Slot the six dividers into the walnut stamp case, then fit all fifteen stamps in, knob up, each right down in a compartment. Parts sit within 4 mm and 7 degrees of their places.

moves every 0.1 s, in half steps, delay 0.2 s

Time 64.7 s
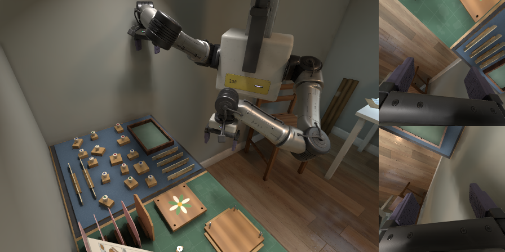C535 R446582529500600500407500537094e475541452 L530631410500600500407500537094e604617397

hold
B500501504
B502502514
B504505528
B505508542
B507510554
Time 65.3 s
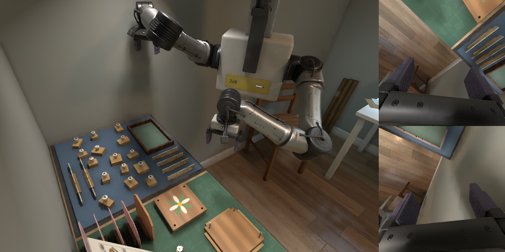C535 R446582523500600500406500533094e478541448 L534631408500600500406500533094e609617397

B509511564
B510512571
B511513576
B512513577
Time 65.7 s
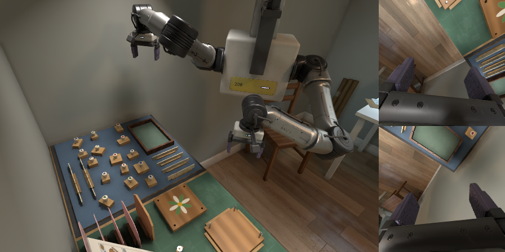C535 R450582495500600500401500516094e494541427 L557631397500600500401500516094e632617400

B513511576
B513510573
B512509567
B511507558
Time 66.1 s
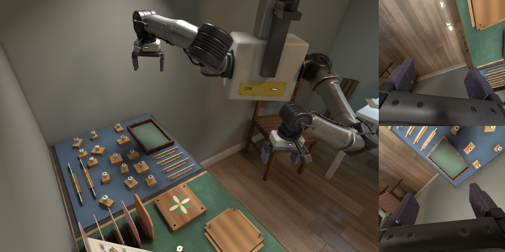C535 R460582461500600500400500494094e518541404 L586631389500600500400500494094e658617409

B509505547
B506503535
B504502520
hold
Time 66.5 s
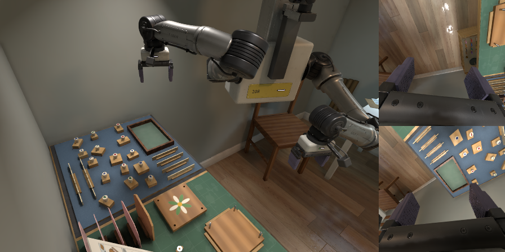C535 R470583440500600500402500480094e535541392 L605631387500600500402500480094e674617417

hold
hold
hold
hold
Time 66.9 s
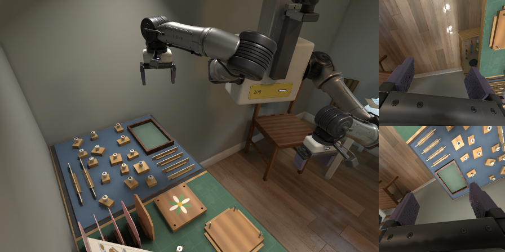C535 R470582439500600500402500479094e537541391 L606631387500600500402500479094e675617417

hold
hold
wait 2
R496502502502502502500
R494504503506504505500
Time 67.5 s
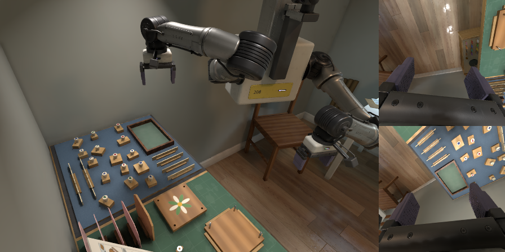C535 R470582439500600500402500479094e537541391 L606631387500600500402500479094e675617417

R490506503508504505500
R487508505510504505500
R483510506511506507500
R481512508513508511500
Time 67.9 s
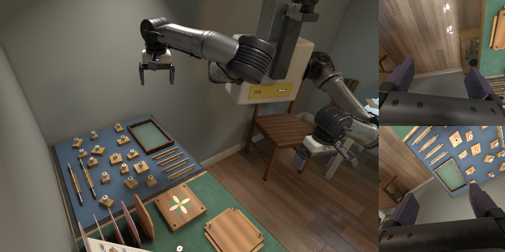C535 R468584439497600505402498481094e536544389 L606631387500600500402500479094e675617417

R479512510515510514500
R476512514517510514500
R472512515518512516500
R468512515520512518500
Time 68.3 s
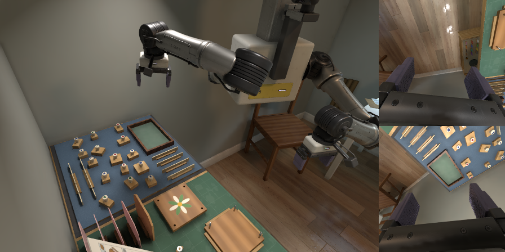C535 R464586441489598516401491487094e534552386 L606631387500600500402500479094e675617417

R466510516522512520500
R466510520524514523500
R463508522525514525500
R461506524527514527500
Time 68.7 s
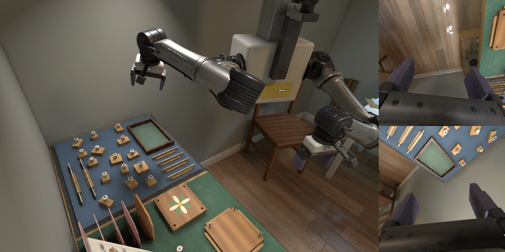C535 R457588445477592532403478494094e532565383 L606631387500600500402500479094e675617417

R459502526527514529500
R457498527527512533500
R455492527528512535500
R457488527530512537500
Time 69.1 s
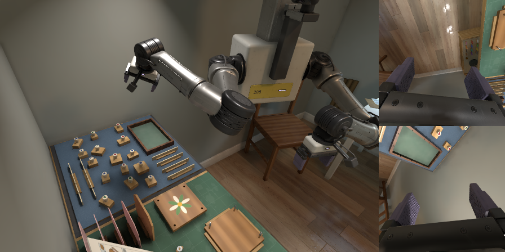C535 R449589450463578551409459497094e528581381 L606631387500600500402500479094e675617417

R457482527532510540500
R457478527532508542500
R455472525531506544500
R457466522531504546500
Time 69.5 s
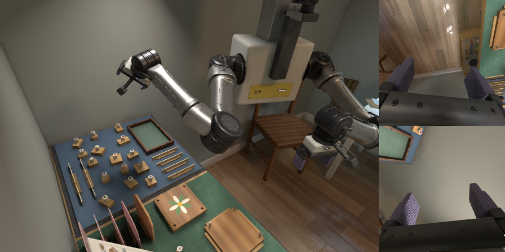C535 R439586456449552569424436492094e522601383 L606631387500600500402500479094e675617417

R460460518533500548500
R462454514533498548500e461598546
R465450508533496550500e458596554
R470444503533492550500e455592562
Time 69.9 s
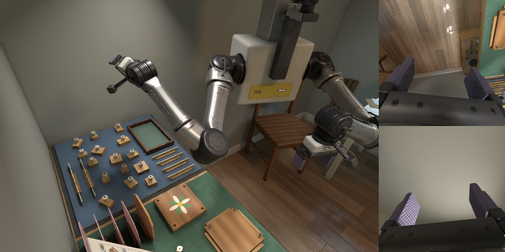C535 R431578459439515577449418476094e515620391 L606631387500600500402500479094e675617417

R474442495535488550500
R477440489535484550500
R480440480535480550500e455576580
R487440472537476550500e450572589
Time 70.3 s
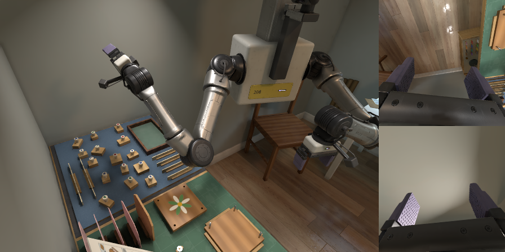C535 R425566459435474571483413453094e505638404 L606631387500600500402500479094e675617417

R492440465537474548500e450564593
R499444458537470544500e452552593
R504446448540468543500e451544597
R508454441540464541500e451538601
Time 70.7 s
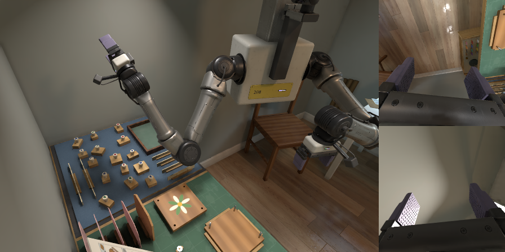C535 R423553452439436547522429433094e495651423 L606631387500600500402500479094e675617417

R513460437540462537500e449528603
R517466431542460535500e449518603
R522474428543458531500e451508601
R526484424543456527500e451500599
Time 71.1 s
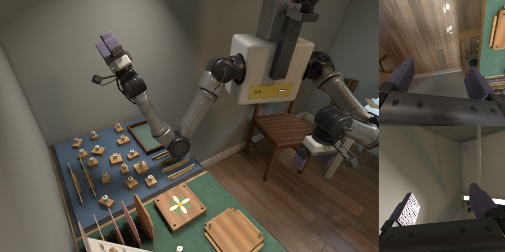C535 R426544439453412510557461428094e484657443 L606631387500600500402500479094e675617417

R531494423544456525500
R533502421546456521500e451484597
R533514417550458518500e449474601
R532526413555460516500e451466595
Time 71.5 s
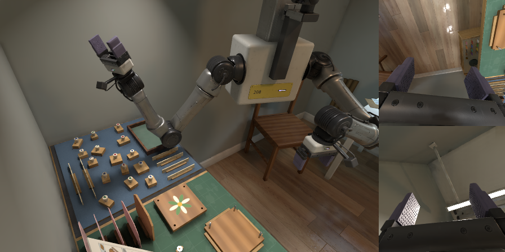C535 R432543423473409470582494443094e475656462 L606631387500600500402500479094e675617417

R526544406561464515500e455462582
R519566397569470516500e454454573
R508594390577476516500e453448565
R494624393584482519500e454442555
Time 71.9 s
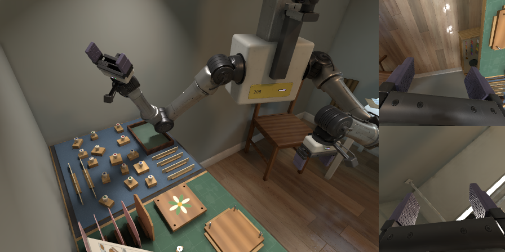C535 R438551403495429430593523471094e465649479 L606631387500600500402500479094e675617417

R478644405588488520500e457442544
R468658424588494522500e462442532
R459662447586496521500e465444522
R453662471584498519500e468448517
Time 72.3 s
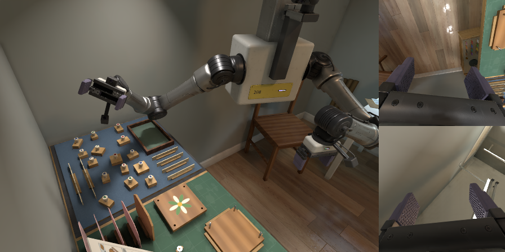C535 R435580384511483402589545502094e456637488 L606631387500600500402500479094e675617417

R448656494581498517500e471450511
R448648514577498516500e475452507
R448636531575498514500e477456506
R449624543571500512500e478458502
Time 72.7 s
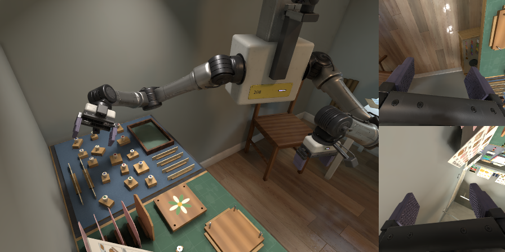C535 R425612381511540409583547531094e450627491 L606631387500600500402500479094e675617417

R450610553567502509500e482462500
R453592561563502509500e484464498
R459580566560502506500e486466498
R463566566554502506500e486470497
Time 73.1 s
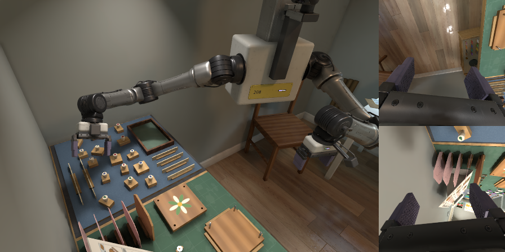C535 R414636392507579439580533551094e447619491 L606631387500600500402500479094e675617417

R465554567550502505500e489472495
R467542563546502505500e490476495
R472532557540504504500e491478493
R476526552536504502500e493482493
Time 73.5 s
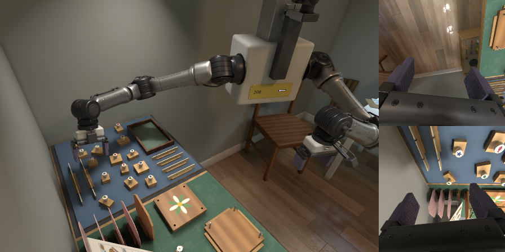C535 R407647405503596471579516559094e444614490 L606631387500600500402500479094e675617417

R481518546530504501500
R484514538524502503500
R489510531520502502500
R491506523516502502500
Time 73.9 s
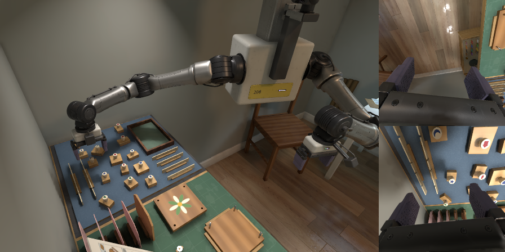C535 R402652415501600492581504559094e443610489 L606631387500600500402500479094e675617417

R495502513510502501500
hold
hold
R498502500500500500460
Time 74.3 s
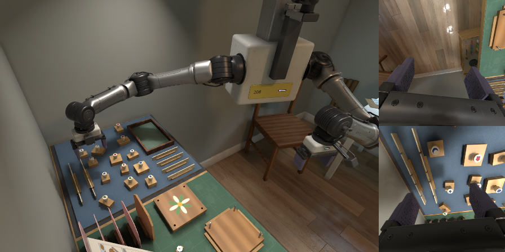C535 R401653419500600500581500558094e442609489 L606631387500600500402500479094e675617417

R486514497500500500460e502514486
R473528493500500500460e503524472
R459542488
R451550485500498500460
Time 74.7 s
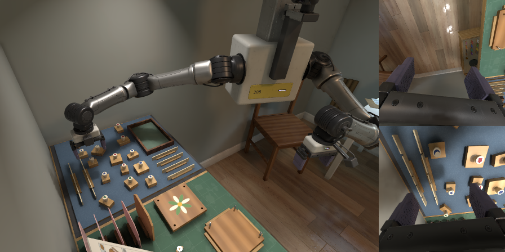C535 R398656418500600500581500558087e443611486 L606631387500600500402500479094e675617417

R455542487500498500460
R467530490498500500460
R483516494498500502460
R494506497500500502500
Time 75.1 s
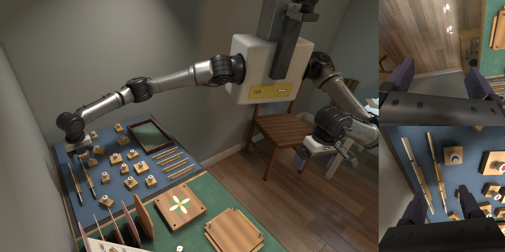C535 R390664415501600500581499559051e442611477 L606631387500600500402500479094e675617417

hold
hold
hold
R500500502
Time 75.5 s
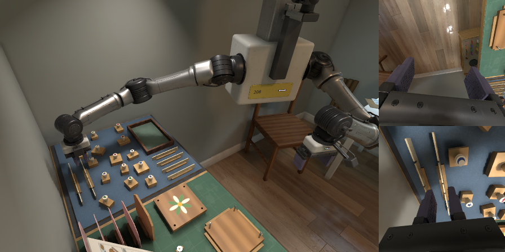C535 R389665415500600500581500559020e442611476 L606631387500600500402500479094e675617417

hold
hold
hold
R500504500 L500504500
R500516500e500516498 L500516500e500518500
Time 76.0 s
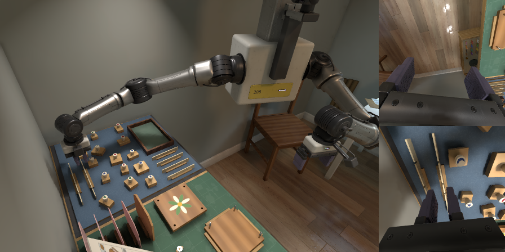C535 R389665415500600500581500559020e442611477 L606631387500600500402500479094e675617417

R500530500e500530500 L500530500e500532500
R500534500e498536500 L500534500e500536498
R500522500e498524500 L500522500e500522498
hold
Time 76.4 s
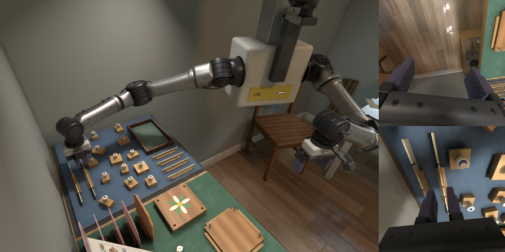C535 R389670415500600500581500559020e442616477 L606636387500600500402500479094e675622417

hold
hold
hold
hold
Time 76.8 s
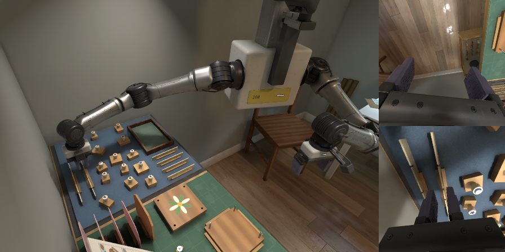C535 R389671415500600500581500559020e442617477 L606637387500600500402500479094e675623417

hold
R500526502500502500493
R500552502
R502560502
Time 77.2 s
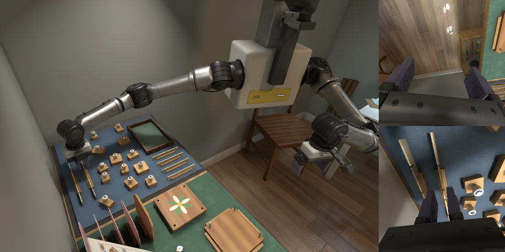C535 R389674415500600500582500558020e442618476 L606637387500600500402500479094e675623417

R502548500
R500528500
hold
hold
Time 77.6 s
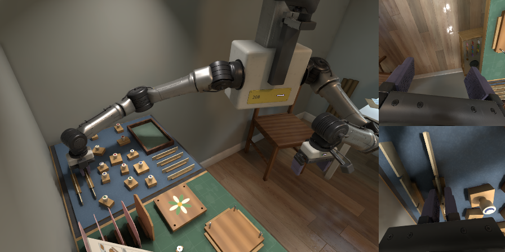C535 R389683416500600500582500558013e443621474 L606637387500600500402500479094e675623417

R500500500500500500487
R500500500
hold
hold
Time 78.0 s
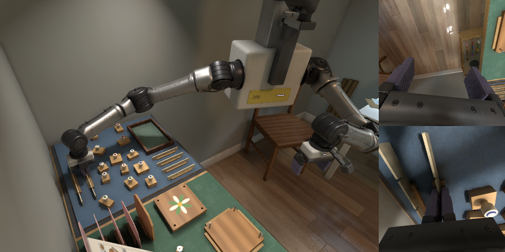C535 R389683416500600500582500558003e443622474 L606637387500600500402500479094e675623417

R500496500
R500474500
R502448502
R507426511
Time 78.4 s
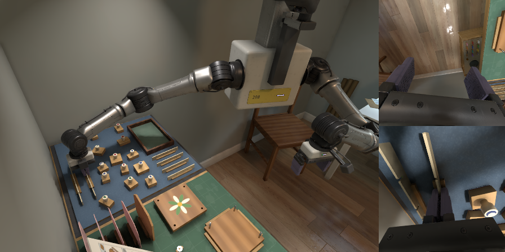C535 R389681415500600500582500558003e443621475 L606637387500600500402500479094e675623417

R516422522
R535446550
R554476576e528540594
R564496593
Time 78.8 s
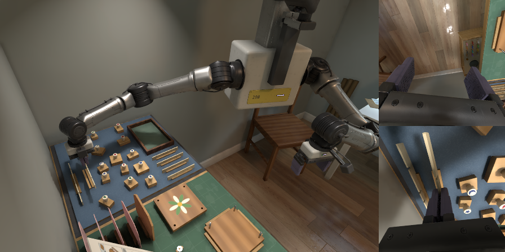C535 R394666422499600500582501558002e443619485 L606637386500600500402500479094e675623417

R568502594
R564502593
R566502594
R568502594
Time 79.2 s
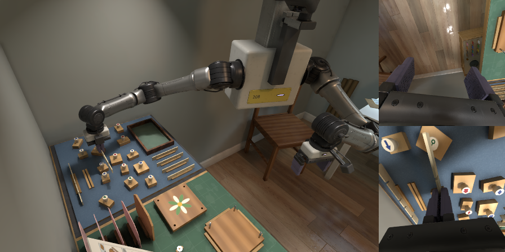C535 R405666439499600500581501558002e452628506 L606637387500600500402500479094e675623417

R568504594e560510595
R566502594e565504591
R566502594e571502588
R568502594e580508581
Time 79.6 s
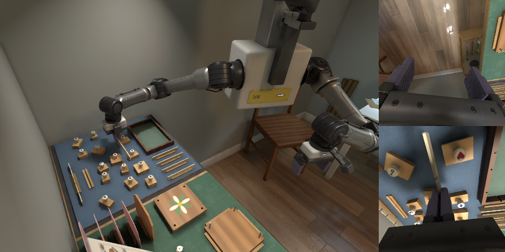C535 R419666459499600500582501558002e464630526 L606637387500600500402500479094e675623417

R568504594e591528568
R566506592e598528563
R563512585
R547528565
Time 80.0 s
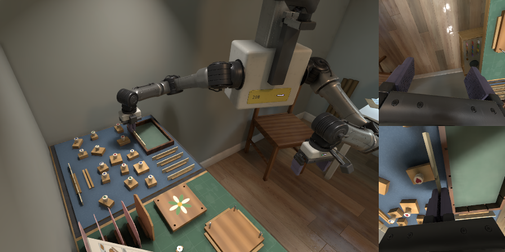C535 R432666478500600500582500558002e482634541 L606637387500600500402500479094e675623417

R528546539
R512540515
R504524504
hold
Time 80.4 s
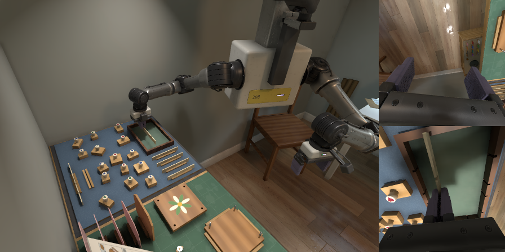C535 R439673488500600500582500558002e494636547 L606637387500600500402500479094e675623417

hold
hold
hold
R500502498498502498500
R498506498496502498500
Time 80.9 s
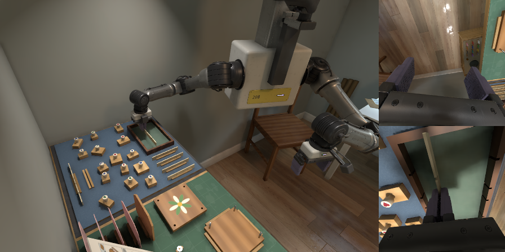C535 R439674488500600500582500558002e494636547 L606637387500600500402500479094e675623417

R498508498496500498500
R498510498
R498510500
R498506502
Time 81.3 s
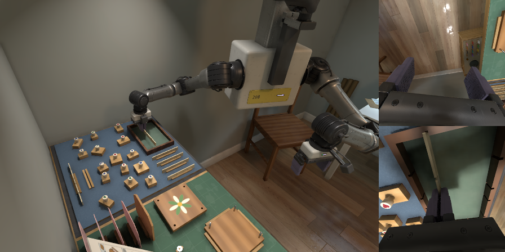C535 R439675487502600498582500557002e495637547 L606637387500600500402500479094e675623417

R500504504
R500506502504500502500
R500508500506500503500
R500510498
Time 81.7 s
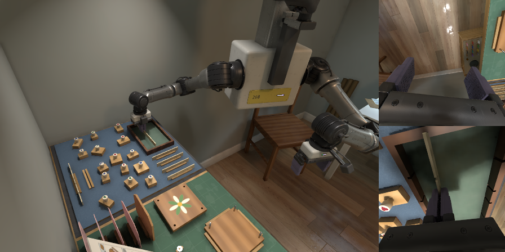C535 R439677488501600499582500558002e495637546 L606637387500600500402500479094e675623417

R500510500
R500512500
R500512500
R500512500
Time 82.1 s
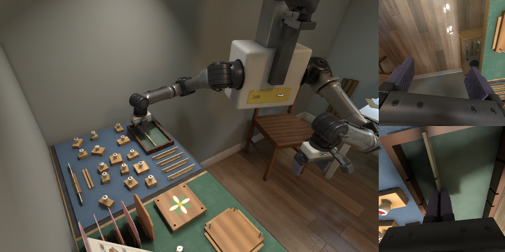C535 R439679488501600501582499558002e495638546 L606637387500600500402500479094e675623417

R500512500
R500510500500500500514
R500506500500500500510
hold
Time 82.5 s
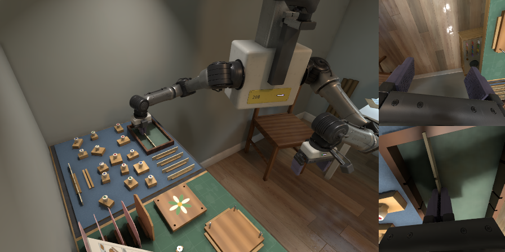C535 R439681488501600501582499558002e495639546 L606637387500600500402500479094e675623417

hold
hold
hold
hold
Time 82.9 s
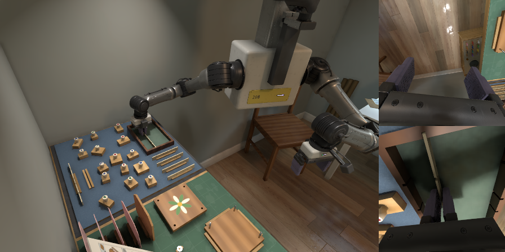C535 R439682488501600501582499558012e495639546 L606637387500600500402500479094e675623417

hold
R500474500
R500446498
R492432485
R481436470500500500508
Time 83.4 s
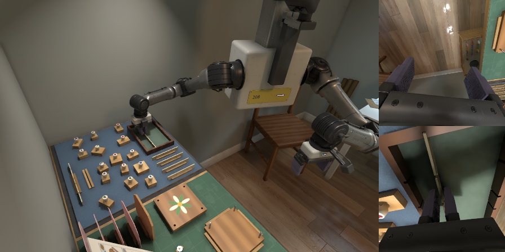C535 R439676487500600501582499557012e494637546 L606637387500600500402500479094e675623417

R464460440
R451486416
R444500401
R443504399
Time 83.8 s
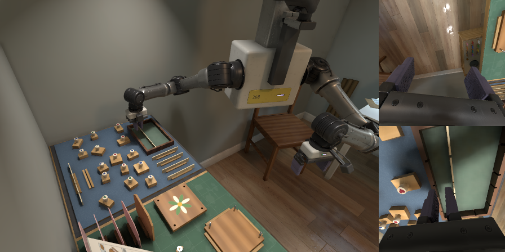C535 R432668476501600501582499558020e482636539 L606637387500600500402500479094e675623417

R442504401
R444504403
R444502401
R442504401e437486411
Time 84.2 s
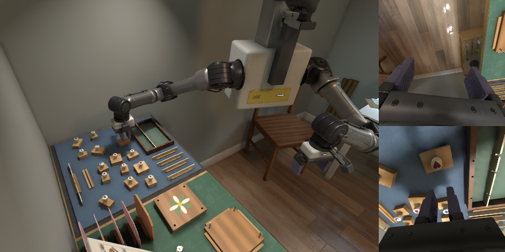C535 R420669456501600501582499557020e466637522 L606637387500600500402500479094e675623417

R442504401
R442504401
R442504401498500502500
R442504401
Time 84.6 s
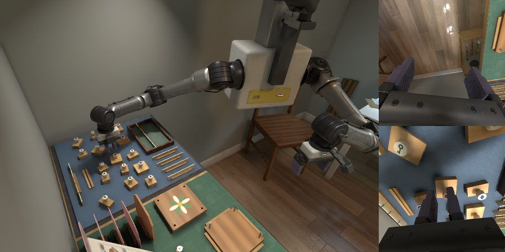C535 R409669435501600501582499557020e453634502 L606637387500600500402500479094e675623417

R444504401
R444504401
R442506401
R446506404
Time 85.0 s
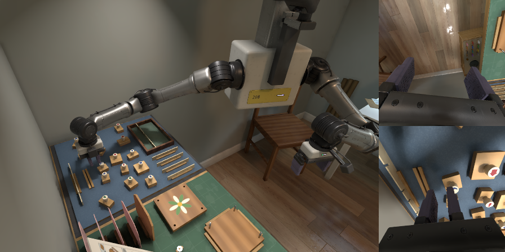C535 R397670414501600500582499557020e446627479 L606637387500600500402500479094e675623417

R454502423
R466500444
R481502472e501474452
hold
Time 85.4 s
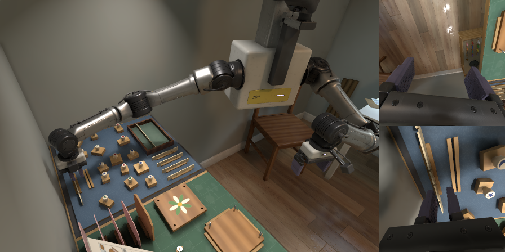C535 R387671397501600500582499557020e444618456 L606637387500600500402500479094e675623417

hold
R500502500
hold
hold
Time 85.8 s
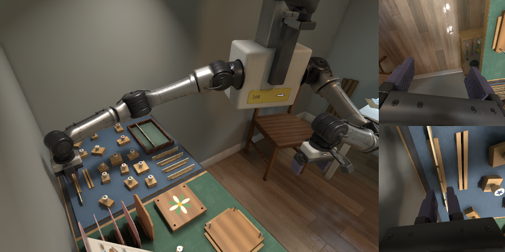C535 R387671397500600500582500557020e444616454 L606637387500600500402500479094e675623417

R500526500500500500492
R500552500
R502562500
R502550498
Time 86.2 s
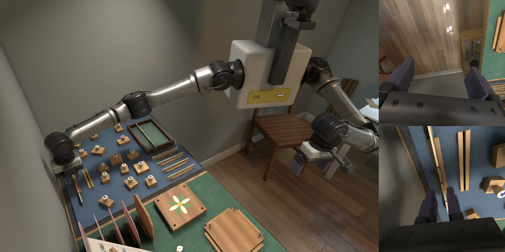C535 R387676397500600500582500557020e445618452 L606637387500600500402500479094e675623417

R500530500500498502500
R498510500500498502487
hold
R500500500
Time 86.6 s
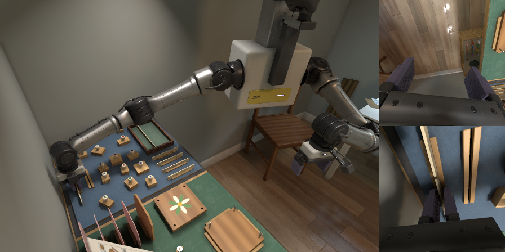C535 R387683397500600500581500558004e447621450 L606637387500600500402500479094e675623417

hold
hold
hold
hold
hold
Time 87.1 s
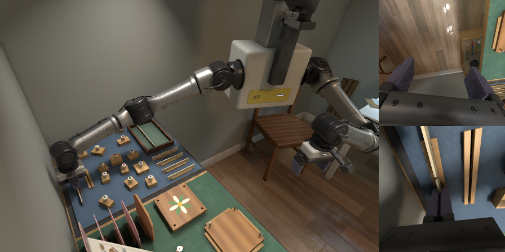C535 R387683397500600500581500558002e447621450 L606637387500600500402500479094e675623417

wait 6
R500496500
R500474500
R502448502
R505426511500498500500
R514422522500492500500e482486558
R530446539500476498500
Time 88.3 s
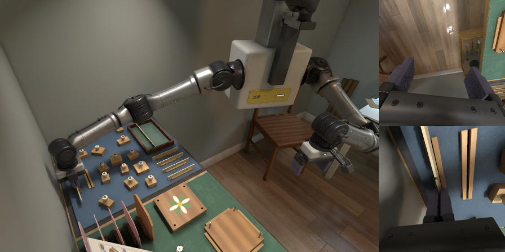C535 R387676397499600500581501558002e444618456 L606637387500600500402500479094e675623417

R542476559500460498500
R546496573502446498500
R548500578502434500500
R548500576500426500500
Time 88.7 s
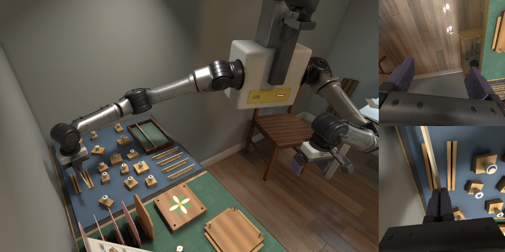C535 R393666406499600499568501574002e444622473 L606637387500600500402500479094e675623417

R548502576500424498500
R548504574502424498500
R548504574502424498500
R550502574500424498500
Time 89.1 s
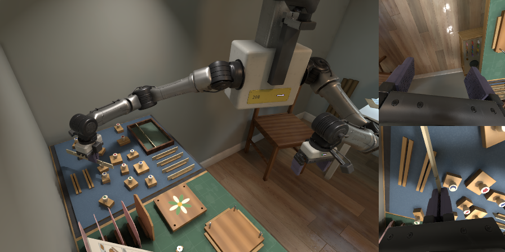C535 R403666422499600500522501597002e447627493 L606637387500600500402500479094e675623417

R550502574500426498500
R550504574500424498500
R548504574500424500500e542516573
R548504574500424500500e547516571
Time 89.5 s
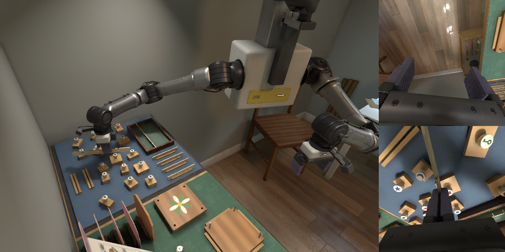C535 R413665437499600500469500595002e453627510 L606637387500600500402500479094e675623417

R550504574500426498500e551518568
R548502574502426498500e553510568
R548500574500426500500e560518563
R548502574500424500500e562510563
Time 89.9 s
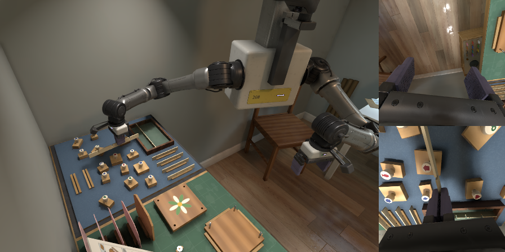C535 R423666452500600500424500565002e464630525 L606637387500600500402500479094e675623417

R550502574502424500500e566512559
R548502574502424500500e566502559
R547502571500426498500e570506556
R546500573500426498500e573498554
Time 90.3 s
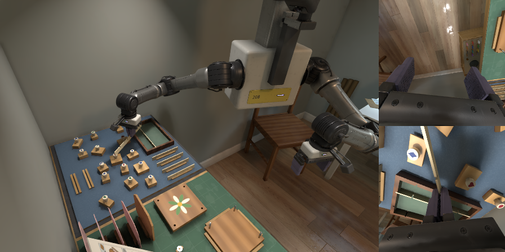C535 R433666468499600500401499517002e477632538 L606637387500600500402500479094e675623417

R549500572500426500500e579500551
R552502576500430500500e587504548
R556508580500440500500e600514541
R547522569502458500500e589512530
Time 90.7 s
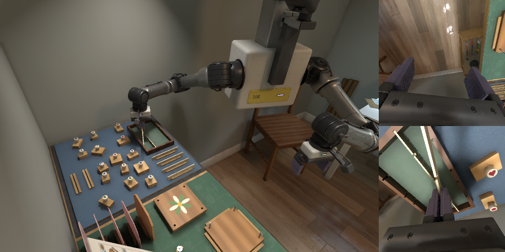C535 R444666485500600500409500459002e494633549 L606637387500600500402500479094e675623417

R529540543502480500500
R512542519
R503526506
R500510502500500500500
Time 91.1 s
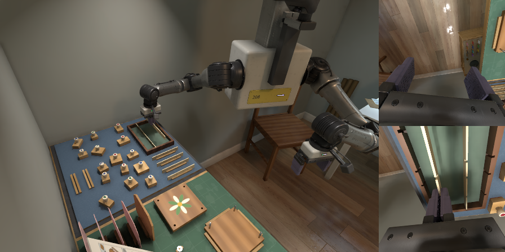C535 R451672495500600500418500442002e508635553 L606637387500600500402500479094e675623417

hold
hold
R500500498
R500502498498500498500
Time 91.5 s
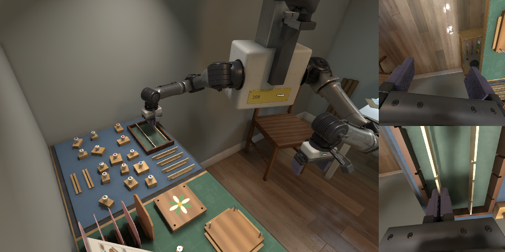C535 R451674495500600500418500442002e508635553 L606637387500600500402500479094e675623417

R500504496494500495500
R500506496
R500510498
R500510500e507512495
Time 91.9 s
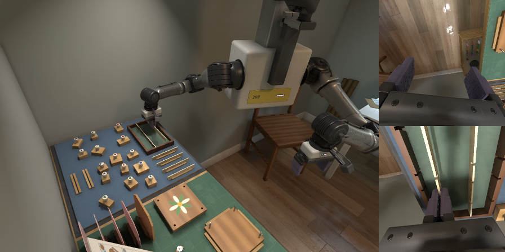C535 R451675495502600498418500442002e508636553 L606637387500600500402500479094e675623417

R498506504e509518491
R498504504e509520489
R498506502504500502500e507520489
R500508498506500505500e505518490
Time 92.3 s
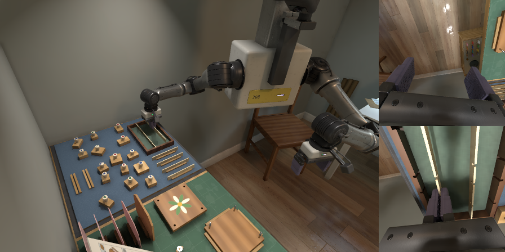C535 R451676495502600498418500442002e510639551 L606637387500600500402500479094e675623417

R500510498
R502514498
R502516500
R502516500
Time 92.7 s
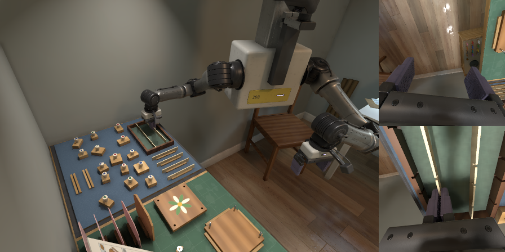C535 R451678495501600499418500442003e511642550 L606637387500600500402500479094e675623417

R502516500
R500500500500500500500
hold
hold
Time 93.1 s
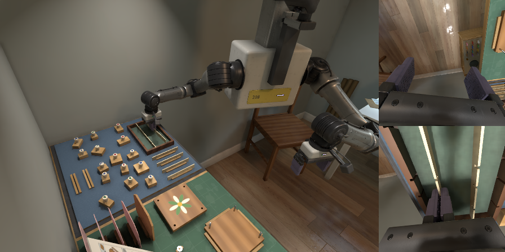C535 R451679495500600499418500443003e511642550 L606637387500600500402500479094e675623417

hold
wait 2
R502486498502498500500
R502472498504498500500
R500474500
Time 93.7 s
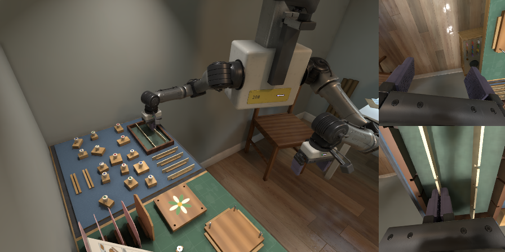C535 R451678495500600500418500442002e511641550 L606637387500600500402500479094e675623417

R500486500
hold
hold
hold
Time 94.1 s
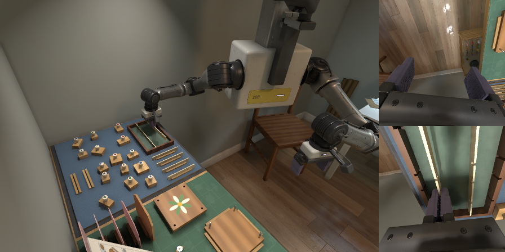C535 R452674495500600501419501442002e509640551 L606637387500600500402500479094e675623417

hold
hold
R502498500500498502500
R502500498
R500506500
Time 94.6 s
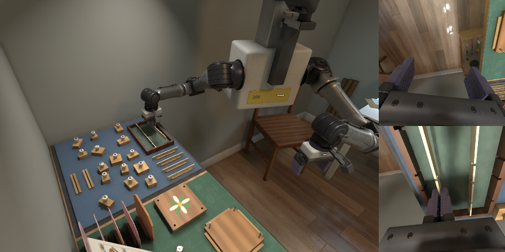C535 R452674495499600501419500441002e509639551 L606637387500600500402500479094e675623417

R498510500
R498508504
R498504504502500502500
R500504502506500503500
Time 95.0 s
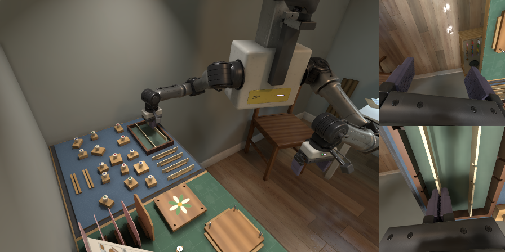C535 R451676495499600501419500441002e510640551 L606637387500600500402500479094e675623417

R500508500506500503500
R500510498
R500512500
R500512500
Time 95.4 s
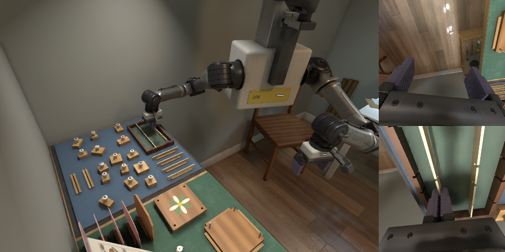C535 R451677495498600504419500441002e510640551 L606637387500600500402500479094e675623417

R500514500
R500514500
R502514500
R500500500
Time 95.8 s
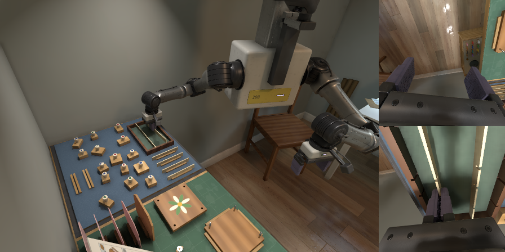C535 R451679495498600503419500441003e510641551 L606637387500600500402500479094e675623417

hold
hold
hold
hold
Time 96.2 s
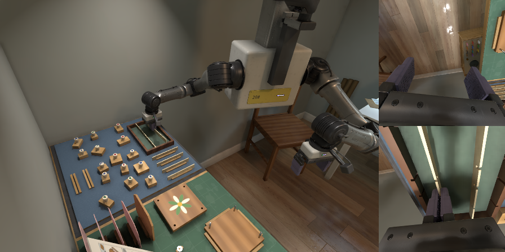C535 R451679495498600503419500441002e510640551 L606637387500600500402500479094e675623417

hold
R502484500502500502500
R502472498
R500474498
R500486500
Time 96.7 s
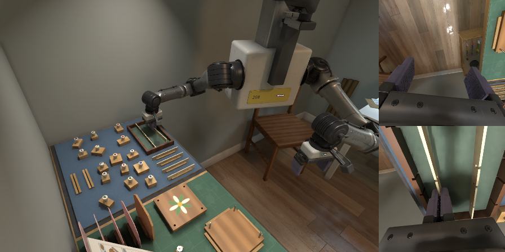C535 R452676495497600504419500441002e510639551 L606637387500600500402500479094e675623417

R500494500
hold
hold
hold
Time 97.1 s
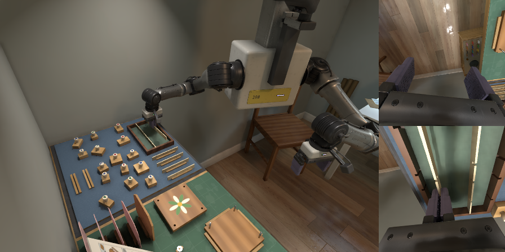C535 R452674495497600504419500441002e509638552 L606637387500600500402500479094e675623417

R500498500
hold
R500502498
R500508498
R498508502
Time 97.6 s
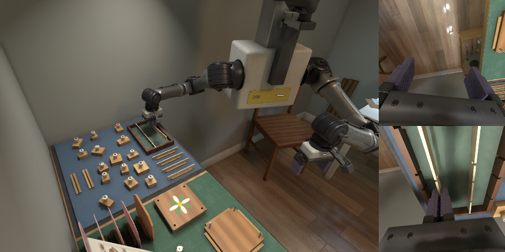C535 R452674495497600504419500441002e509638552 L606637387500600500402500479094e675623417

R498506504
R498506504502500502500
R500506500504500502500
R500508498504500502500
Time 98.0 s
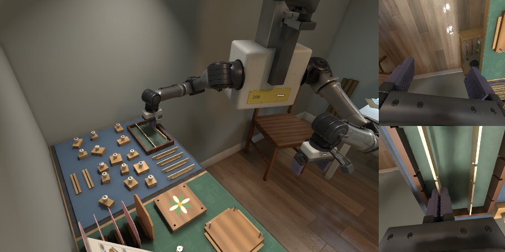C535 R451675495496600504419500441002e509639551 L606637387500600500402500479094e675623417

R500510498
R500512500
R502512500
R500512500
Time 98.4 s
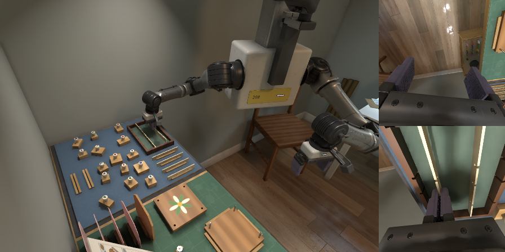C535 R451677495495600506419500441002e509639551 L606637387500600500402500479094e675623417

R500514500
R502514500502500502515
R500500500500500500510
R502500500
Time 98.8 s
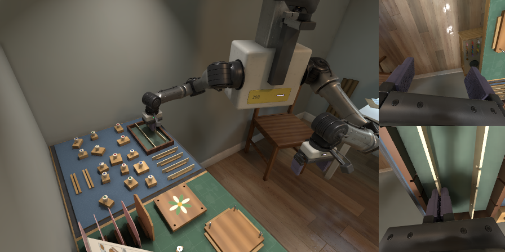C535 R451679495496600505419500442003e510640551 L606637387500600500402500479094e675623417

R502500500502500500500
hold
hold
hold
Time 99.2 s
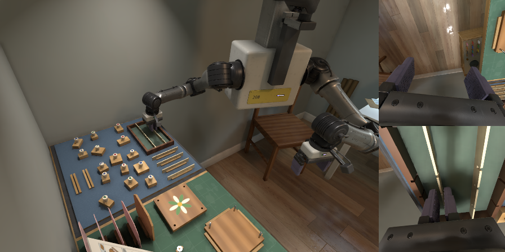C535 R451679495496600506419500442013e510640551 L606637387500600500402500479094e675623417

hold
R500494498e500494500 L500492500e500492500
R500478498e500478500 L500478500e500478500
R500460500e500462500 L500460500e500462500
R500448500e498452502 L500450500e498452498
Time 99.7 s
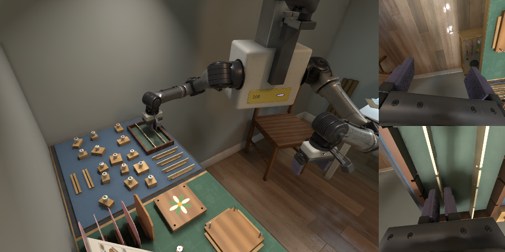C535 R451677495496600506419500442013e510638551 L606635387500600500402500479094e675621417

R500446500e498452502 L500446500e498450498
R500450500e498452502 L500450500e498452498
R500456500e500456500 L500456500e500456500
R500462500e502460498 L500462500e500460502
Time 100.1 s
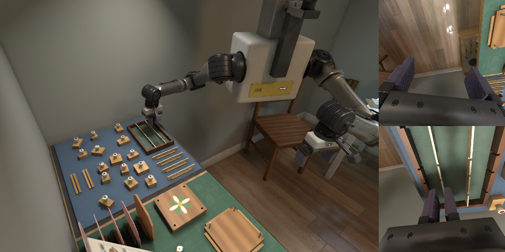C535 R451666495496600506419500442013e509628551 L606624387500600500402500479094e675611417

R500472500e504464496 L500472500e502464504
R500488500 L500488500
R500498500
hold
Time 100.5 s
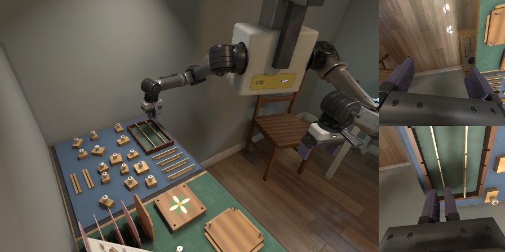C535 R451660495496600506419500442013e510621551 L606618387500600500402500479094e675604417

hold
hold
R510504481500490500507
R520508460500478500500
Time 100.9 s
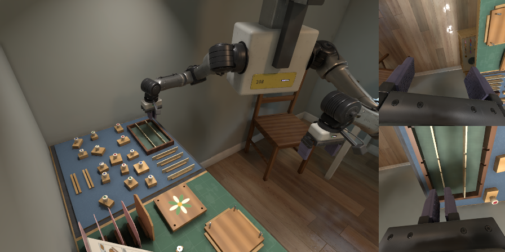C535 R451660495496600506419500442013e510621551 L606618387500600500402500479094e675604417

R526512443500460500500
R529514439498444498500
R531514439498436498500e473502489
R533512439498434498500e484526476
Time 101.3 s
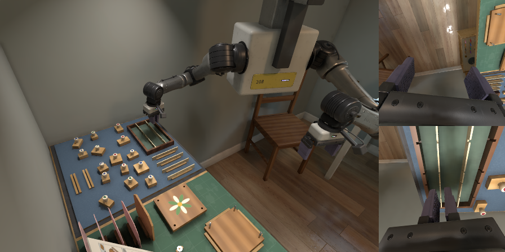C535 R456663485495600504437500422020e505621550 L606618387500600500402500479094e675604417

R533514437498434498500e479524474
R533514435498434496500e464510476
R529512437500434496500e452500479
R531512437500434496500
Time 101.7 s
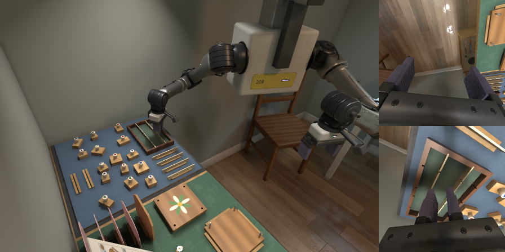C535 R463665472496600501480500402020e500624545 L606618387500600500402500479094e675604417

R533514437500434496500
R533514439500436496500
R531514439500436496500e440500459
R531512439500438496500e443504454
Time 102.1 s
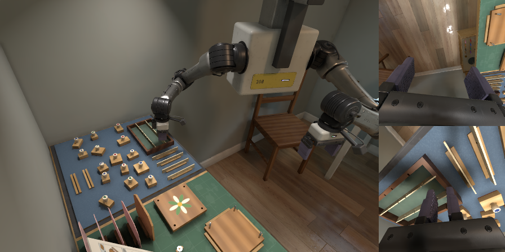C535 R470668459498600501527501404020e487623539 L606618387500600500402500479094e675604417

R528512445500456498500
R521508456500474498500
R513504475
R505502492
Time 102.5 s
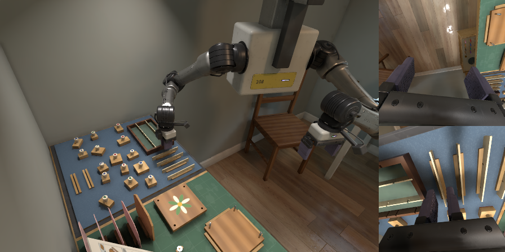C535 R476671448499600501557501418020e478625529 L606618387500600500402500479094e675604417

hold
hold
R516502486500500500493
R531508475
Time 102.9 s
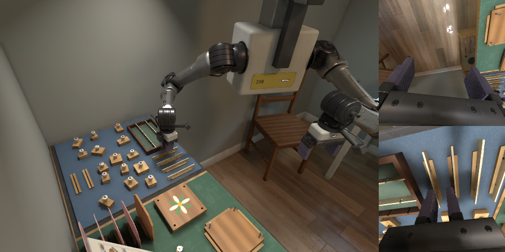C535 R476671447500600501558501419020e477625528 L606618387500600500402500479094e675604417

R531526473
R520544484498500500500e518528486
R509552493
R504548498
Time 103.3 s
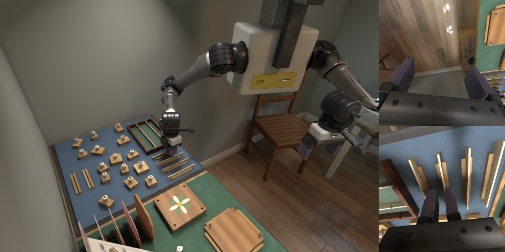C535 R481676442500600500558500419013e478630524 L606618387500600500402500479094e675604417

R500530500
hold
hold
R500500500500502500487
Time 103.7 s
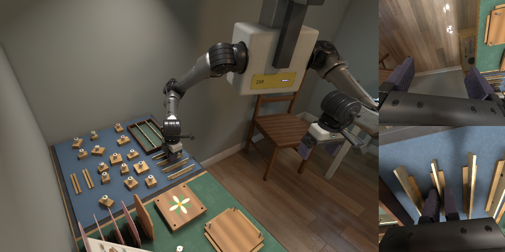C535 R482683442500600500558500419013e480632523 L606618387500600500402500479094e675604417

R500500500
R500500500500500500500
hold
R500496500
R500476500
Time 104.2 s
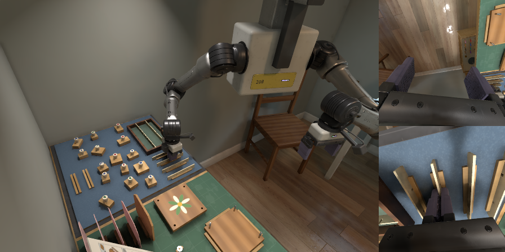C535 R482683442500600500558500418003e480632524 L606618387500600500402500479094e675604417

R500450502
R493428507e485480506
R488422519e488474517
R471444543e499460542
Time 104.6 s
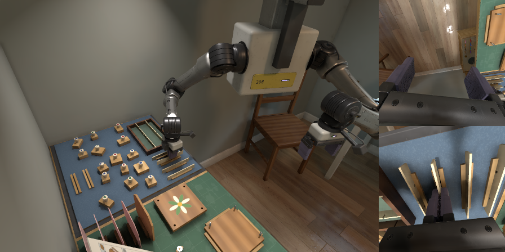C535 R482676442500600500558500418002e478629524 L606618387500600500402500479094e675604417

R452472569e519452566
R441490584e552468576
R436498588e573488568
R438502588e578496557
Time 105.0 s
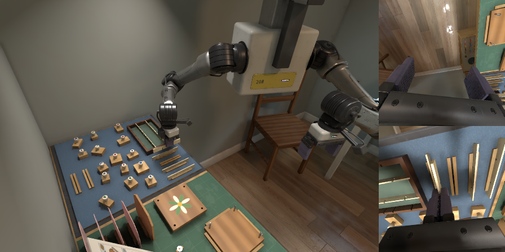C535 R475666452500600500558500418002e482622536 L606618387500600500402500479094e675604417

R438502588e574500544
R438500590e556488538
R438500588e547488531
R438504586e540494522
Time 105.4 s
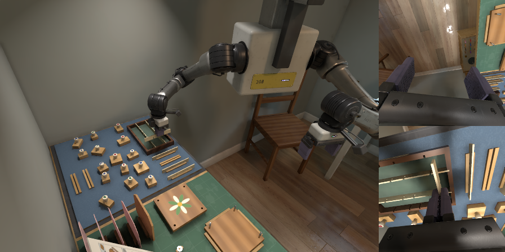C535 R461666470500600499558499418002e496620546 L606618387500600500402500479094e675604417

R445512577e528492517
R462530556e517496510
R477542530e510506499
R493538509e507512495
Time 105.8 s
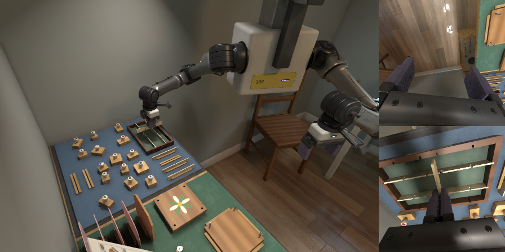C535 R449667487500600500558500418002e502619550 L606618387500600500402500479094e675604417

R498520502e504508496
R500506500
hold
R500500498
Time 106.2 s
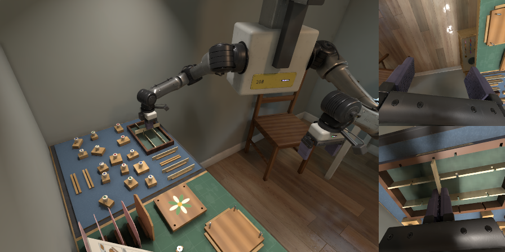C535 R448674490500600500558500418002e503620549 L606618387500600500402500479094e675604417

hold
hold
R500504500497498506500
R500508502495498510500
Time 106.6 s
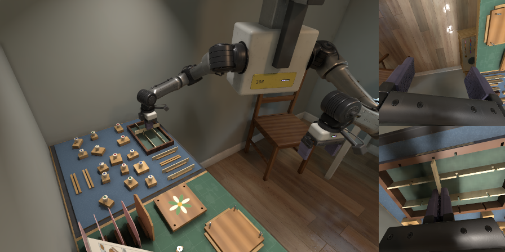C535 R448674490500600500558500418002e503620549 L606618387500600500402500479094e675604417

R500510502495500508500
R500510500
R500508500
R504506502
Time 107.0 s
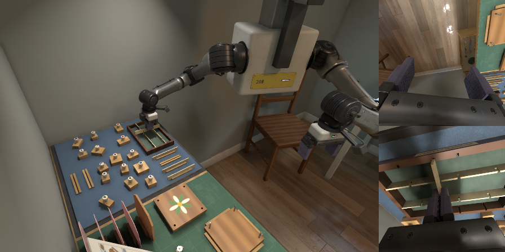C535 R447675490495600497558500419002e506621550 L606618387500600500402500479094e675604417

R504506502503498494500
R500506500507498491500
R498508500
R500500500500500500500
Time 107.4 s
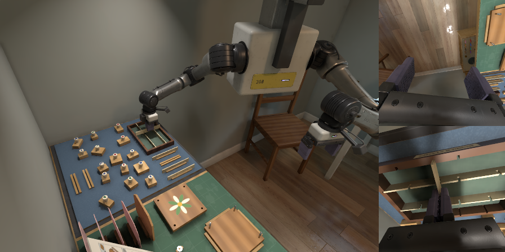C535 R448676490498600499559500419002e505621549 L606618387500600500402500479094e675604417

R502498500500500498500
R500498500
hold
hold
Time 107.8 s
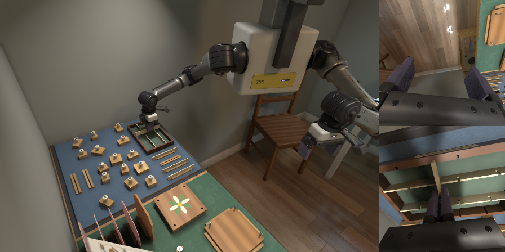C535 R448676490499600499559500419002e504621549 L606618387500600500402500479094e675604417

hold
R500494500502502498500
R500488500502502496500
R500488500
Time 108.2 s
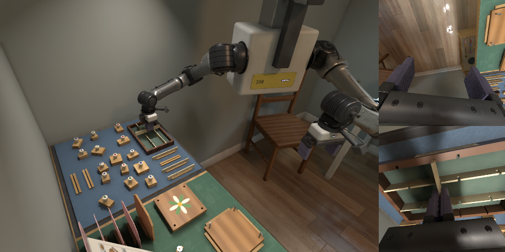C535 R448676490500600500558500419002e504621549 L606618387500600500402500479094e675604417

R500494502
hold
hold
hold
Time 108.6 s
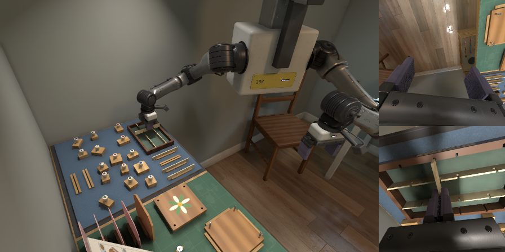C535 R448675490501600501558500419002e503620549 L606618387500600500402500479094e675604417

R500500500500500502500
R500502498497500506500
R500504498495500508500
R500508498
R502508500
R502506502
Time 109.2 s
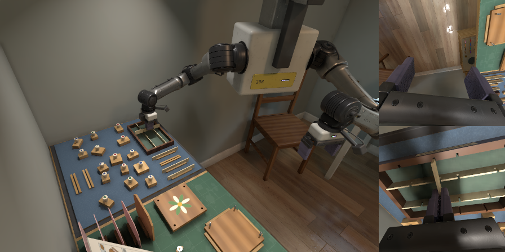C535 R448675490497600498558500419002e505620550 L606618387500600500402500479094e675604417

R504506502502500498500
R502506502505500492500
R500508500507500493500
R500510500505500494500
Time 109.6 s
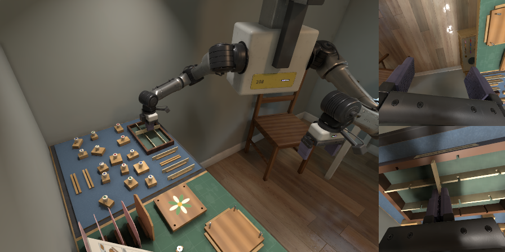C535 R448677490498600499558501419002e504621549 L606618387500600500402500479094e675604417

R500512500
R500512500
R500512500
R500512500e507510495
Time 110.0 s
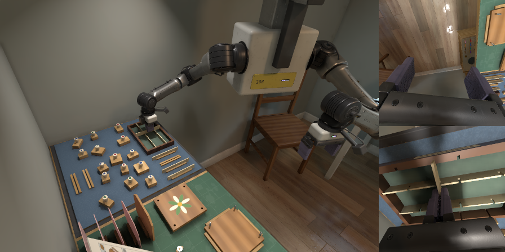C535 R448679490501600502558501419002e503621549 L606618387500600500402500479094e675604417

R500512500
R500512500500500500515
R500508500500500500511
hold
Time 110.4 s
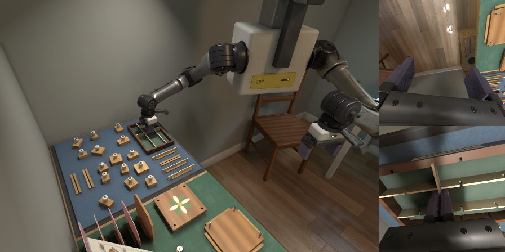C535 R448681490501600502558501419002e503623548 L606618387500600500402500479094e675604417

hold
hold
hold
hold
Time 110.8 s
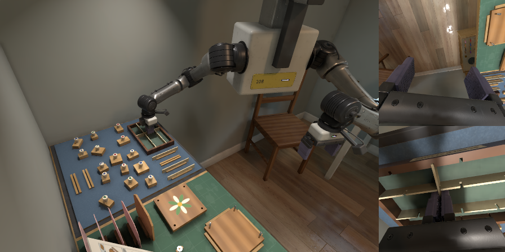C535 R448682490501600502558501419013e504623548 L606618387500600500402500479094e675604417

hold
R500476500
R500452500
R503436494e491478511
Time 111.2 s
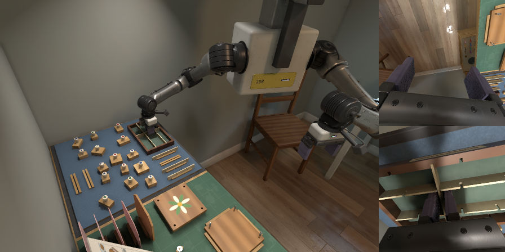C535 R448682490501600502558501418013e503622548 L606618387500600500402500479094e675604417

R512436483500500500507e491486507
R529456455e489504495
R546482431e486522480
R553498415e483536468
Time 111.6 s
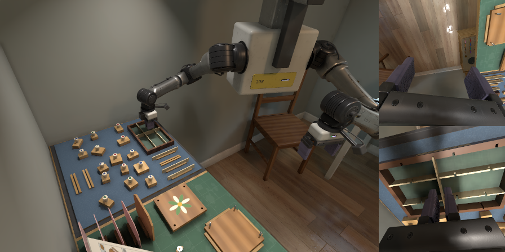C535 R451668486501600502558501419013e501619549 L606618387500600500402500479094e675604417

R556504414498500500500e484544460
R558506414e483546454
R558506412e482550448
R556504412e480550440
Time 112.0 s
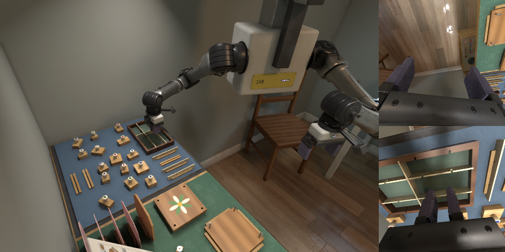C535 R462669469501600501558500419020e498628541 L606618387500600500402500479094e675604417

R556504412e477546437
R558506414498500500500e458528441
R558506414e440514439
R556504414e423498433
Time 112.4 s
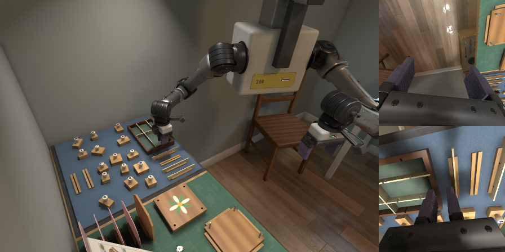C535 R473669453501600501558500418020e492636529 L606618387500600500402500479094e675604417

R553504417e415488426
R543504434e427486436
R531504453e447488448
R517502476e471492471
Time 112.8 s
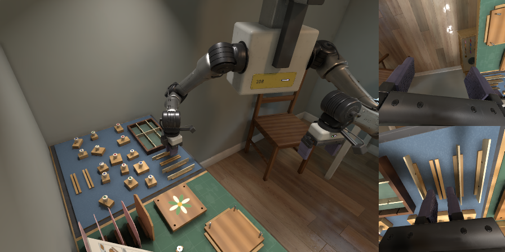C535 R484671436500600500558500419020e477635515 L606618387500600500402500479094e675604417

hold
hold
hold
R498526500500500502493
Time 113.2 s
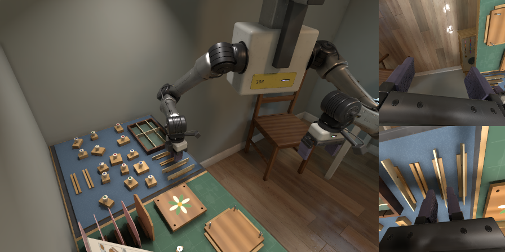C535 R487671431501600500558500418020e473634511 L606618387500600500402500479094e675604417

R498552498
R500560500500500500500
R500550500
R500528500
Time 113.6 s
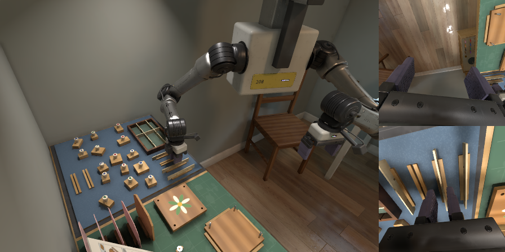C535 R487678431500600500558500418020e474635511 L606618387500600500402500479094e675604417

R500510500500500500487e510506503
hold
hold
hold
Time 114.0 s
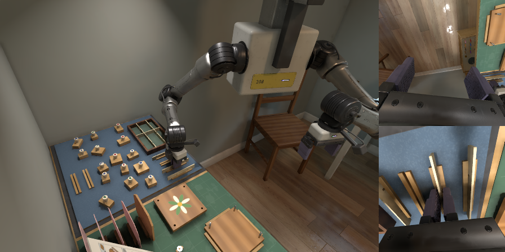C535 R487683431500600500558500418003e476636512 L606618387500600500402500479094e675604417

hold
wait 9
R500496500
R500474500
R498448502500502500500
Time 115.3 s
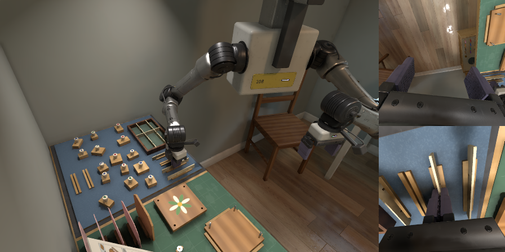C535 R487683431500600500558500418002e476636512 L606618387500600500402500479094e675604417

R493426509500510500500
R486422521500520500500e482476514
R478446532500542500500e495478530
R472474539500564500500
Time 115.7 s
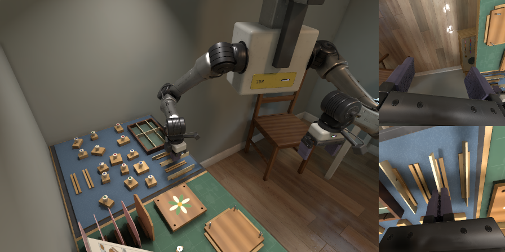C535 R486669433500600500552500415002e473633513 L606618387500600500402500479094e675604417

R471494541500576500500
R473500541502576500500e544508541
R472502539502576500500e534500538
R470500539500576500500e541506535
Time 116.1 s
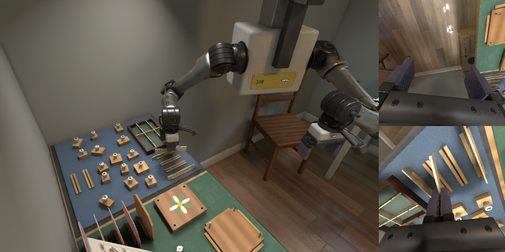C535 R480666441500600500505500400002e479633522 L606618387500600500402500479094e675604417

R472500539500576500500e553518528
R476500540500574500500e543508527
R474500537500576500500e531498528
R470500539500576500500
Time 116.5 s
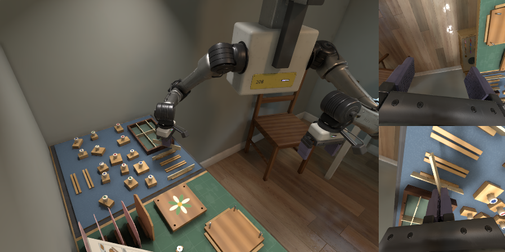C535 R474666449500600500452500412002e489635528 L606618387500600500402500479094e675604417

R470500539500576500500
R474502539502574500500e532502518
R474502539502574500500e526498517
R470500539500574500500e531504511
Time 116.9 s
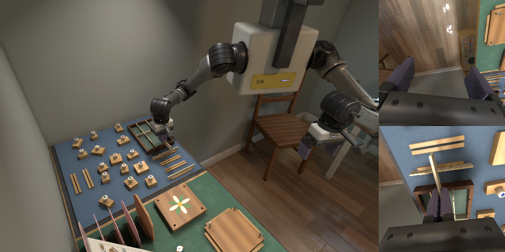C535 R468666457500600500413500450002e496636532 L606618387500600500402500479094e675604417

R472500539500576500500e525500515
R474500539500576500500e523500511
R472500539502576500500e519498512
R472500537500576500500e517498510
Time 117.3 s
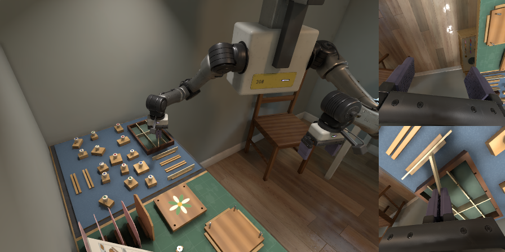C535 R462666465500600500400500503002e501636535 L606618387500600500402500479094e675604417

R472500539500576500500e522504504
R471500541500576500500e519504506
R471504541502574500500e513498507
R469508543502570500500e516502504
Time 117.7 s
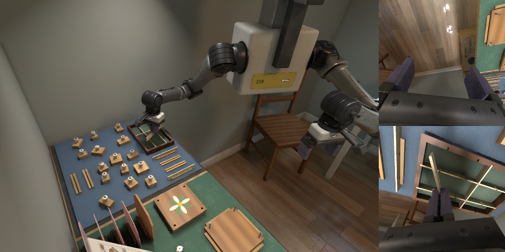C535 R456666473501600499416501555002e505636536 L606618387500600500402500479094e675604417

R472526537500548500500
R481544528500524500500
R490538515500508502500
R495522506
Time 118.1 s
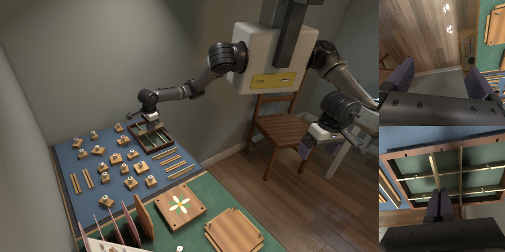C535 R451671481501600500441501581002e509637537 L606618387500600500402500479094e675604417

R498508500
hold
hold
R502500500500500498500
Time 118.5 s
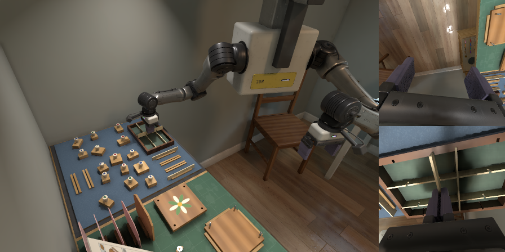C535 R450674482500600500442500581002e510638537 L606618387500600500402500479094e675604417

R502502500505502494500
R502504500507502491500
R500508500507500493500
R500510500
R500508500
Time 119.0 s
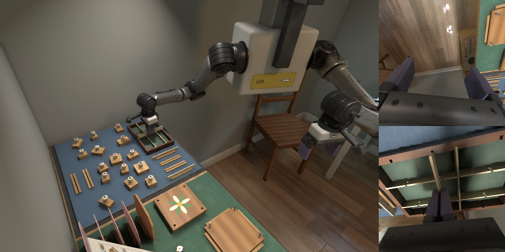C535 R450675482504600503442500582002e508638536 L606618387500600500402500479094e675604417

R498506498498500500500
R496506498495500506500
R498506500493500509500
R502508502495500508500
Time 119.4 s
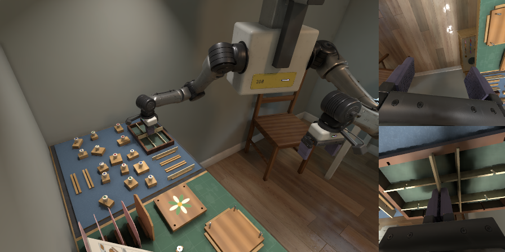C535 R450676481504600502442500582002e508638535 L606618387500600500402500479094e675604417

R502510500
R500512500
R500514500
R502514500
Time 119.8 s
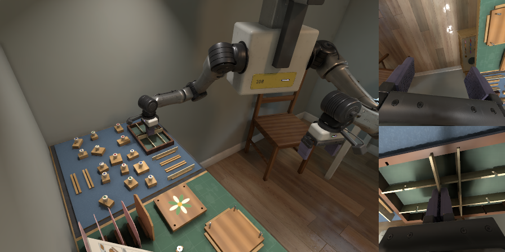C535 R450678482500600500442500582002e511639536 L606618387500600500402500479094e675604417

R502512500
R500512500500500500515
R500508500500500500511
R500504500
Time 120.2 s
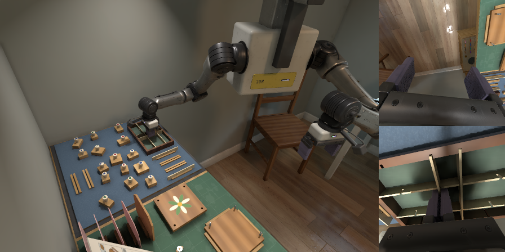C535 R450681482500600500442500582002e512639535 L606618387500600500402500479094e675604417

hold
hold
hold
hold
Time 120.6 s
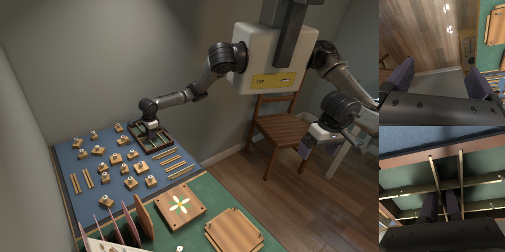C535 R450682482500600500442500582013e512639535 L606618387500600500402500479094e675604417

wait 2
R500478500
R502454498
R505436492
R512438483500500500507
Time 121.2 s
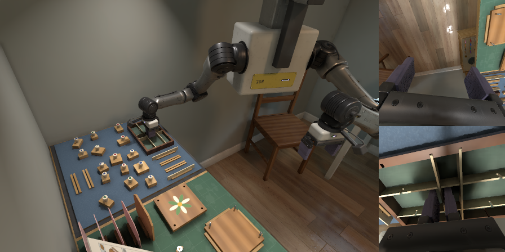C535 R451677481500600500442500582013e511638536 L606618387500600500402500479094e675604417

R529460457e480498496
R546486433e479506488
R557504418e474506483
R559508416e468504480
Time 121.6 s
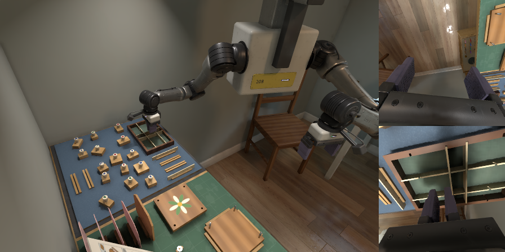C535 R456668473500600500442500582020e507638535 L606618387500600500402500479094e675604417

R557510418e456500479
R555510419e450500475
R545508435e454498477
R533504453e472502479
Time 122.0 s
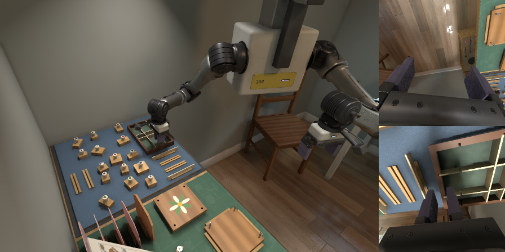C535 R468670456500600501442499582020e498638531 L606618387500600500402500479094e675604417

R517502478e489504487
Re499504494
hold
R500500500
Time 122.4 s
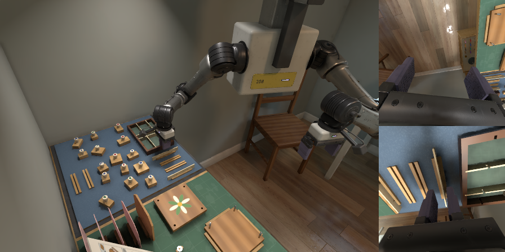C535 R473671450500600500442500582020e495639527 L606618387500600500402500479094e675604417

R500504498498500500493
R500526498
R498550500
R500558500
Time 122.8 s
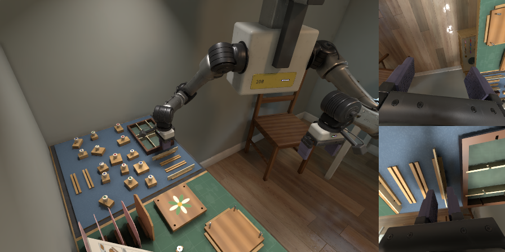C535 R473673450500600500442500582020e496639528 L606618387500600500402500479094e675604417

R500550500
R500528500
R500510500
hold
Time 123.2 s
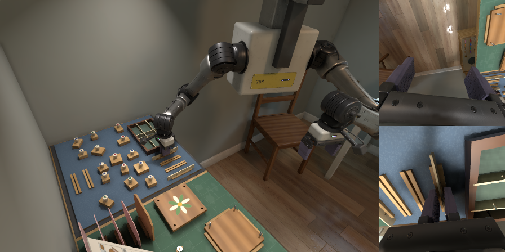C535 R473683450500600500442500582013e499641527 L606618387500600500402500479094e675604417

R500500500500500500487
hold
hold
hold
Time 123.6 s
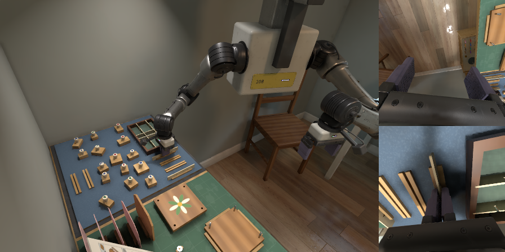C535 R473683450500600499442501582003e499641527 L606618387500600500402500479094e675604417

R500496502
R500474502
R498450502
R493430505
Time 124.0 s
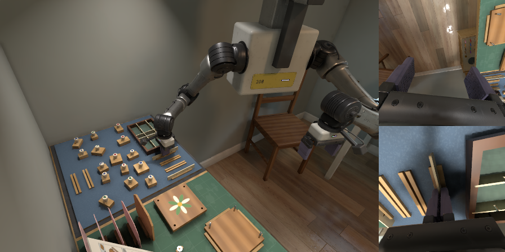C535 R473681450500600499442501582002e498640528 L606618387500600500402500479094e675604417

R488426515
R474444537
R459470560
R450494575
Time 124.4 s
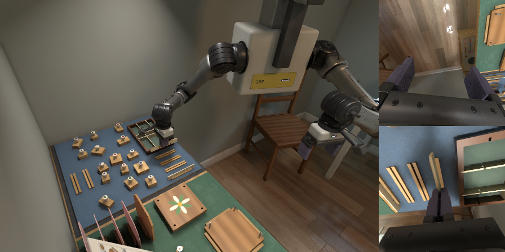C535 R470667454500600499442501582002e494636530 L606618387500600500402500479094e675604417

R450510575
R464530552
R481542530
R493536509
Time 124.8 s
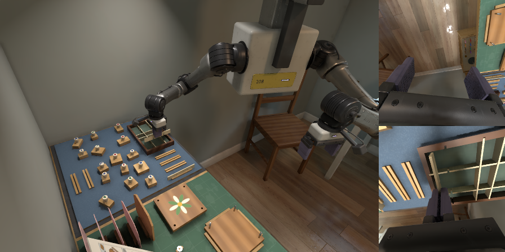C535 R460669468500600499442501582002e498629540 L606618387500600500402500479094e675604417

R498520502
hold
R500502500
hold
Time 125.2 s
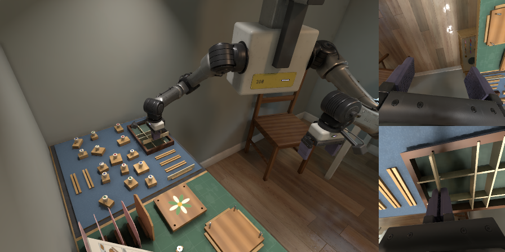C535 R459674469500600499442501582002e499630540 L606618387500600500402500479094e675604417

hold
R500502500502500498500
R500504500507500493500
R500506500507500491500
R500508500
R500510500
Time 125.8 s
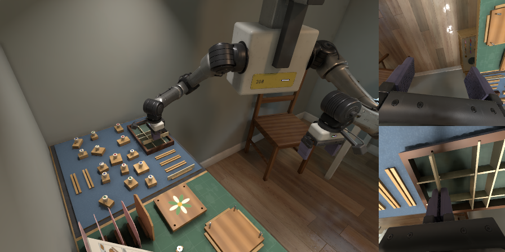C535 R459675469503600502442500582002e497630539 L606618387500600500402500479094e675604417

R498508498
R496504498498500502500
R496504498495500508500
R500508500495500510500
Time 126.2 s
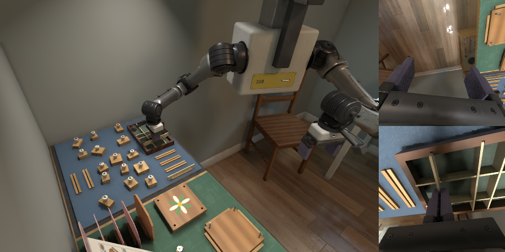C535 R459676469505600503442500582002e497630538 L606618387500600500402500479094e675604417

R502512500495500506500
R502512502
R500512500
R500512500
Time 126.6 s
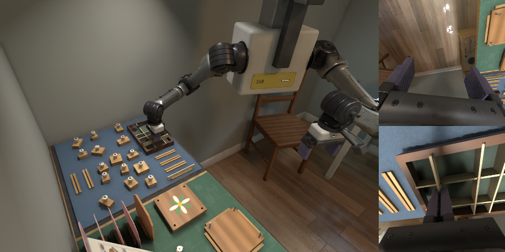C535 R459678469500600500442500582002e500631539 L606618387500600500402500479094e675604417

R500512500
R500512500
R500510500500500500515
R500506500500500500511
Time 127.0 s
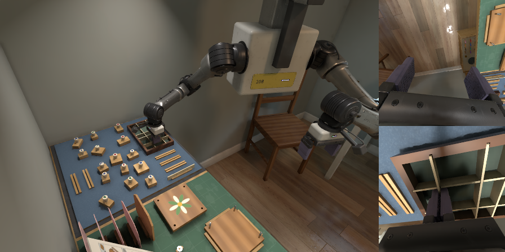C535 R459681469500600500442500582002e501632539 L606618387500600500402500479094e675604417

hold
hold
hold
hold
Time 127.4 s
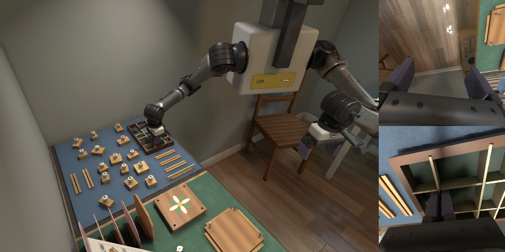C535 R459682469500600500442500582013e501632539 L606618387500600500402500479094e675604417

R500500500
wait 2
R500478500
R500454498
R503436494
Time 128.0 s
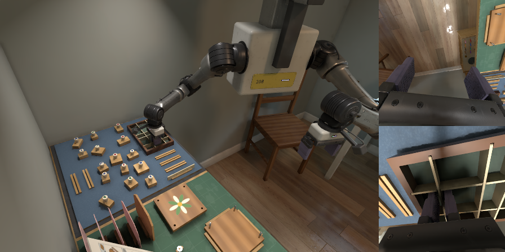C535 R459680469501600500442500582013e501632539 L606618387500600500402500479094e675604417

R512436483500500500507
R531458459
R545482435
R555498419
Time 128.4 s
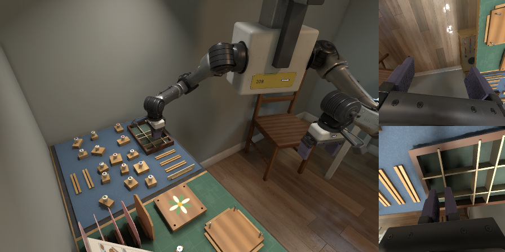C535 R462668465500600500442500582013e497630538 L606618387500600500402500479094e675604417

R557504416e470536442
R559506418e454522443
R559506418e434504441
R557506416e419490435
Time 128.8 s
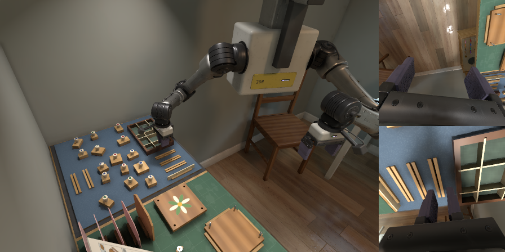C535 R474669448500600500442500582020e490637527 L606618387500600500402500479094e675604417

R559506416e410482422
R559506418e411480410
R557506422e420480403
R545504436e451494416
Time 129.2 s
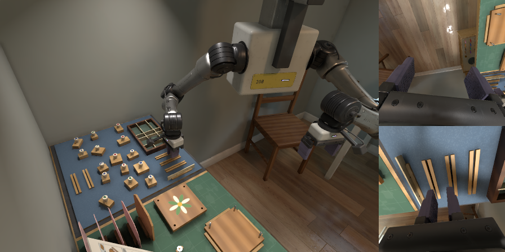C535 R486670431500600500442500582020e473634511 L606618387500600500402500479094e675604417

R531504455e484508442
R518502478
hold
R498500498
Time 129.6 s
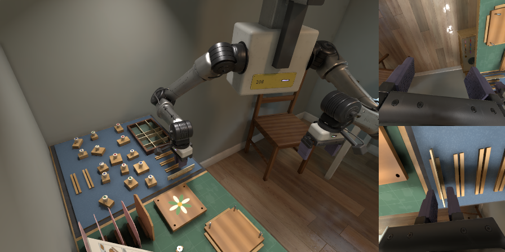C535 R494671421500600500442500582020e467635498 L606618387500600500402500479094e675604417

hold
R500504498500500500493
R500526500
R498550500
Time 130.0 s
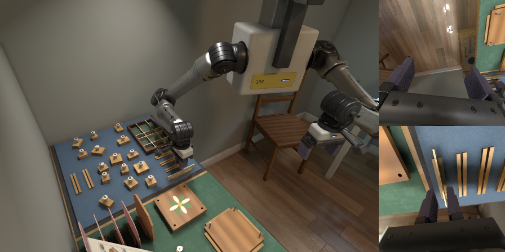C535 R493671421500600500442500582020e467635497 L606618387500600500402500479094e675604417

R498558502
R500550500
R500530500
hold
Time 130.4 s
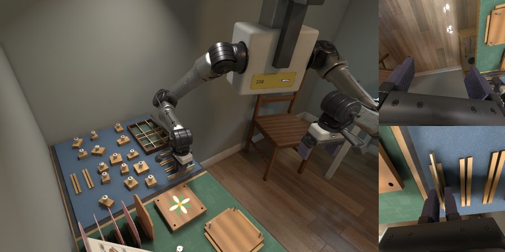C535 R493683421500600500442500582013e470637499 L606618387500600500402500479094e675604417

R500500500
R500498500500500500487
hold
R500500500
hold
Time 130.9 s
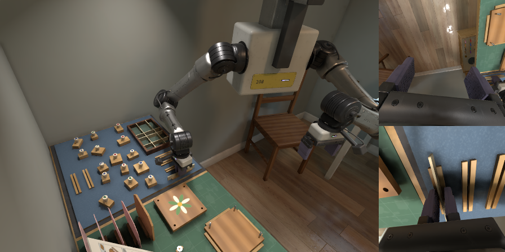C535 R493683421500600500442500582013e470637499 L606618387500600500402500479094e675604417

hold
hold
R500496500
R500474500
R498450502
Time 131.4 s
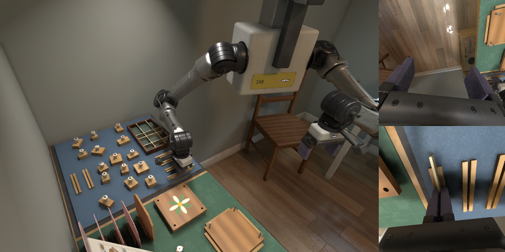C535 R493683421500600500442500582002e470637499 L606618387500600500402500479094e675604417

R493428509e474474499
R486422521e453448507
R467444547e461436544
R448474571e493446586
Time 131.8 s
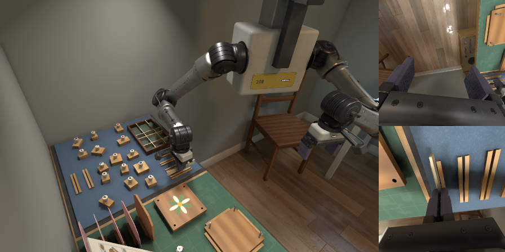C535 R493671422500600500442500582002e464631499 L606618387500600500402500479094e675604417

R442494590e526462613
R440500594
R436500592e551466608
R434500589e576492597
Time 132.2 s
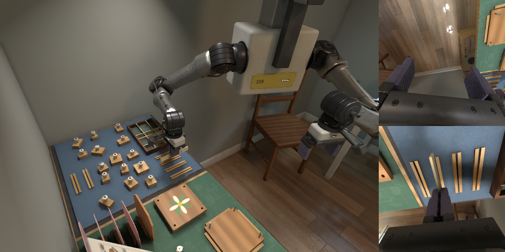C535 R482666437501600500442501582002e467621520 L606618387500600500402500479094e675604417

R438502590e598516583
R440502592e604526566
R438500590e595522551
R436502590e580516539
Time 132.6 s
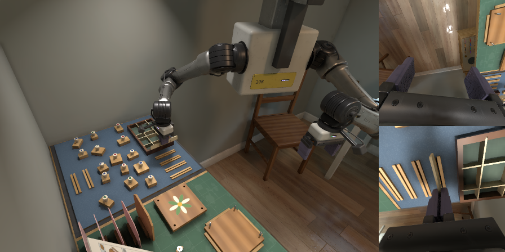C535 R467666458500600499442501582002e484622538 L606618387500600500402500479094e675604417

R436502590e563504533
R436502592e550502525
R436502590e540498520
R436502590e533504512
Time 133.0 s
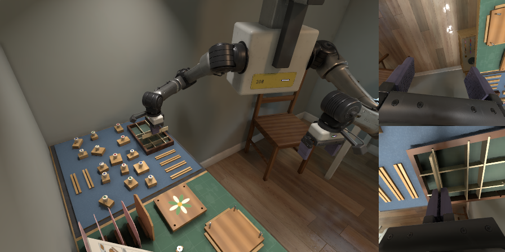C535 R455666474500600500442501582002e498623545 L606618387500600500402500479094e675604417

R438504588e525504507
R443512582e515502506
R457530560e515520492
R474544535e516532482
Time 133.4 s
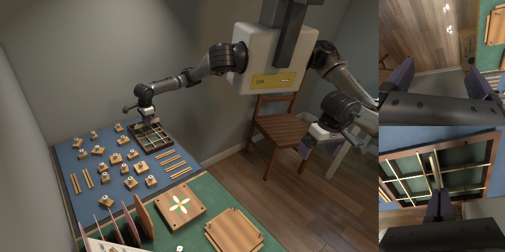C535 R442666493500600500442501582002e503623547 L606618387500600500402500479094e675604417

R491540511e512526483
R498524500
R500510498
hold
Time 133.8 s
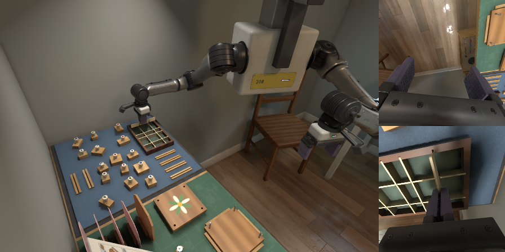C535 R437673500500600500442500582002e506628544 L606618387500600500402500479094e675604417

hold
hold
hold
R500502500504500496500
R502506500507500493500
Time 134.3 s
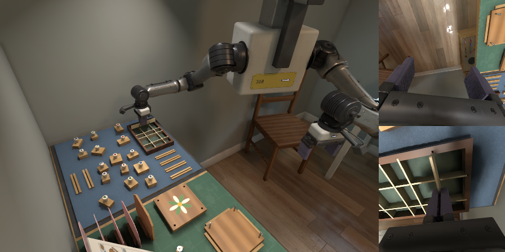C535 R437674500500600500442500582002e506628544 L606618387500600500402500479094e675604417

R500508498505500492500
R500510498
R498508498
R498508498
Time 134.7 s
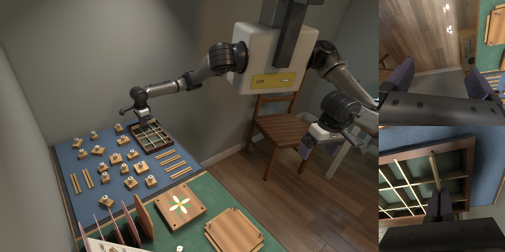C535 R438675500504600503442500582002e503628543 L606618387500600500402500479094e675604417

R498506498497500506500
R500506500495500510500
R502508500495500508500
R500512500
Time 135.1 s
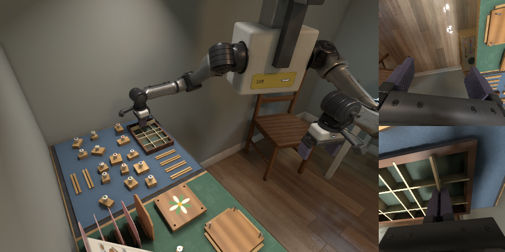C535 R437677499502600502443499582002e505629543 L606618387500600500402500479094e675604417

R500514500
R502512500
R502512500
R500512500
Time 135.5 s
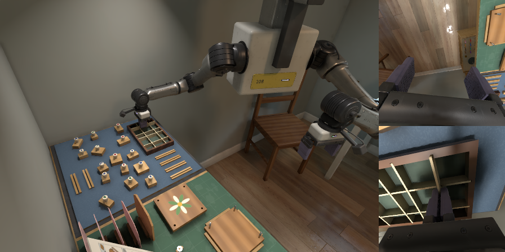C535 R437679499500600500443499582002e506630543 L606618387500600500402500479094e675604417

R500512500500500500515
R500508500500500500511
R500504500
hold
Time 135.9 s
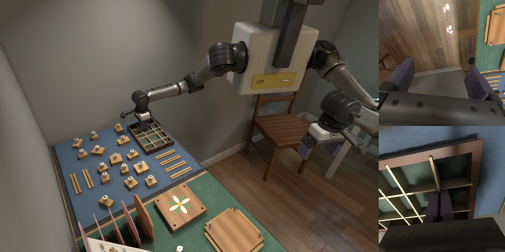C535 R437681499500600500442499582002e507630543 L606618387500600500402500479094e675604417

hold
hold
hold
hold
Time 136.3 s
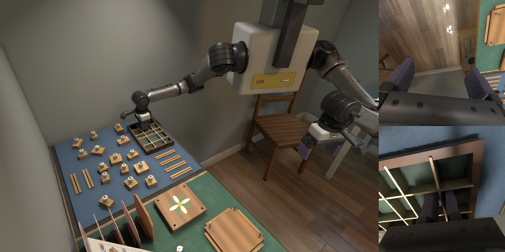C535 R437682499500600500442500582013e507630542 L606618387500600500402500479094e675604417

hold
R500476500
R500452498
R501436490
R505436474500500500523
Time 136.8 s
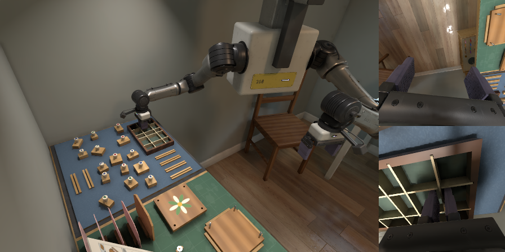C535 R438677499500600500443500582013e506629544 L606618387500600500402500479094e675604417

R514456443
R521482414500502500500
R527500398e473540453
R527504396500504500500
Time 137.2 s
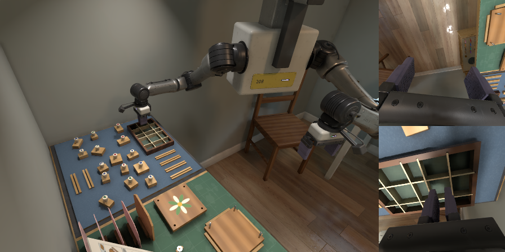C535 R440668489499600500443499582013e502629542 L606618387500600500402500479094e675604417

R525504396
R525502396e455522449
R525502396498502498500e444506456
R525504398e434492459
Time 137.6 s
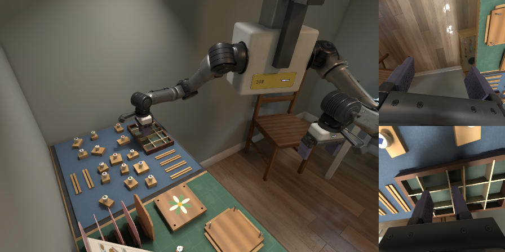C535 R446669467499600500445499583036e495636531 L606618387500600500402500479094e675604417

R525504398500502500500e429486454
R527504396500502500500e432492444
R528502394498504500500e435494435
R525504396e435492429
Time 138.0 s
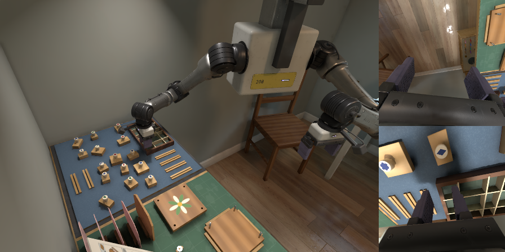C535 R451669446499600501446499584036e481635521 L606618387500600500402500479094e675604417

R525504398e434482424
R525504398498502500500e447492416
R525502398
R527502400500502498500
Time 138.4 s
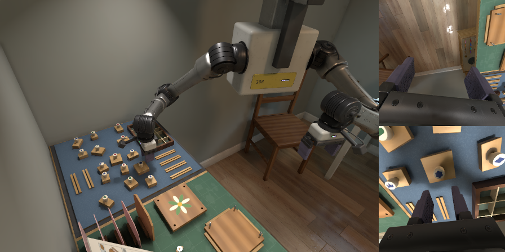C535 R457670424499600500448500585036e468633505 L606618387500600500402500479094e675604417

R521502420
R512502443
R507502473
R503500490
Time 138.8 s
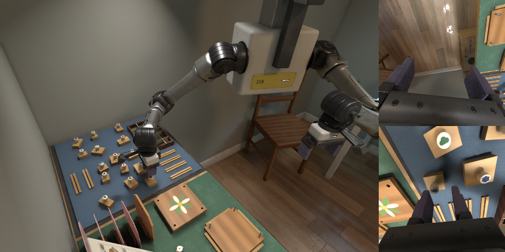C535 R461671407500600500448500586036e465635488 L606618387500600500402500479094e675604417

hold
hold
R500518500
R500534500498500500476
R500540500
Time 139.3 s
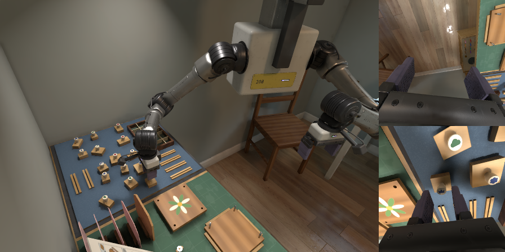C535 R461671406500600500448500586036e465636487 L606618387500600500402500479094e675604417

R500532500
R500518500
hold
hold
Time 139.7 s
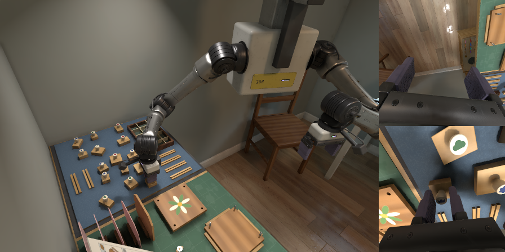C535 R461678406500600499448500586019e467637487 L606618387500600500402500479094e675604417

R500502500500500500491
hold
R500498500
R500476500
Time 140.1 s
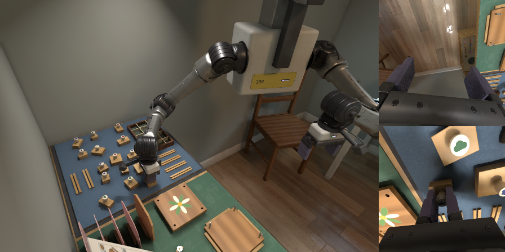C535 R461678406500600499448501586018e467637487 L606618387500600500402500479094e675604417

R500450502e482482500
R495426510e457452509
R489420523e439426522
R480442552e460438550
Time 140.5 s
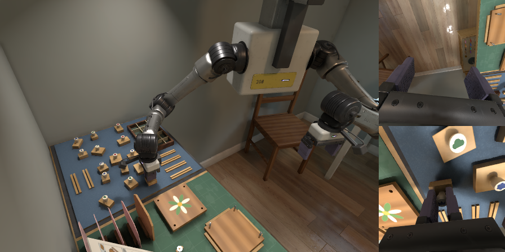C535 R462672406500600499448501586018e463633488 L606618387500600500402500479094e675604417

R471472579
R465494597500498500500
R461500602
R459500600502498500500
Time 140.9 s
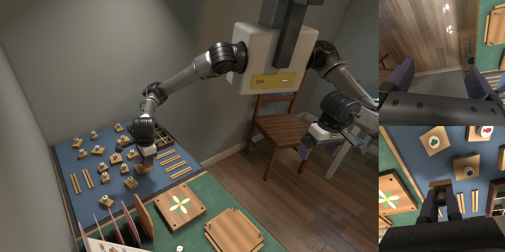C535 R457662418500600499448501586018e460624502 L606618387500600500402500479094e675604417

R461500602502498500500e543490587
R461502602500498500500
R461504602500498500500
R459500602e549490570
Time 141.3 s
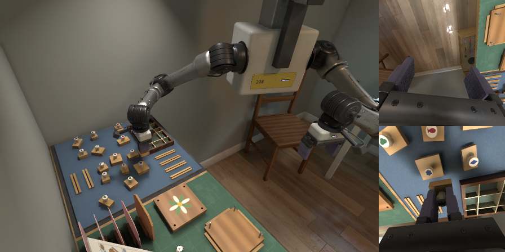C535 R448661439500600499447501585018e468621521 L606618387500600500402500479094e675604417

R459500600502498500500e556502560
R463502601500498500500e559506551
R461502600e560510543
R461500602500498500500e554510536
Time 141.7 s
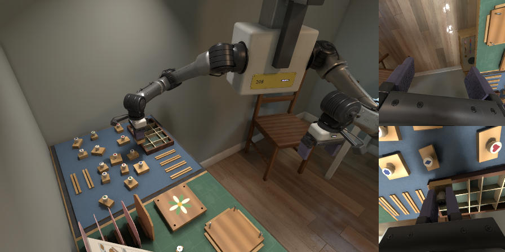C535 R440662460500600499445501584018e479620534 L606618387500600500402500479094e675604417

R461500600502496500500e545500533
R461500600e542504525
R461504598e534500522
R469522583e526498517
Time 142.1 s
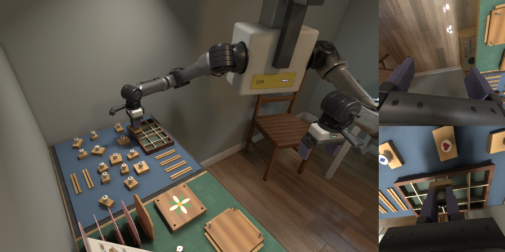C535 R432662482500600499443501582018e489621541 L606618387500600500402500479094e675604417

R473534565500498502500e522510504
R484538534e521530488
R497534510e514530483
R500520500e505516490
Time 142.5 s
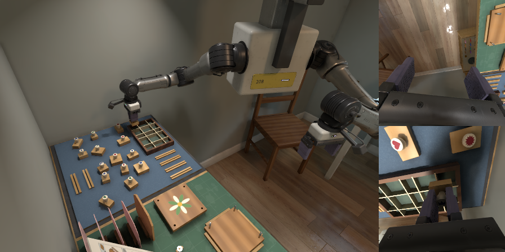C535 R425666498500600499443501582018e494624542 L606618387500600500402500479094e675604417

hold
hold
R500498498
hold
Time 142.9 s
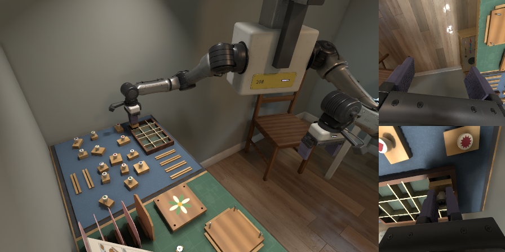C535 R425670498500600499443500582018e495626541 L606618387500600500402500479094e675604417

hold
R500502498
R498506496502502498500
R498510496
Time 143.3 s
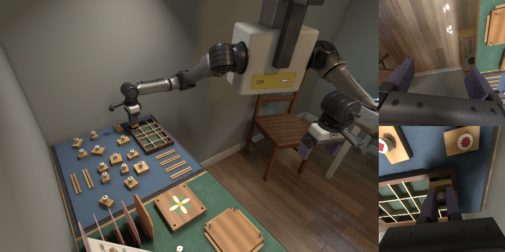C535 R425670498500600499443500582018e495626541 L606618387500600500402500479094e675604417

R498510498
R500512500
R500512500
R500512500
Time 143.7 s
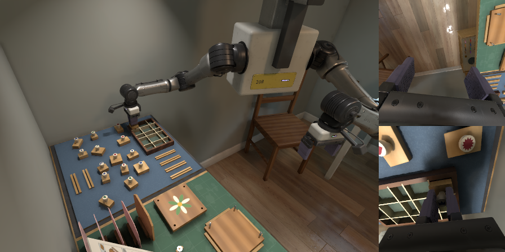C535 R425672498500600500443500582018e494627540 L606618387500600500402500479094e675604417

R500512500
R500512500
R500512500
R500512500
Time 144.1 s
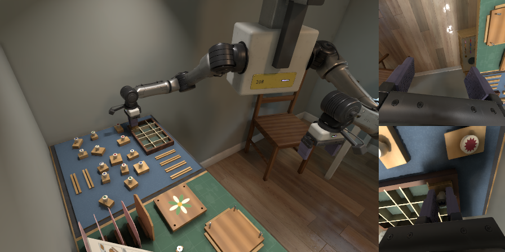C535 R425675497500600500443500582018e494628539 L606618387500600500402500479094e675604417

R500512500500500500514
R500508500500500500507
hold
hold
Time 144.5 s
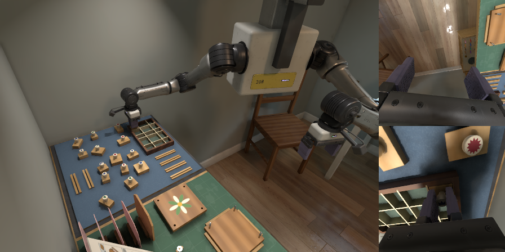C535 R425677497500600500443500582018e495628539 L606618387500600500402500479094e675604417

hold
hold
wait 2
R500476500
R503452494
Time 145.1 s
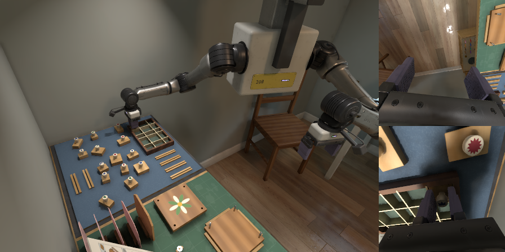C535 R425677497500600500443500582025e495628539 L606618387500600500402500479094e675604417

R506450466
R509464435500500500511
R514484405
R517496395500502500500
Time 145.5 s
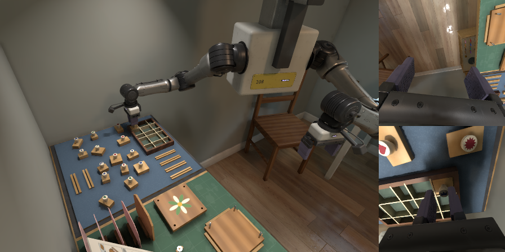C535 R426669493500600500444500583025e492627538 L606618387500600500402500479094e675604417

R520504392
R520504390500502500500
R518504389500502500500
R516504389498504500500e456510441
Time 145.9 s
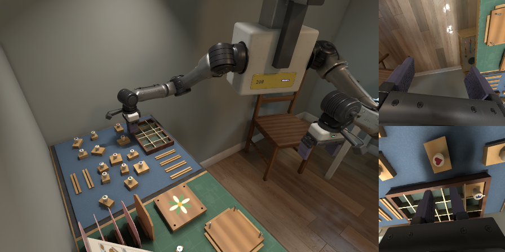C535 R430668469500600501444500583036e485633528 L606618387500600500402500479094e675604417

R518504389e454504441
R518504389500502500500e448496440
R520504390500502500500e447494436
R520502390e451496428
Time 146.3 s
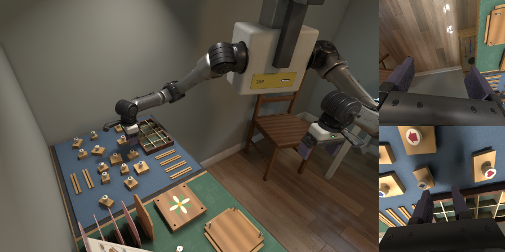C535 R433669449500600500446500584036e475634515 L606618387500600500402500479094e675604417

R518502389498502500500e450488426
R518504389e454488421
R518504391500502500500e465498412
R519504395e480506409
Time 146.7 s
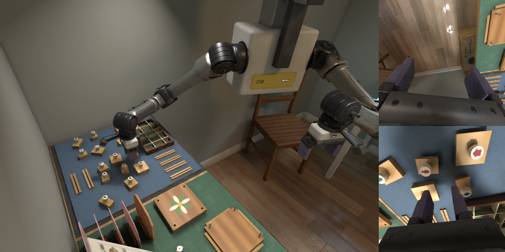C535 R438670423500600500447500585036e465632499 L606618387500600500402500479094e675604417

R515502413498502500500e488504424
R511500439
R505500468
hold
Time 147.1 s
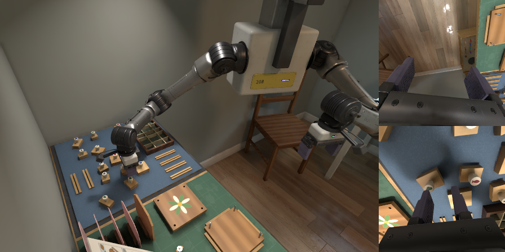C535 R441671406500600500448500586036e462633483 L606618386500600500402500479094e675604417

hold
hold
R500518500
R498536498500500500476
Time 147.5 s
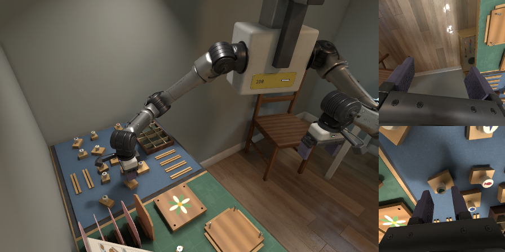C535 R441671403500600500448500586036e462633482 L606618387500600500402500479094e675604417

R500540500
R500532500
R500518500
R500508500
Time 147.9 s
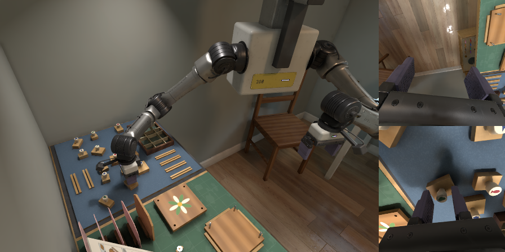C535 R441678403500600500448500586027e463634482 L606618387500600500402500479094e675604417

hold
R500500500500500500491
hold
R500488500
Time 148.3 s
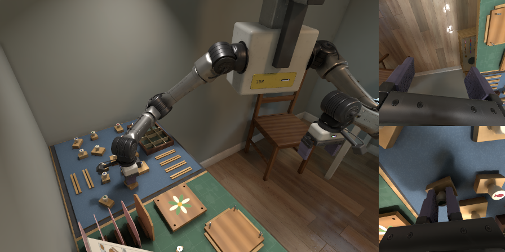C535 R441678403500600500448500586018e464635482 L606618387500600500402500479094e675604417

R500466500
R500440504
R497422514e470466515
R496430536500502500500e466452539
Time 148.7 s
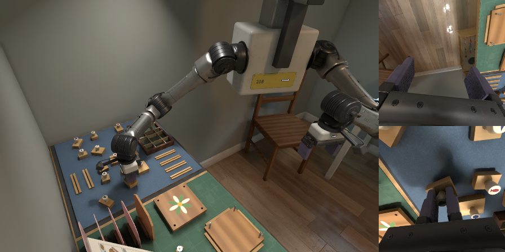C535 R441672403500600499448500586018e462633482 L606618387500600500402500479094e675604417

R493456568500504500500e472448571
R492482592500506498500e494466590
R491496604502506498500
R491500606502506500500
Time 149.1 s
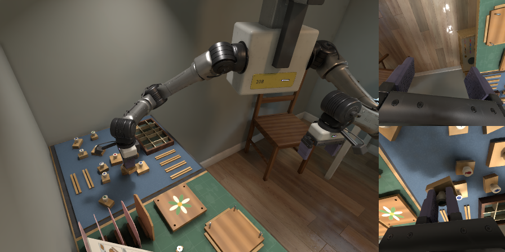C535 R440662415500600499451501587018e457624495 L606618387500600500402500479094e675604417

R489500605500508500500
R488502607500508500500
R488502607500508500500e551500582
R489500605502508500500e554500576
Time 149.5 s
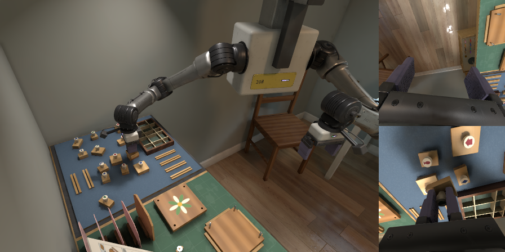C535 R437662437500600499455501589018e465624514 L606618387500600500402500479094e675604417

R491500606502508500500
R489502605500508500500
R489502605500508500500
R489500605500508500500
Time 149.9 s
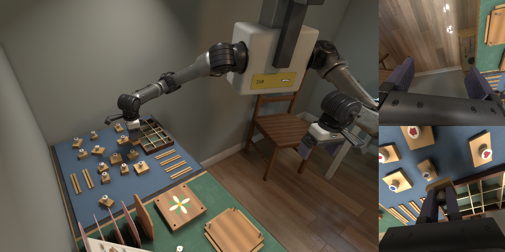C535 R435662462500600499461501592018e476622530 L606618387500600500402500479094e675604417

R489500603500508500500e563504547
R490512595e561514533
R494530576502504500500e550510524
R497538550502502500500e533508514
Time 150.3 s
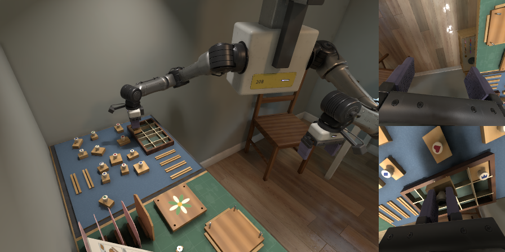C535 R433662481500600499465501594018e488622540 L606618387500600500402500479094e675604417

R497536524e522518498
R500526504e513522491
R500512498
hold
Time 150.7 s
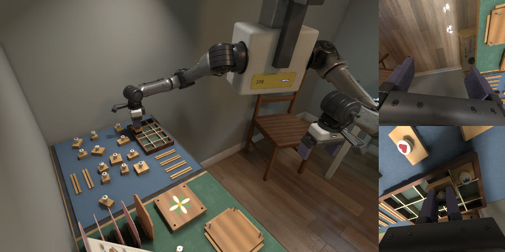C535 R432669488500600500466500594018e494625541 L606618387500600500402500479094e675604417

hold
hold
R500502498
R500506500
R500510500
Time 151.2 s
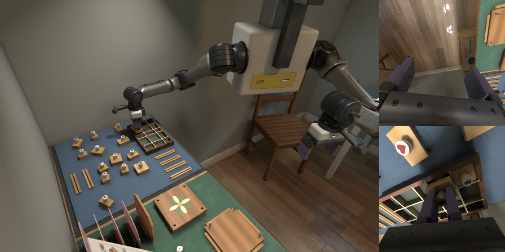C535 R432670487500600500466500594018e494625541 L606618387500600500402500479094e675604417

R500512500
R500512500
R500512500
R500512500
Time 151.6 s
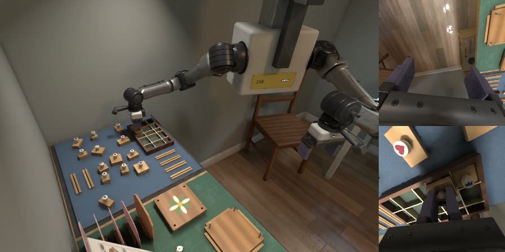C535 R432672487500600500466500594018e494626541 L606618387500600500402500479094e675604417

R500512500
R500512500
R500512500
R500512500
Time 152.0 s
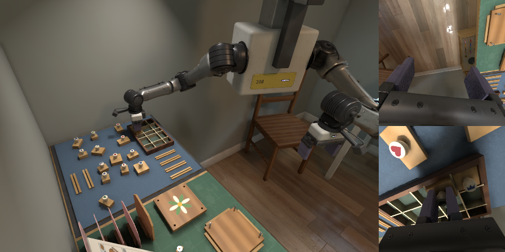C535 R432675487500600500466500594018e494627540 L606618387500600500402500479094e675604417

R500510500500500500515
R500506500500500500507
hold
hold
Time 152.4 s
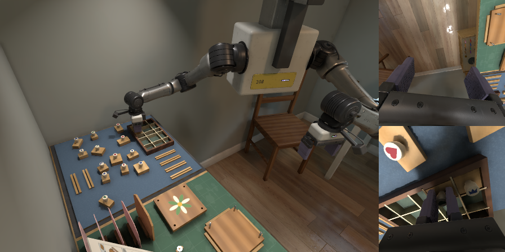C535 R432677487500600500466500594018e495628540 L606618387500600500402500479094e675604417

hold
hold
hold
hold
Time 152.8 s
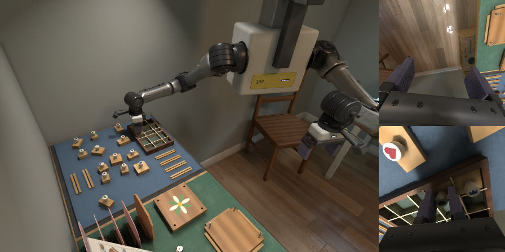C535 R432677487500600500466500594025e495628540 L606618387500600500402500479094e675604417

R498476500
R494454495
R472450479
R446466460500502500511
R426484442500506500500
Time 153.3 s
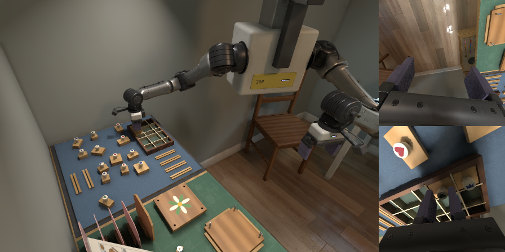C535 R430670486500600500466500594025e491625540 L606618387500600500402500479094e675604417

R417498435500508500500
R413504432500508500500
R411506432500506500500
R409506432500506502500
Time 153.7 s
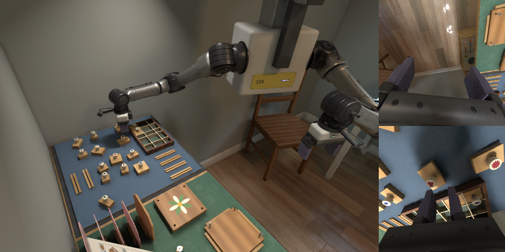C535 R414669473501600500470500595033e475625526 L606618387500600500402500479094e675604417

R411506432500508502500
R413504432500508502500
R411504430500508500500
R411506430500506500500
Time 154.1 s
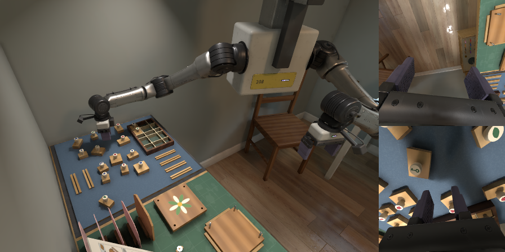C535 R395670459500600500475500597036e461622508 L606618387500600500402500479094e675604417

R413506434500506502500
R429506448
R450504462502502502500
R474502481502502502500
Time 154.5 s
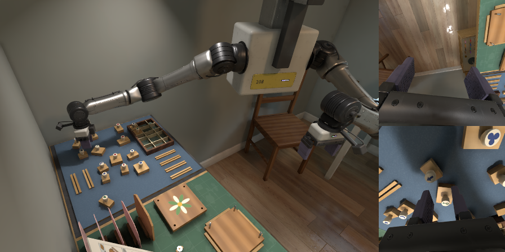C535 R378671445501600499479501598036e449615484 L606618387500600500402500479094e675604417

hold
hold
hold
R500518500
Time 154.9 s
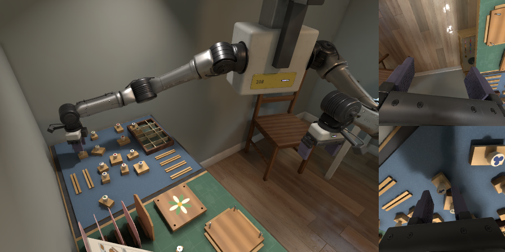C535 R375671443500600500480500598036e448612478 L606618387500600500402500479094e675604417

R500534500500500500476
R502540500
R500530500
R498516500
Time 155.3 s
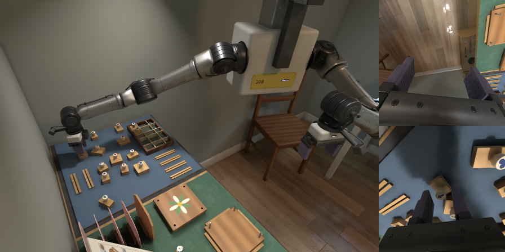C535 R375676443500600500480500598036e448613476 L606618387500600500402500479094e675604417

hold
hold
R500500500500500500488
hold
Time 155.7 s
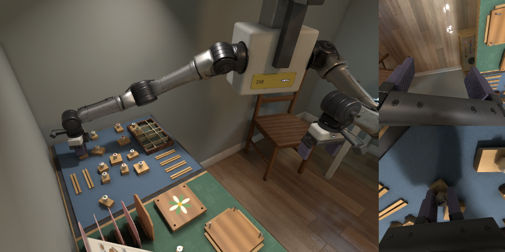C535 R375679443500600500480500598018e448613474 L606618387500600500402500479094e675604417

R500496500
R500478500
R502454500
R506430505
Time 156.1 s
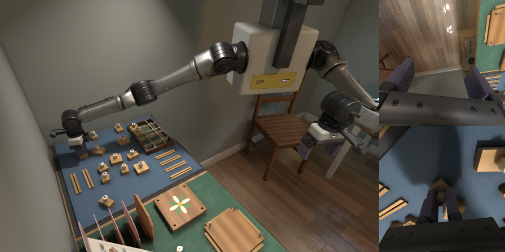C535 R375677443500600500480500598018e448613475 L606618387500600500402500479094e675604417

R517422510
R544444523
R570470538
R589492550
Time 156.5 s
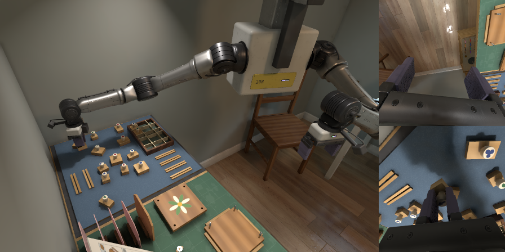C535 R379663445499600500480500598018e449613487 L606618387500600500402500479094e675604417

R593500552498502498500
R593502552
R593502552500502498500e561530583
R595504553e564524579
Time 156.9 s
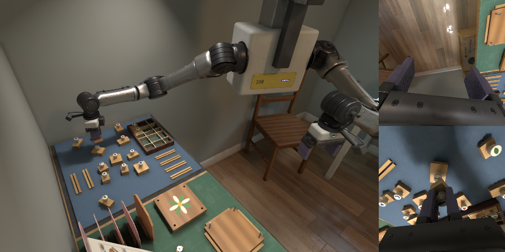C535 R400661457499600500481500598018e460622507 L606618387500600500402500479094e675604417

R593504550500502498500
R593504550
R595504551
R595504551500502498500
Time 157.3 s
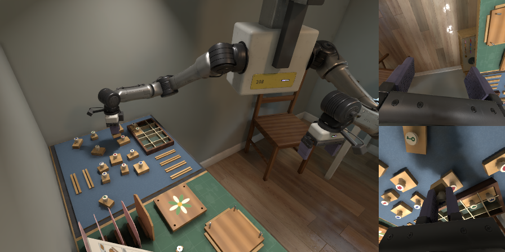C535 R416661466499600500482500598018e474627523 L606618387500600500402500479094e675604417

R591506550
R576522542
R557538530
R531542515
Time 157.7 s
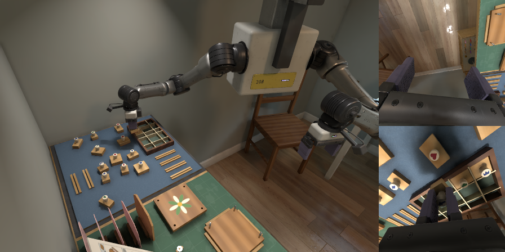C535 R434663476499600500483500599018e490629535 L606618387500600500402500479094e675604417

R511532505
R500518500
hold
hold
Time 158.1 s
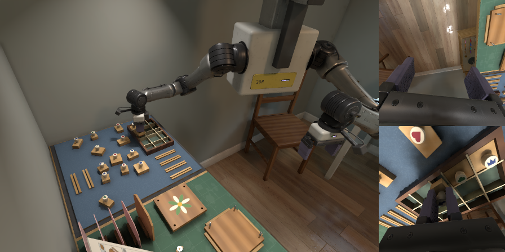C535 R438670479500600500483500599018e495631536 L606618387500600500402500479094e675604417

hold
R500502498
R500506498500502500500
R500510498
R500512500
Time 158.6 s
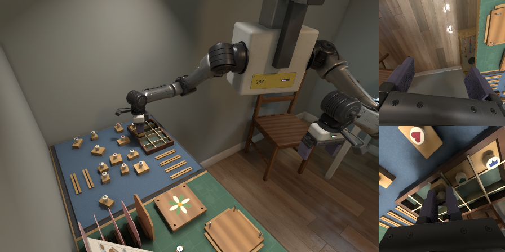C535 R438670478500600500483500599018e495632536 L606618387500600500402500479094e675604417

R500512500
R500512502
R500512500
R500512500
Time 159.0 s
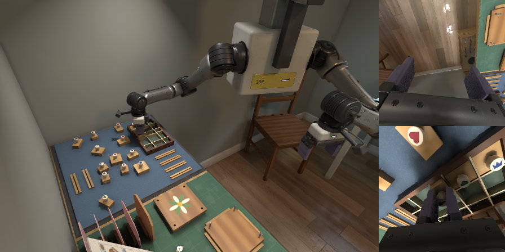C535 R438673478500600500484500599018e496633536 L606618387500600500402500479094e675604417

R500512500
R500512500
R500512500
R500512500500500500515
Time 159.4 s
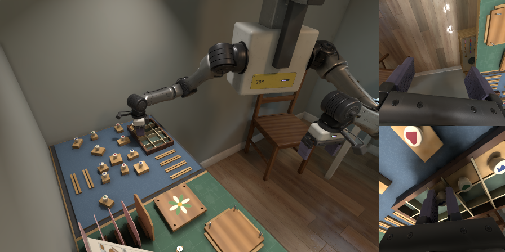C535 R438675478500600500484500599018e496633535 L606618387500600500402500479094e675604417

R500508500500500500507
hold
hold
hold
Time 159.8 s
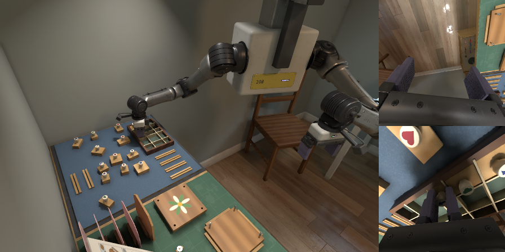C535 R438677478500600500484500599018e497634535 L606618387500600500402500479094e675604417

hold
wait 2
R500476500
R496456500500502500500
R477454493500510500500
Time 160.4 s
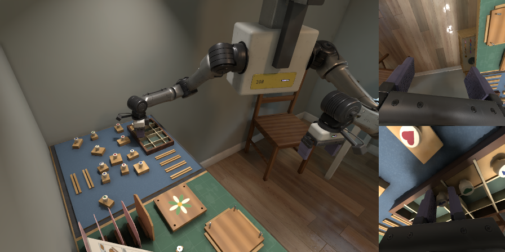C535 R438677478500600500484500599025e496633535 L606618387500600500402500479094e675604417

R453470485500524500511
R426490476500542500500
R411506470500556500500
R420512473500550502500
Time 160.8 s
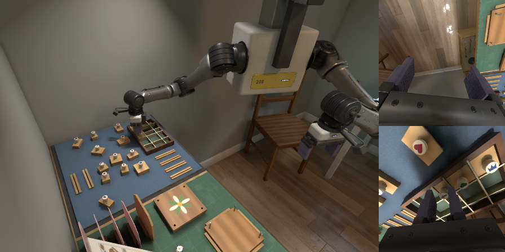C535 R432669476500600500495500600025e489633530 L606618387500600500402500479094e675604417

R442510480500534502500
R469506491500518500500
R488502497
hold
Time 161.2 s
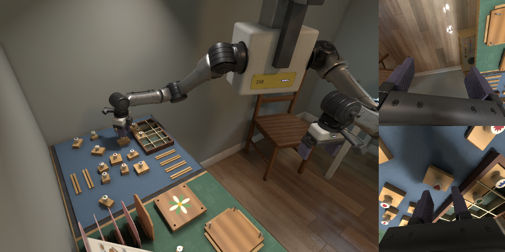C535 R417671471500600500526500597036e481635520 L606618387500600500402500479094e675604417

hold
hold
R498516500
R498534500500500502476
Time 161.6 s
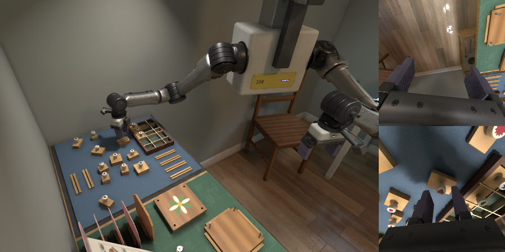C535 R417671471500600500527500596036e481635520 L606618387500600500402500479094e675604417

R500540500
R502532500500500500473
R500518500
hold
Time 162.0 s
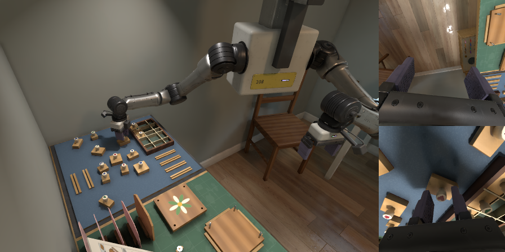C535 R417677471500600500527500596026e482637519 L606618387500600500402500479094e675604417

hold
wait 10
R500498500
R500478500
R500454500
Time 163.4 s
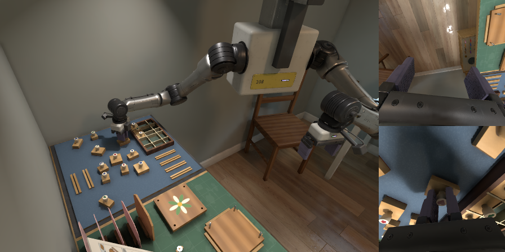C535 R416678471500600500527500596018e482637519 L606618387500600500402500479094e675604417

R506432501500494500500
R512424499500482500500
R524442499500460500500
R535468496500442500500
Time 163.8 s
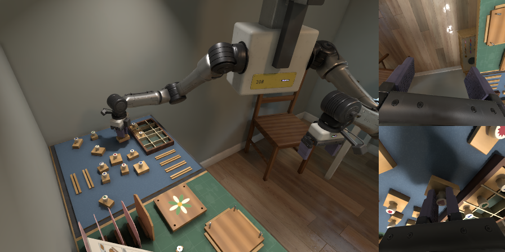C535 R417668471499600500524501597018e481634522 L606618387500600500402500479094e675604417

R545488497502432498500
R547496497502428498500
R545500497500428500500
R545500495498428500500
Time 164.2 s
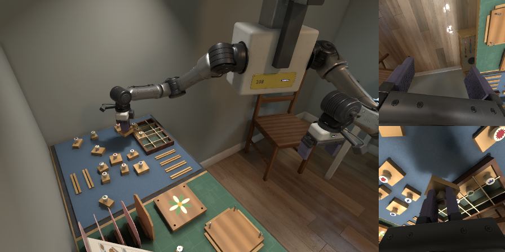C535 R425662470500600501483499599018e481628529 L606618387500600500402500479094e675604417

R547500495500430500500
R545500497500430500500
R545502497500428498500
R545506497500430498500e512488519
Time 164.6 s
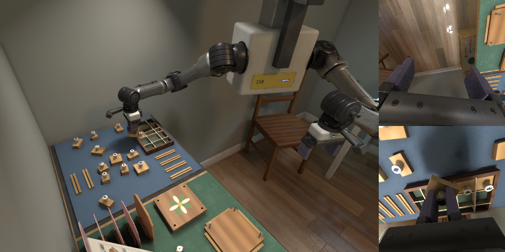C535 R434661469499600500436499577018e483623536 L606618387500600500402500479094e675604417

R543520497500442500500e525512507
R539534496500456500500e526518505
R523538496500476500500
R506530499
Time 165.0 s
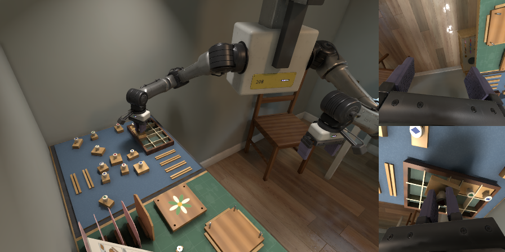C535 R443664469500600500409500541018e487623539 L606618387500600500402500479094e675604417

R500516500
hold
hold
hold
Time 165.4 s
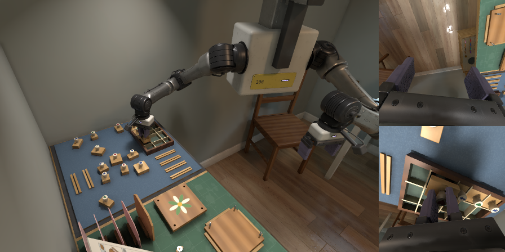C535 R445670469500600500406500534018e488624539 L606618387500600500402500479094e675604417

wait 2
R500502500
R498506498
R500510498
R500512498
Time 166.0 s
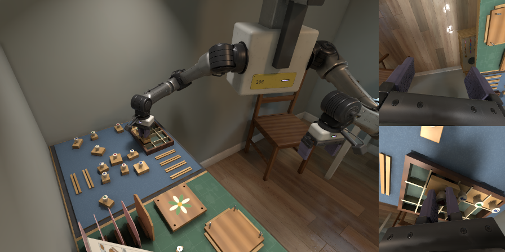C535 R445670469500600500406500534018e488624538 L606618387500600500402500479094e675604417

R500512500502500498500
R500512500
R500512498500500500500
R500512500
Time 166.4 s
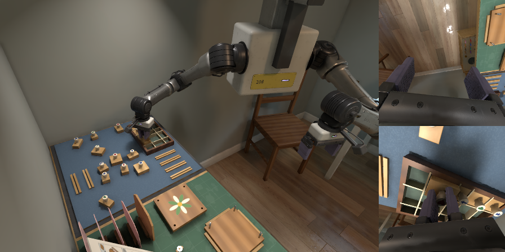C535 R445673468500600501406500534018e488625538 L606618387500600500402500479094e675604417

R500512500
R500512500
R500512500
R500512500500500500515
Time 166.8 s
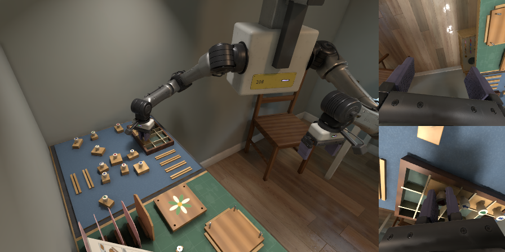C535 R445675468500600500406500534018e488626537 L606618387500600500402500479094e675604417

R500508500500500500507
R500504500
hold
hold
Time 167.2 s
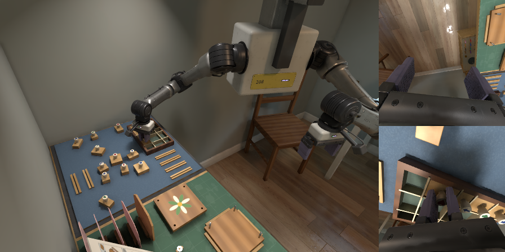C535 R445677468500600500406500534028e489626537 L606618387500600500402500479094e675604417

hold
hold
hold
R500474500
R494452495
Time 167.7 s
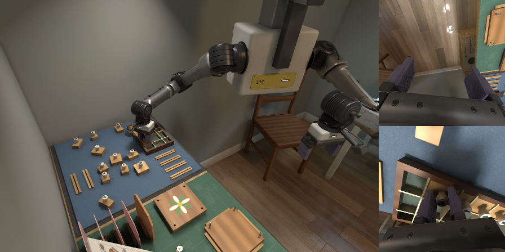C535 R445677468500600500406500535025e489626537 L606618387500600500402500479094e675604417

R477450475500504500500
R457466451500508500511
R441486429500514500500
R430498420500520500500
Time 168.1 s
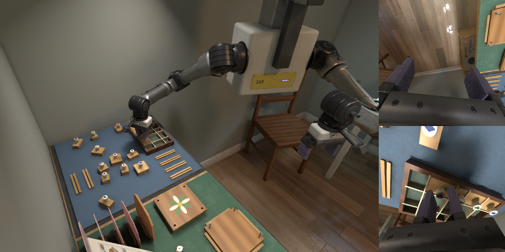C535 R441668464500600500407500537025e482625534 L606618387500600500402500479094e675604417

R427506416500524500500
R427506414500524500500
R427506414500524502500
R427506416500522502500
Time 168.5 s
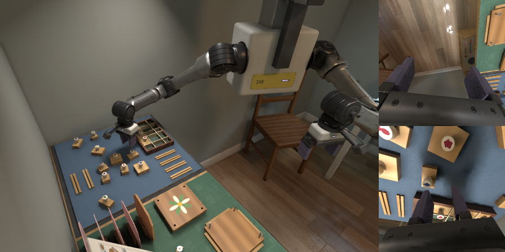C535 R424669444501600500415500553036e469628515 L606618387500600500402500479094e675604417

R426506418498522502500
R428506420498522500500
R441506433500516500500
R457504451500508502500
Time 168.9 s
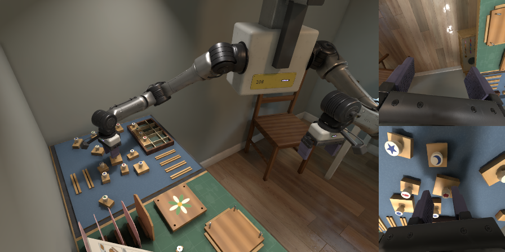C535 R411670429501600500423501564036e459627495 L606618387500600500402500479094e675604417

R479502476
hold
hold
hold
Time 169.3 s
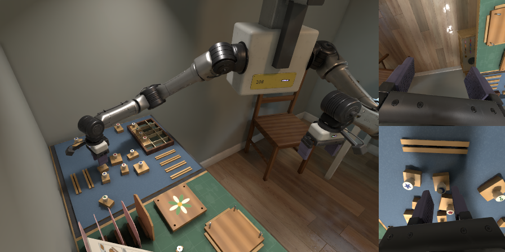C535 R406670422500600500426500567036e456625487 L606618387500600500402500479094e675604417

R500520500
R498536498500500500476
R500542500
R500532500
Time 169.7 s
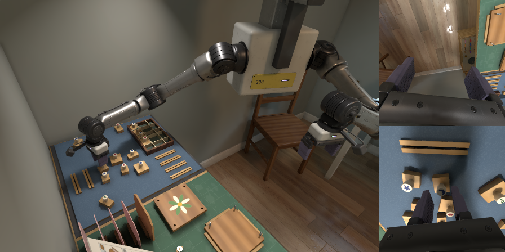C535 R405674422500600500426500567036e457626486 L606618387500600500402500479094e675604417

R500520500
hold
hold
R500500502500502500490
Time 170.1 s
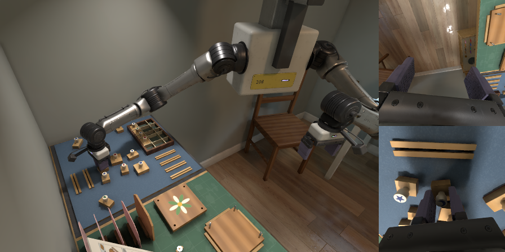C535 R405679422500600500426500567019e457627485 L606618387500600500402500479094e675604417

hold
R500494500
R500472500
R502446500
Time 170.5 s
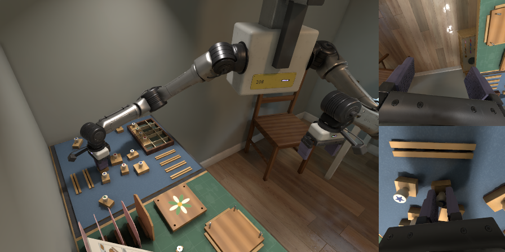C535 R405678422500600500426500568018e457627485 L606618387500600500402500479094e675604417

R509424507
R524422519
R552446540500502500500
R576478559502506498500e534512580
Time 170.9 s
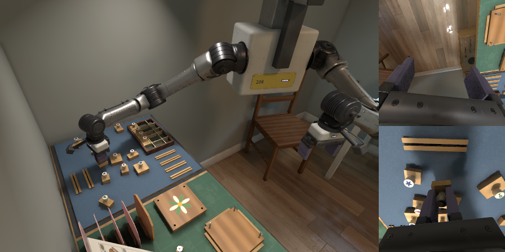C535 R408665424499600499426500568018e456625490 L606618387500600500402500479094e675604417

R593498568502508498500e540508595
R595502571500508498500e548510594
R593502570500508498500
R595502571500508498500
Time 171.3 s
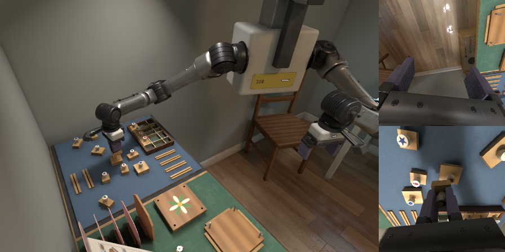C535 R425662437499600500430499571018e464627508 L606618387500600500402500479094e675604417

R595502569500508498500
R591504568500508498500
R580518559500506498500
R565534549500504500500
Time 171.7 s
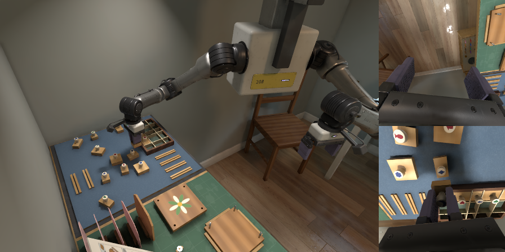C535 R446662453500600500434500575018e478630524 L606618387500600500402500479094e675604417

R539540528
R515536510
R500520500
hold
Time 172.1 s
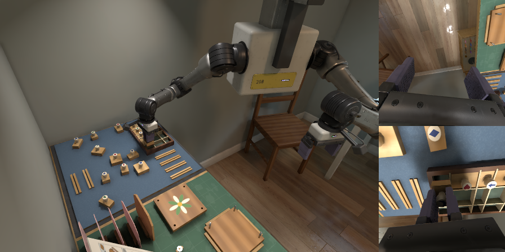C535 R453669458499600500435500576018e488632531 L606618387500600500402500479094e675604417

hold
hold
R500502500
R500506500500500498500
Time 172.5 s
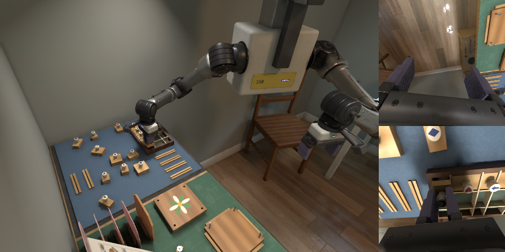C535 R452670458500600500435500576018e488632531 L606618387500600500402500479094e675604417

R502510500500502498500
R502510498
R502512500
R500512500
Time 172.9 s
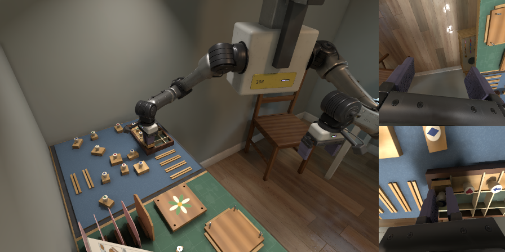C535 R453671458500600500436500577018e489633531 L606618387500600500402500479094e675604417

R500512500
R500510500
R500512500
R500512500
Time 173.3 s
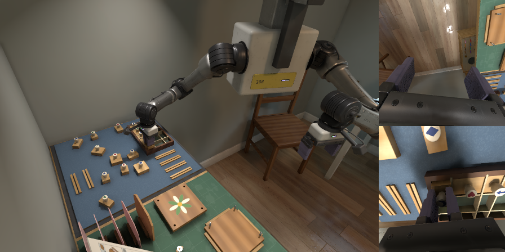C535 R453674458500600500436500577018e490633530 L606618387500600500402500479094e675604417

R500512500
R500512500
R500510500500500500515
R500506500500500500507
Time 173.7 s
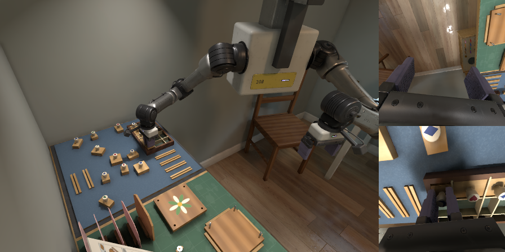C535 R453676458500600500436500577018e490634530 L606618387500600500402500479094e675604417

hold
hold
hold
hold
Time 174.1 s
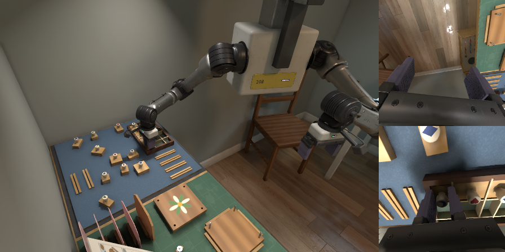C535 R453677458500600500436500577025e491634530 L606618387500600500402500479094e675604417

R500474500
R494452499
R464450496
R432466493500500500511
R405484488
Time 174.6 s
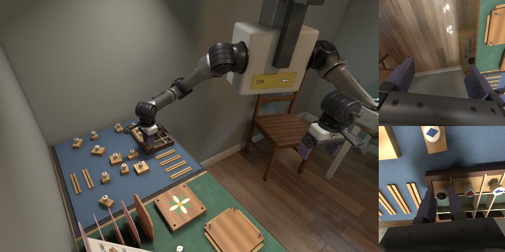C535 R448669458500600500436500577025e487632530 L606618387500600500402500479094e675604417

R393498486500502500500
R387506486
R385506487
R385506487500502502500
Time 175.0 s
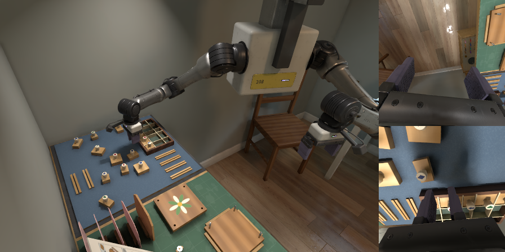C535 R429669455501600500436501577032e475629522 L606618387500600500402500479094e675604417

R385506487
R387508488
R391506486
R409504490
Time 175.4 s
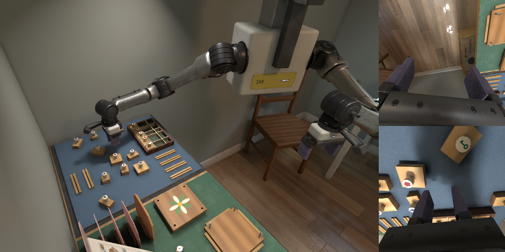C535 R405670452501600500437501578036e463624510 L606618387500600500402500479094e675604417

R432504493
R466504498
hold
hold
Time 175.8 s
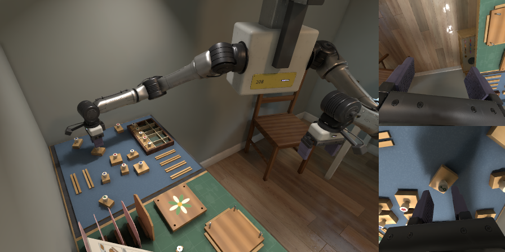C535 R391671450501600500437501578036e456619500 L606618387500600500402500479094e675604417

R500502500
R500500500500502500500
R500500500
hold
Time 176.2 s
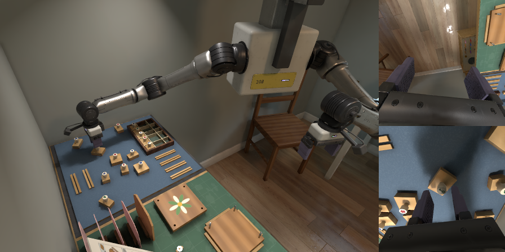C535 R391671451500600500437500578036e456619500 L606618387500600500402500479094e675604417

hold
hold
R498518500
R498534500500500500476
R498538498
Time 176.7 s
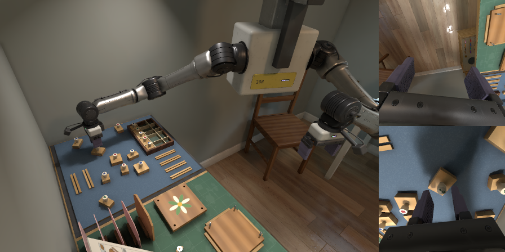C535 R391672451500600500438500578036e456620500 L606618387500600500402500479094e675604417

R500530500
R500516500
R500506500
hold
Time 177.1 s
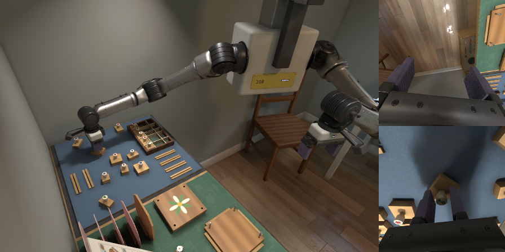C535 R391678451500600500438500578020e456622498 L606618387500600500402500479094e675604417

R500500500500500502491
hold
R500486500
R500460500
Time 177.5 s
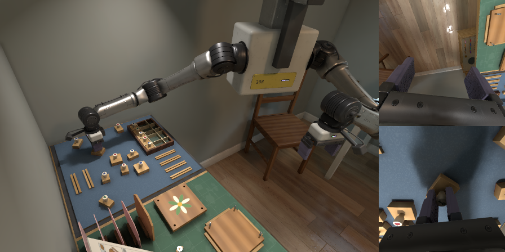C535 R391678450500600500438500578018e457622498 L606618387500600500402500479094e675604417

R504434504500498500500
R510420515500496498500
R528432537500490498500
R552460562502478500500
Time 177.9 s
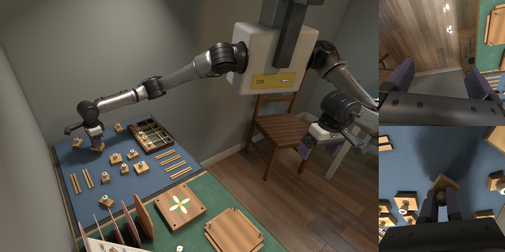C535 R392667452500600500437500577018e456619503 L606618387500600500402500479094e675604417

R570488582502468500500
R575502591500464498500
R575502591500462498500
R573502590500462498500e580514581
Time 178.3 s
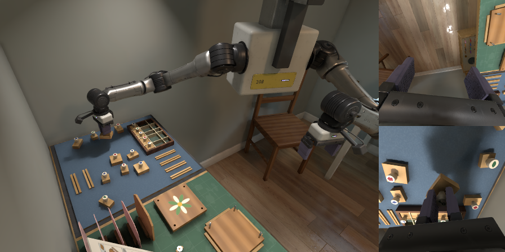C535 R404661467499600500423499564018e465618521 L606618387500600500402500479094e675604417

R575502591500462498500e586514576
R575504589500462498500e591518566
R573502590500462500500e594510562
R573502590500462500500e596502561
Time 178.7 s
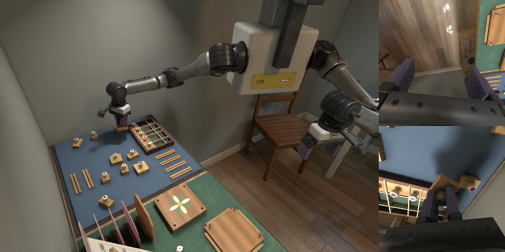C535 R419661485500600500408500540018e482620537 L606618387500600500402500479094e675604417

R569510584500468500500e594510546
R559526571500478498500e583518529
R541538547500488498500
R518538522
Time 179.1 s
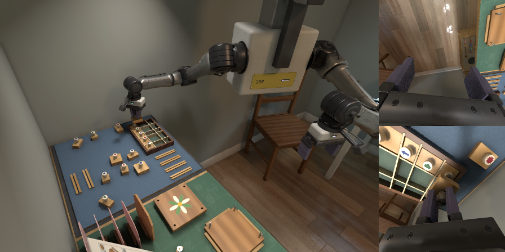C535 R433664502500600499402500519018e501623547 L606619387500600500402500479094e675604417

R503528506
R500514500
R500504500
hold
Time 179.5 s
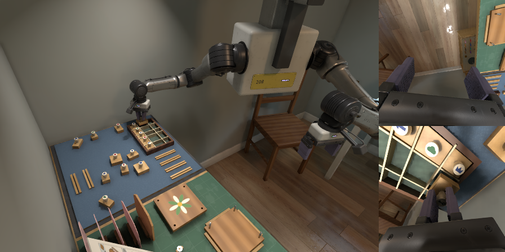C535 R435670505500600500401500517018e505624547 L606618387500600500402500479094e675604417

hold
hold
R500504500502500500500
R500508500502502500500
R500512498
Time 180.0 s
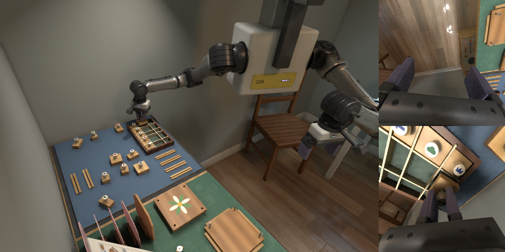C535 R435670505500600500401500517018e505624547 L606618387500600500402500479094e675604417

R500512498
R502512500
R502512500
R500512500
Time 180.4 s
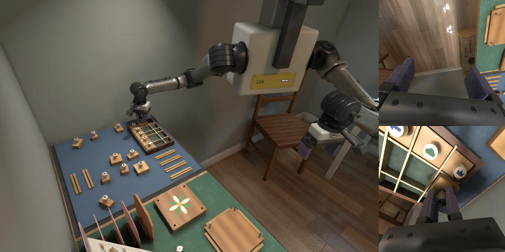C535 R435672505500600501402500518018e505625547 L606618387500600500402500479094e675604417

R500512500
R498510500
R500512500
R500512500500500500515
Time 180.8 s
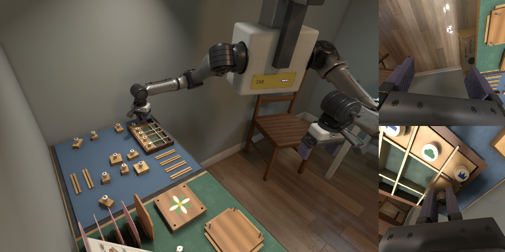C535 R435675505500600501402500518018e506626546 L606618387500600500402500479094e675604417

R500508500500500500507
hold
R500500500
hold
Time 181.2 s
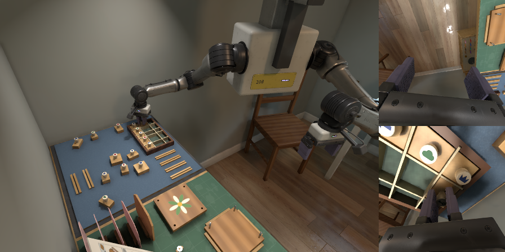C535 R435677505500600501402500518022e506627546 L606618387500600500402500479094e675604417

hold
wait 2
R500476500
R497454494
R489452469500496500500
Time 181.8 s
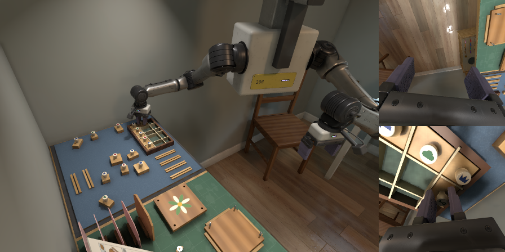C535 R435676505500600501402500518025e506626546 L606618387500600500402500479094e675604417

R481468438500490500511e456504477
R475486411500482500500
R471498398500476500500
R469504396500472500500
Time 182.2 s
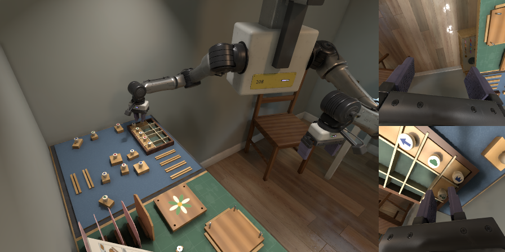C535 R433668497500600501401500513025e497626543 L606618387500600500402500479094e675604417

R469506396500472500500
R471506394498472500500
R471504394498472500500
R471504396500472500500e435506429
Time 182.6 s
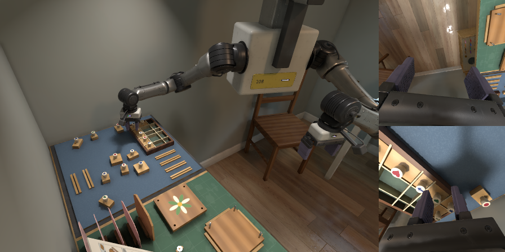C535 R426669472500600500400500491036e482627531 L606618387500600500402500479094e675604417

R469504396500472500500e438504423
R471506396500472500500
R473504400498474500500
R477504419498482502500
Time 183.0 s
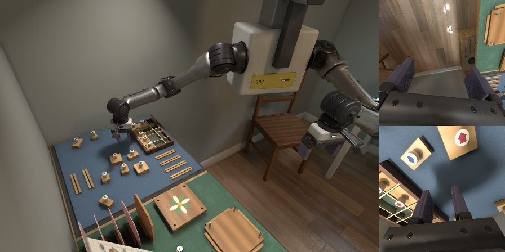C535 R420670450500600500404500471036e469627515 L606618387500600500402500479094e675604417

R482502442
R491502471500498500500
hold
hold
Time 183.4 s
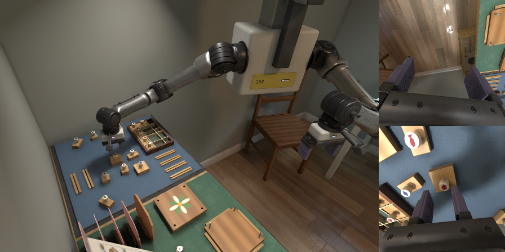C535 R416671438500600500407500463036e462626504 L606618387500600500402500479094e675604417

hold
R500516498
R500532498500500500476
R500538500
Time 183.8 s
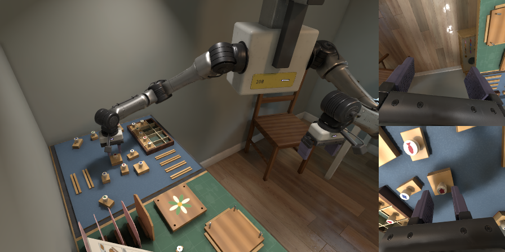C535 R416671437500600500407500463036e463627504 L606618387500600500402500479094e675604417

R500532500500500500473
R500518500
R500508500
hold
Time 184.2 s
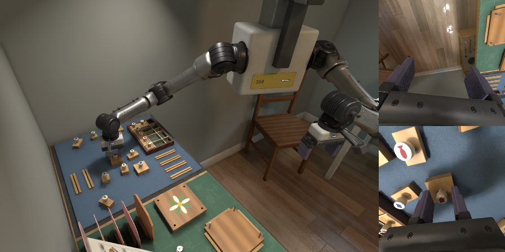C535 R416678437500600500407500463025e464629503 L606618387500600500402500479094e675604417

hold
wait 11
R500496500
R500476500
R500450502
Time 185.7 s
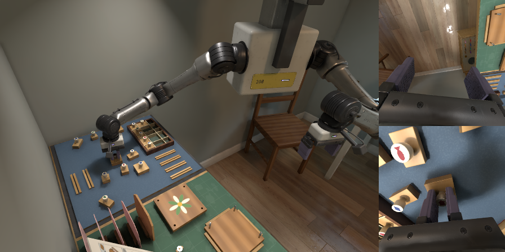C535 R416678437500600500407500463018e464628503 L606618387500600500402500479094e675604417

R503426508500502500500
R510420521500510500500
R523442551500532500500
R536474578500554500500
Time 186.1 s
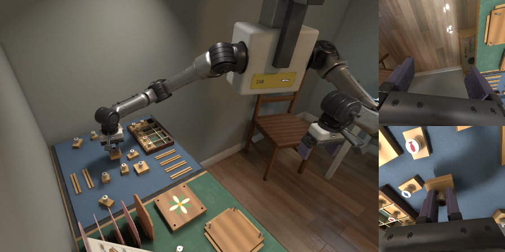C535 R417665439500600500406499466018e462625507 L606618387500600500402500479094e675604417

R544496593500568498500e572538560
R546502596500574498500e571526566
R544502593500574498500e569510572
R544500595500574500500
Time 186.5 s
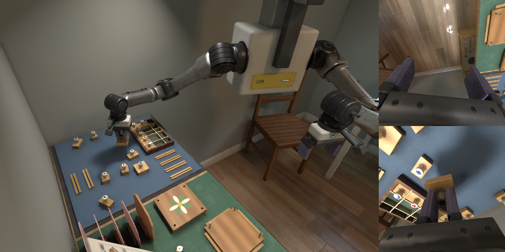C535 R425661456500600499400500509018e475630520 L606618387500600500402500479094e675604417

R544502595500574498500
R546504596500574498500
R544502595500574500500e581498555
R542504593500570500500e579492555
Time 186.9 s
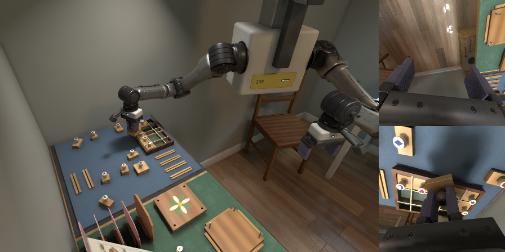C535 R435662479500600499423500564018e491633532 L606618387500600500402500479094e675604417

R537518583500554498500
R530534562500532498500
R516538534500514500500
R505532513
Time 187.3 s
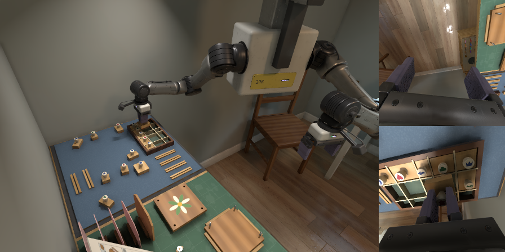C535 R442665493500600499448501585018e507633540 L606618387500600500402500479094e675604417

R500518502
R500506498502500500500
hold
R500500498500500500500
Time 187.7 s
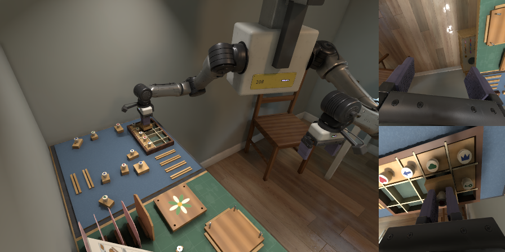C535 R442670495500600500450500586018e509634540 L606618387500600500402500479094e675604417

hold
R500506500
R500510500
R500512498
R500512500
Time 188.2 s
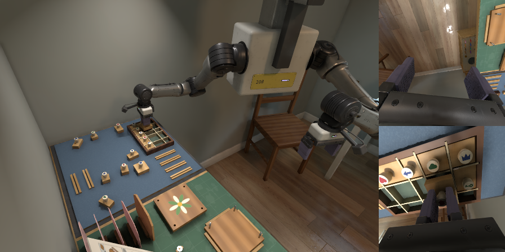C535 R442670495500600500450500586018e510635540 L606618387500600500402500479094e675604417

R500512500
R500512500
R500510500
R500510500
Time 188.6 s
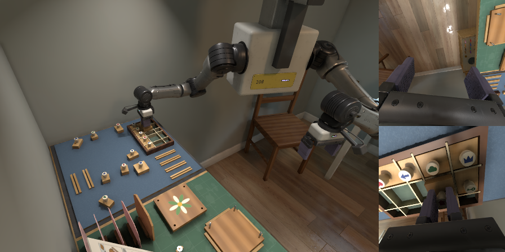C535 R442673495500600500449500586018e510635539 L606618387500600500402500479094e675604417

R500512500
R500512500
R500512500
R500510500500500500515
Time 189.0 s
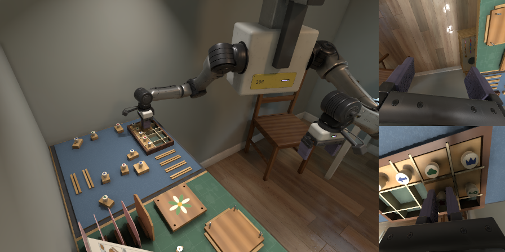C535 R442675494500600500449500586018e511636539 L606618387500600500402500479094e675604417

R500506500500500500507
hold
hold
hold
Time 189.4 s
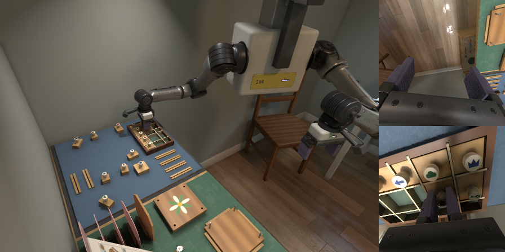C535 R443677495500600500449500586021e511636539 L606618387500600500402500479094e675604417

hold
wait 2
R498476500
R499454494
R494450467
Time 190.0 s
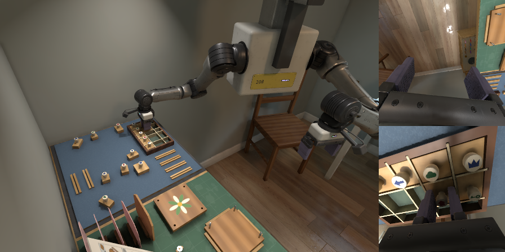C535 R443675494500600500449500586025e511636539 L606618387500600500402500479094e675604417

R489464436500500500511
R484482408e436508461
R481496395e426502458
R479502393e418494457
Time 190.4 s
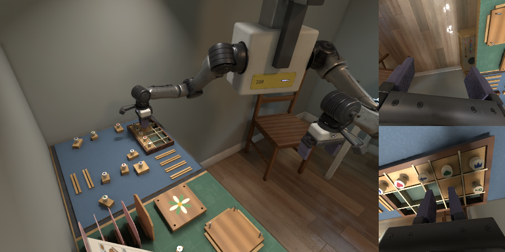C535 R440668480500600500450500586025e502636535 L606618387500600500402500479094e675604417

R481504393e419494451
R482504391e424498441
R482502391e422490439
R480502391e427492432
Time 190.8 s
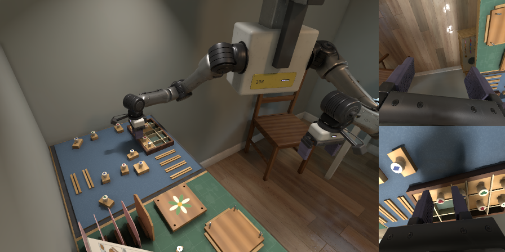C535 R437668461500600500450500586036e485635525 L606618387500600500402500479094e675604417

R479502393e429486428
R482504391e432482424
R482502391e441486417
R482502391
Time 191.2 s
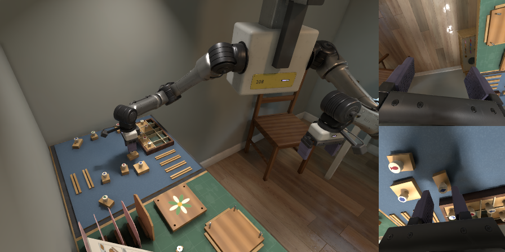C535 R433669438500600500450500586036e470632510 L606618387500600500402500479094e675604417

R482502391
R481504393
R479502393
R481502393
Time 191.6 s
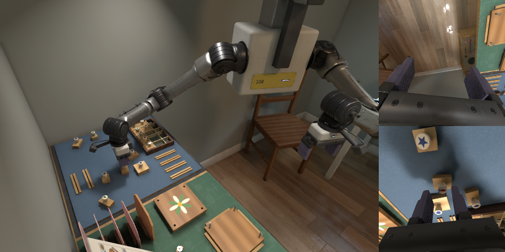C535 R429670415500600500450500586036e462631489 L606618387500600500402500479094e675604417

R482502391
R482504391
R481502395
R485502416
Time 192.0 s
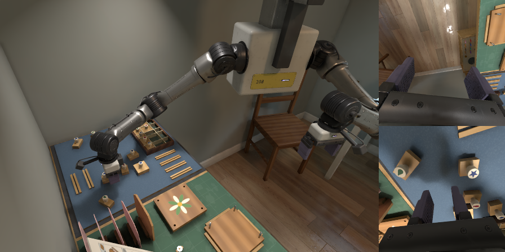C535 R425671393500600500450500586036e458628467 L606618387500600500402500479094e675604417

R490502441
R495502469
hold
hold
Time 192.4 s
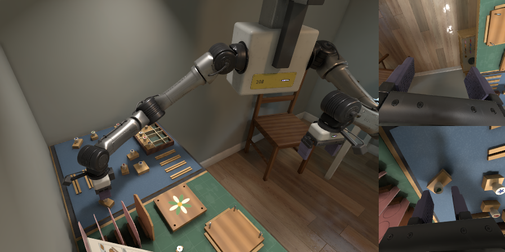C535 R423671379500600500450500586036e458624453 L606618387500600500402500479094e675604417

hold
R502518500
R502534498500502500476
R502540500
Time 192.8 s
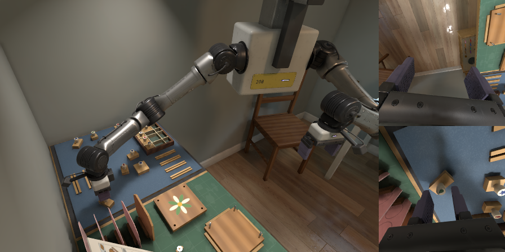C535 R423672379500600500449500586036e458625453 L606618387500600500402500479094e675604417

R500532500
R500518500
hold
R500500500
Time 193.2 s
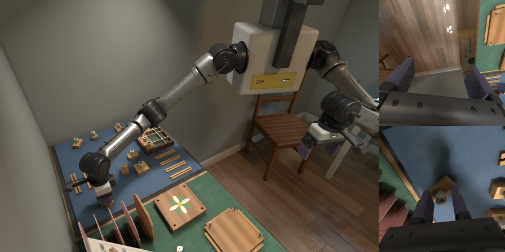C535 R423679379500600500450500587025e460626452 L606618387500600500402500479094e675604417

R500500500500500500490
hold
R500496500
R500476500
R500452502
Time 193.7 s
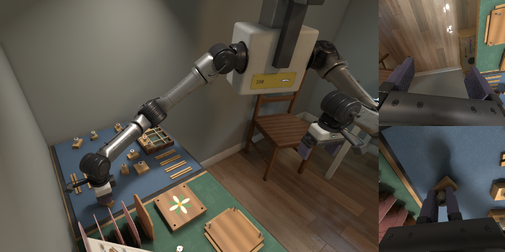C535 R423679379500600500450500587018e460626452 L606618387500600500402500479094e675604417

R499428508500498500500
R504420523500496498500
R514442554500490498500
R521472583500482500500
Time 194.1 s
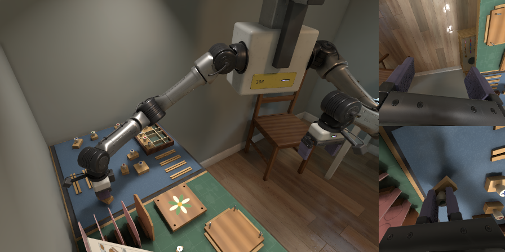C535 R423667380500600500449500586018e457623456 L606618387500600500402500479094e675604417

R527496604500474500500
R527502606502470498500
R527502606502468498500
R527502606500466500500e512500610
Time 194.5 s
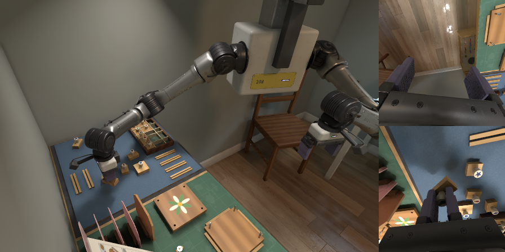C535 R427662397500600499438500578018e456626476 L606618387500600500402500479094e675604417

R526504609500466500500e505478619
R526502609502466498500e510470616
R527500607502466498500e523478607
R529502604500466498500e537488603
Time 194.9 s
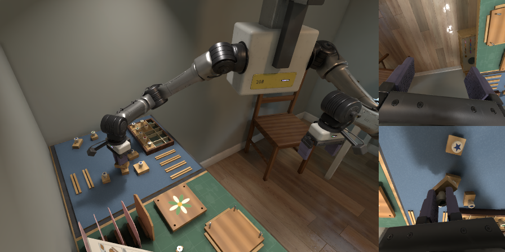C535 R433662419500600499421500561018e458624499 L606618387500600500402500479094e675604417

R529504606500468500500e550496598
R527502606500468500500e554490596
R525502605500468500500
R525500605500466500500e563484589
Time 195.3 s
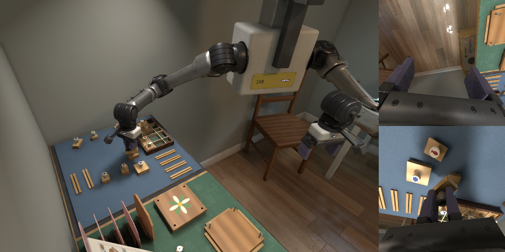C535 R438662441500600499409500541018e467622520 L606618387500600500402500479094e675604417

R527500606500468500500e582506577
R527502604502468500500e593518566
R527502604502470500500e594506564
R525504603502472500500e592500558
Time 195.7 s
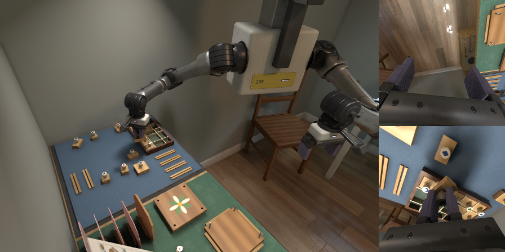C535 R443662463500600499402500518018e483621537 L606618387500600500402500479094e675604417

R521520589500480500500e586508542
R517536566500490498500e576526518
R510540535e555536496
R503532512e531530489
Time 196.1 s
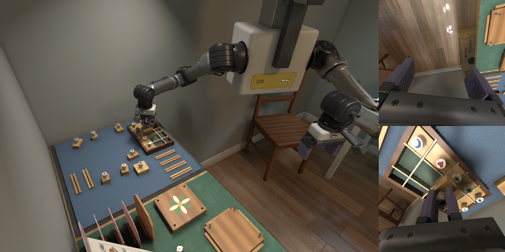C535 R448664483500600499400500501018e501623546 L606618387500600500402500479094e675604417

R500518500
hold
hold
hold
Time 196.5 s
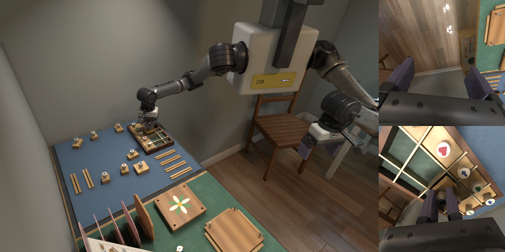C535 R449670486501600500400501501018e505627545 L606618387500600500402500479094e675604417

R500502500
R500506500
R500510500
R500512500
R500512500
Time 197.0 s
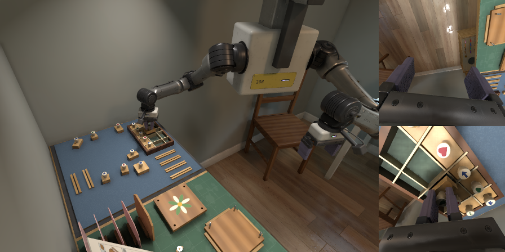C535 R449671486500600500400500501018e505628545 L606618387500600500402500479094e675604417

R500512500
R500512500
R500512500
R500512500502500502500
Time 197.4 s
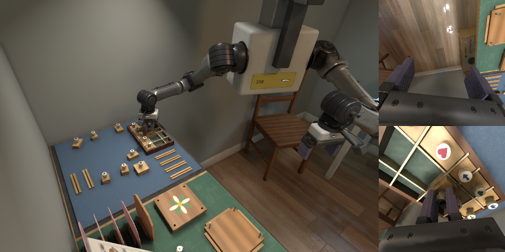C535 R449673486500600500400500501018e506628544 L606618387500600500402500479094e675604417

R500512500
R500512500500500500500
R500512500498500500515
R500508500500500500507
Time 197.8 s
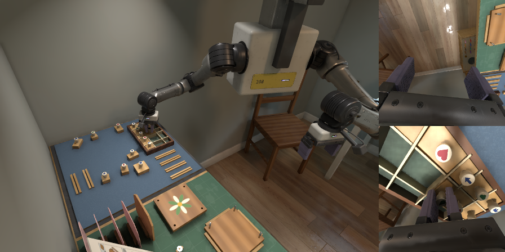C535 R449676486500600501400500501018e506629544 L606618387500600500402500479094e675604417

hold
hold
hold
hold
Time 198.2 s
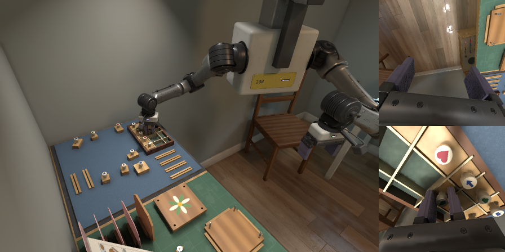C535 R449677486500600500400500501032e506629543 L606618387500600500402500479094e675604417

hold
hold
hold
R500476500
R501452494
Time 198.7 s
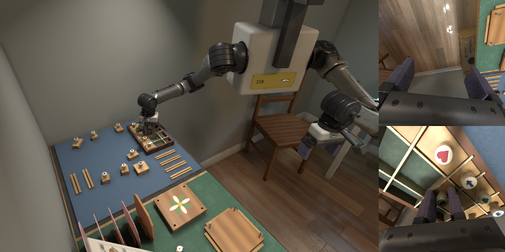C535 R449677486500600500400500501025e506629543 L606618387500600500402500479094e675604417

R497450468500510500500
R497466435500522500511e464530460
R498486405498536500500e461554431
R500498393500550500500e452550422
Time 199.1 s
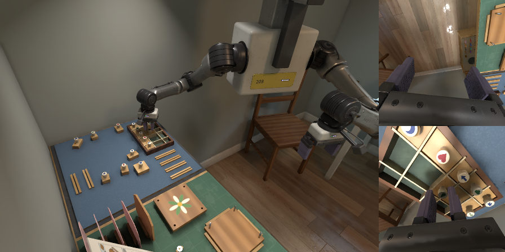C535 R449669479500600500400500508025e502630541 L606618387500600500402500479094e675604417

R498506389500556498500e435526429
R496506389500558500500e422506437
R496506389500558500500e418496437
R498506389498558500500e421492433
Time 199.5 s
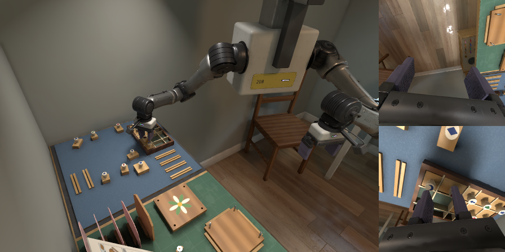C535 R449669457500600500410500544036e489637526 L606618387500600500402500479094e675604417

R498506389498558500500e423486427
R498504391498554500500e426482426
R500504411498538500500e440482437
R499502437498522500500e463492450
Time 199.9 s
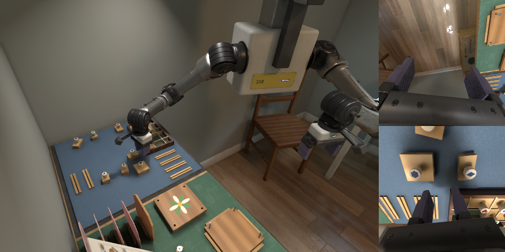C535 R448670434500600500435500576036e473634511 L606618387500600500402500479094e675604417

R501502470
hold
hold
hold
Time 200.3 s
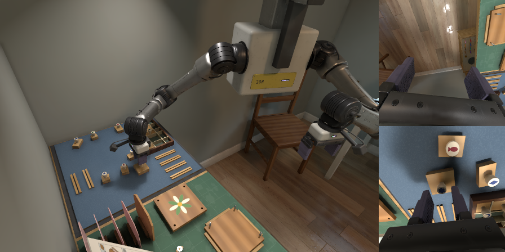C535 R448671425500600500443500582036e468633504 L606618387500600500402500479094e675604417

R500500500
R500504500
R498518500
R498534500502500500476
R498538498
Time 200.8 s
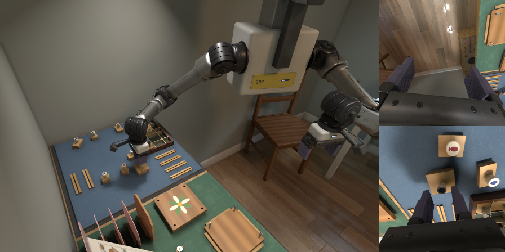C535 R448671425500600499443501582036e469634504 L606618387500600500402500479094e675604417

R498532500500500500500
R500518500
hold
hold
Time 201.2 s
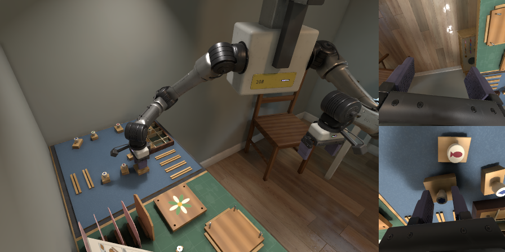C535 R448678425500600500443500582032e470635504 L606618387500600500402500479094e675604417

R500500498500500500490
R500500500
R500496500
R500476500
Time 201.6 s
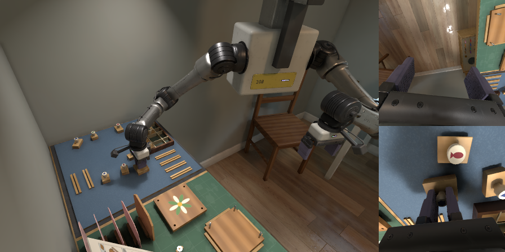C535 R448679425500600500443500582018e470635504 L606618387500600500402500479094e675604417

R500452502
R499428508e472466513
R502422520e467450527
R507442551e490460551
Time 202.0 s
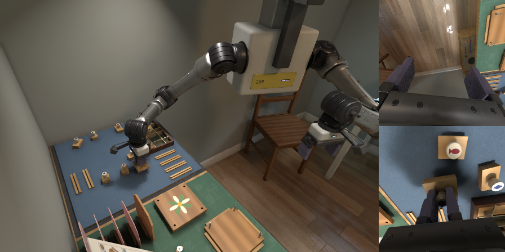C535 R448670426500600500443500582018e467632505 L606618387500600500402500479094e675604417

R513470580e524478577
R519492601
R519498605
R515502604e571494590
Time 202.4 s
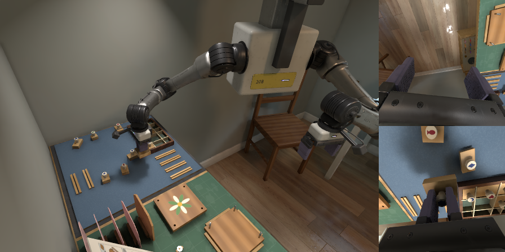C535 R450662440500600500443500582018e470626519 L606618387500600500402500479094e675604417

R515502604e575490587
R519502605
R517504602e580480575
R513520586e585502551
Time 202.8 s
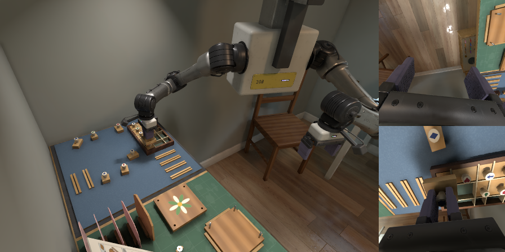C535 R454662462500600500443500582018e484623537 L606618387500600500402500479094e675604417

R509536561e582528523
R506540533e556530504
R503532510
R498516502
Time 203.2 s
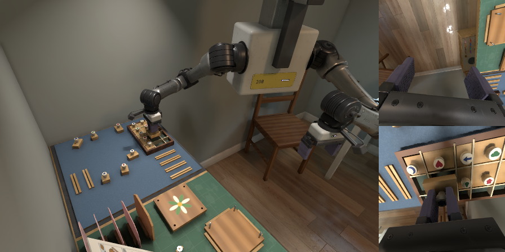C535 R456668476500600500443501582018e500626544 L606618387500600500402500479094e675604417

hold
hold
hold
R502502498
R502506498500498500500
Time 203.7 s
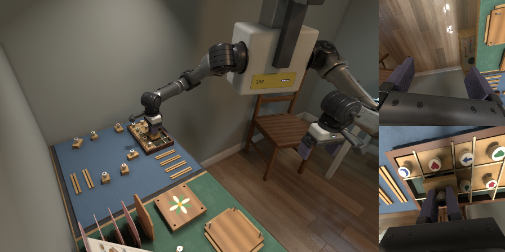C535 R456670476500600500443500582018e501626544 L606618387500600500402500479094e675604417

R504510500
R502512500
R500512500
R500512500
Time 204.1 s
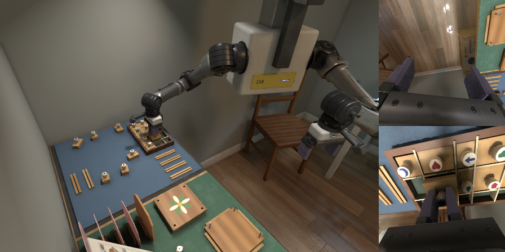C535 R456672476500600500442500581018e502627544 L606618387500600500402500479094e675604417

R500512500
R500512500
R500512500
R500510500
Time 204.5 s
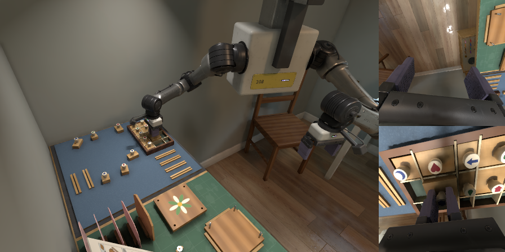C535 R456674476500600500442500581018e502628543 L606618387500600500402500479094e675604417

R500510500
R500512500
R500510500500500500515
R500504500500500500507
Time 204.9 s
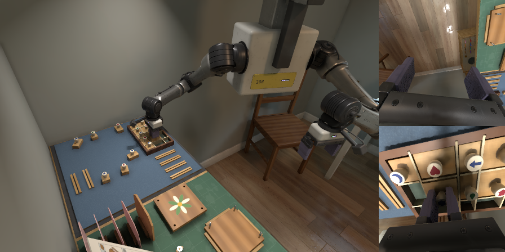C535 R456677476500600500442500581018e503628543 L606618387500600500402500479094e675604417

hold
hold
hold
hold
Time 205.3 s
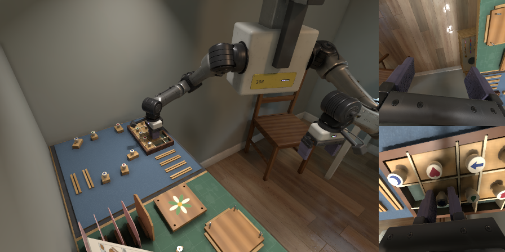C535 R456677476500600500442500582025e503629543 L606618387500600500402500479094e675604417

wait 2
R500478500
R496456502500502500500
R473452511500510500500
R445464522500522500511
R422484534500542500500
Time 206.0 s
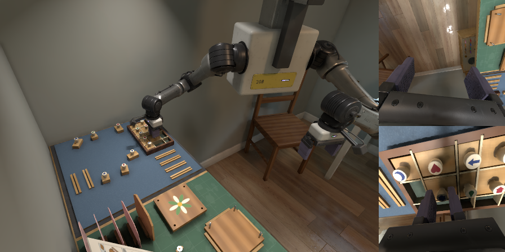C535 R455671476500600500443500582025e501626544 L606618387500600500402500479094e675604417

R407498538500558500500
R403506540500568500500
R401508540500570500500
R401508542500570500500
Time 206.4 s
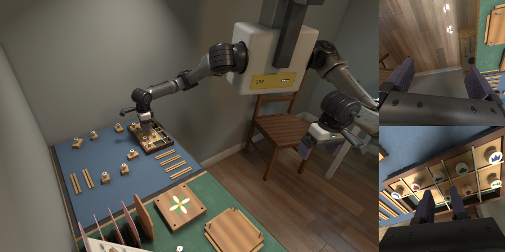C535 R439669483500600500472500596036e495627540 L606618387500600500402500479094e675604417

R401508542500568500500
R401508542502568502500
R405508538502564502500
R424506532502544502500
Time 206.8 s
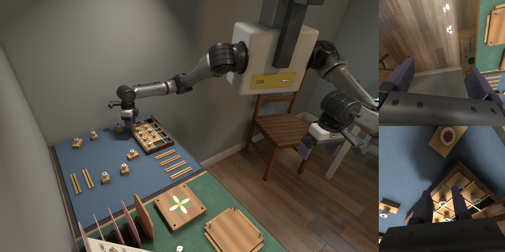C535 R418670491501600499521501598036e486629532 L606618387500600500402500479094e675604417

R445504522500524502500
R472502513
hold
R500500500502500500500
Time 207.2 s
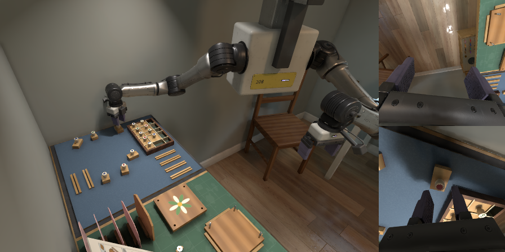C535 R404671497500600499548501588036e480628528 L606618387500600500402500479094e675604417

R500502500
hold
R498502500
R498516500
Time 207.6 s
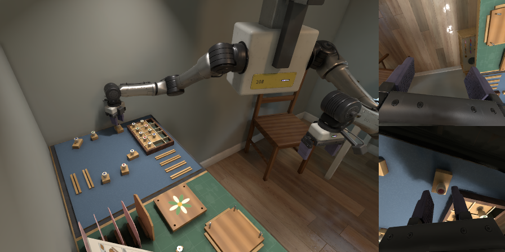C535 R404671497500600500548500588036e479628527 L606618387500600500402500479094e675604417

R498532498500500500476
R500536498
R500530500500500500473
R500518502
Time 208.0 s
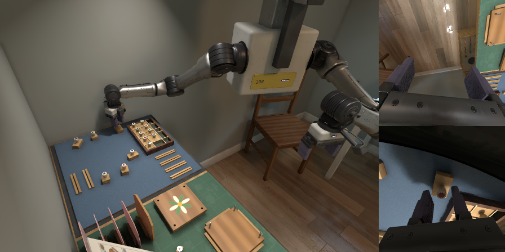C535 R403676497500600500548500588036e480630526 L606618387500600500402500479094e675604417

hold
hold
hold
hold
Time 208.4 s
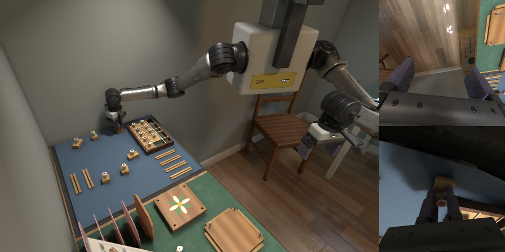C535 R403679497500600500548500588018e480630526 L606618387500600500402500479094e675604417

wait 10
R500496500
R500476500
R500452498
R504430496500498500500
R515422492500494500500
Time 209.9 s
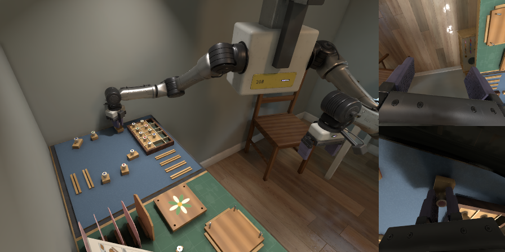C535 R404672497500600500548500588018e479629527 L606618387500600500402500479094e675604417

R543442478500474500500
R568470465500454500500
R583492457500438498500
R585500455500432498500
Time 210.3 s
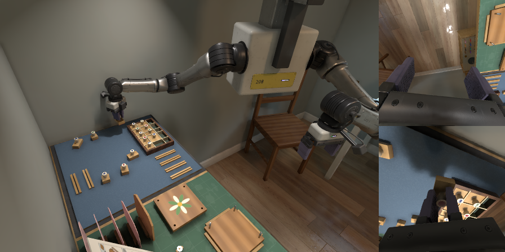C535 R413661492499600500527500596018e482626532 L606618387500600500402500479094e675604417

R586500453500430498500
R588502453500430498500
R588502453500428498500
R588502453498428500500
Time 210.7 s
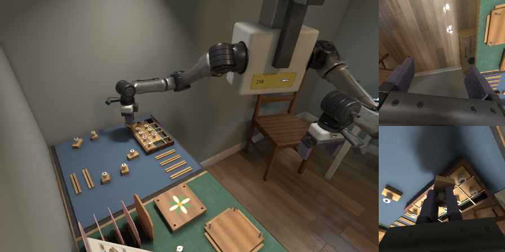C535 R429661484499600501484499599018e489625538 L606618387500600500402500479094e675604417

R588502453498428500500
R588502453500428498500
R588502453500430498500
R583504455500434498500
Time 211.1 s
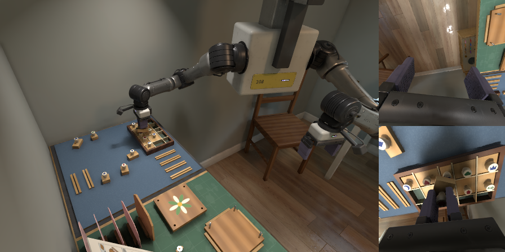C535 R449661473499600500433499574018e492622542 L606618387500600500402500479094e675604417

R573520462500452498500
R556536470498472500500
R530540481498488500500
R511532493e513518493
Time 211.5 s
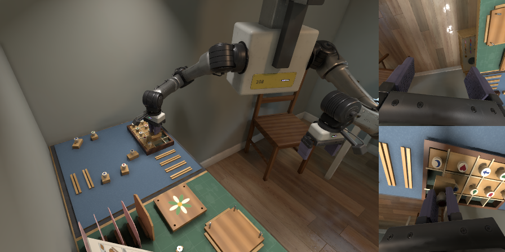C535 R462665466500600500414500552018e492622542 L606618387500600500402500479094e675604417

R500518500
hold
hold
hold
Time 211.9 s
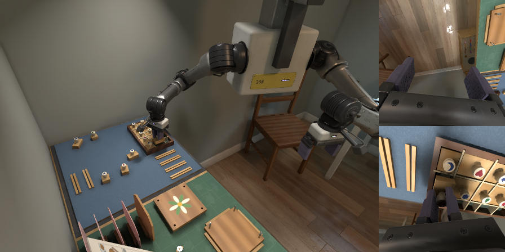C535 R463670466500600500414500550018e494625541 L606618387500600500402500479094e675604417

R500500500
R500504500
R500510498
R500512498
R500512498502500500500
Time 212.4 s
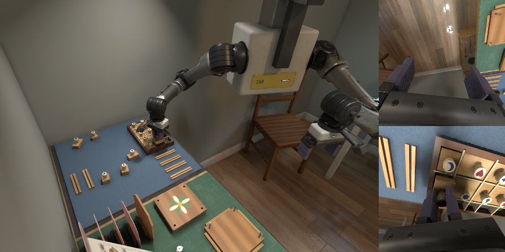C535 R463671465500600500414500550018e494625541 L606618387500600500402500479094e675604417

R500512500
R500512500
R500512500
R500512500
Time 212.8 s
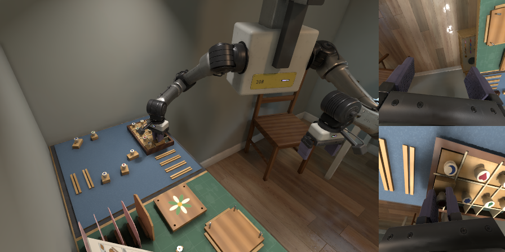C535 R463673465500600501414499550018e494626541 L606618387500600500402500479094e675604417

R500510500
R500510500
R500512500
R500512500500500500514
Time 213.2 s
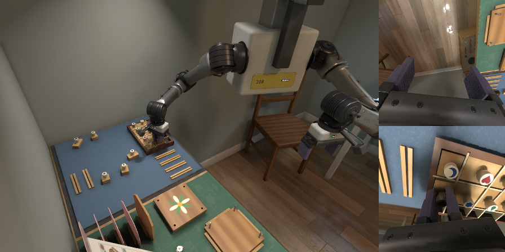C535 R463675465500600501414499550018e494627540 L606618387500600500402500479094e675604417

R500508500500500500507
hold
hold
hold
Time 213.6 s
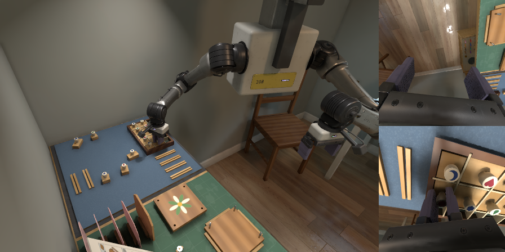C535 R463677465500600501414500550018e495627540 L606618387500600500402500479094e675604417

hold
hold
hold
R500478500
R496456496
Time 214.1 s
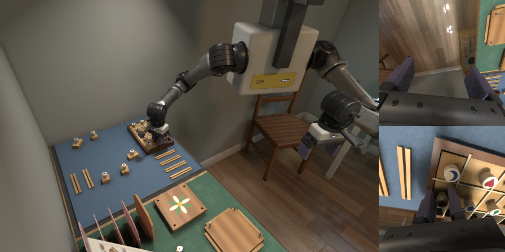C535 R463677465500600501414499550025e495627540 L606618387500600500402500479094e675604417

R482450478500506500500
R466462458500516500511
R453482437500530500500
R444498424500542500500
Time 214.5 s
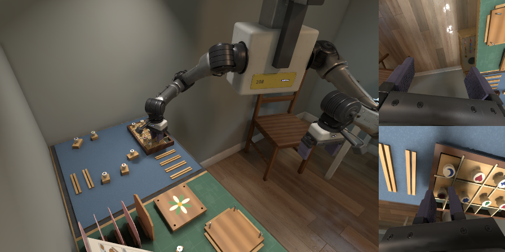C535 R460669461500600501416499555025e489627537 L606618387500600500402500479094e675604417

R439506417500550500500
R437506417498550500500e443518413
R437506417498550500500e438504419
R436506419500550500500e434490422
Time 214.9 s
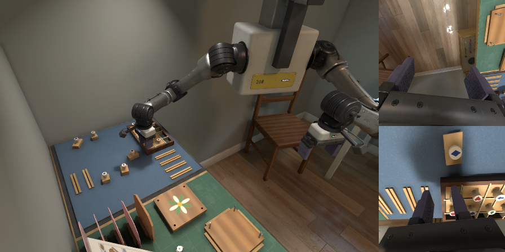C535 R448669444501600500439500579036e479634519 L606618387500600500402500479094e675604417

R439506417500550500500e447496418
R440506421500546502500
R453506437498532502500
R467504456498516502500
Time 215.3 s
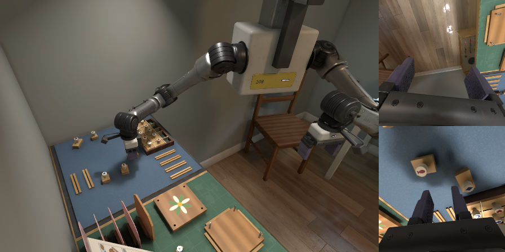C535 R435670427501600500470500595036e468634501 L606618387500600500402500479094e675604417

R482502480
hold
R500500500500500500500
hold
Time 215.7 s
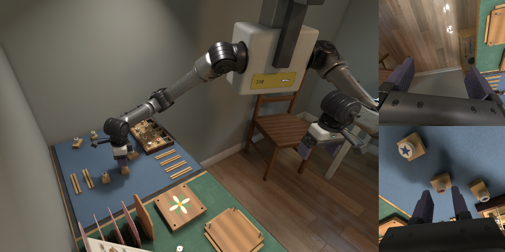C535 R430671421500600499477501597036e465634495 L606618387500600500402500479094e675604417

R500504500
R500518500
R502534500500500500476
R502538500
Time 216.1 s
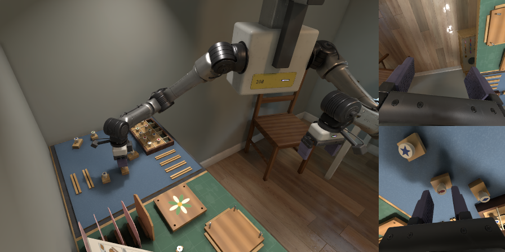C535 R430672421500600500477500597036e466634495 L606618387500600500402500479094e675604417

R500532500
R498518500
R500506500
hold
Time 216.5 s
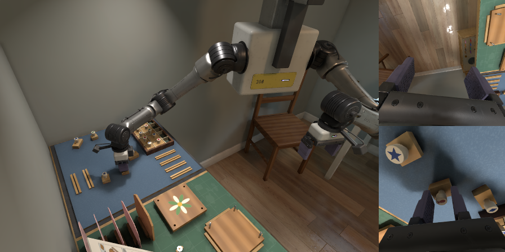C535 R430679421500600500477500597024e467636494 L606618387500600500402500479094e675604417

R500500500500500500491
hold
R500496500
R500474500
R500448502
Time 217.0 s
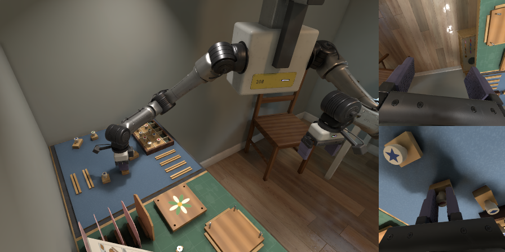C535 R430679421500600500477500597018e467636494 L606618387500600500402500479094e675604417

R501426510e474466519
R503420526e459438544
R510444559502496500500e474438572
R514474590502494498500e510464590
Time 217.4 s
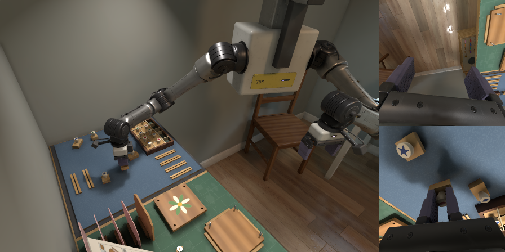C535 R431667423500600499477501597018e462629499 L606618387500600500402500479094e675604417

R520496609500492498500e538484599
R520500613500492498500e552494596
R518500611500492500500e563500591
R518500611500492500500e565494588
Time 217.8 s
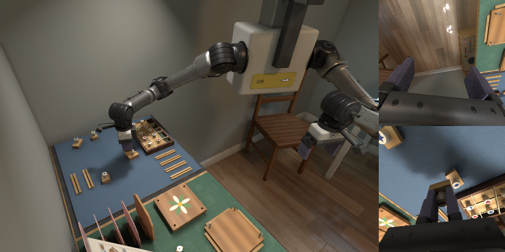C535 R433662441500600500473500596018e468624518 L606618387500600500402500479094e675604417

R520502611500492500500
R518502611502492500500
R516500610502492500500e581496565
R518500611500492500500e588500558
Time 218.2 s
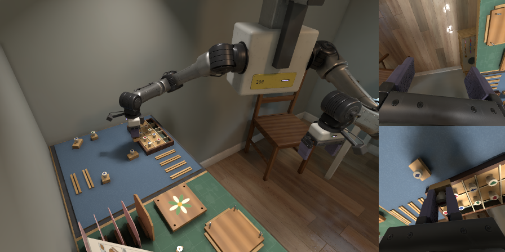C535 R437662464500600499467501594018e481621536 L606618387500600500402500479094e675604417

R520502611500494498500e589498554
R518502611500494500500e586500544
R518500611500492500500e587504534
R519504607502492500500e584506525
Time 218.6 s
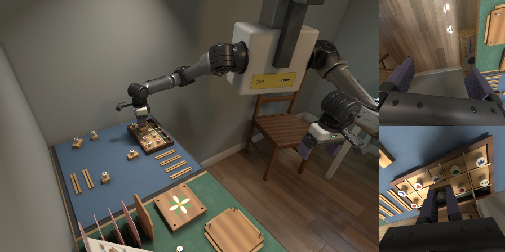C535 R441662488500600500462501593018e500621547 L606618387500600500402500479094e675604417

R516518594502494500500e573512512
R512534574e558512506
R508540541
R502534514
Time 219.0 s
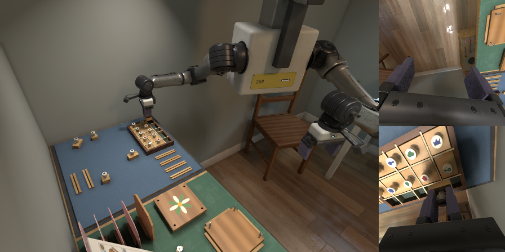C535 R444665510500600500458500591018e515623551 L606618387500600500402500479094e675604417

R500520500
hold
hold
hold
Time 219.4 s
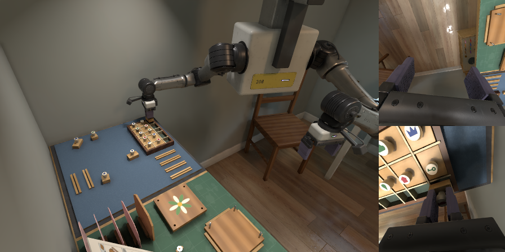C535 R445670512500600500458500591018e517624550 L606618387500600500402500479094e675604417

hold
R500504500
R502508500500502498500
R502510500
R500510500
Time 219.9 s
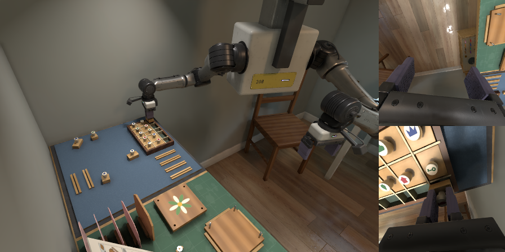C535 R445670512500600500458500591018e517624550 L606618387500600500402500479094e675604417

R500512500
R500512500
R500512500
R500512500
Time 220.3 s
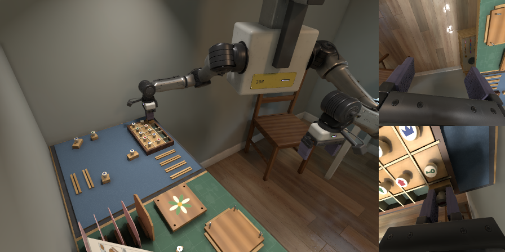C535 R445673512501600500458500591018e517625550 L606618387500600500402500479094e675604417

R500512500
R500512500
R500512500
R500510500500500500515
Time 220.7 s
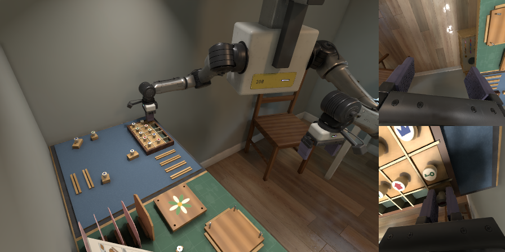C535 R445675512501600500458500591018e517626549 L606618387500600500402500479094e675604417

R500506500500500500507
hold
hold
hold
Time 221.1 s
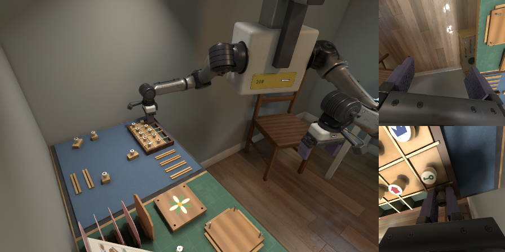C535 R445677512501600500458500591018e517627549 L606618387500600500402500479094e675604417

hold
hold
hold
R500476500
R499456494
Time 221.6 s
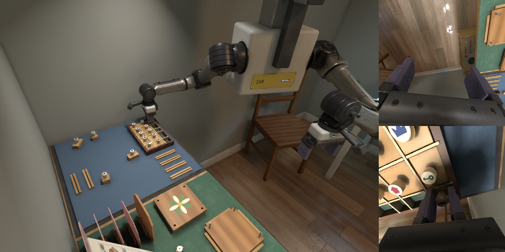C535 R445677512501600500458500591025e517627549 L606618387500600500402500479094e675604417

R495452471500508500500
R490464443500518500511
R487482414500536500500
R483498400500552500500e455560435
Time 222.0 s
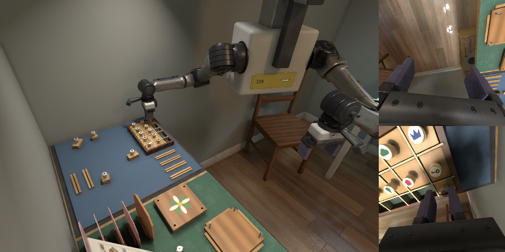C535 R444668504501600500467500594025e513626548 L606618387500600500402500479094e675604417

R481506393500560500500e454564425
R483506394500562500500e447544434
R483506396500562500500e439524447
R481506395500562500500e433508454
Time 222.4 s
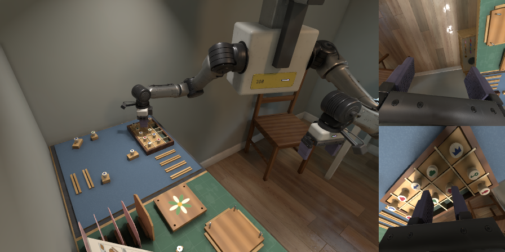C535 R441669485501600500503500600036e503637535 L606618387500600500402500479094e675604417

R481506393500562500500e426498456
R483504394500562502500e424490456
R483504398500560502500e425486454
R485504402500554500500e434492445
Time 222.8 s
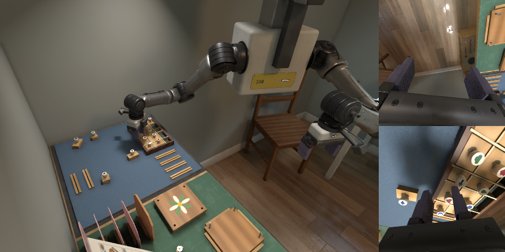C535 R437670463500600500546500589036e488637525 L606618387500600500402500479094e675604417

R487504420498538500500e447494450
R492502441498520500500e459488467
R495502471e475488485
R497500492500502500500e490494495
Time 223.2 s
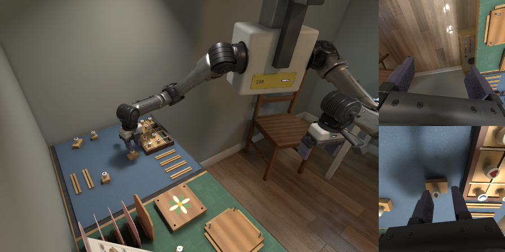C535 R435671446500600500569500572036e477635515 L606618387500600500402500479094e675604417

hold
hold
R500518500
R500534500500500500476
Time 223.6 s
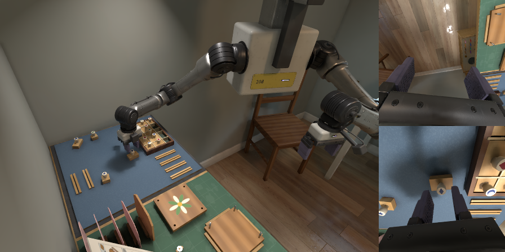C535 R434671445500600500570500571036e475634514 L606618387500600500402500479094e675604417

R502540500
R502532500498500500473
R500518498
hold
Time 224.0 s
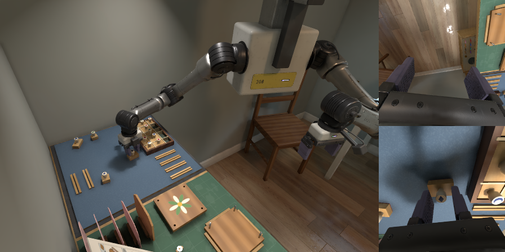C535 R435678445500600500570500571036e477636514 L606618387500600500402500479094e675604417

hold
hold
R500500502
hold
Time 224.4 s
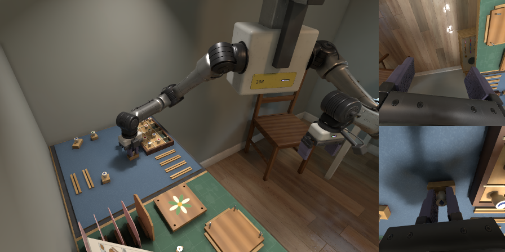C535 R435679444500600499570500572018e478636514 L606618387500600500402500479094e675604417

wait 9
R500496500
R500474500
R500448502
R503426510500496500500
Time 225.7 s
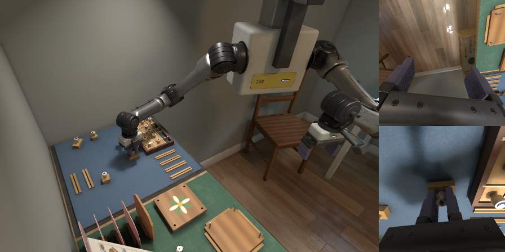C535 R435677445500600500570500571018e477636514 L606618387500600500402500479094e675604417

R508422523500488500500
R516444552502464500500
R526474577502442500500e517450584
R530494594500430500500e532442598
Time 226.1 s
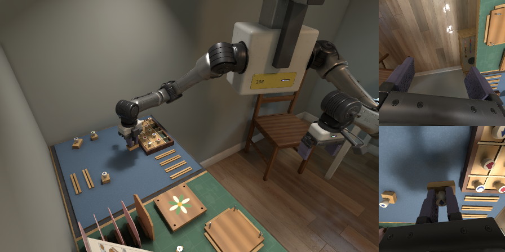C535 R436662450500600500561501579018e476631520 L606618386500600500402500479094e675604417

R530500594500426498500e542446591
R528500592500426498500e562472575
R528500590500426500500e578494561
R530502592500426500500e585498553
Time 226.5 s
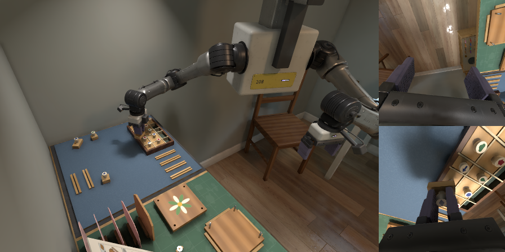C535 R443661471500600499507501600018e484621538 L606618387500600500402500479094e675604417

R530502594502424500500e588498546
R528500592502424500500e591506536
R528504590500428500500e593512528
R526520579500444500500e585512517
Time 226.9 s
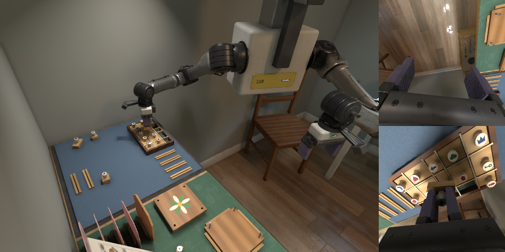C535 R448661488500600500461500592018e503621548 L606618387500600500402500479094e675604417

R521536565500464500500e572516506
R512540538502482500500e549528491
R505534513e526528485
R500518500
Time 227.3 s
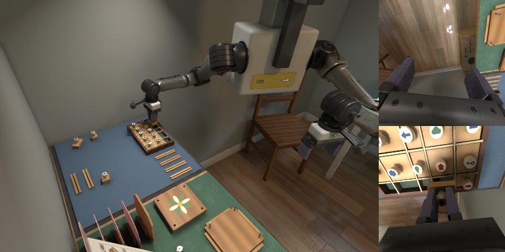C535 R452667502500600500436501577018e518625550 L606618387500600500402500479094e675604417

hold
hold
hold
hold
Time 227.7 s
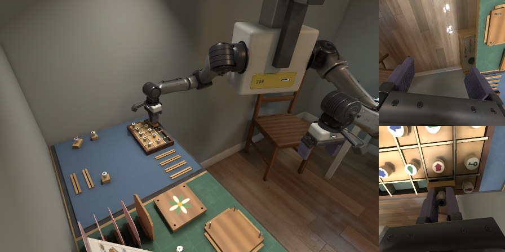C535 R452670502500600500436500577018e519627549 L606618387500600500402500479094e675604417

R500504500498500502500
R502508500
R504510500
R502512500
R500512500
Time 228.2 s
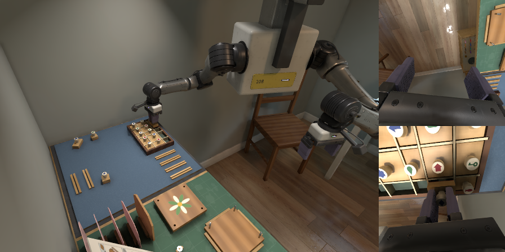C535 R453671502499600499436500577018e520627549 L606618387500600500402500479094e675604417

R500512500
R500510500
R500512500
R500512500
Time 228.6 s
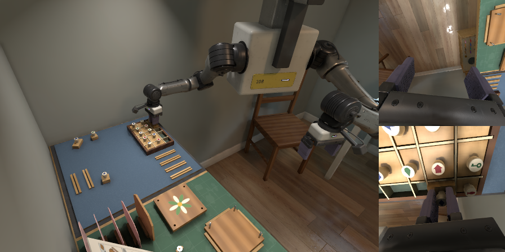C535 R453673502499600499436500577018e520628548 L606618387500600500402500479094e675604417

R500512500
R500512500
R500510500500500500514
R500506500500500500507
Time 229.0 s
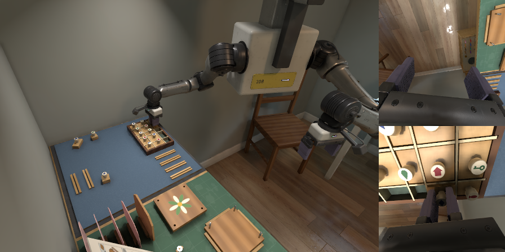C535 R453676502499600499436500577018e521629548 L606618387500600500402500479094e675604417

hold
hold
hold
hold
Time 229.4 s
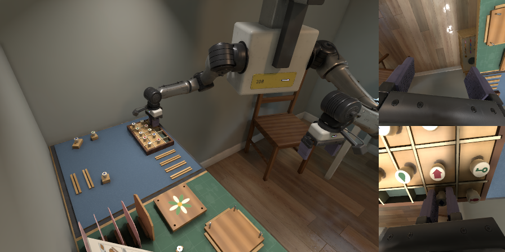C535 R453677502499600499436500577019e521629547 L606618387500600500402500479094e675604417

hold
hold
R500476500
R494454497
R469452491
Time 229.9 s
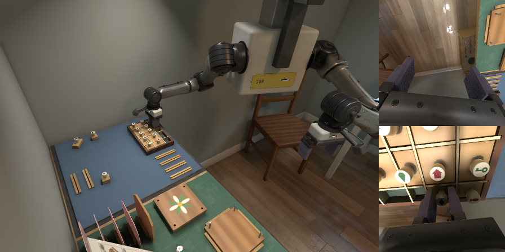C535 R453675502499600499436500577025e521628548 L606618387500600500402500479094e675604417

R440466481500500500511
R416482475500502500500
R403496471e409508464
R399504469500502500500
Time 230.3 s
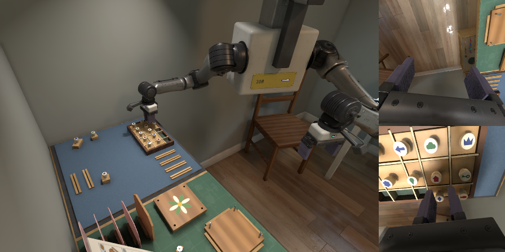C535 R442668499499600499436500577025e509626547 L606618387500600500402500479094e675604417

R397504467500502500500
R397504467500504500500
R395504468
R397504469
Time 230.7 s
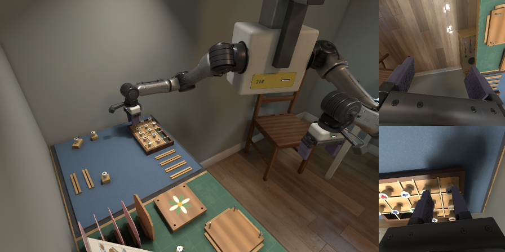C535 R421669492500600499438501578036e489627537 L606618387500600500402500479094e675604417

R397504469502502502500
R397504469502504502500
R397504469
R397504469500502500500
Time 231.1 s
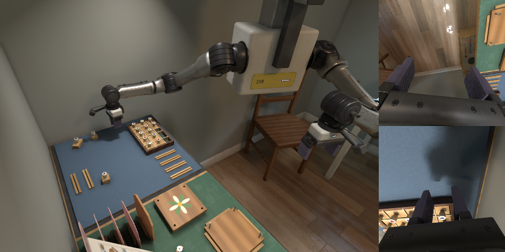C535 R400670485500600500439500579036e471623524 L606618387500600500402500479094e675604417

R401506469500504500500
R420504475
R442504482
R471504493
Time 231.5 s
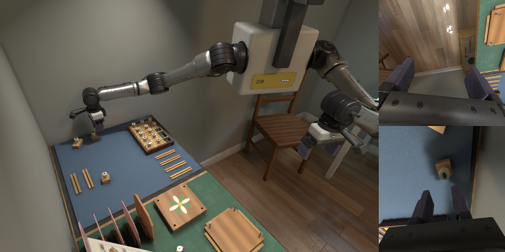C535 R380670479501600499441501581036e456616507 L606618387500600500402500479094e675604417

R490502499
hold
hold
R498518500
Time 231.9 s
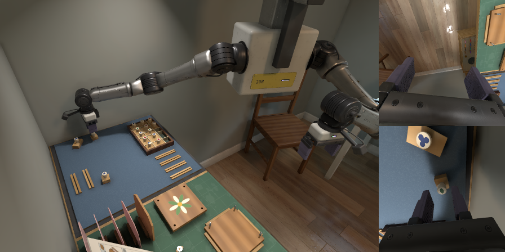C535 R376671478500600500441501581036e453614502 L606618387500600500402500479094e675604417

R498534500500500502476
R500540500
R502534500
R500520500
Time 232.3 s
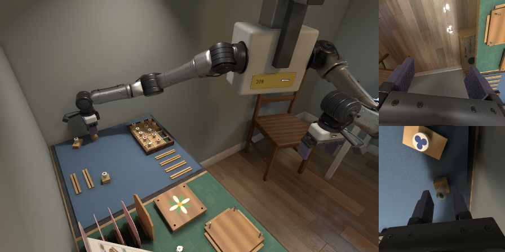C535 R376676478500600499441500581035e454616500 L606618387500600500402500479094e675604417

hold
hold
R500500500500500500491
hold
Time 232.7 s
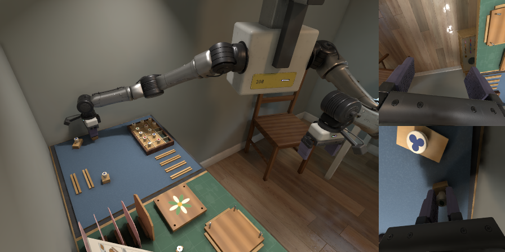C535 R376679478499600499441500581018e454617499 L606618387500600500402500479094e675604417

R500496500
R500476500
R502452500
R508430503
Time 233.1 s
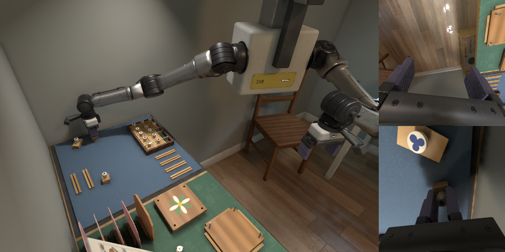C535 R376677478499600499441500581018e454616500 L606618387500600500402500479094e675604417

R520424504
R549442509
R579470515500502498500
R601494519500504498500
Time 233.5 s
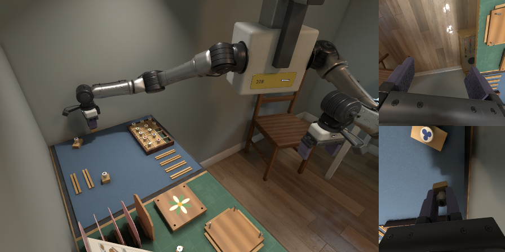C535 R380663478499600500441499580018e457615510 L606618387500600500402500479094e675604417

R605500517500504498500
R605502517500504498500
R605502517498504498500
R607504520498504498500
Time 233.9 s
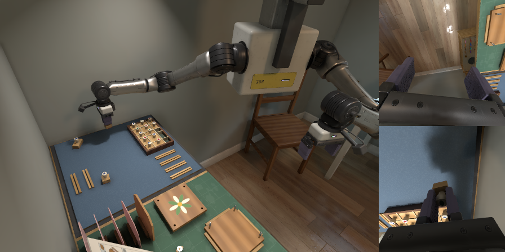C535 R401661482499600500443499582018e471622525 L606618387500600500402500479094e675604417

R607504520498506498500
R605504517e582528539
R605502517500504498500
R605502517500504498500
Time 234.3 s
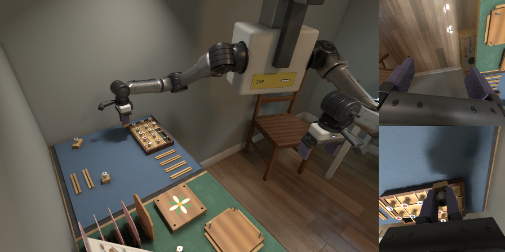C535 R423662487499600500446500584018e488627535 L606618387500600500402500479094e675604417

R607502518500504498500
R607504518500504498500
R603506517500504498500
R587522513
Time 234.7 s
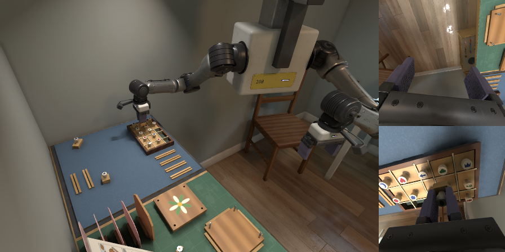C535 R444662490499600500448499585018e506630543 L606618387500600500402500479094e675604417

R565538511498502500500
R536542504
R514532502e525514493
R500518500
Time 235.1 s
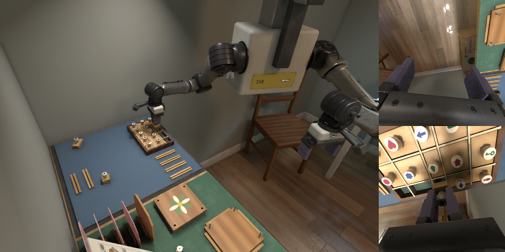C535 R458668493499600499449500586018e520632545 L606618387500600500402500479094e675604417

hold
hold
hold
hold
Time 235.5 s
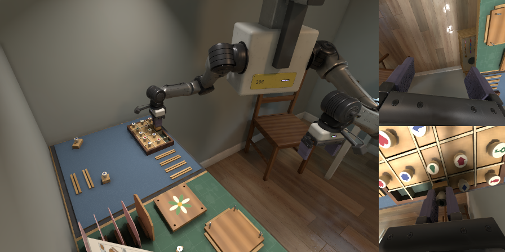C535 R458670493499600500449500586018e522633544 L606618387500600500402500479094e675604417

R500504498500502498500
R500506498
R500510498
R500510500
R500512500
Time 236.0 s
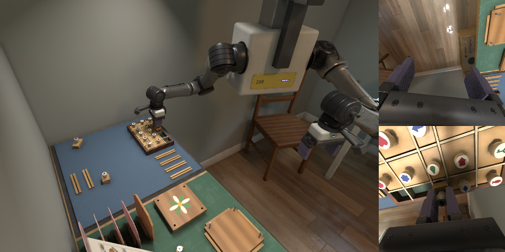C535 R458672492500600500450500587018e521633544 L606618387500600500402500479094e675604417

R500512500
R500512500
R500512500
R500512500
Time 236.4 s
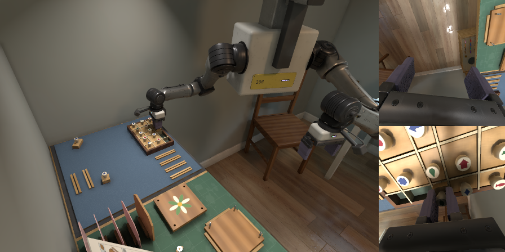C535 R459674492500600500450500587018e522634543 L606618387500600500402500479094e675604417

R500512500
R500512500
R500510500502500500515
R500504500502500500507
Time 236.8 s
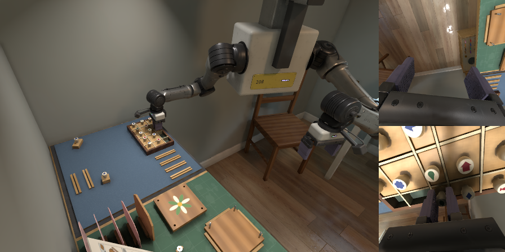C535 R459676492500600500450500587018e523635543 L606618387500600500402500479094e675604417

hold
hold
hold
R500500500
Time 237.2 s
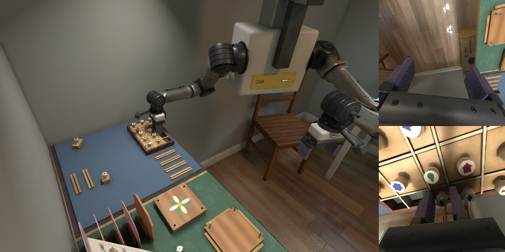C535 R459677493500600501450500587033e522635543 L606618387500600500402500479094e675604417

hold
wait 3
R498476500
R492452497
R465440490500502500500
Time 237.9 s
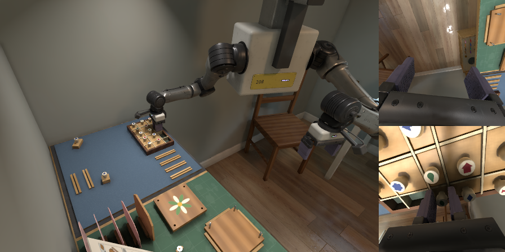C535 R459677493500600501450500587025e522634543 L606618387500600500402500479094e675604417

R435444483500504500511
R412452474500506500500
R403462471500508500500
R399468471500510500500
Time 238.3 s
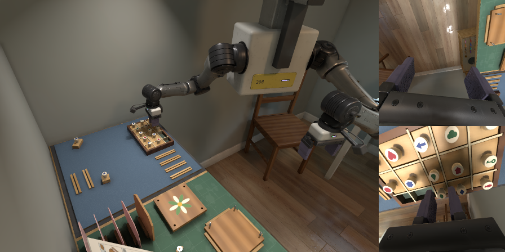C535 R450665490500600500452500588025e508632542 L606618387500600500402500479094e675604417

R399468471500510500500e406492454
R399468471500510500500
R399468469500510502500
R397468471500510502500
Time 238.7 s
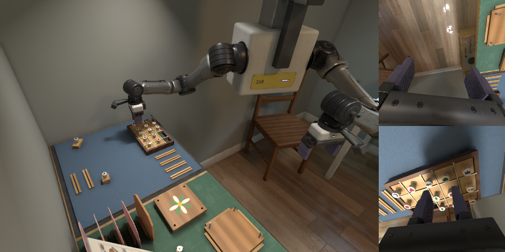C535 R429658484501600500458500591036e488630532 L606618387500600500402500479094e675604417

R396468473500510502500
R398468473500512500500
R399468471500512502500
R399468471500510502500
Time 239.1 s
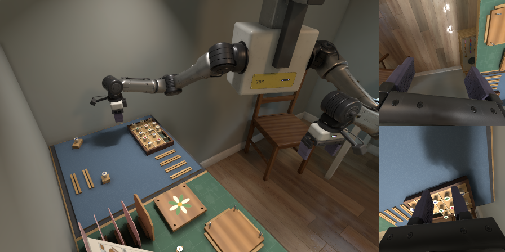C535 R405651477501600500466500594036e470624522 L606618387500600500402500479094e675604417

R396468473500510502500
R396468473502510502500
R397468471502510502500
R400470473500510502500
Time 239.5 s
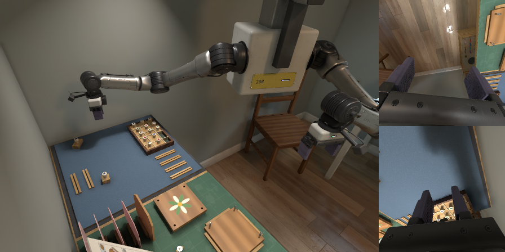C535 R386645471501600499472501596036e455613507 L606618387500600500402500479094e675604417

R406472476500508502500
R422476479502506502500
R439482483
R465490492
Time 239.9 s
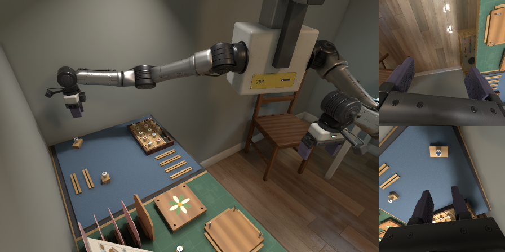C535 R367639465501600499478501598036e443597488 L606618387500600500402500479094e675604417

hold
hold
R498502504
hold
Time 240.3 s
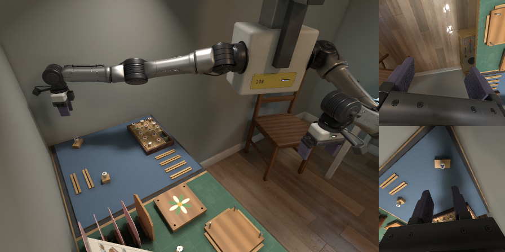C535 R360636464500600500479500598036e440591481 L606618387500600500402500479094e675604417

hold
hold
R502506500e500508504 L500506500e500506500
R500518500e500518504 L500516500e500516500
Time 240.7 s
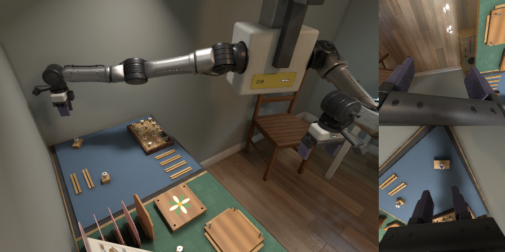C535 R360636464500600500479500598036e440590481 L606618387500600500402500479094e675604417

R500532500e500532502 L500530500e500532500
R500544502e500542500 L500544500e500542500
R500552500e500550498 L500554500e500550502
R500558500e500552496 L500560500e502554504
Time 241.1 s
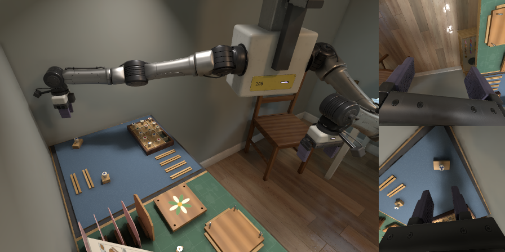C535 R360641464500600500479500598036e440596481 L606623387500600500402500479094e675610417

R500552500e500548498 L502552500e502550502
R500548500e500546500 L500546500e500546500
R500544500e500546502 L500544500e500546500
R500546500e500546500 L500546500e500546500
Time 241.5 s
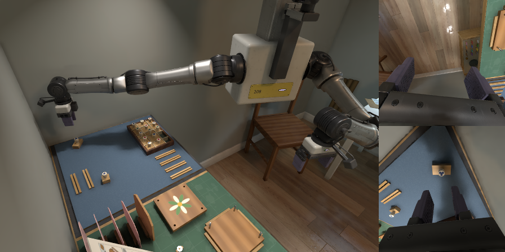C535 R360653464500600500479500598036e440606480 L606634387500600500402500479094e675620418

R500546502e500546500 L500546500e500546500
R500544500e500546500 L500544500e500546500
R500544500e500546500 L500544500e500546500
R500544500e500544500 L500542500e500544500
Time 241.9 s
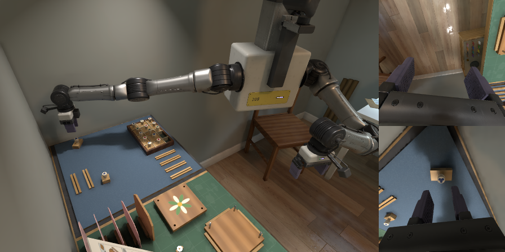C535 R360662464500600500479500598036e440616480 L606644387500600500402500479094e675630418

R500538500e500542502 L500538500e500540498
R500524500e500534504 L500524500e498530496
L500510500
hold
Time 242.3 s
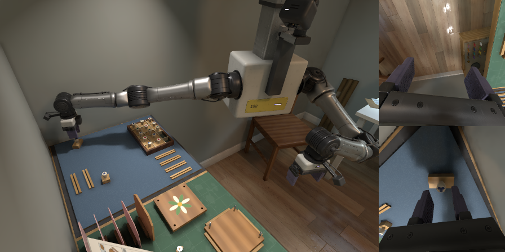C535 R360671464500600500479500598036e440625481 L606652387500600500402500479094e675638417

hold
hold
hold
R500518500
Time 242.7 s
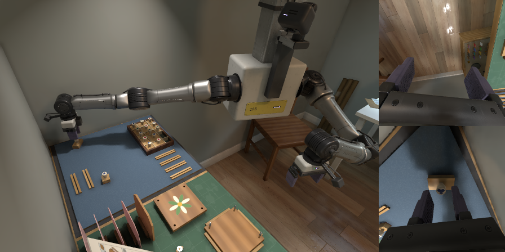C535 R360671464500600500479500598036e440625481 L606653387500600500402500479094e675639417

R500534498500500500476
R502540498
R500532498 L500500500
R500518500
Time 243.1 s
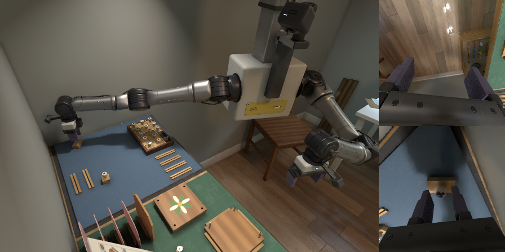C535 R360675464500600500479500598036e440627479 L606653387500600500402500479094e675639417

hold
hold
R500502502500500500491
hold
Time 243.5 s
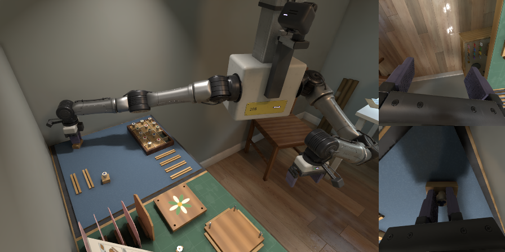C535 R360679463500600500479500598018e440627479 L606653387500600500402500479094e675639417

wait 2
R500498500 L500498500
R500490500e500488500 L500490500e500490500
R500478500e500474500 L500476500e500476500
R500464498e500462498 L500464500e500464500
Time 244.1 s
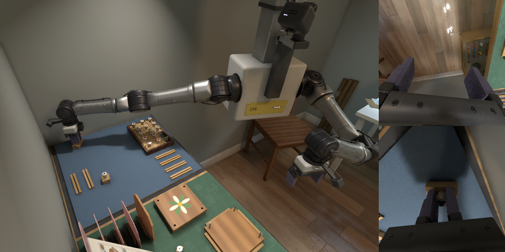C535 R360678464500600500479500598018e440626479 L606652387500600500402500479094e675638417

R500454500e500458500 L500456500e500456500
R500444500e500454504 L500446500e498450498
R500446500e500454504 L500446500e498450498
R500452500e500454502 L500452500e500454500
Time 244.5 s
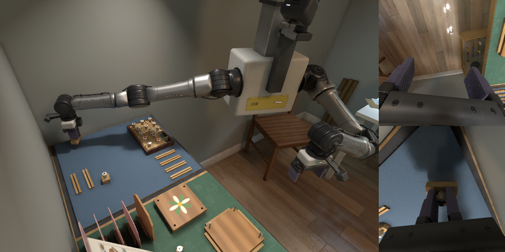C535 R360669464500600500479500598018e440618479 L606643387500600500402500479094e675629417

R500454500e500454500 L500456500e500454500
R500456500e500454500 L500456500e500454500
R500454500e500456500 L500454500e500454500
R500456500e500456500 L500456500e500456500
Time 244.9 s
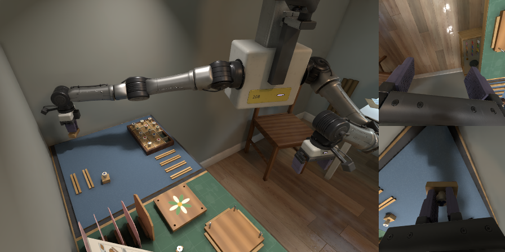C535 R360659464500600500479500598018e440608479 L606633387500600500402500479094e675619417

R500456500e500456500 L500456500e500456500
R500458500e500456500 L500458500e500458500
R500458500e500458500 L500458500e500458500
R500458500e500458500 L500458500e500458500
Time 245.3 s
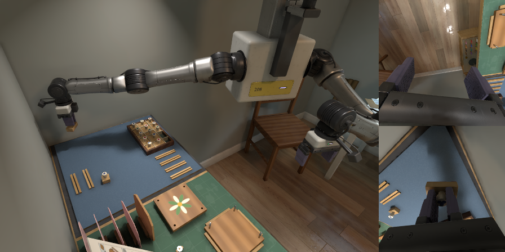C535 R360648464500600500479500598018e440599479 L606622387500600500402500479094e675610417

R500458500e500458500 L500458500e500458500
R500458500e500458500 L500460500e500458500
R500460500e500458498 L500460500e500460500
R500464500e500458496 L500464500e502460502
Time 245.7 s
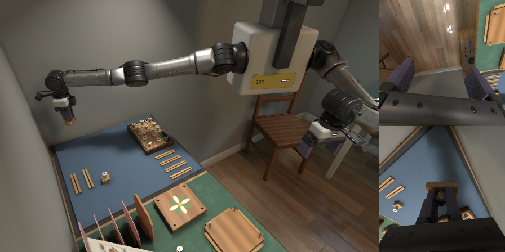C535 R360639464500600500479500598018e440590479 L606614387500600500402500479094e675601417

R500474500e501462494 L500474500e502468504
R500486500 L500488500e502482502
R500496500
hold
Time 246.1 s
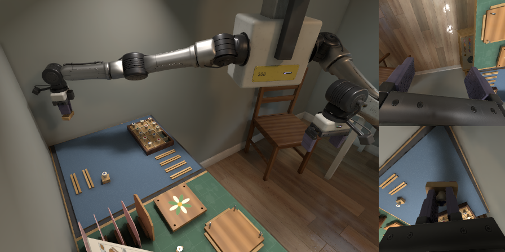C535 R360635463500600500479500598018e440583478 L606609387500600500402500479094e675595417

L500496500
hold
hold
R514504503
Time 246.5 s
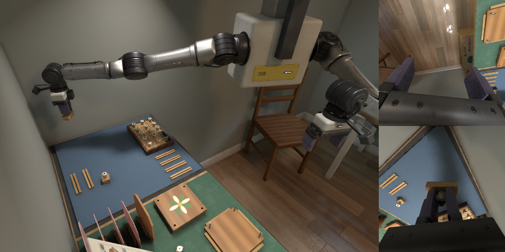C535 R360635463500600500479500598018e440583478 L606609387500600500402500479094e675595417

R534508506
R555516512500496500500
R575520514498492500500
R591522516498486498500
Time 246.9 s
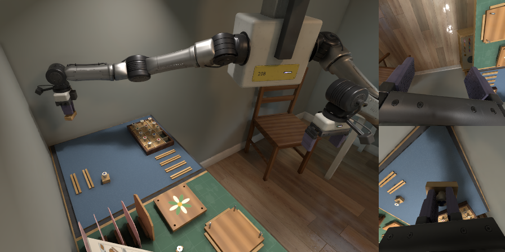C535 R366637465499600500478500598018e444592489 L606609387500600500402500479094e675595417

R603526519500484498500
R608528520500482498500
R611528518498480498500
R613528518498480498500
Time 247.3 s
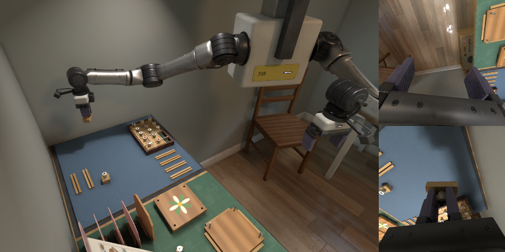C535 R386641468499600500468500595018e457608507 L606609387500600500402500479094e675595417

R610530520500480498500
R612530520500480498500
R610528520500480498500
R610528520500480498500
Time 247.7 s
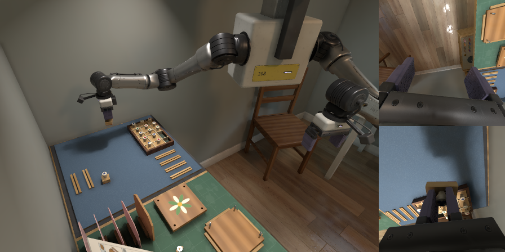C535 R409647472499600500455500589018e472617521 L606609387500600500402500479094e675595417

R610528520500480498500
R611528518500480500500
R613528518500480500500
R612528520498480498500
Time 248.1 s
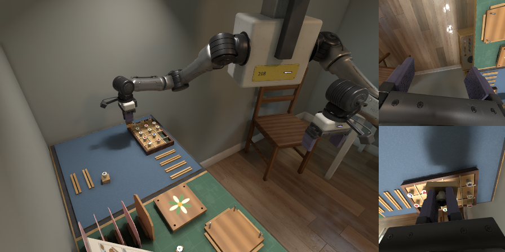C535 R434653477499600500441499581018e489622532 L606609387500600500402500479094e675595417

R612528520498480498500
R608530520500482498500
R597542517500486500500
R579552513500492500500
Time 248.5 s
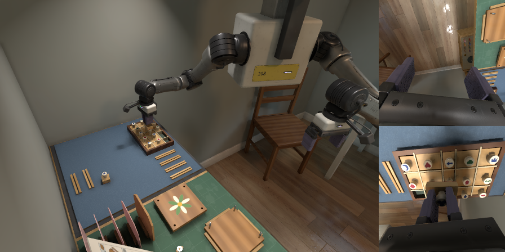C535 R454659481500600500432500573018e508623541 L606609387500600500402500479094e675595417

R548550507
R518538502
R502522500
hold
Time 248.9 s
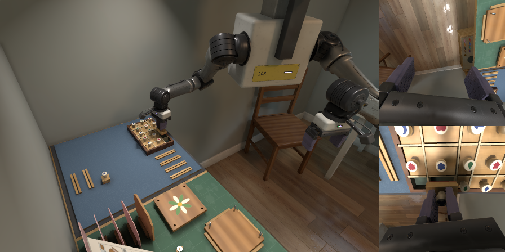C535 R465668482500600500429500571018e520624543 L606609387500600500402500479094e675595417

hold
hold
hold
hold
R500502500
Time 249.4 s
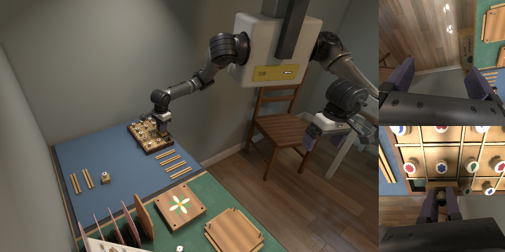C535 R466669482500600500429500571018e520624543 L606609387500600500402500479094e675595417

R500506502500498498500
R500510502
R500510500
R500512500
R500512500
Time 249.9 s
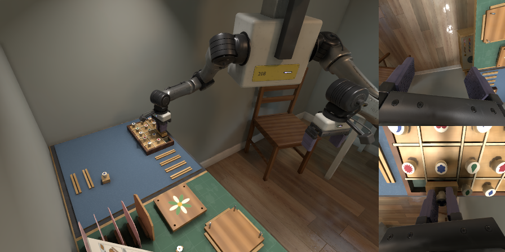C535 R465671483501600500429500570018e520625543 L606609387500600500402500479094e675595417

R500512500
R500512500
R500512500
R502512500
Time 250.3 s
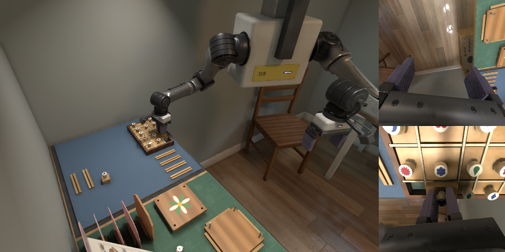C535 R465673483501600500429500570018e521625543 L606609387500600500402500479094e675595417

R500510500
R500512500
R500510500500500500515
R500504500500500500507
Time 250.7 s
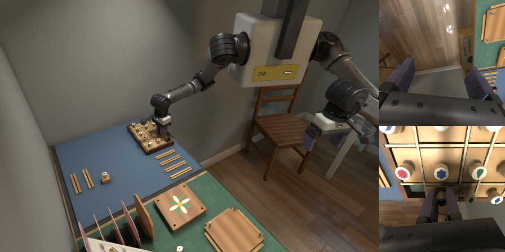C535 R466676483501600500429501570018e521626542 L606609387500600500402500479094e675595417

hold
hold
hold
hold
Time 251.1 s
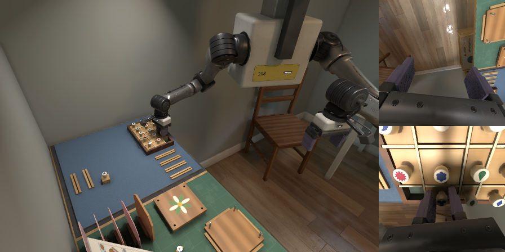C535 R466677483501600500429501570025e521626542 L606609387500600500402500479094e675595417

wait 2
R500478500
R497456494
R481452474
R463464450500500500511
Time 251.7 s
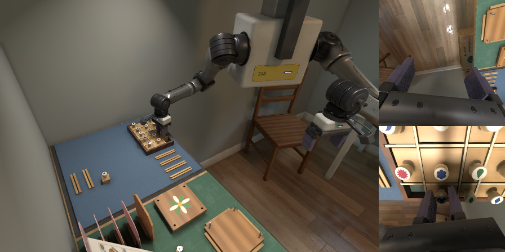C535 R465672482501600500429500570025e520625543 L606609387500600500402500479094e675595417

R449482428500502500500
R443496417
R439504413500502500500
R437504411500504500500
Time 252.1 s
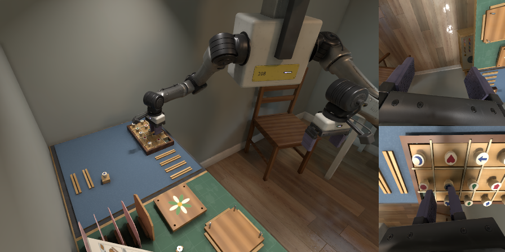C535 R456668469501600500429500571033e505629534 L606609387500600500402500479094e675595417

R437504413
R437504413
R437504413500502502500
R439502413500504502500
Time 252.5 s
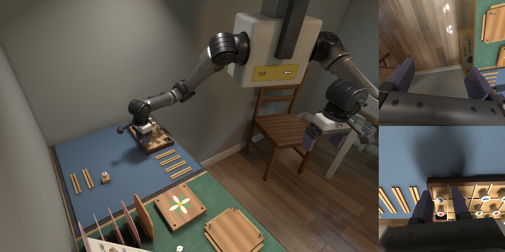C535 R443669451501600500431501572036e489633517 L606609387500600500402500479094e675595417

R439502413
R439502415500502500500
R437504413500502502500
R437504413498504502500
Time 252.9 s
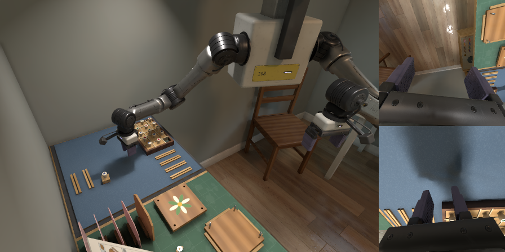C535 R430670433501600501432500574036e476633499 L606609387500600500402500479094e675595417

R439504413
R441504417500502500500
R451502434500502502500
R465500454
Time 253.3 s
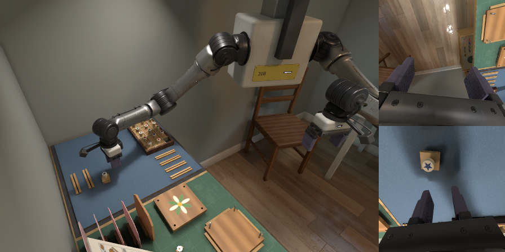C535 R418671415501600500434500575036e467629479 L606609387500600500402500479094e675595417

R484502478
R495502491
hold
hold
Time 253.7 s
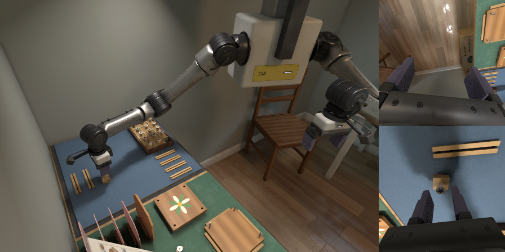C535 R413671408500600500434500575036e464626472 L606609387500600500402500479094e675595417

R502518500
R502536500500500500476
R502542500
R500532500
R500516500
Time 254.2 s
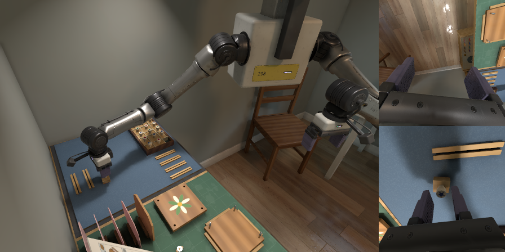C535 R413675408500600500434500575036e465627471 L606609387500600500402500479094e675595417

R500506500
hold
R500500500500500500491
hold
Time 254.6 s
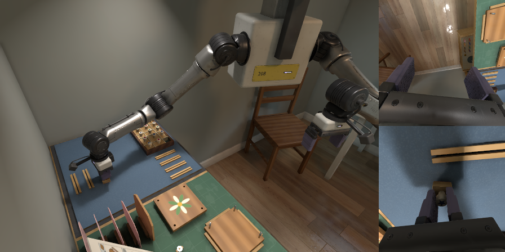C535 R413679408500600500434500575018e465628471 L606609387500600500402500479094e675595417

R500496500
R500476500
R500450500
R505428507
R516422518
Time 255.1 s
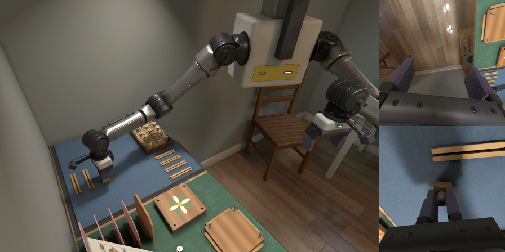C535 R413674408500600500434500575018e465627472 L606609387500600500402500479094e675595417

R538444540500498498500
R558474563500496498500
R572494576500494498500e527512600
R576500579500494500500e518490615
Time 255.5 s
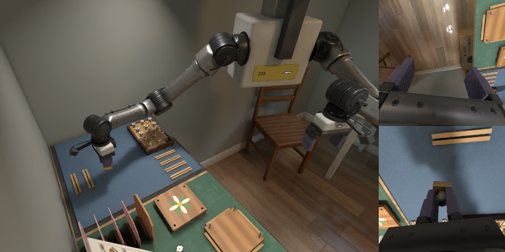C535 R420662416500600499433500574018e466628482 L606609387500600500402500479094e675595417

R576502581502494500500e533498604
R576502581500494498500e553514590
R578504581500494496500
R576502581500494498500
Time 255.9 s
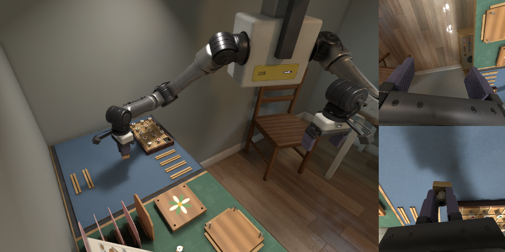C535 R435661432499600500430500571018e473629503 L606609387500600500402500479094e675595417

R574502580500494500500
R576502581500494498500
R578504581502494498500
R576502581502494498500
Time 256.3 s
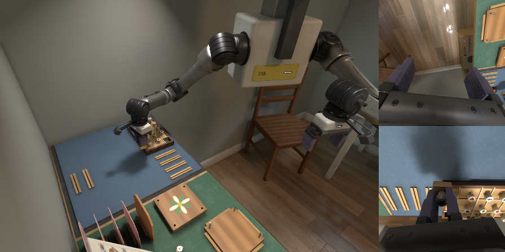C535 R451662449500600499427500568018e486629521 L606609387500600500402500479094e675595417

R576502581500494500500
R572504578500494500500
R563520567
R547534549500498498500
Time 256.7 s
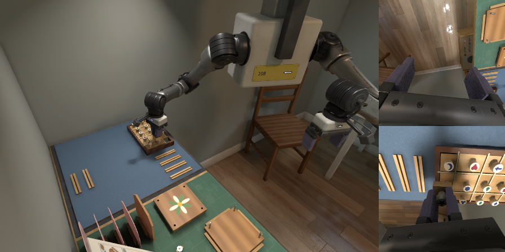C535 R466662465499600500424500565018e503624538 L606609387500600500402500479094e675595417

R527538527
R509532511
R500518502
hold
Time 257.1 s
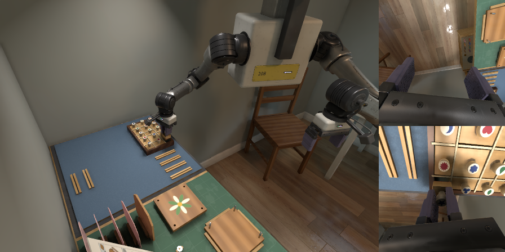C535 R473669472500600500423500564018e513622544 L606609387500600500402500479094e675595417

R500502500
hold
hold
R500504498
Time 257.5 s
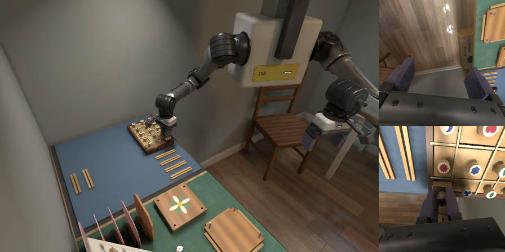C535 R473670472500600500423500564018e513623543 L606609387500600500402500479094e675595417

R502508498
R502512500
R502512500
R500512500
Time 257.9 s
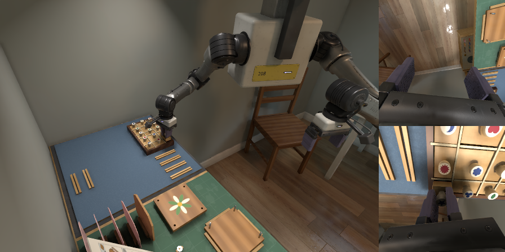C535 R473671472500600500424500564018e513623543 L606609387500600500402500479094e675595417

R500512500
R500512500
R500512500
R500510500
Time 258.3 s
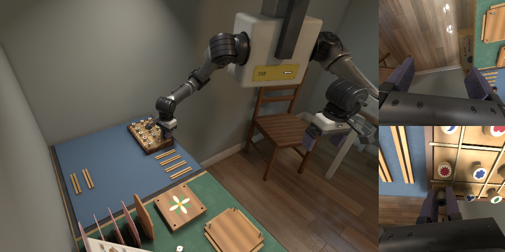C535 R473674472500600500424500564018e514624543 L606609387500600500402500479094e675595417

R500512500
R500512500
R500510500500500500514
R500506500500502500507
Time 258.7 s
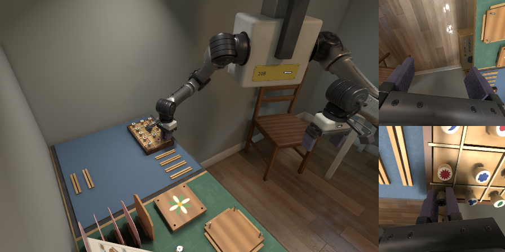C535 R473677472500600500424500564018e514624542 L606609387500600500402500479094e675595417

hold
hold
hold
hold
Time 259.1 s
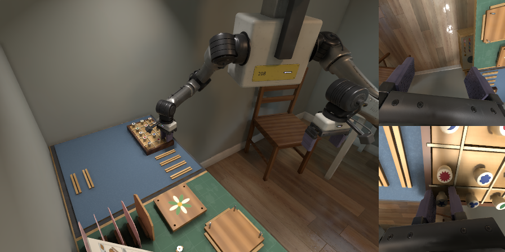C535 R473677472500600500424500565025e515625542 L606609387500600500402500479094e675595417

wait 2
R500478500
R500454502500500500535e495492506
R497432508
R498424518
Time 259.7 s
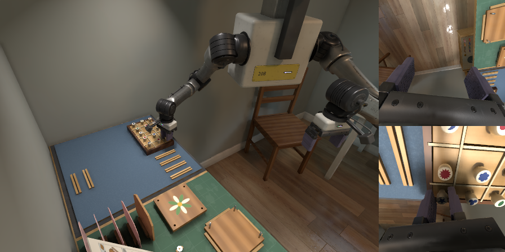C535 R473673472500600500424500565025e514624543 L606609387500600500402500479094e675595417

R493428542
R489438565e521450545
R488444577e546464537
R490448577e551466532
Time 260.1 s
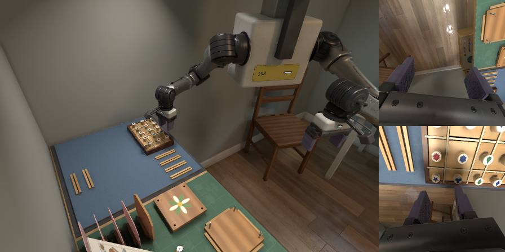C535 R472658480500600500424500565055e515616549 L606609387500600500402500479094e675595417

R493458562
R493470546
R495484524
hold
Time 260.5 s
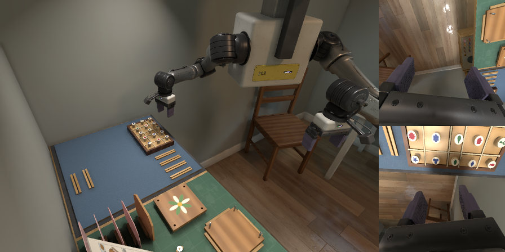C535 R470649493500600500424500565060e522609555 L606609387500600500402500479094e675595417

hold
hold
hold
hold
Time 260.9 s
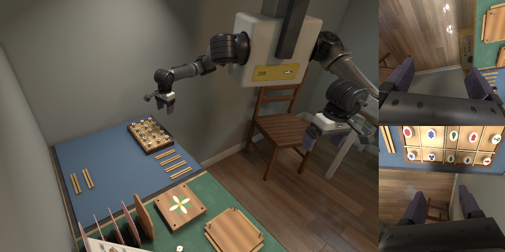C535 R470648494500600500424500565060e523608556 L606609387500600500402500479094e675595417

hold
hold
hold
hold
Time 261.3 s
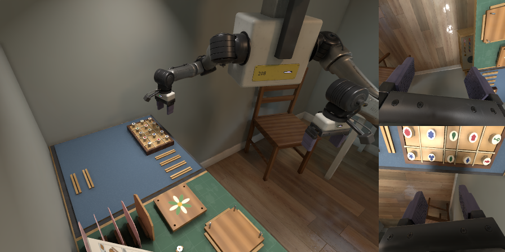C535 R470648494500600500424500565060e523608556 L606609387500600500402500479094e675595417

hold
hold
hold
hold
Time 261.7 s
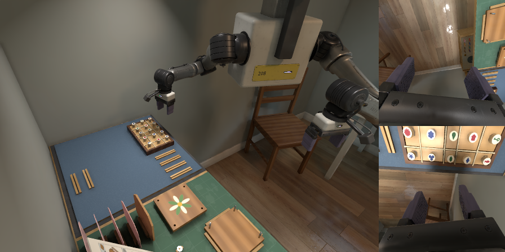C535 R470648494500600500424500565060e523608556 L606609387500600500402500479094e675595417

done
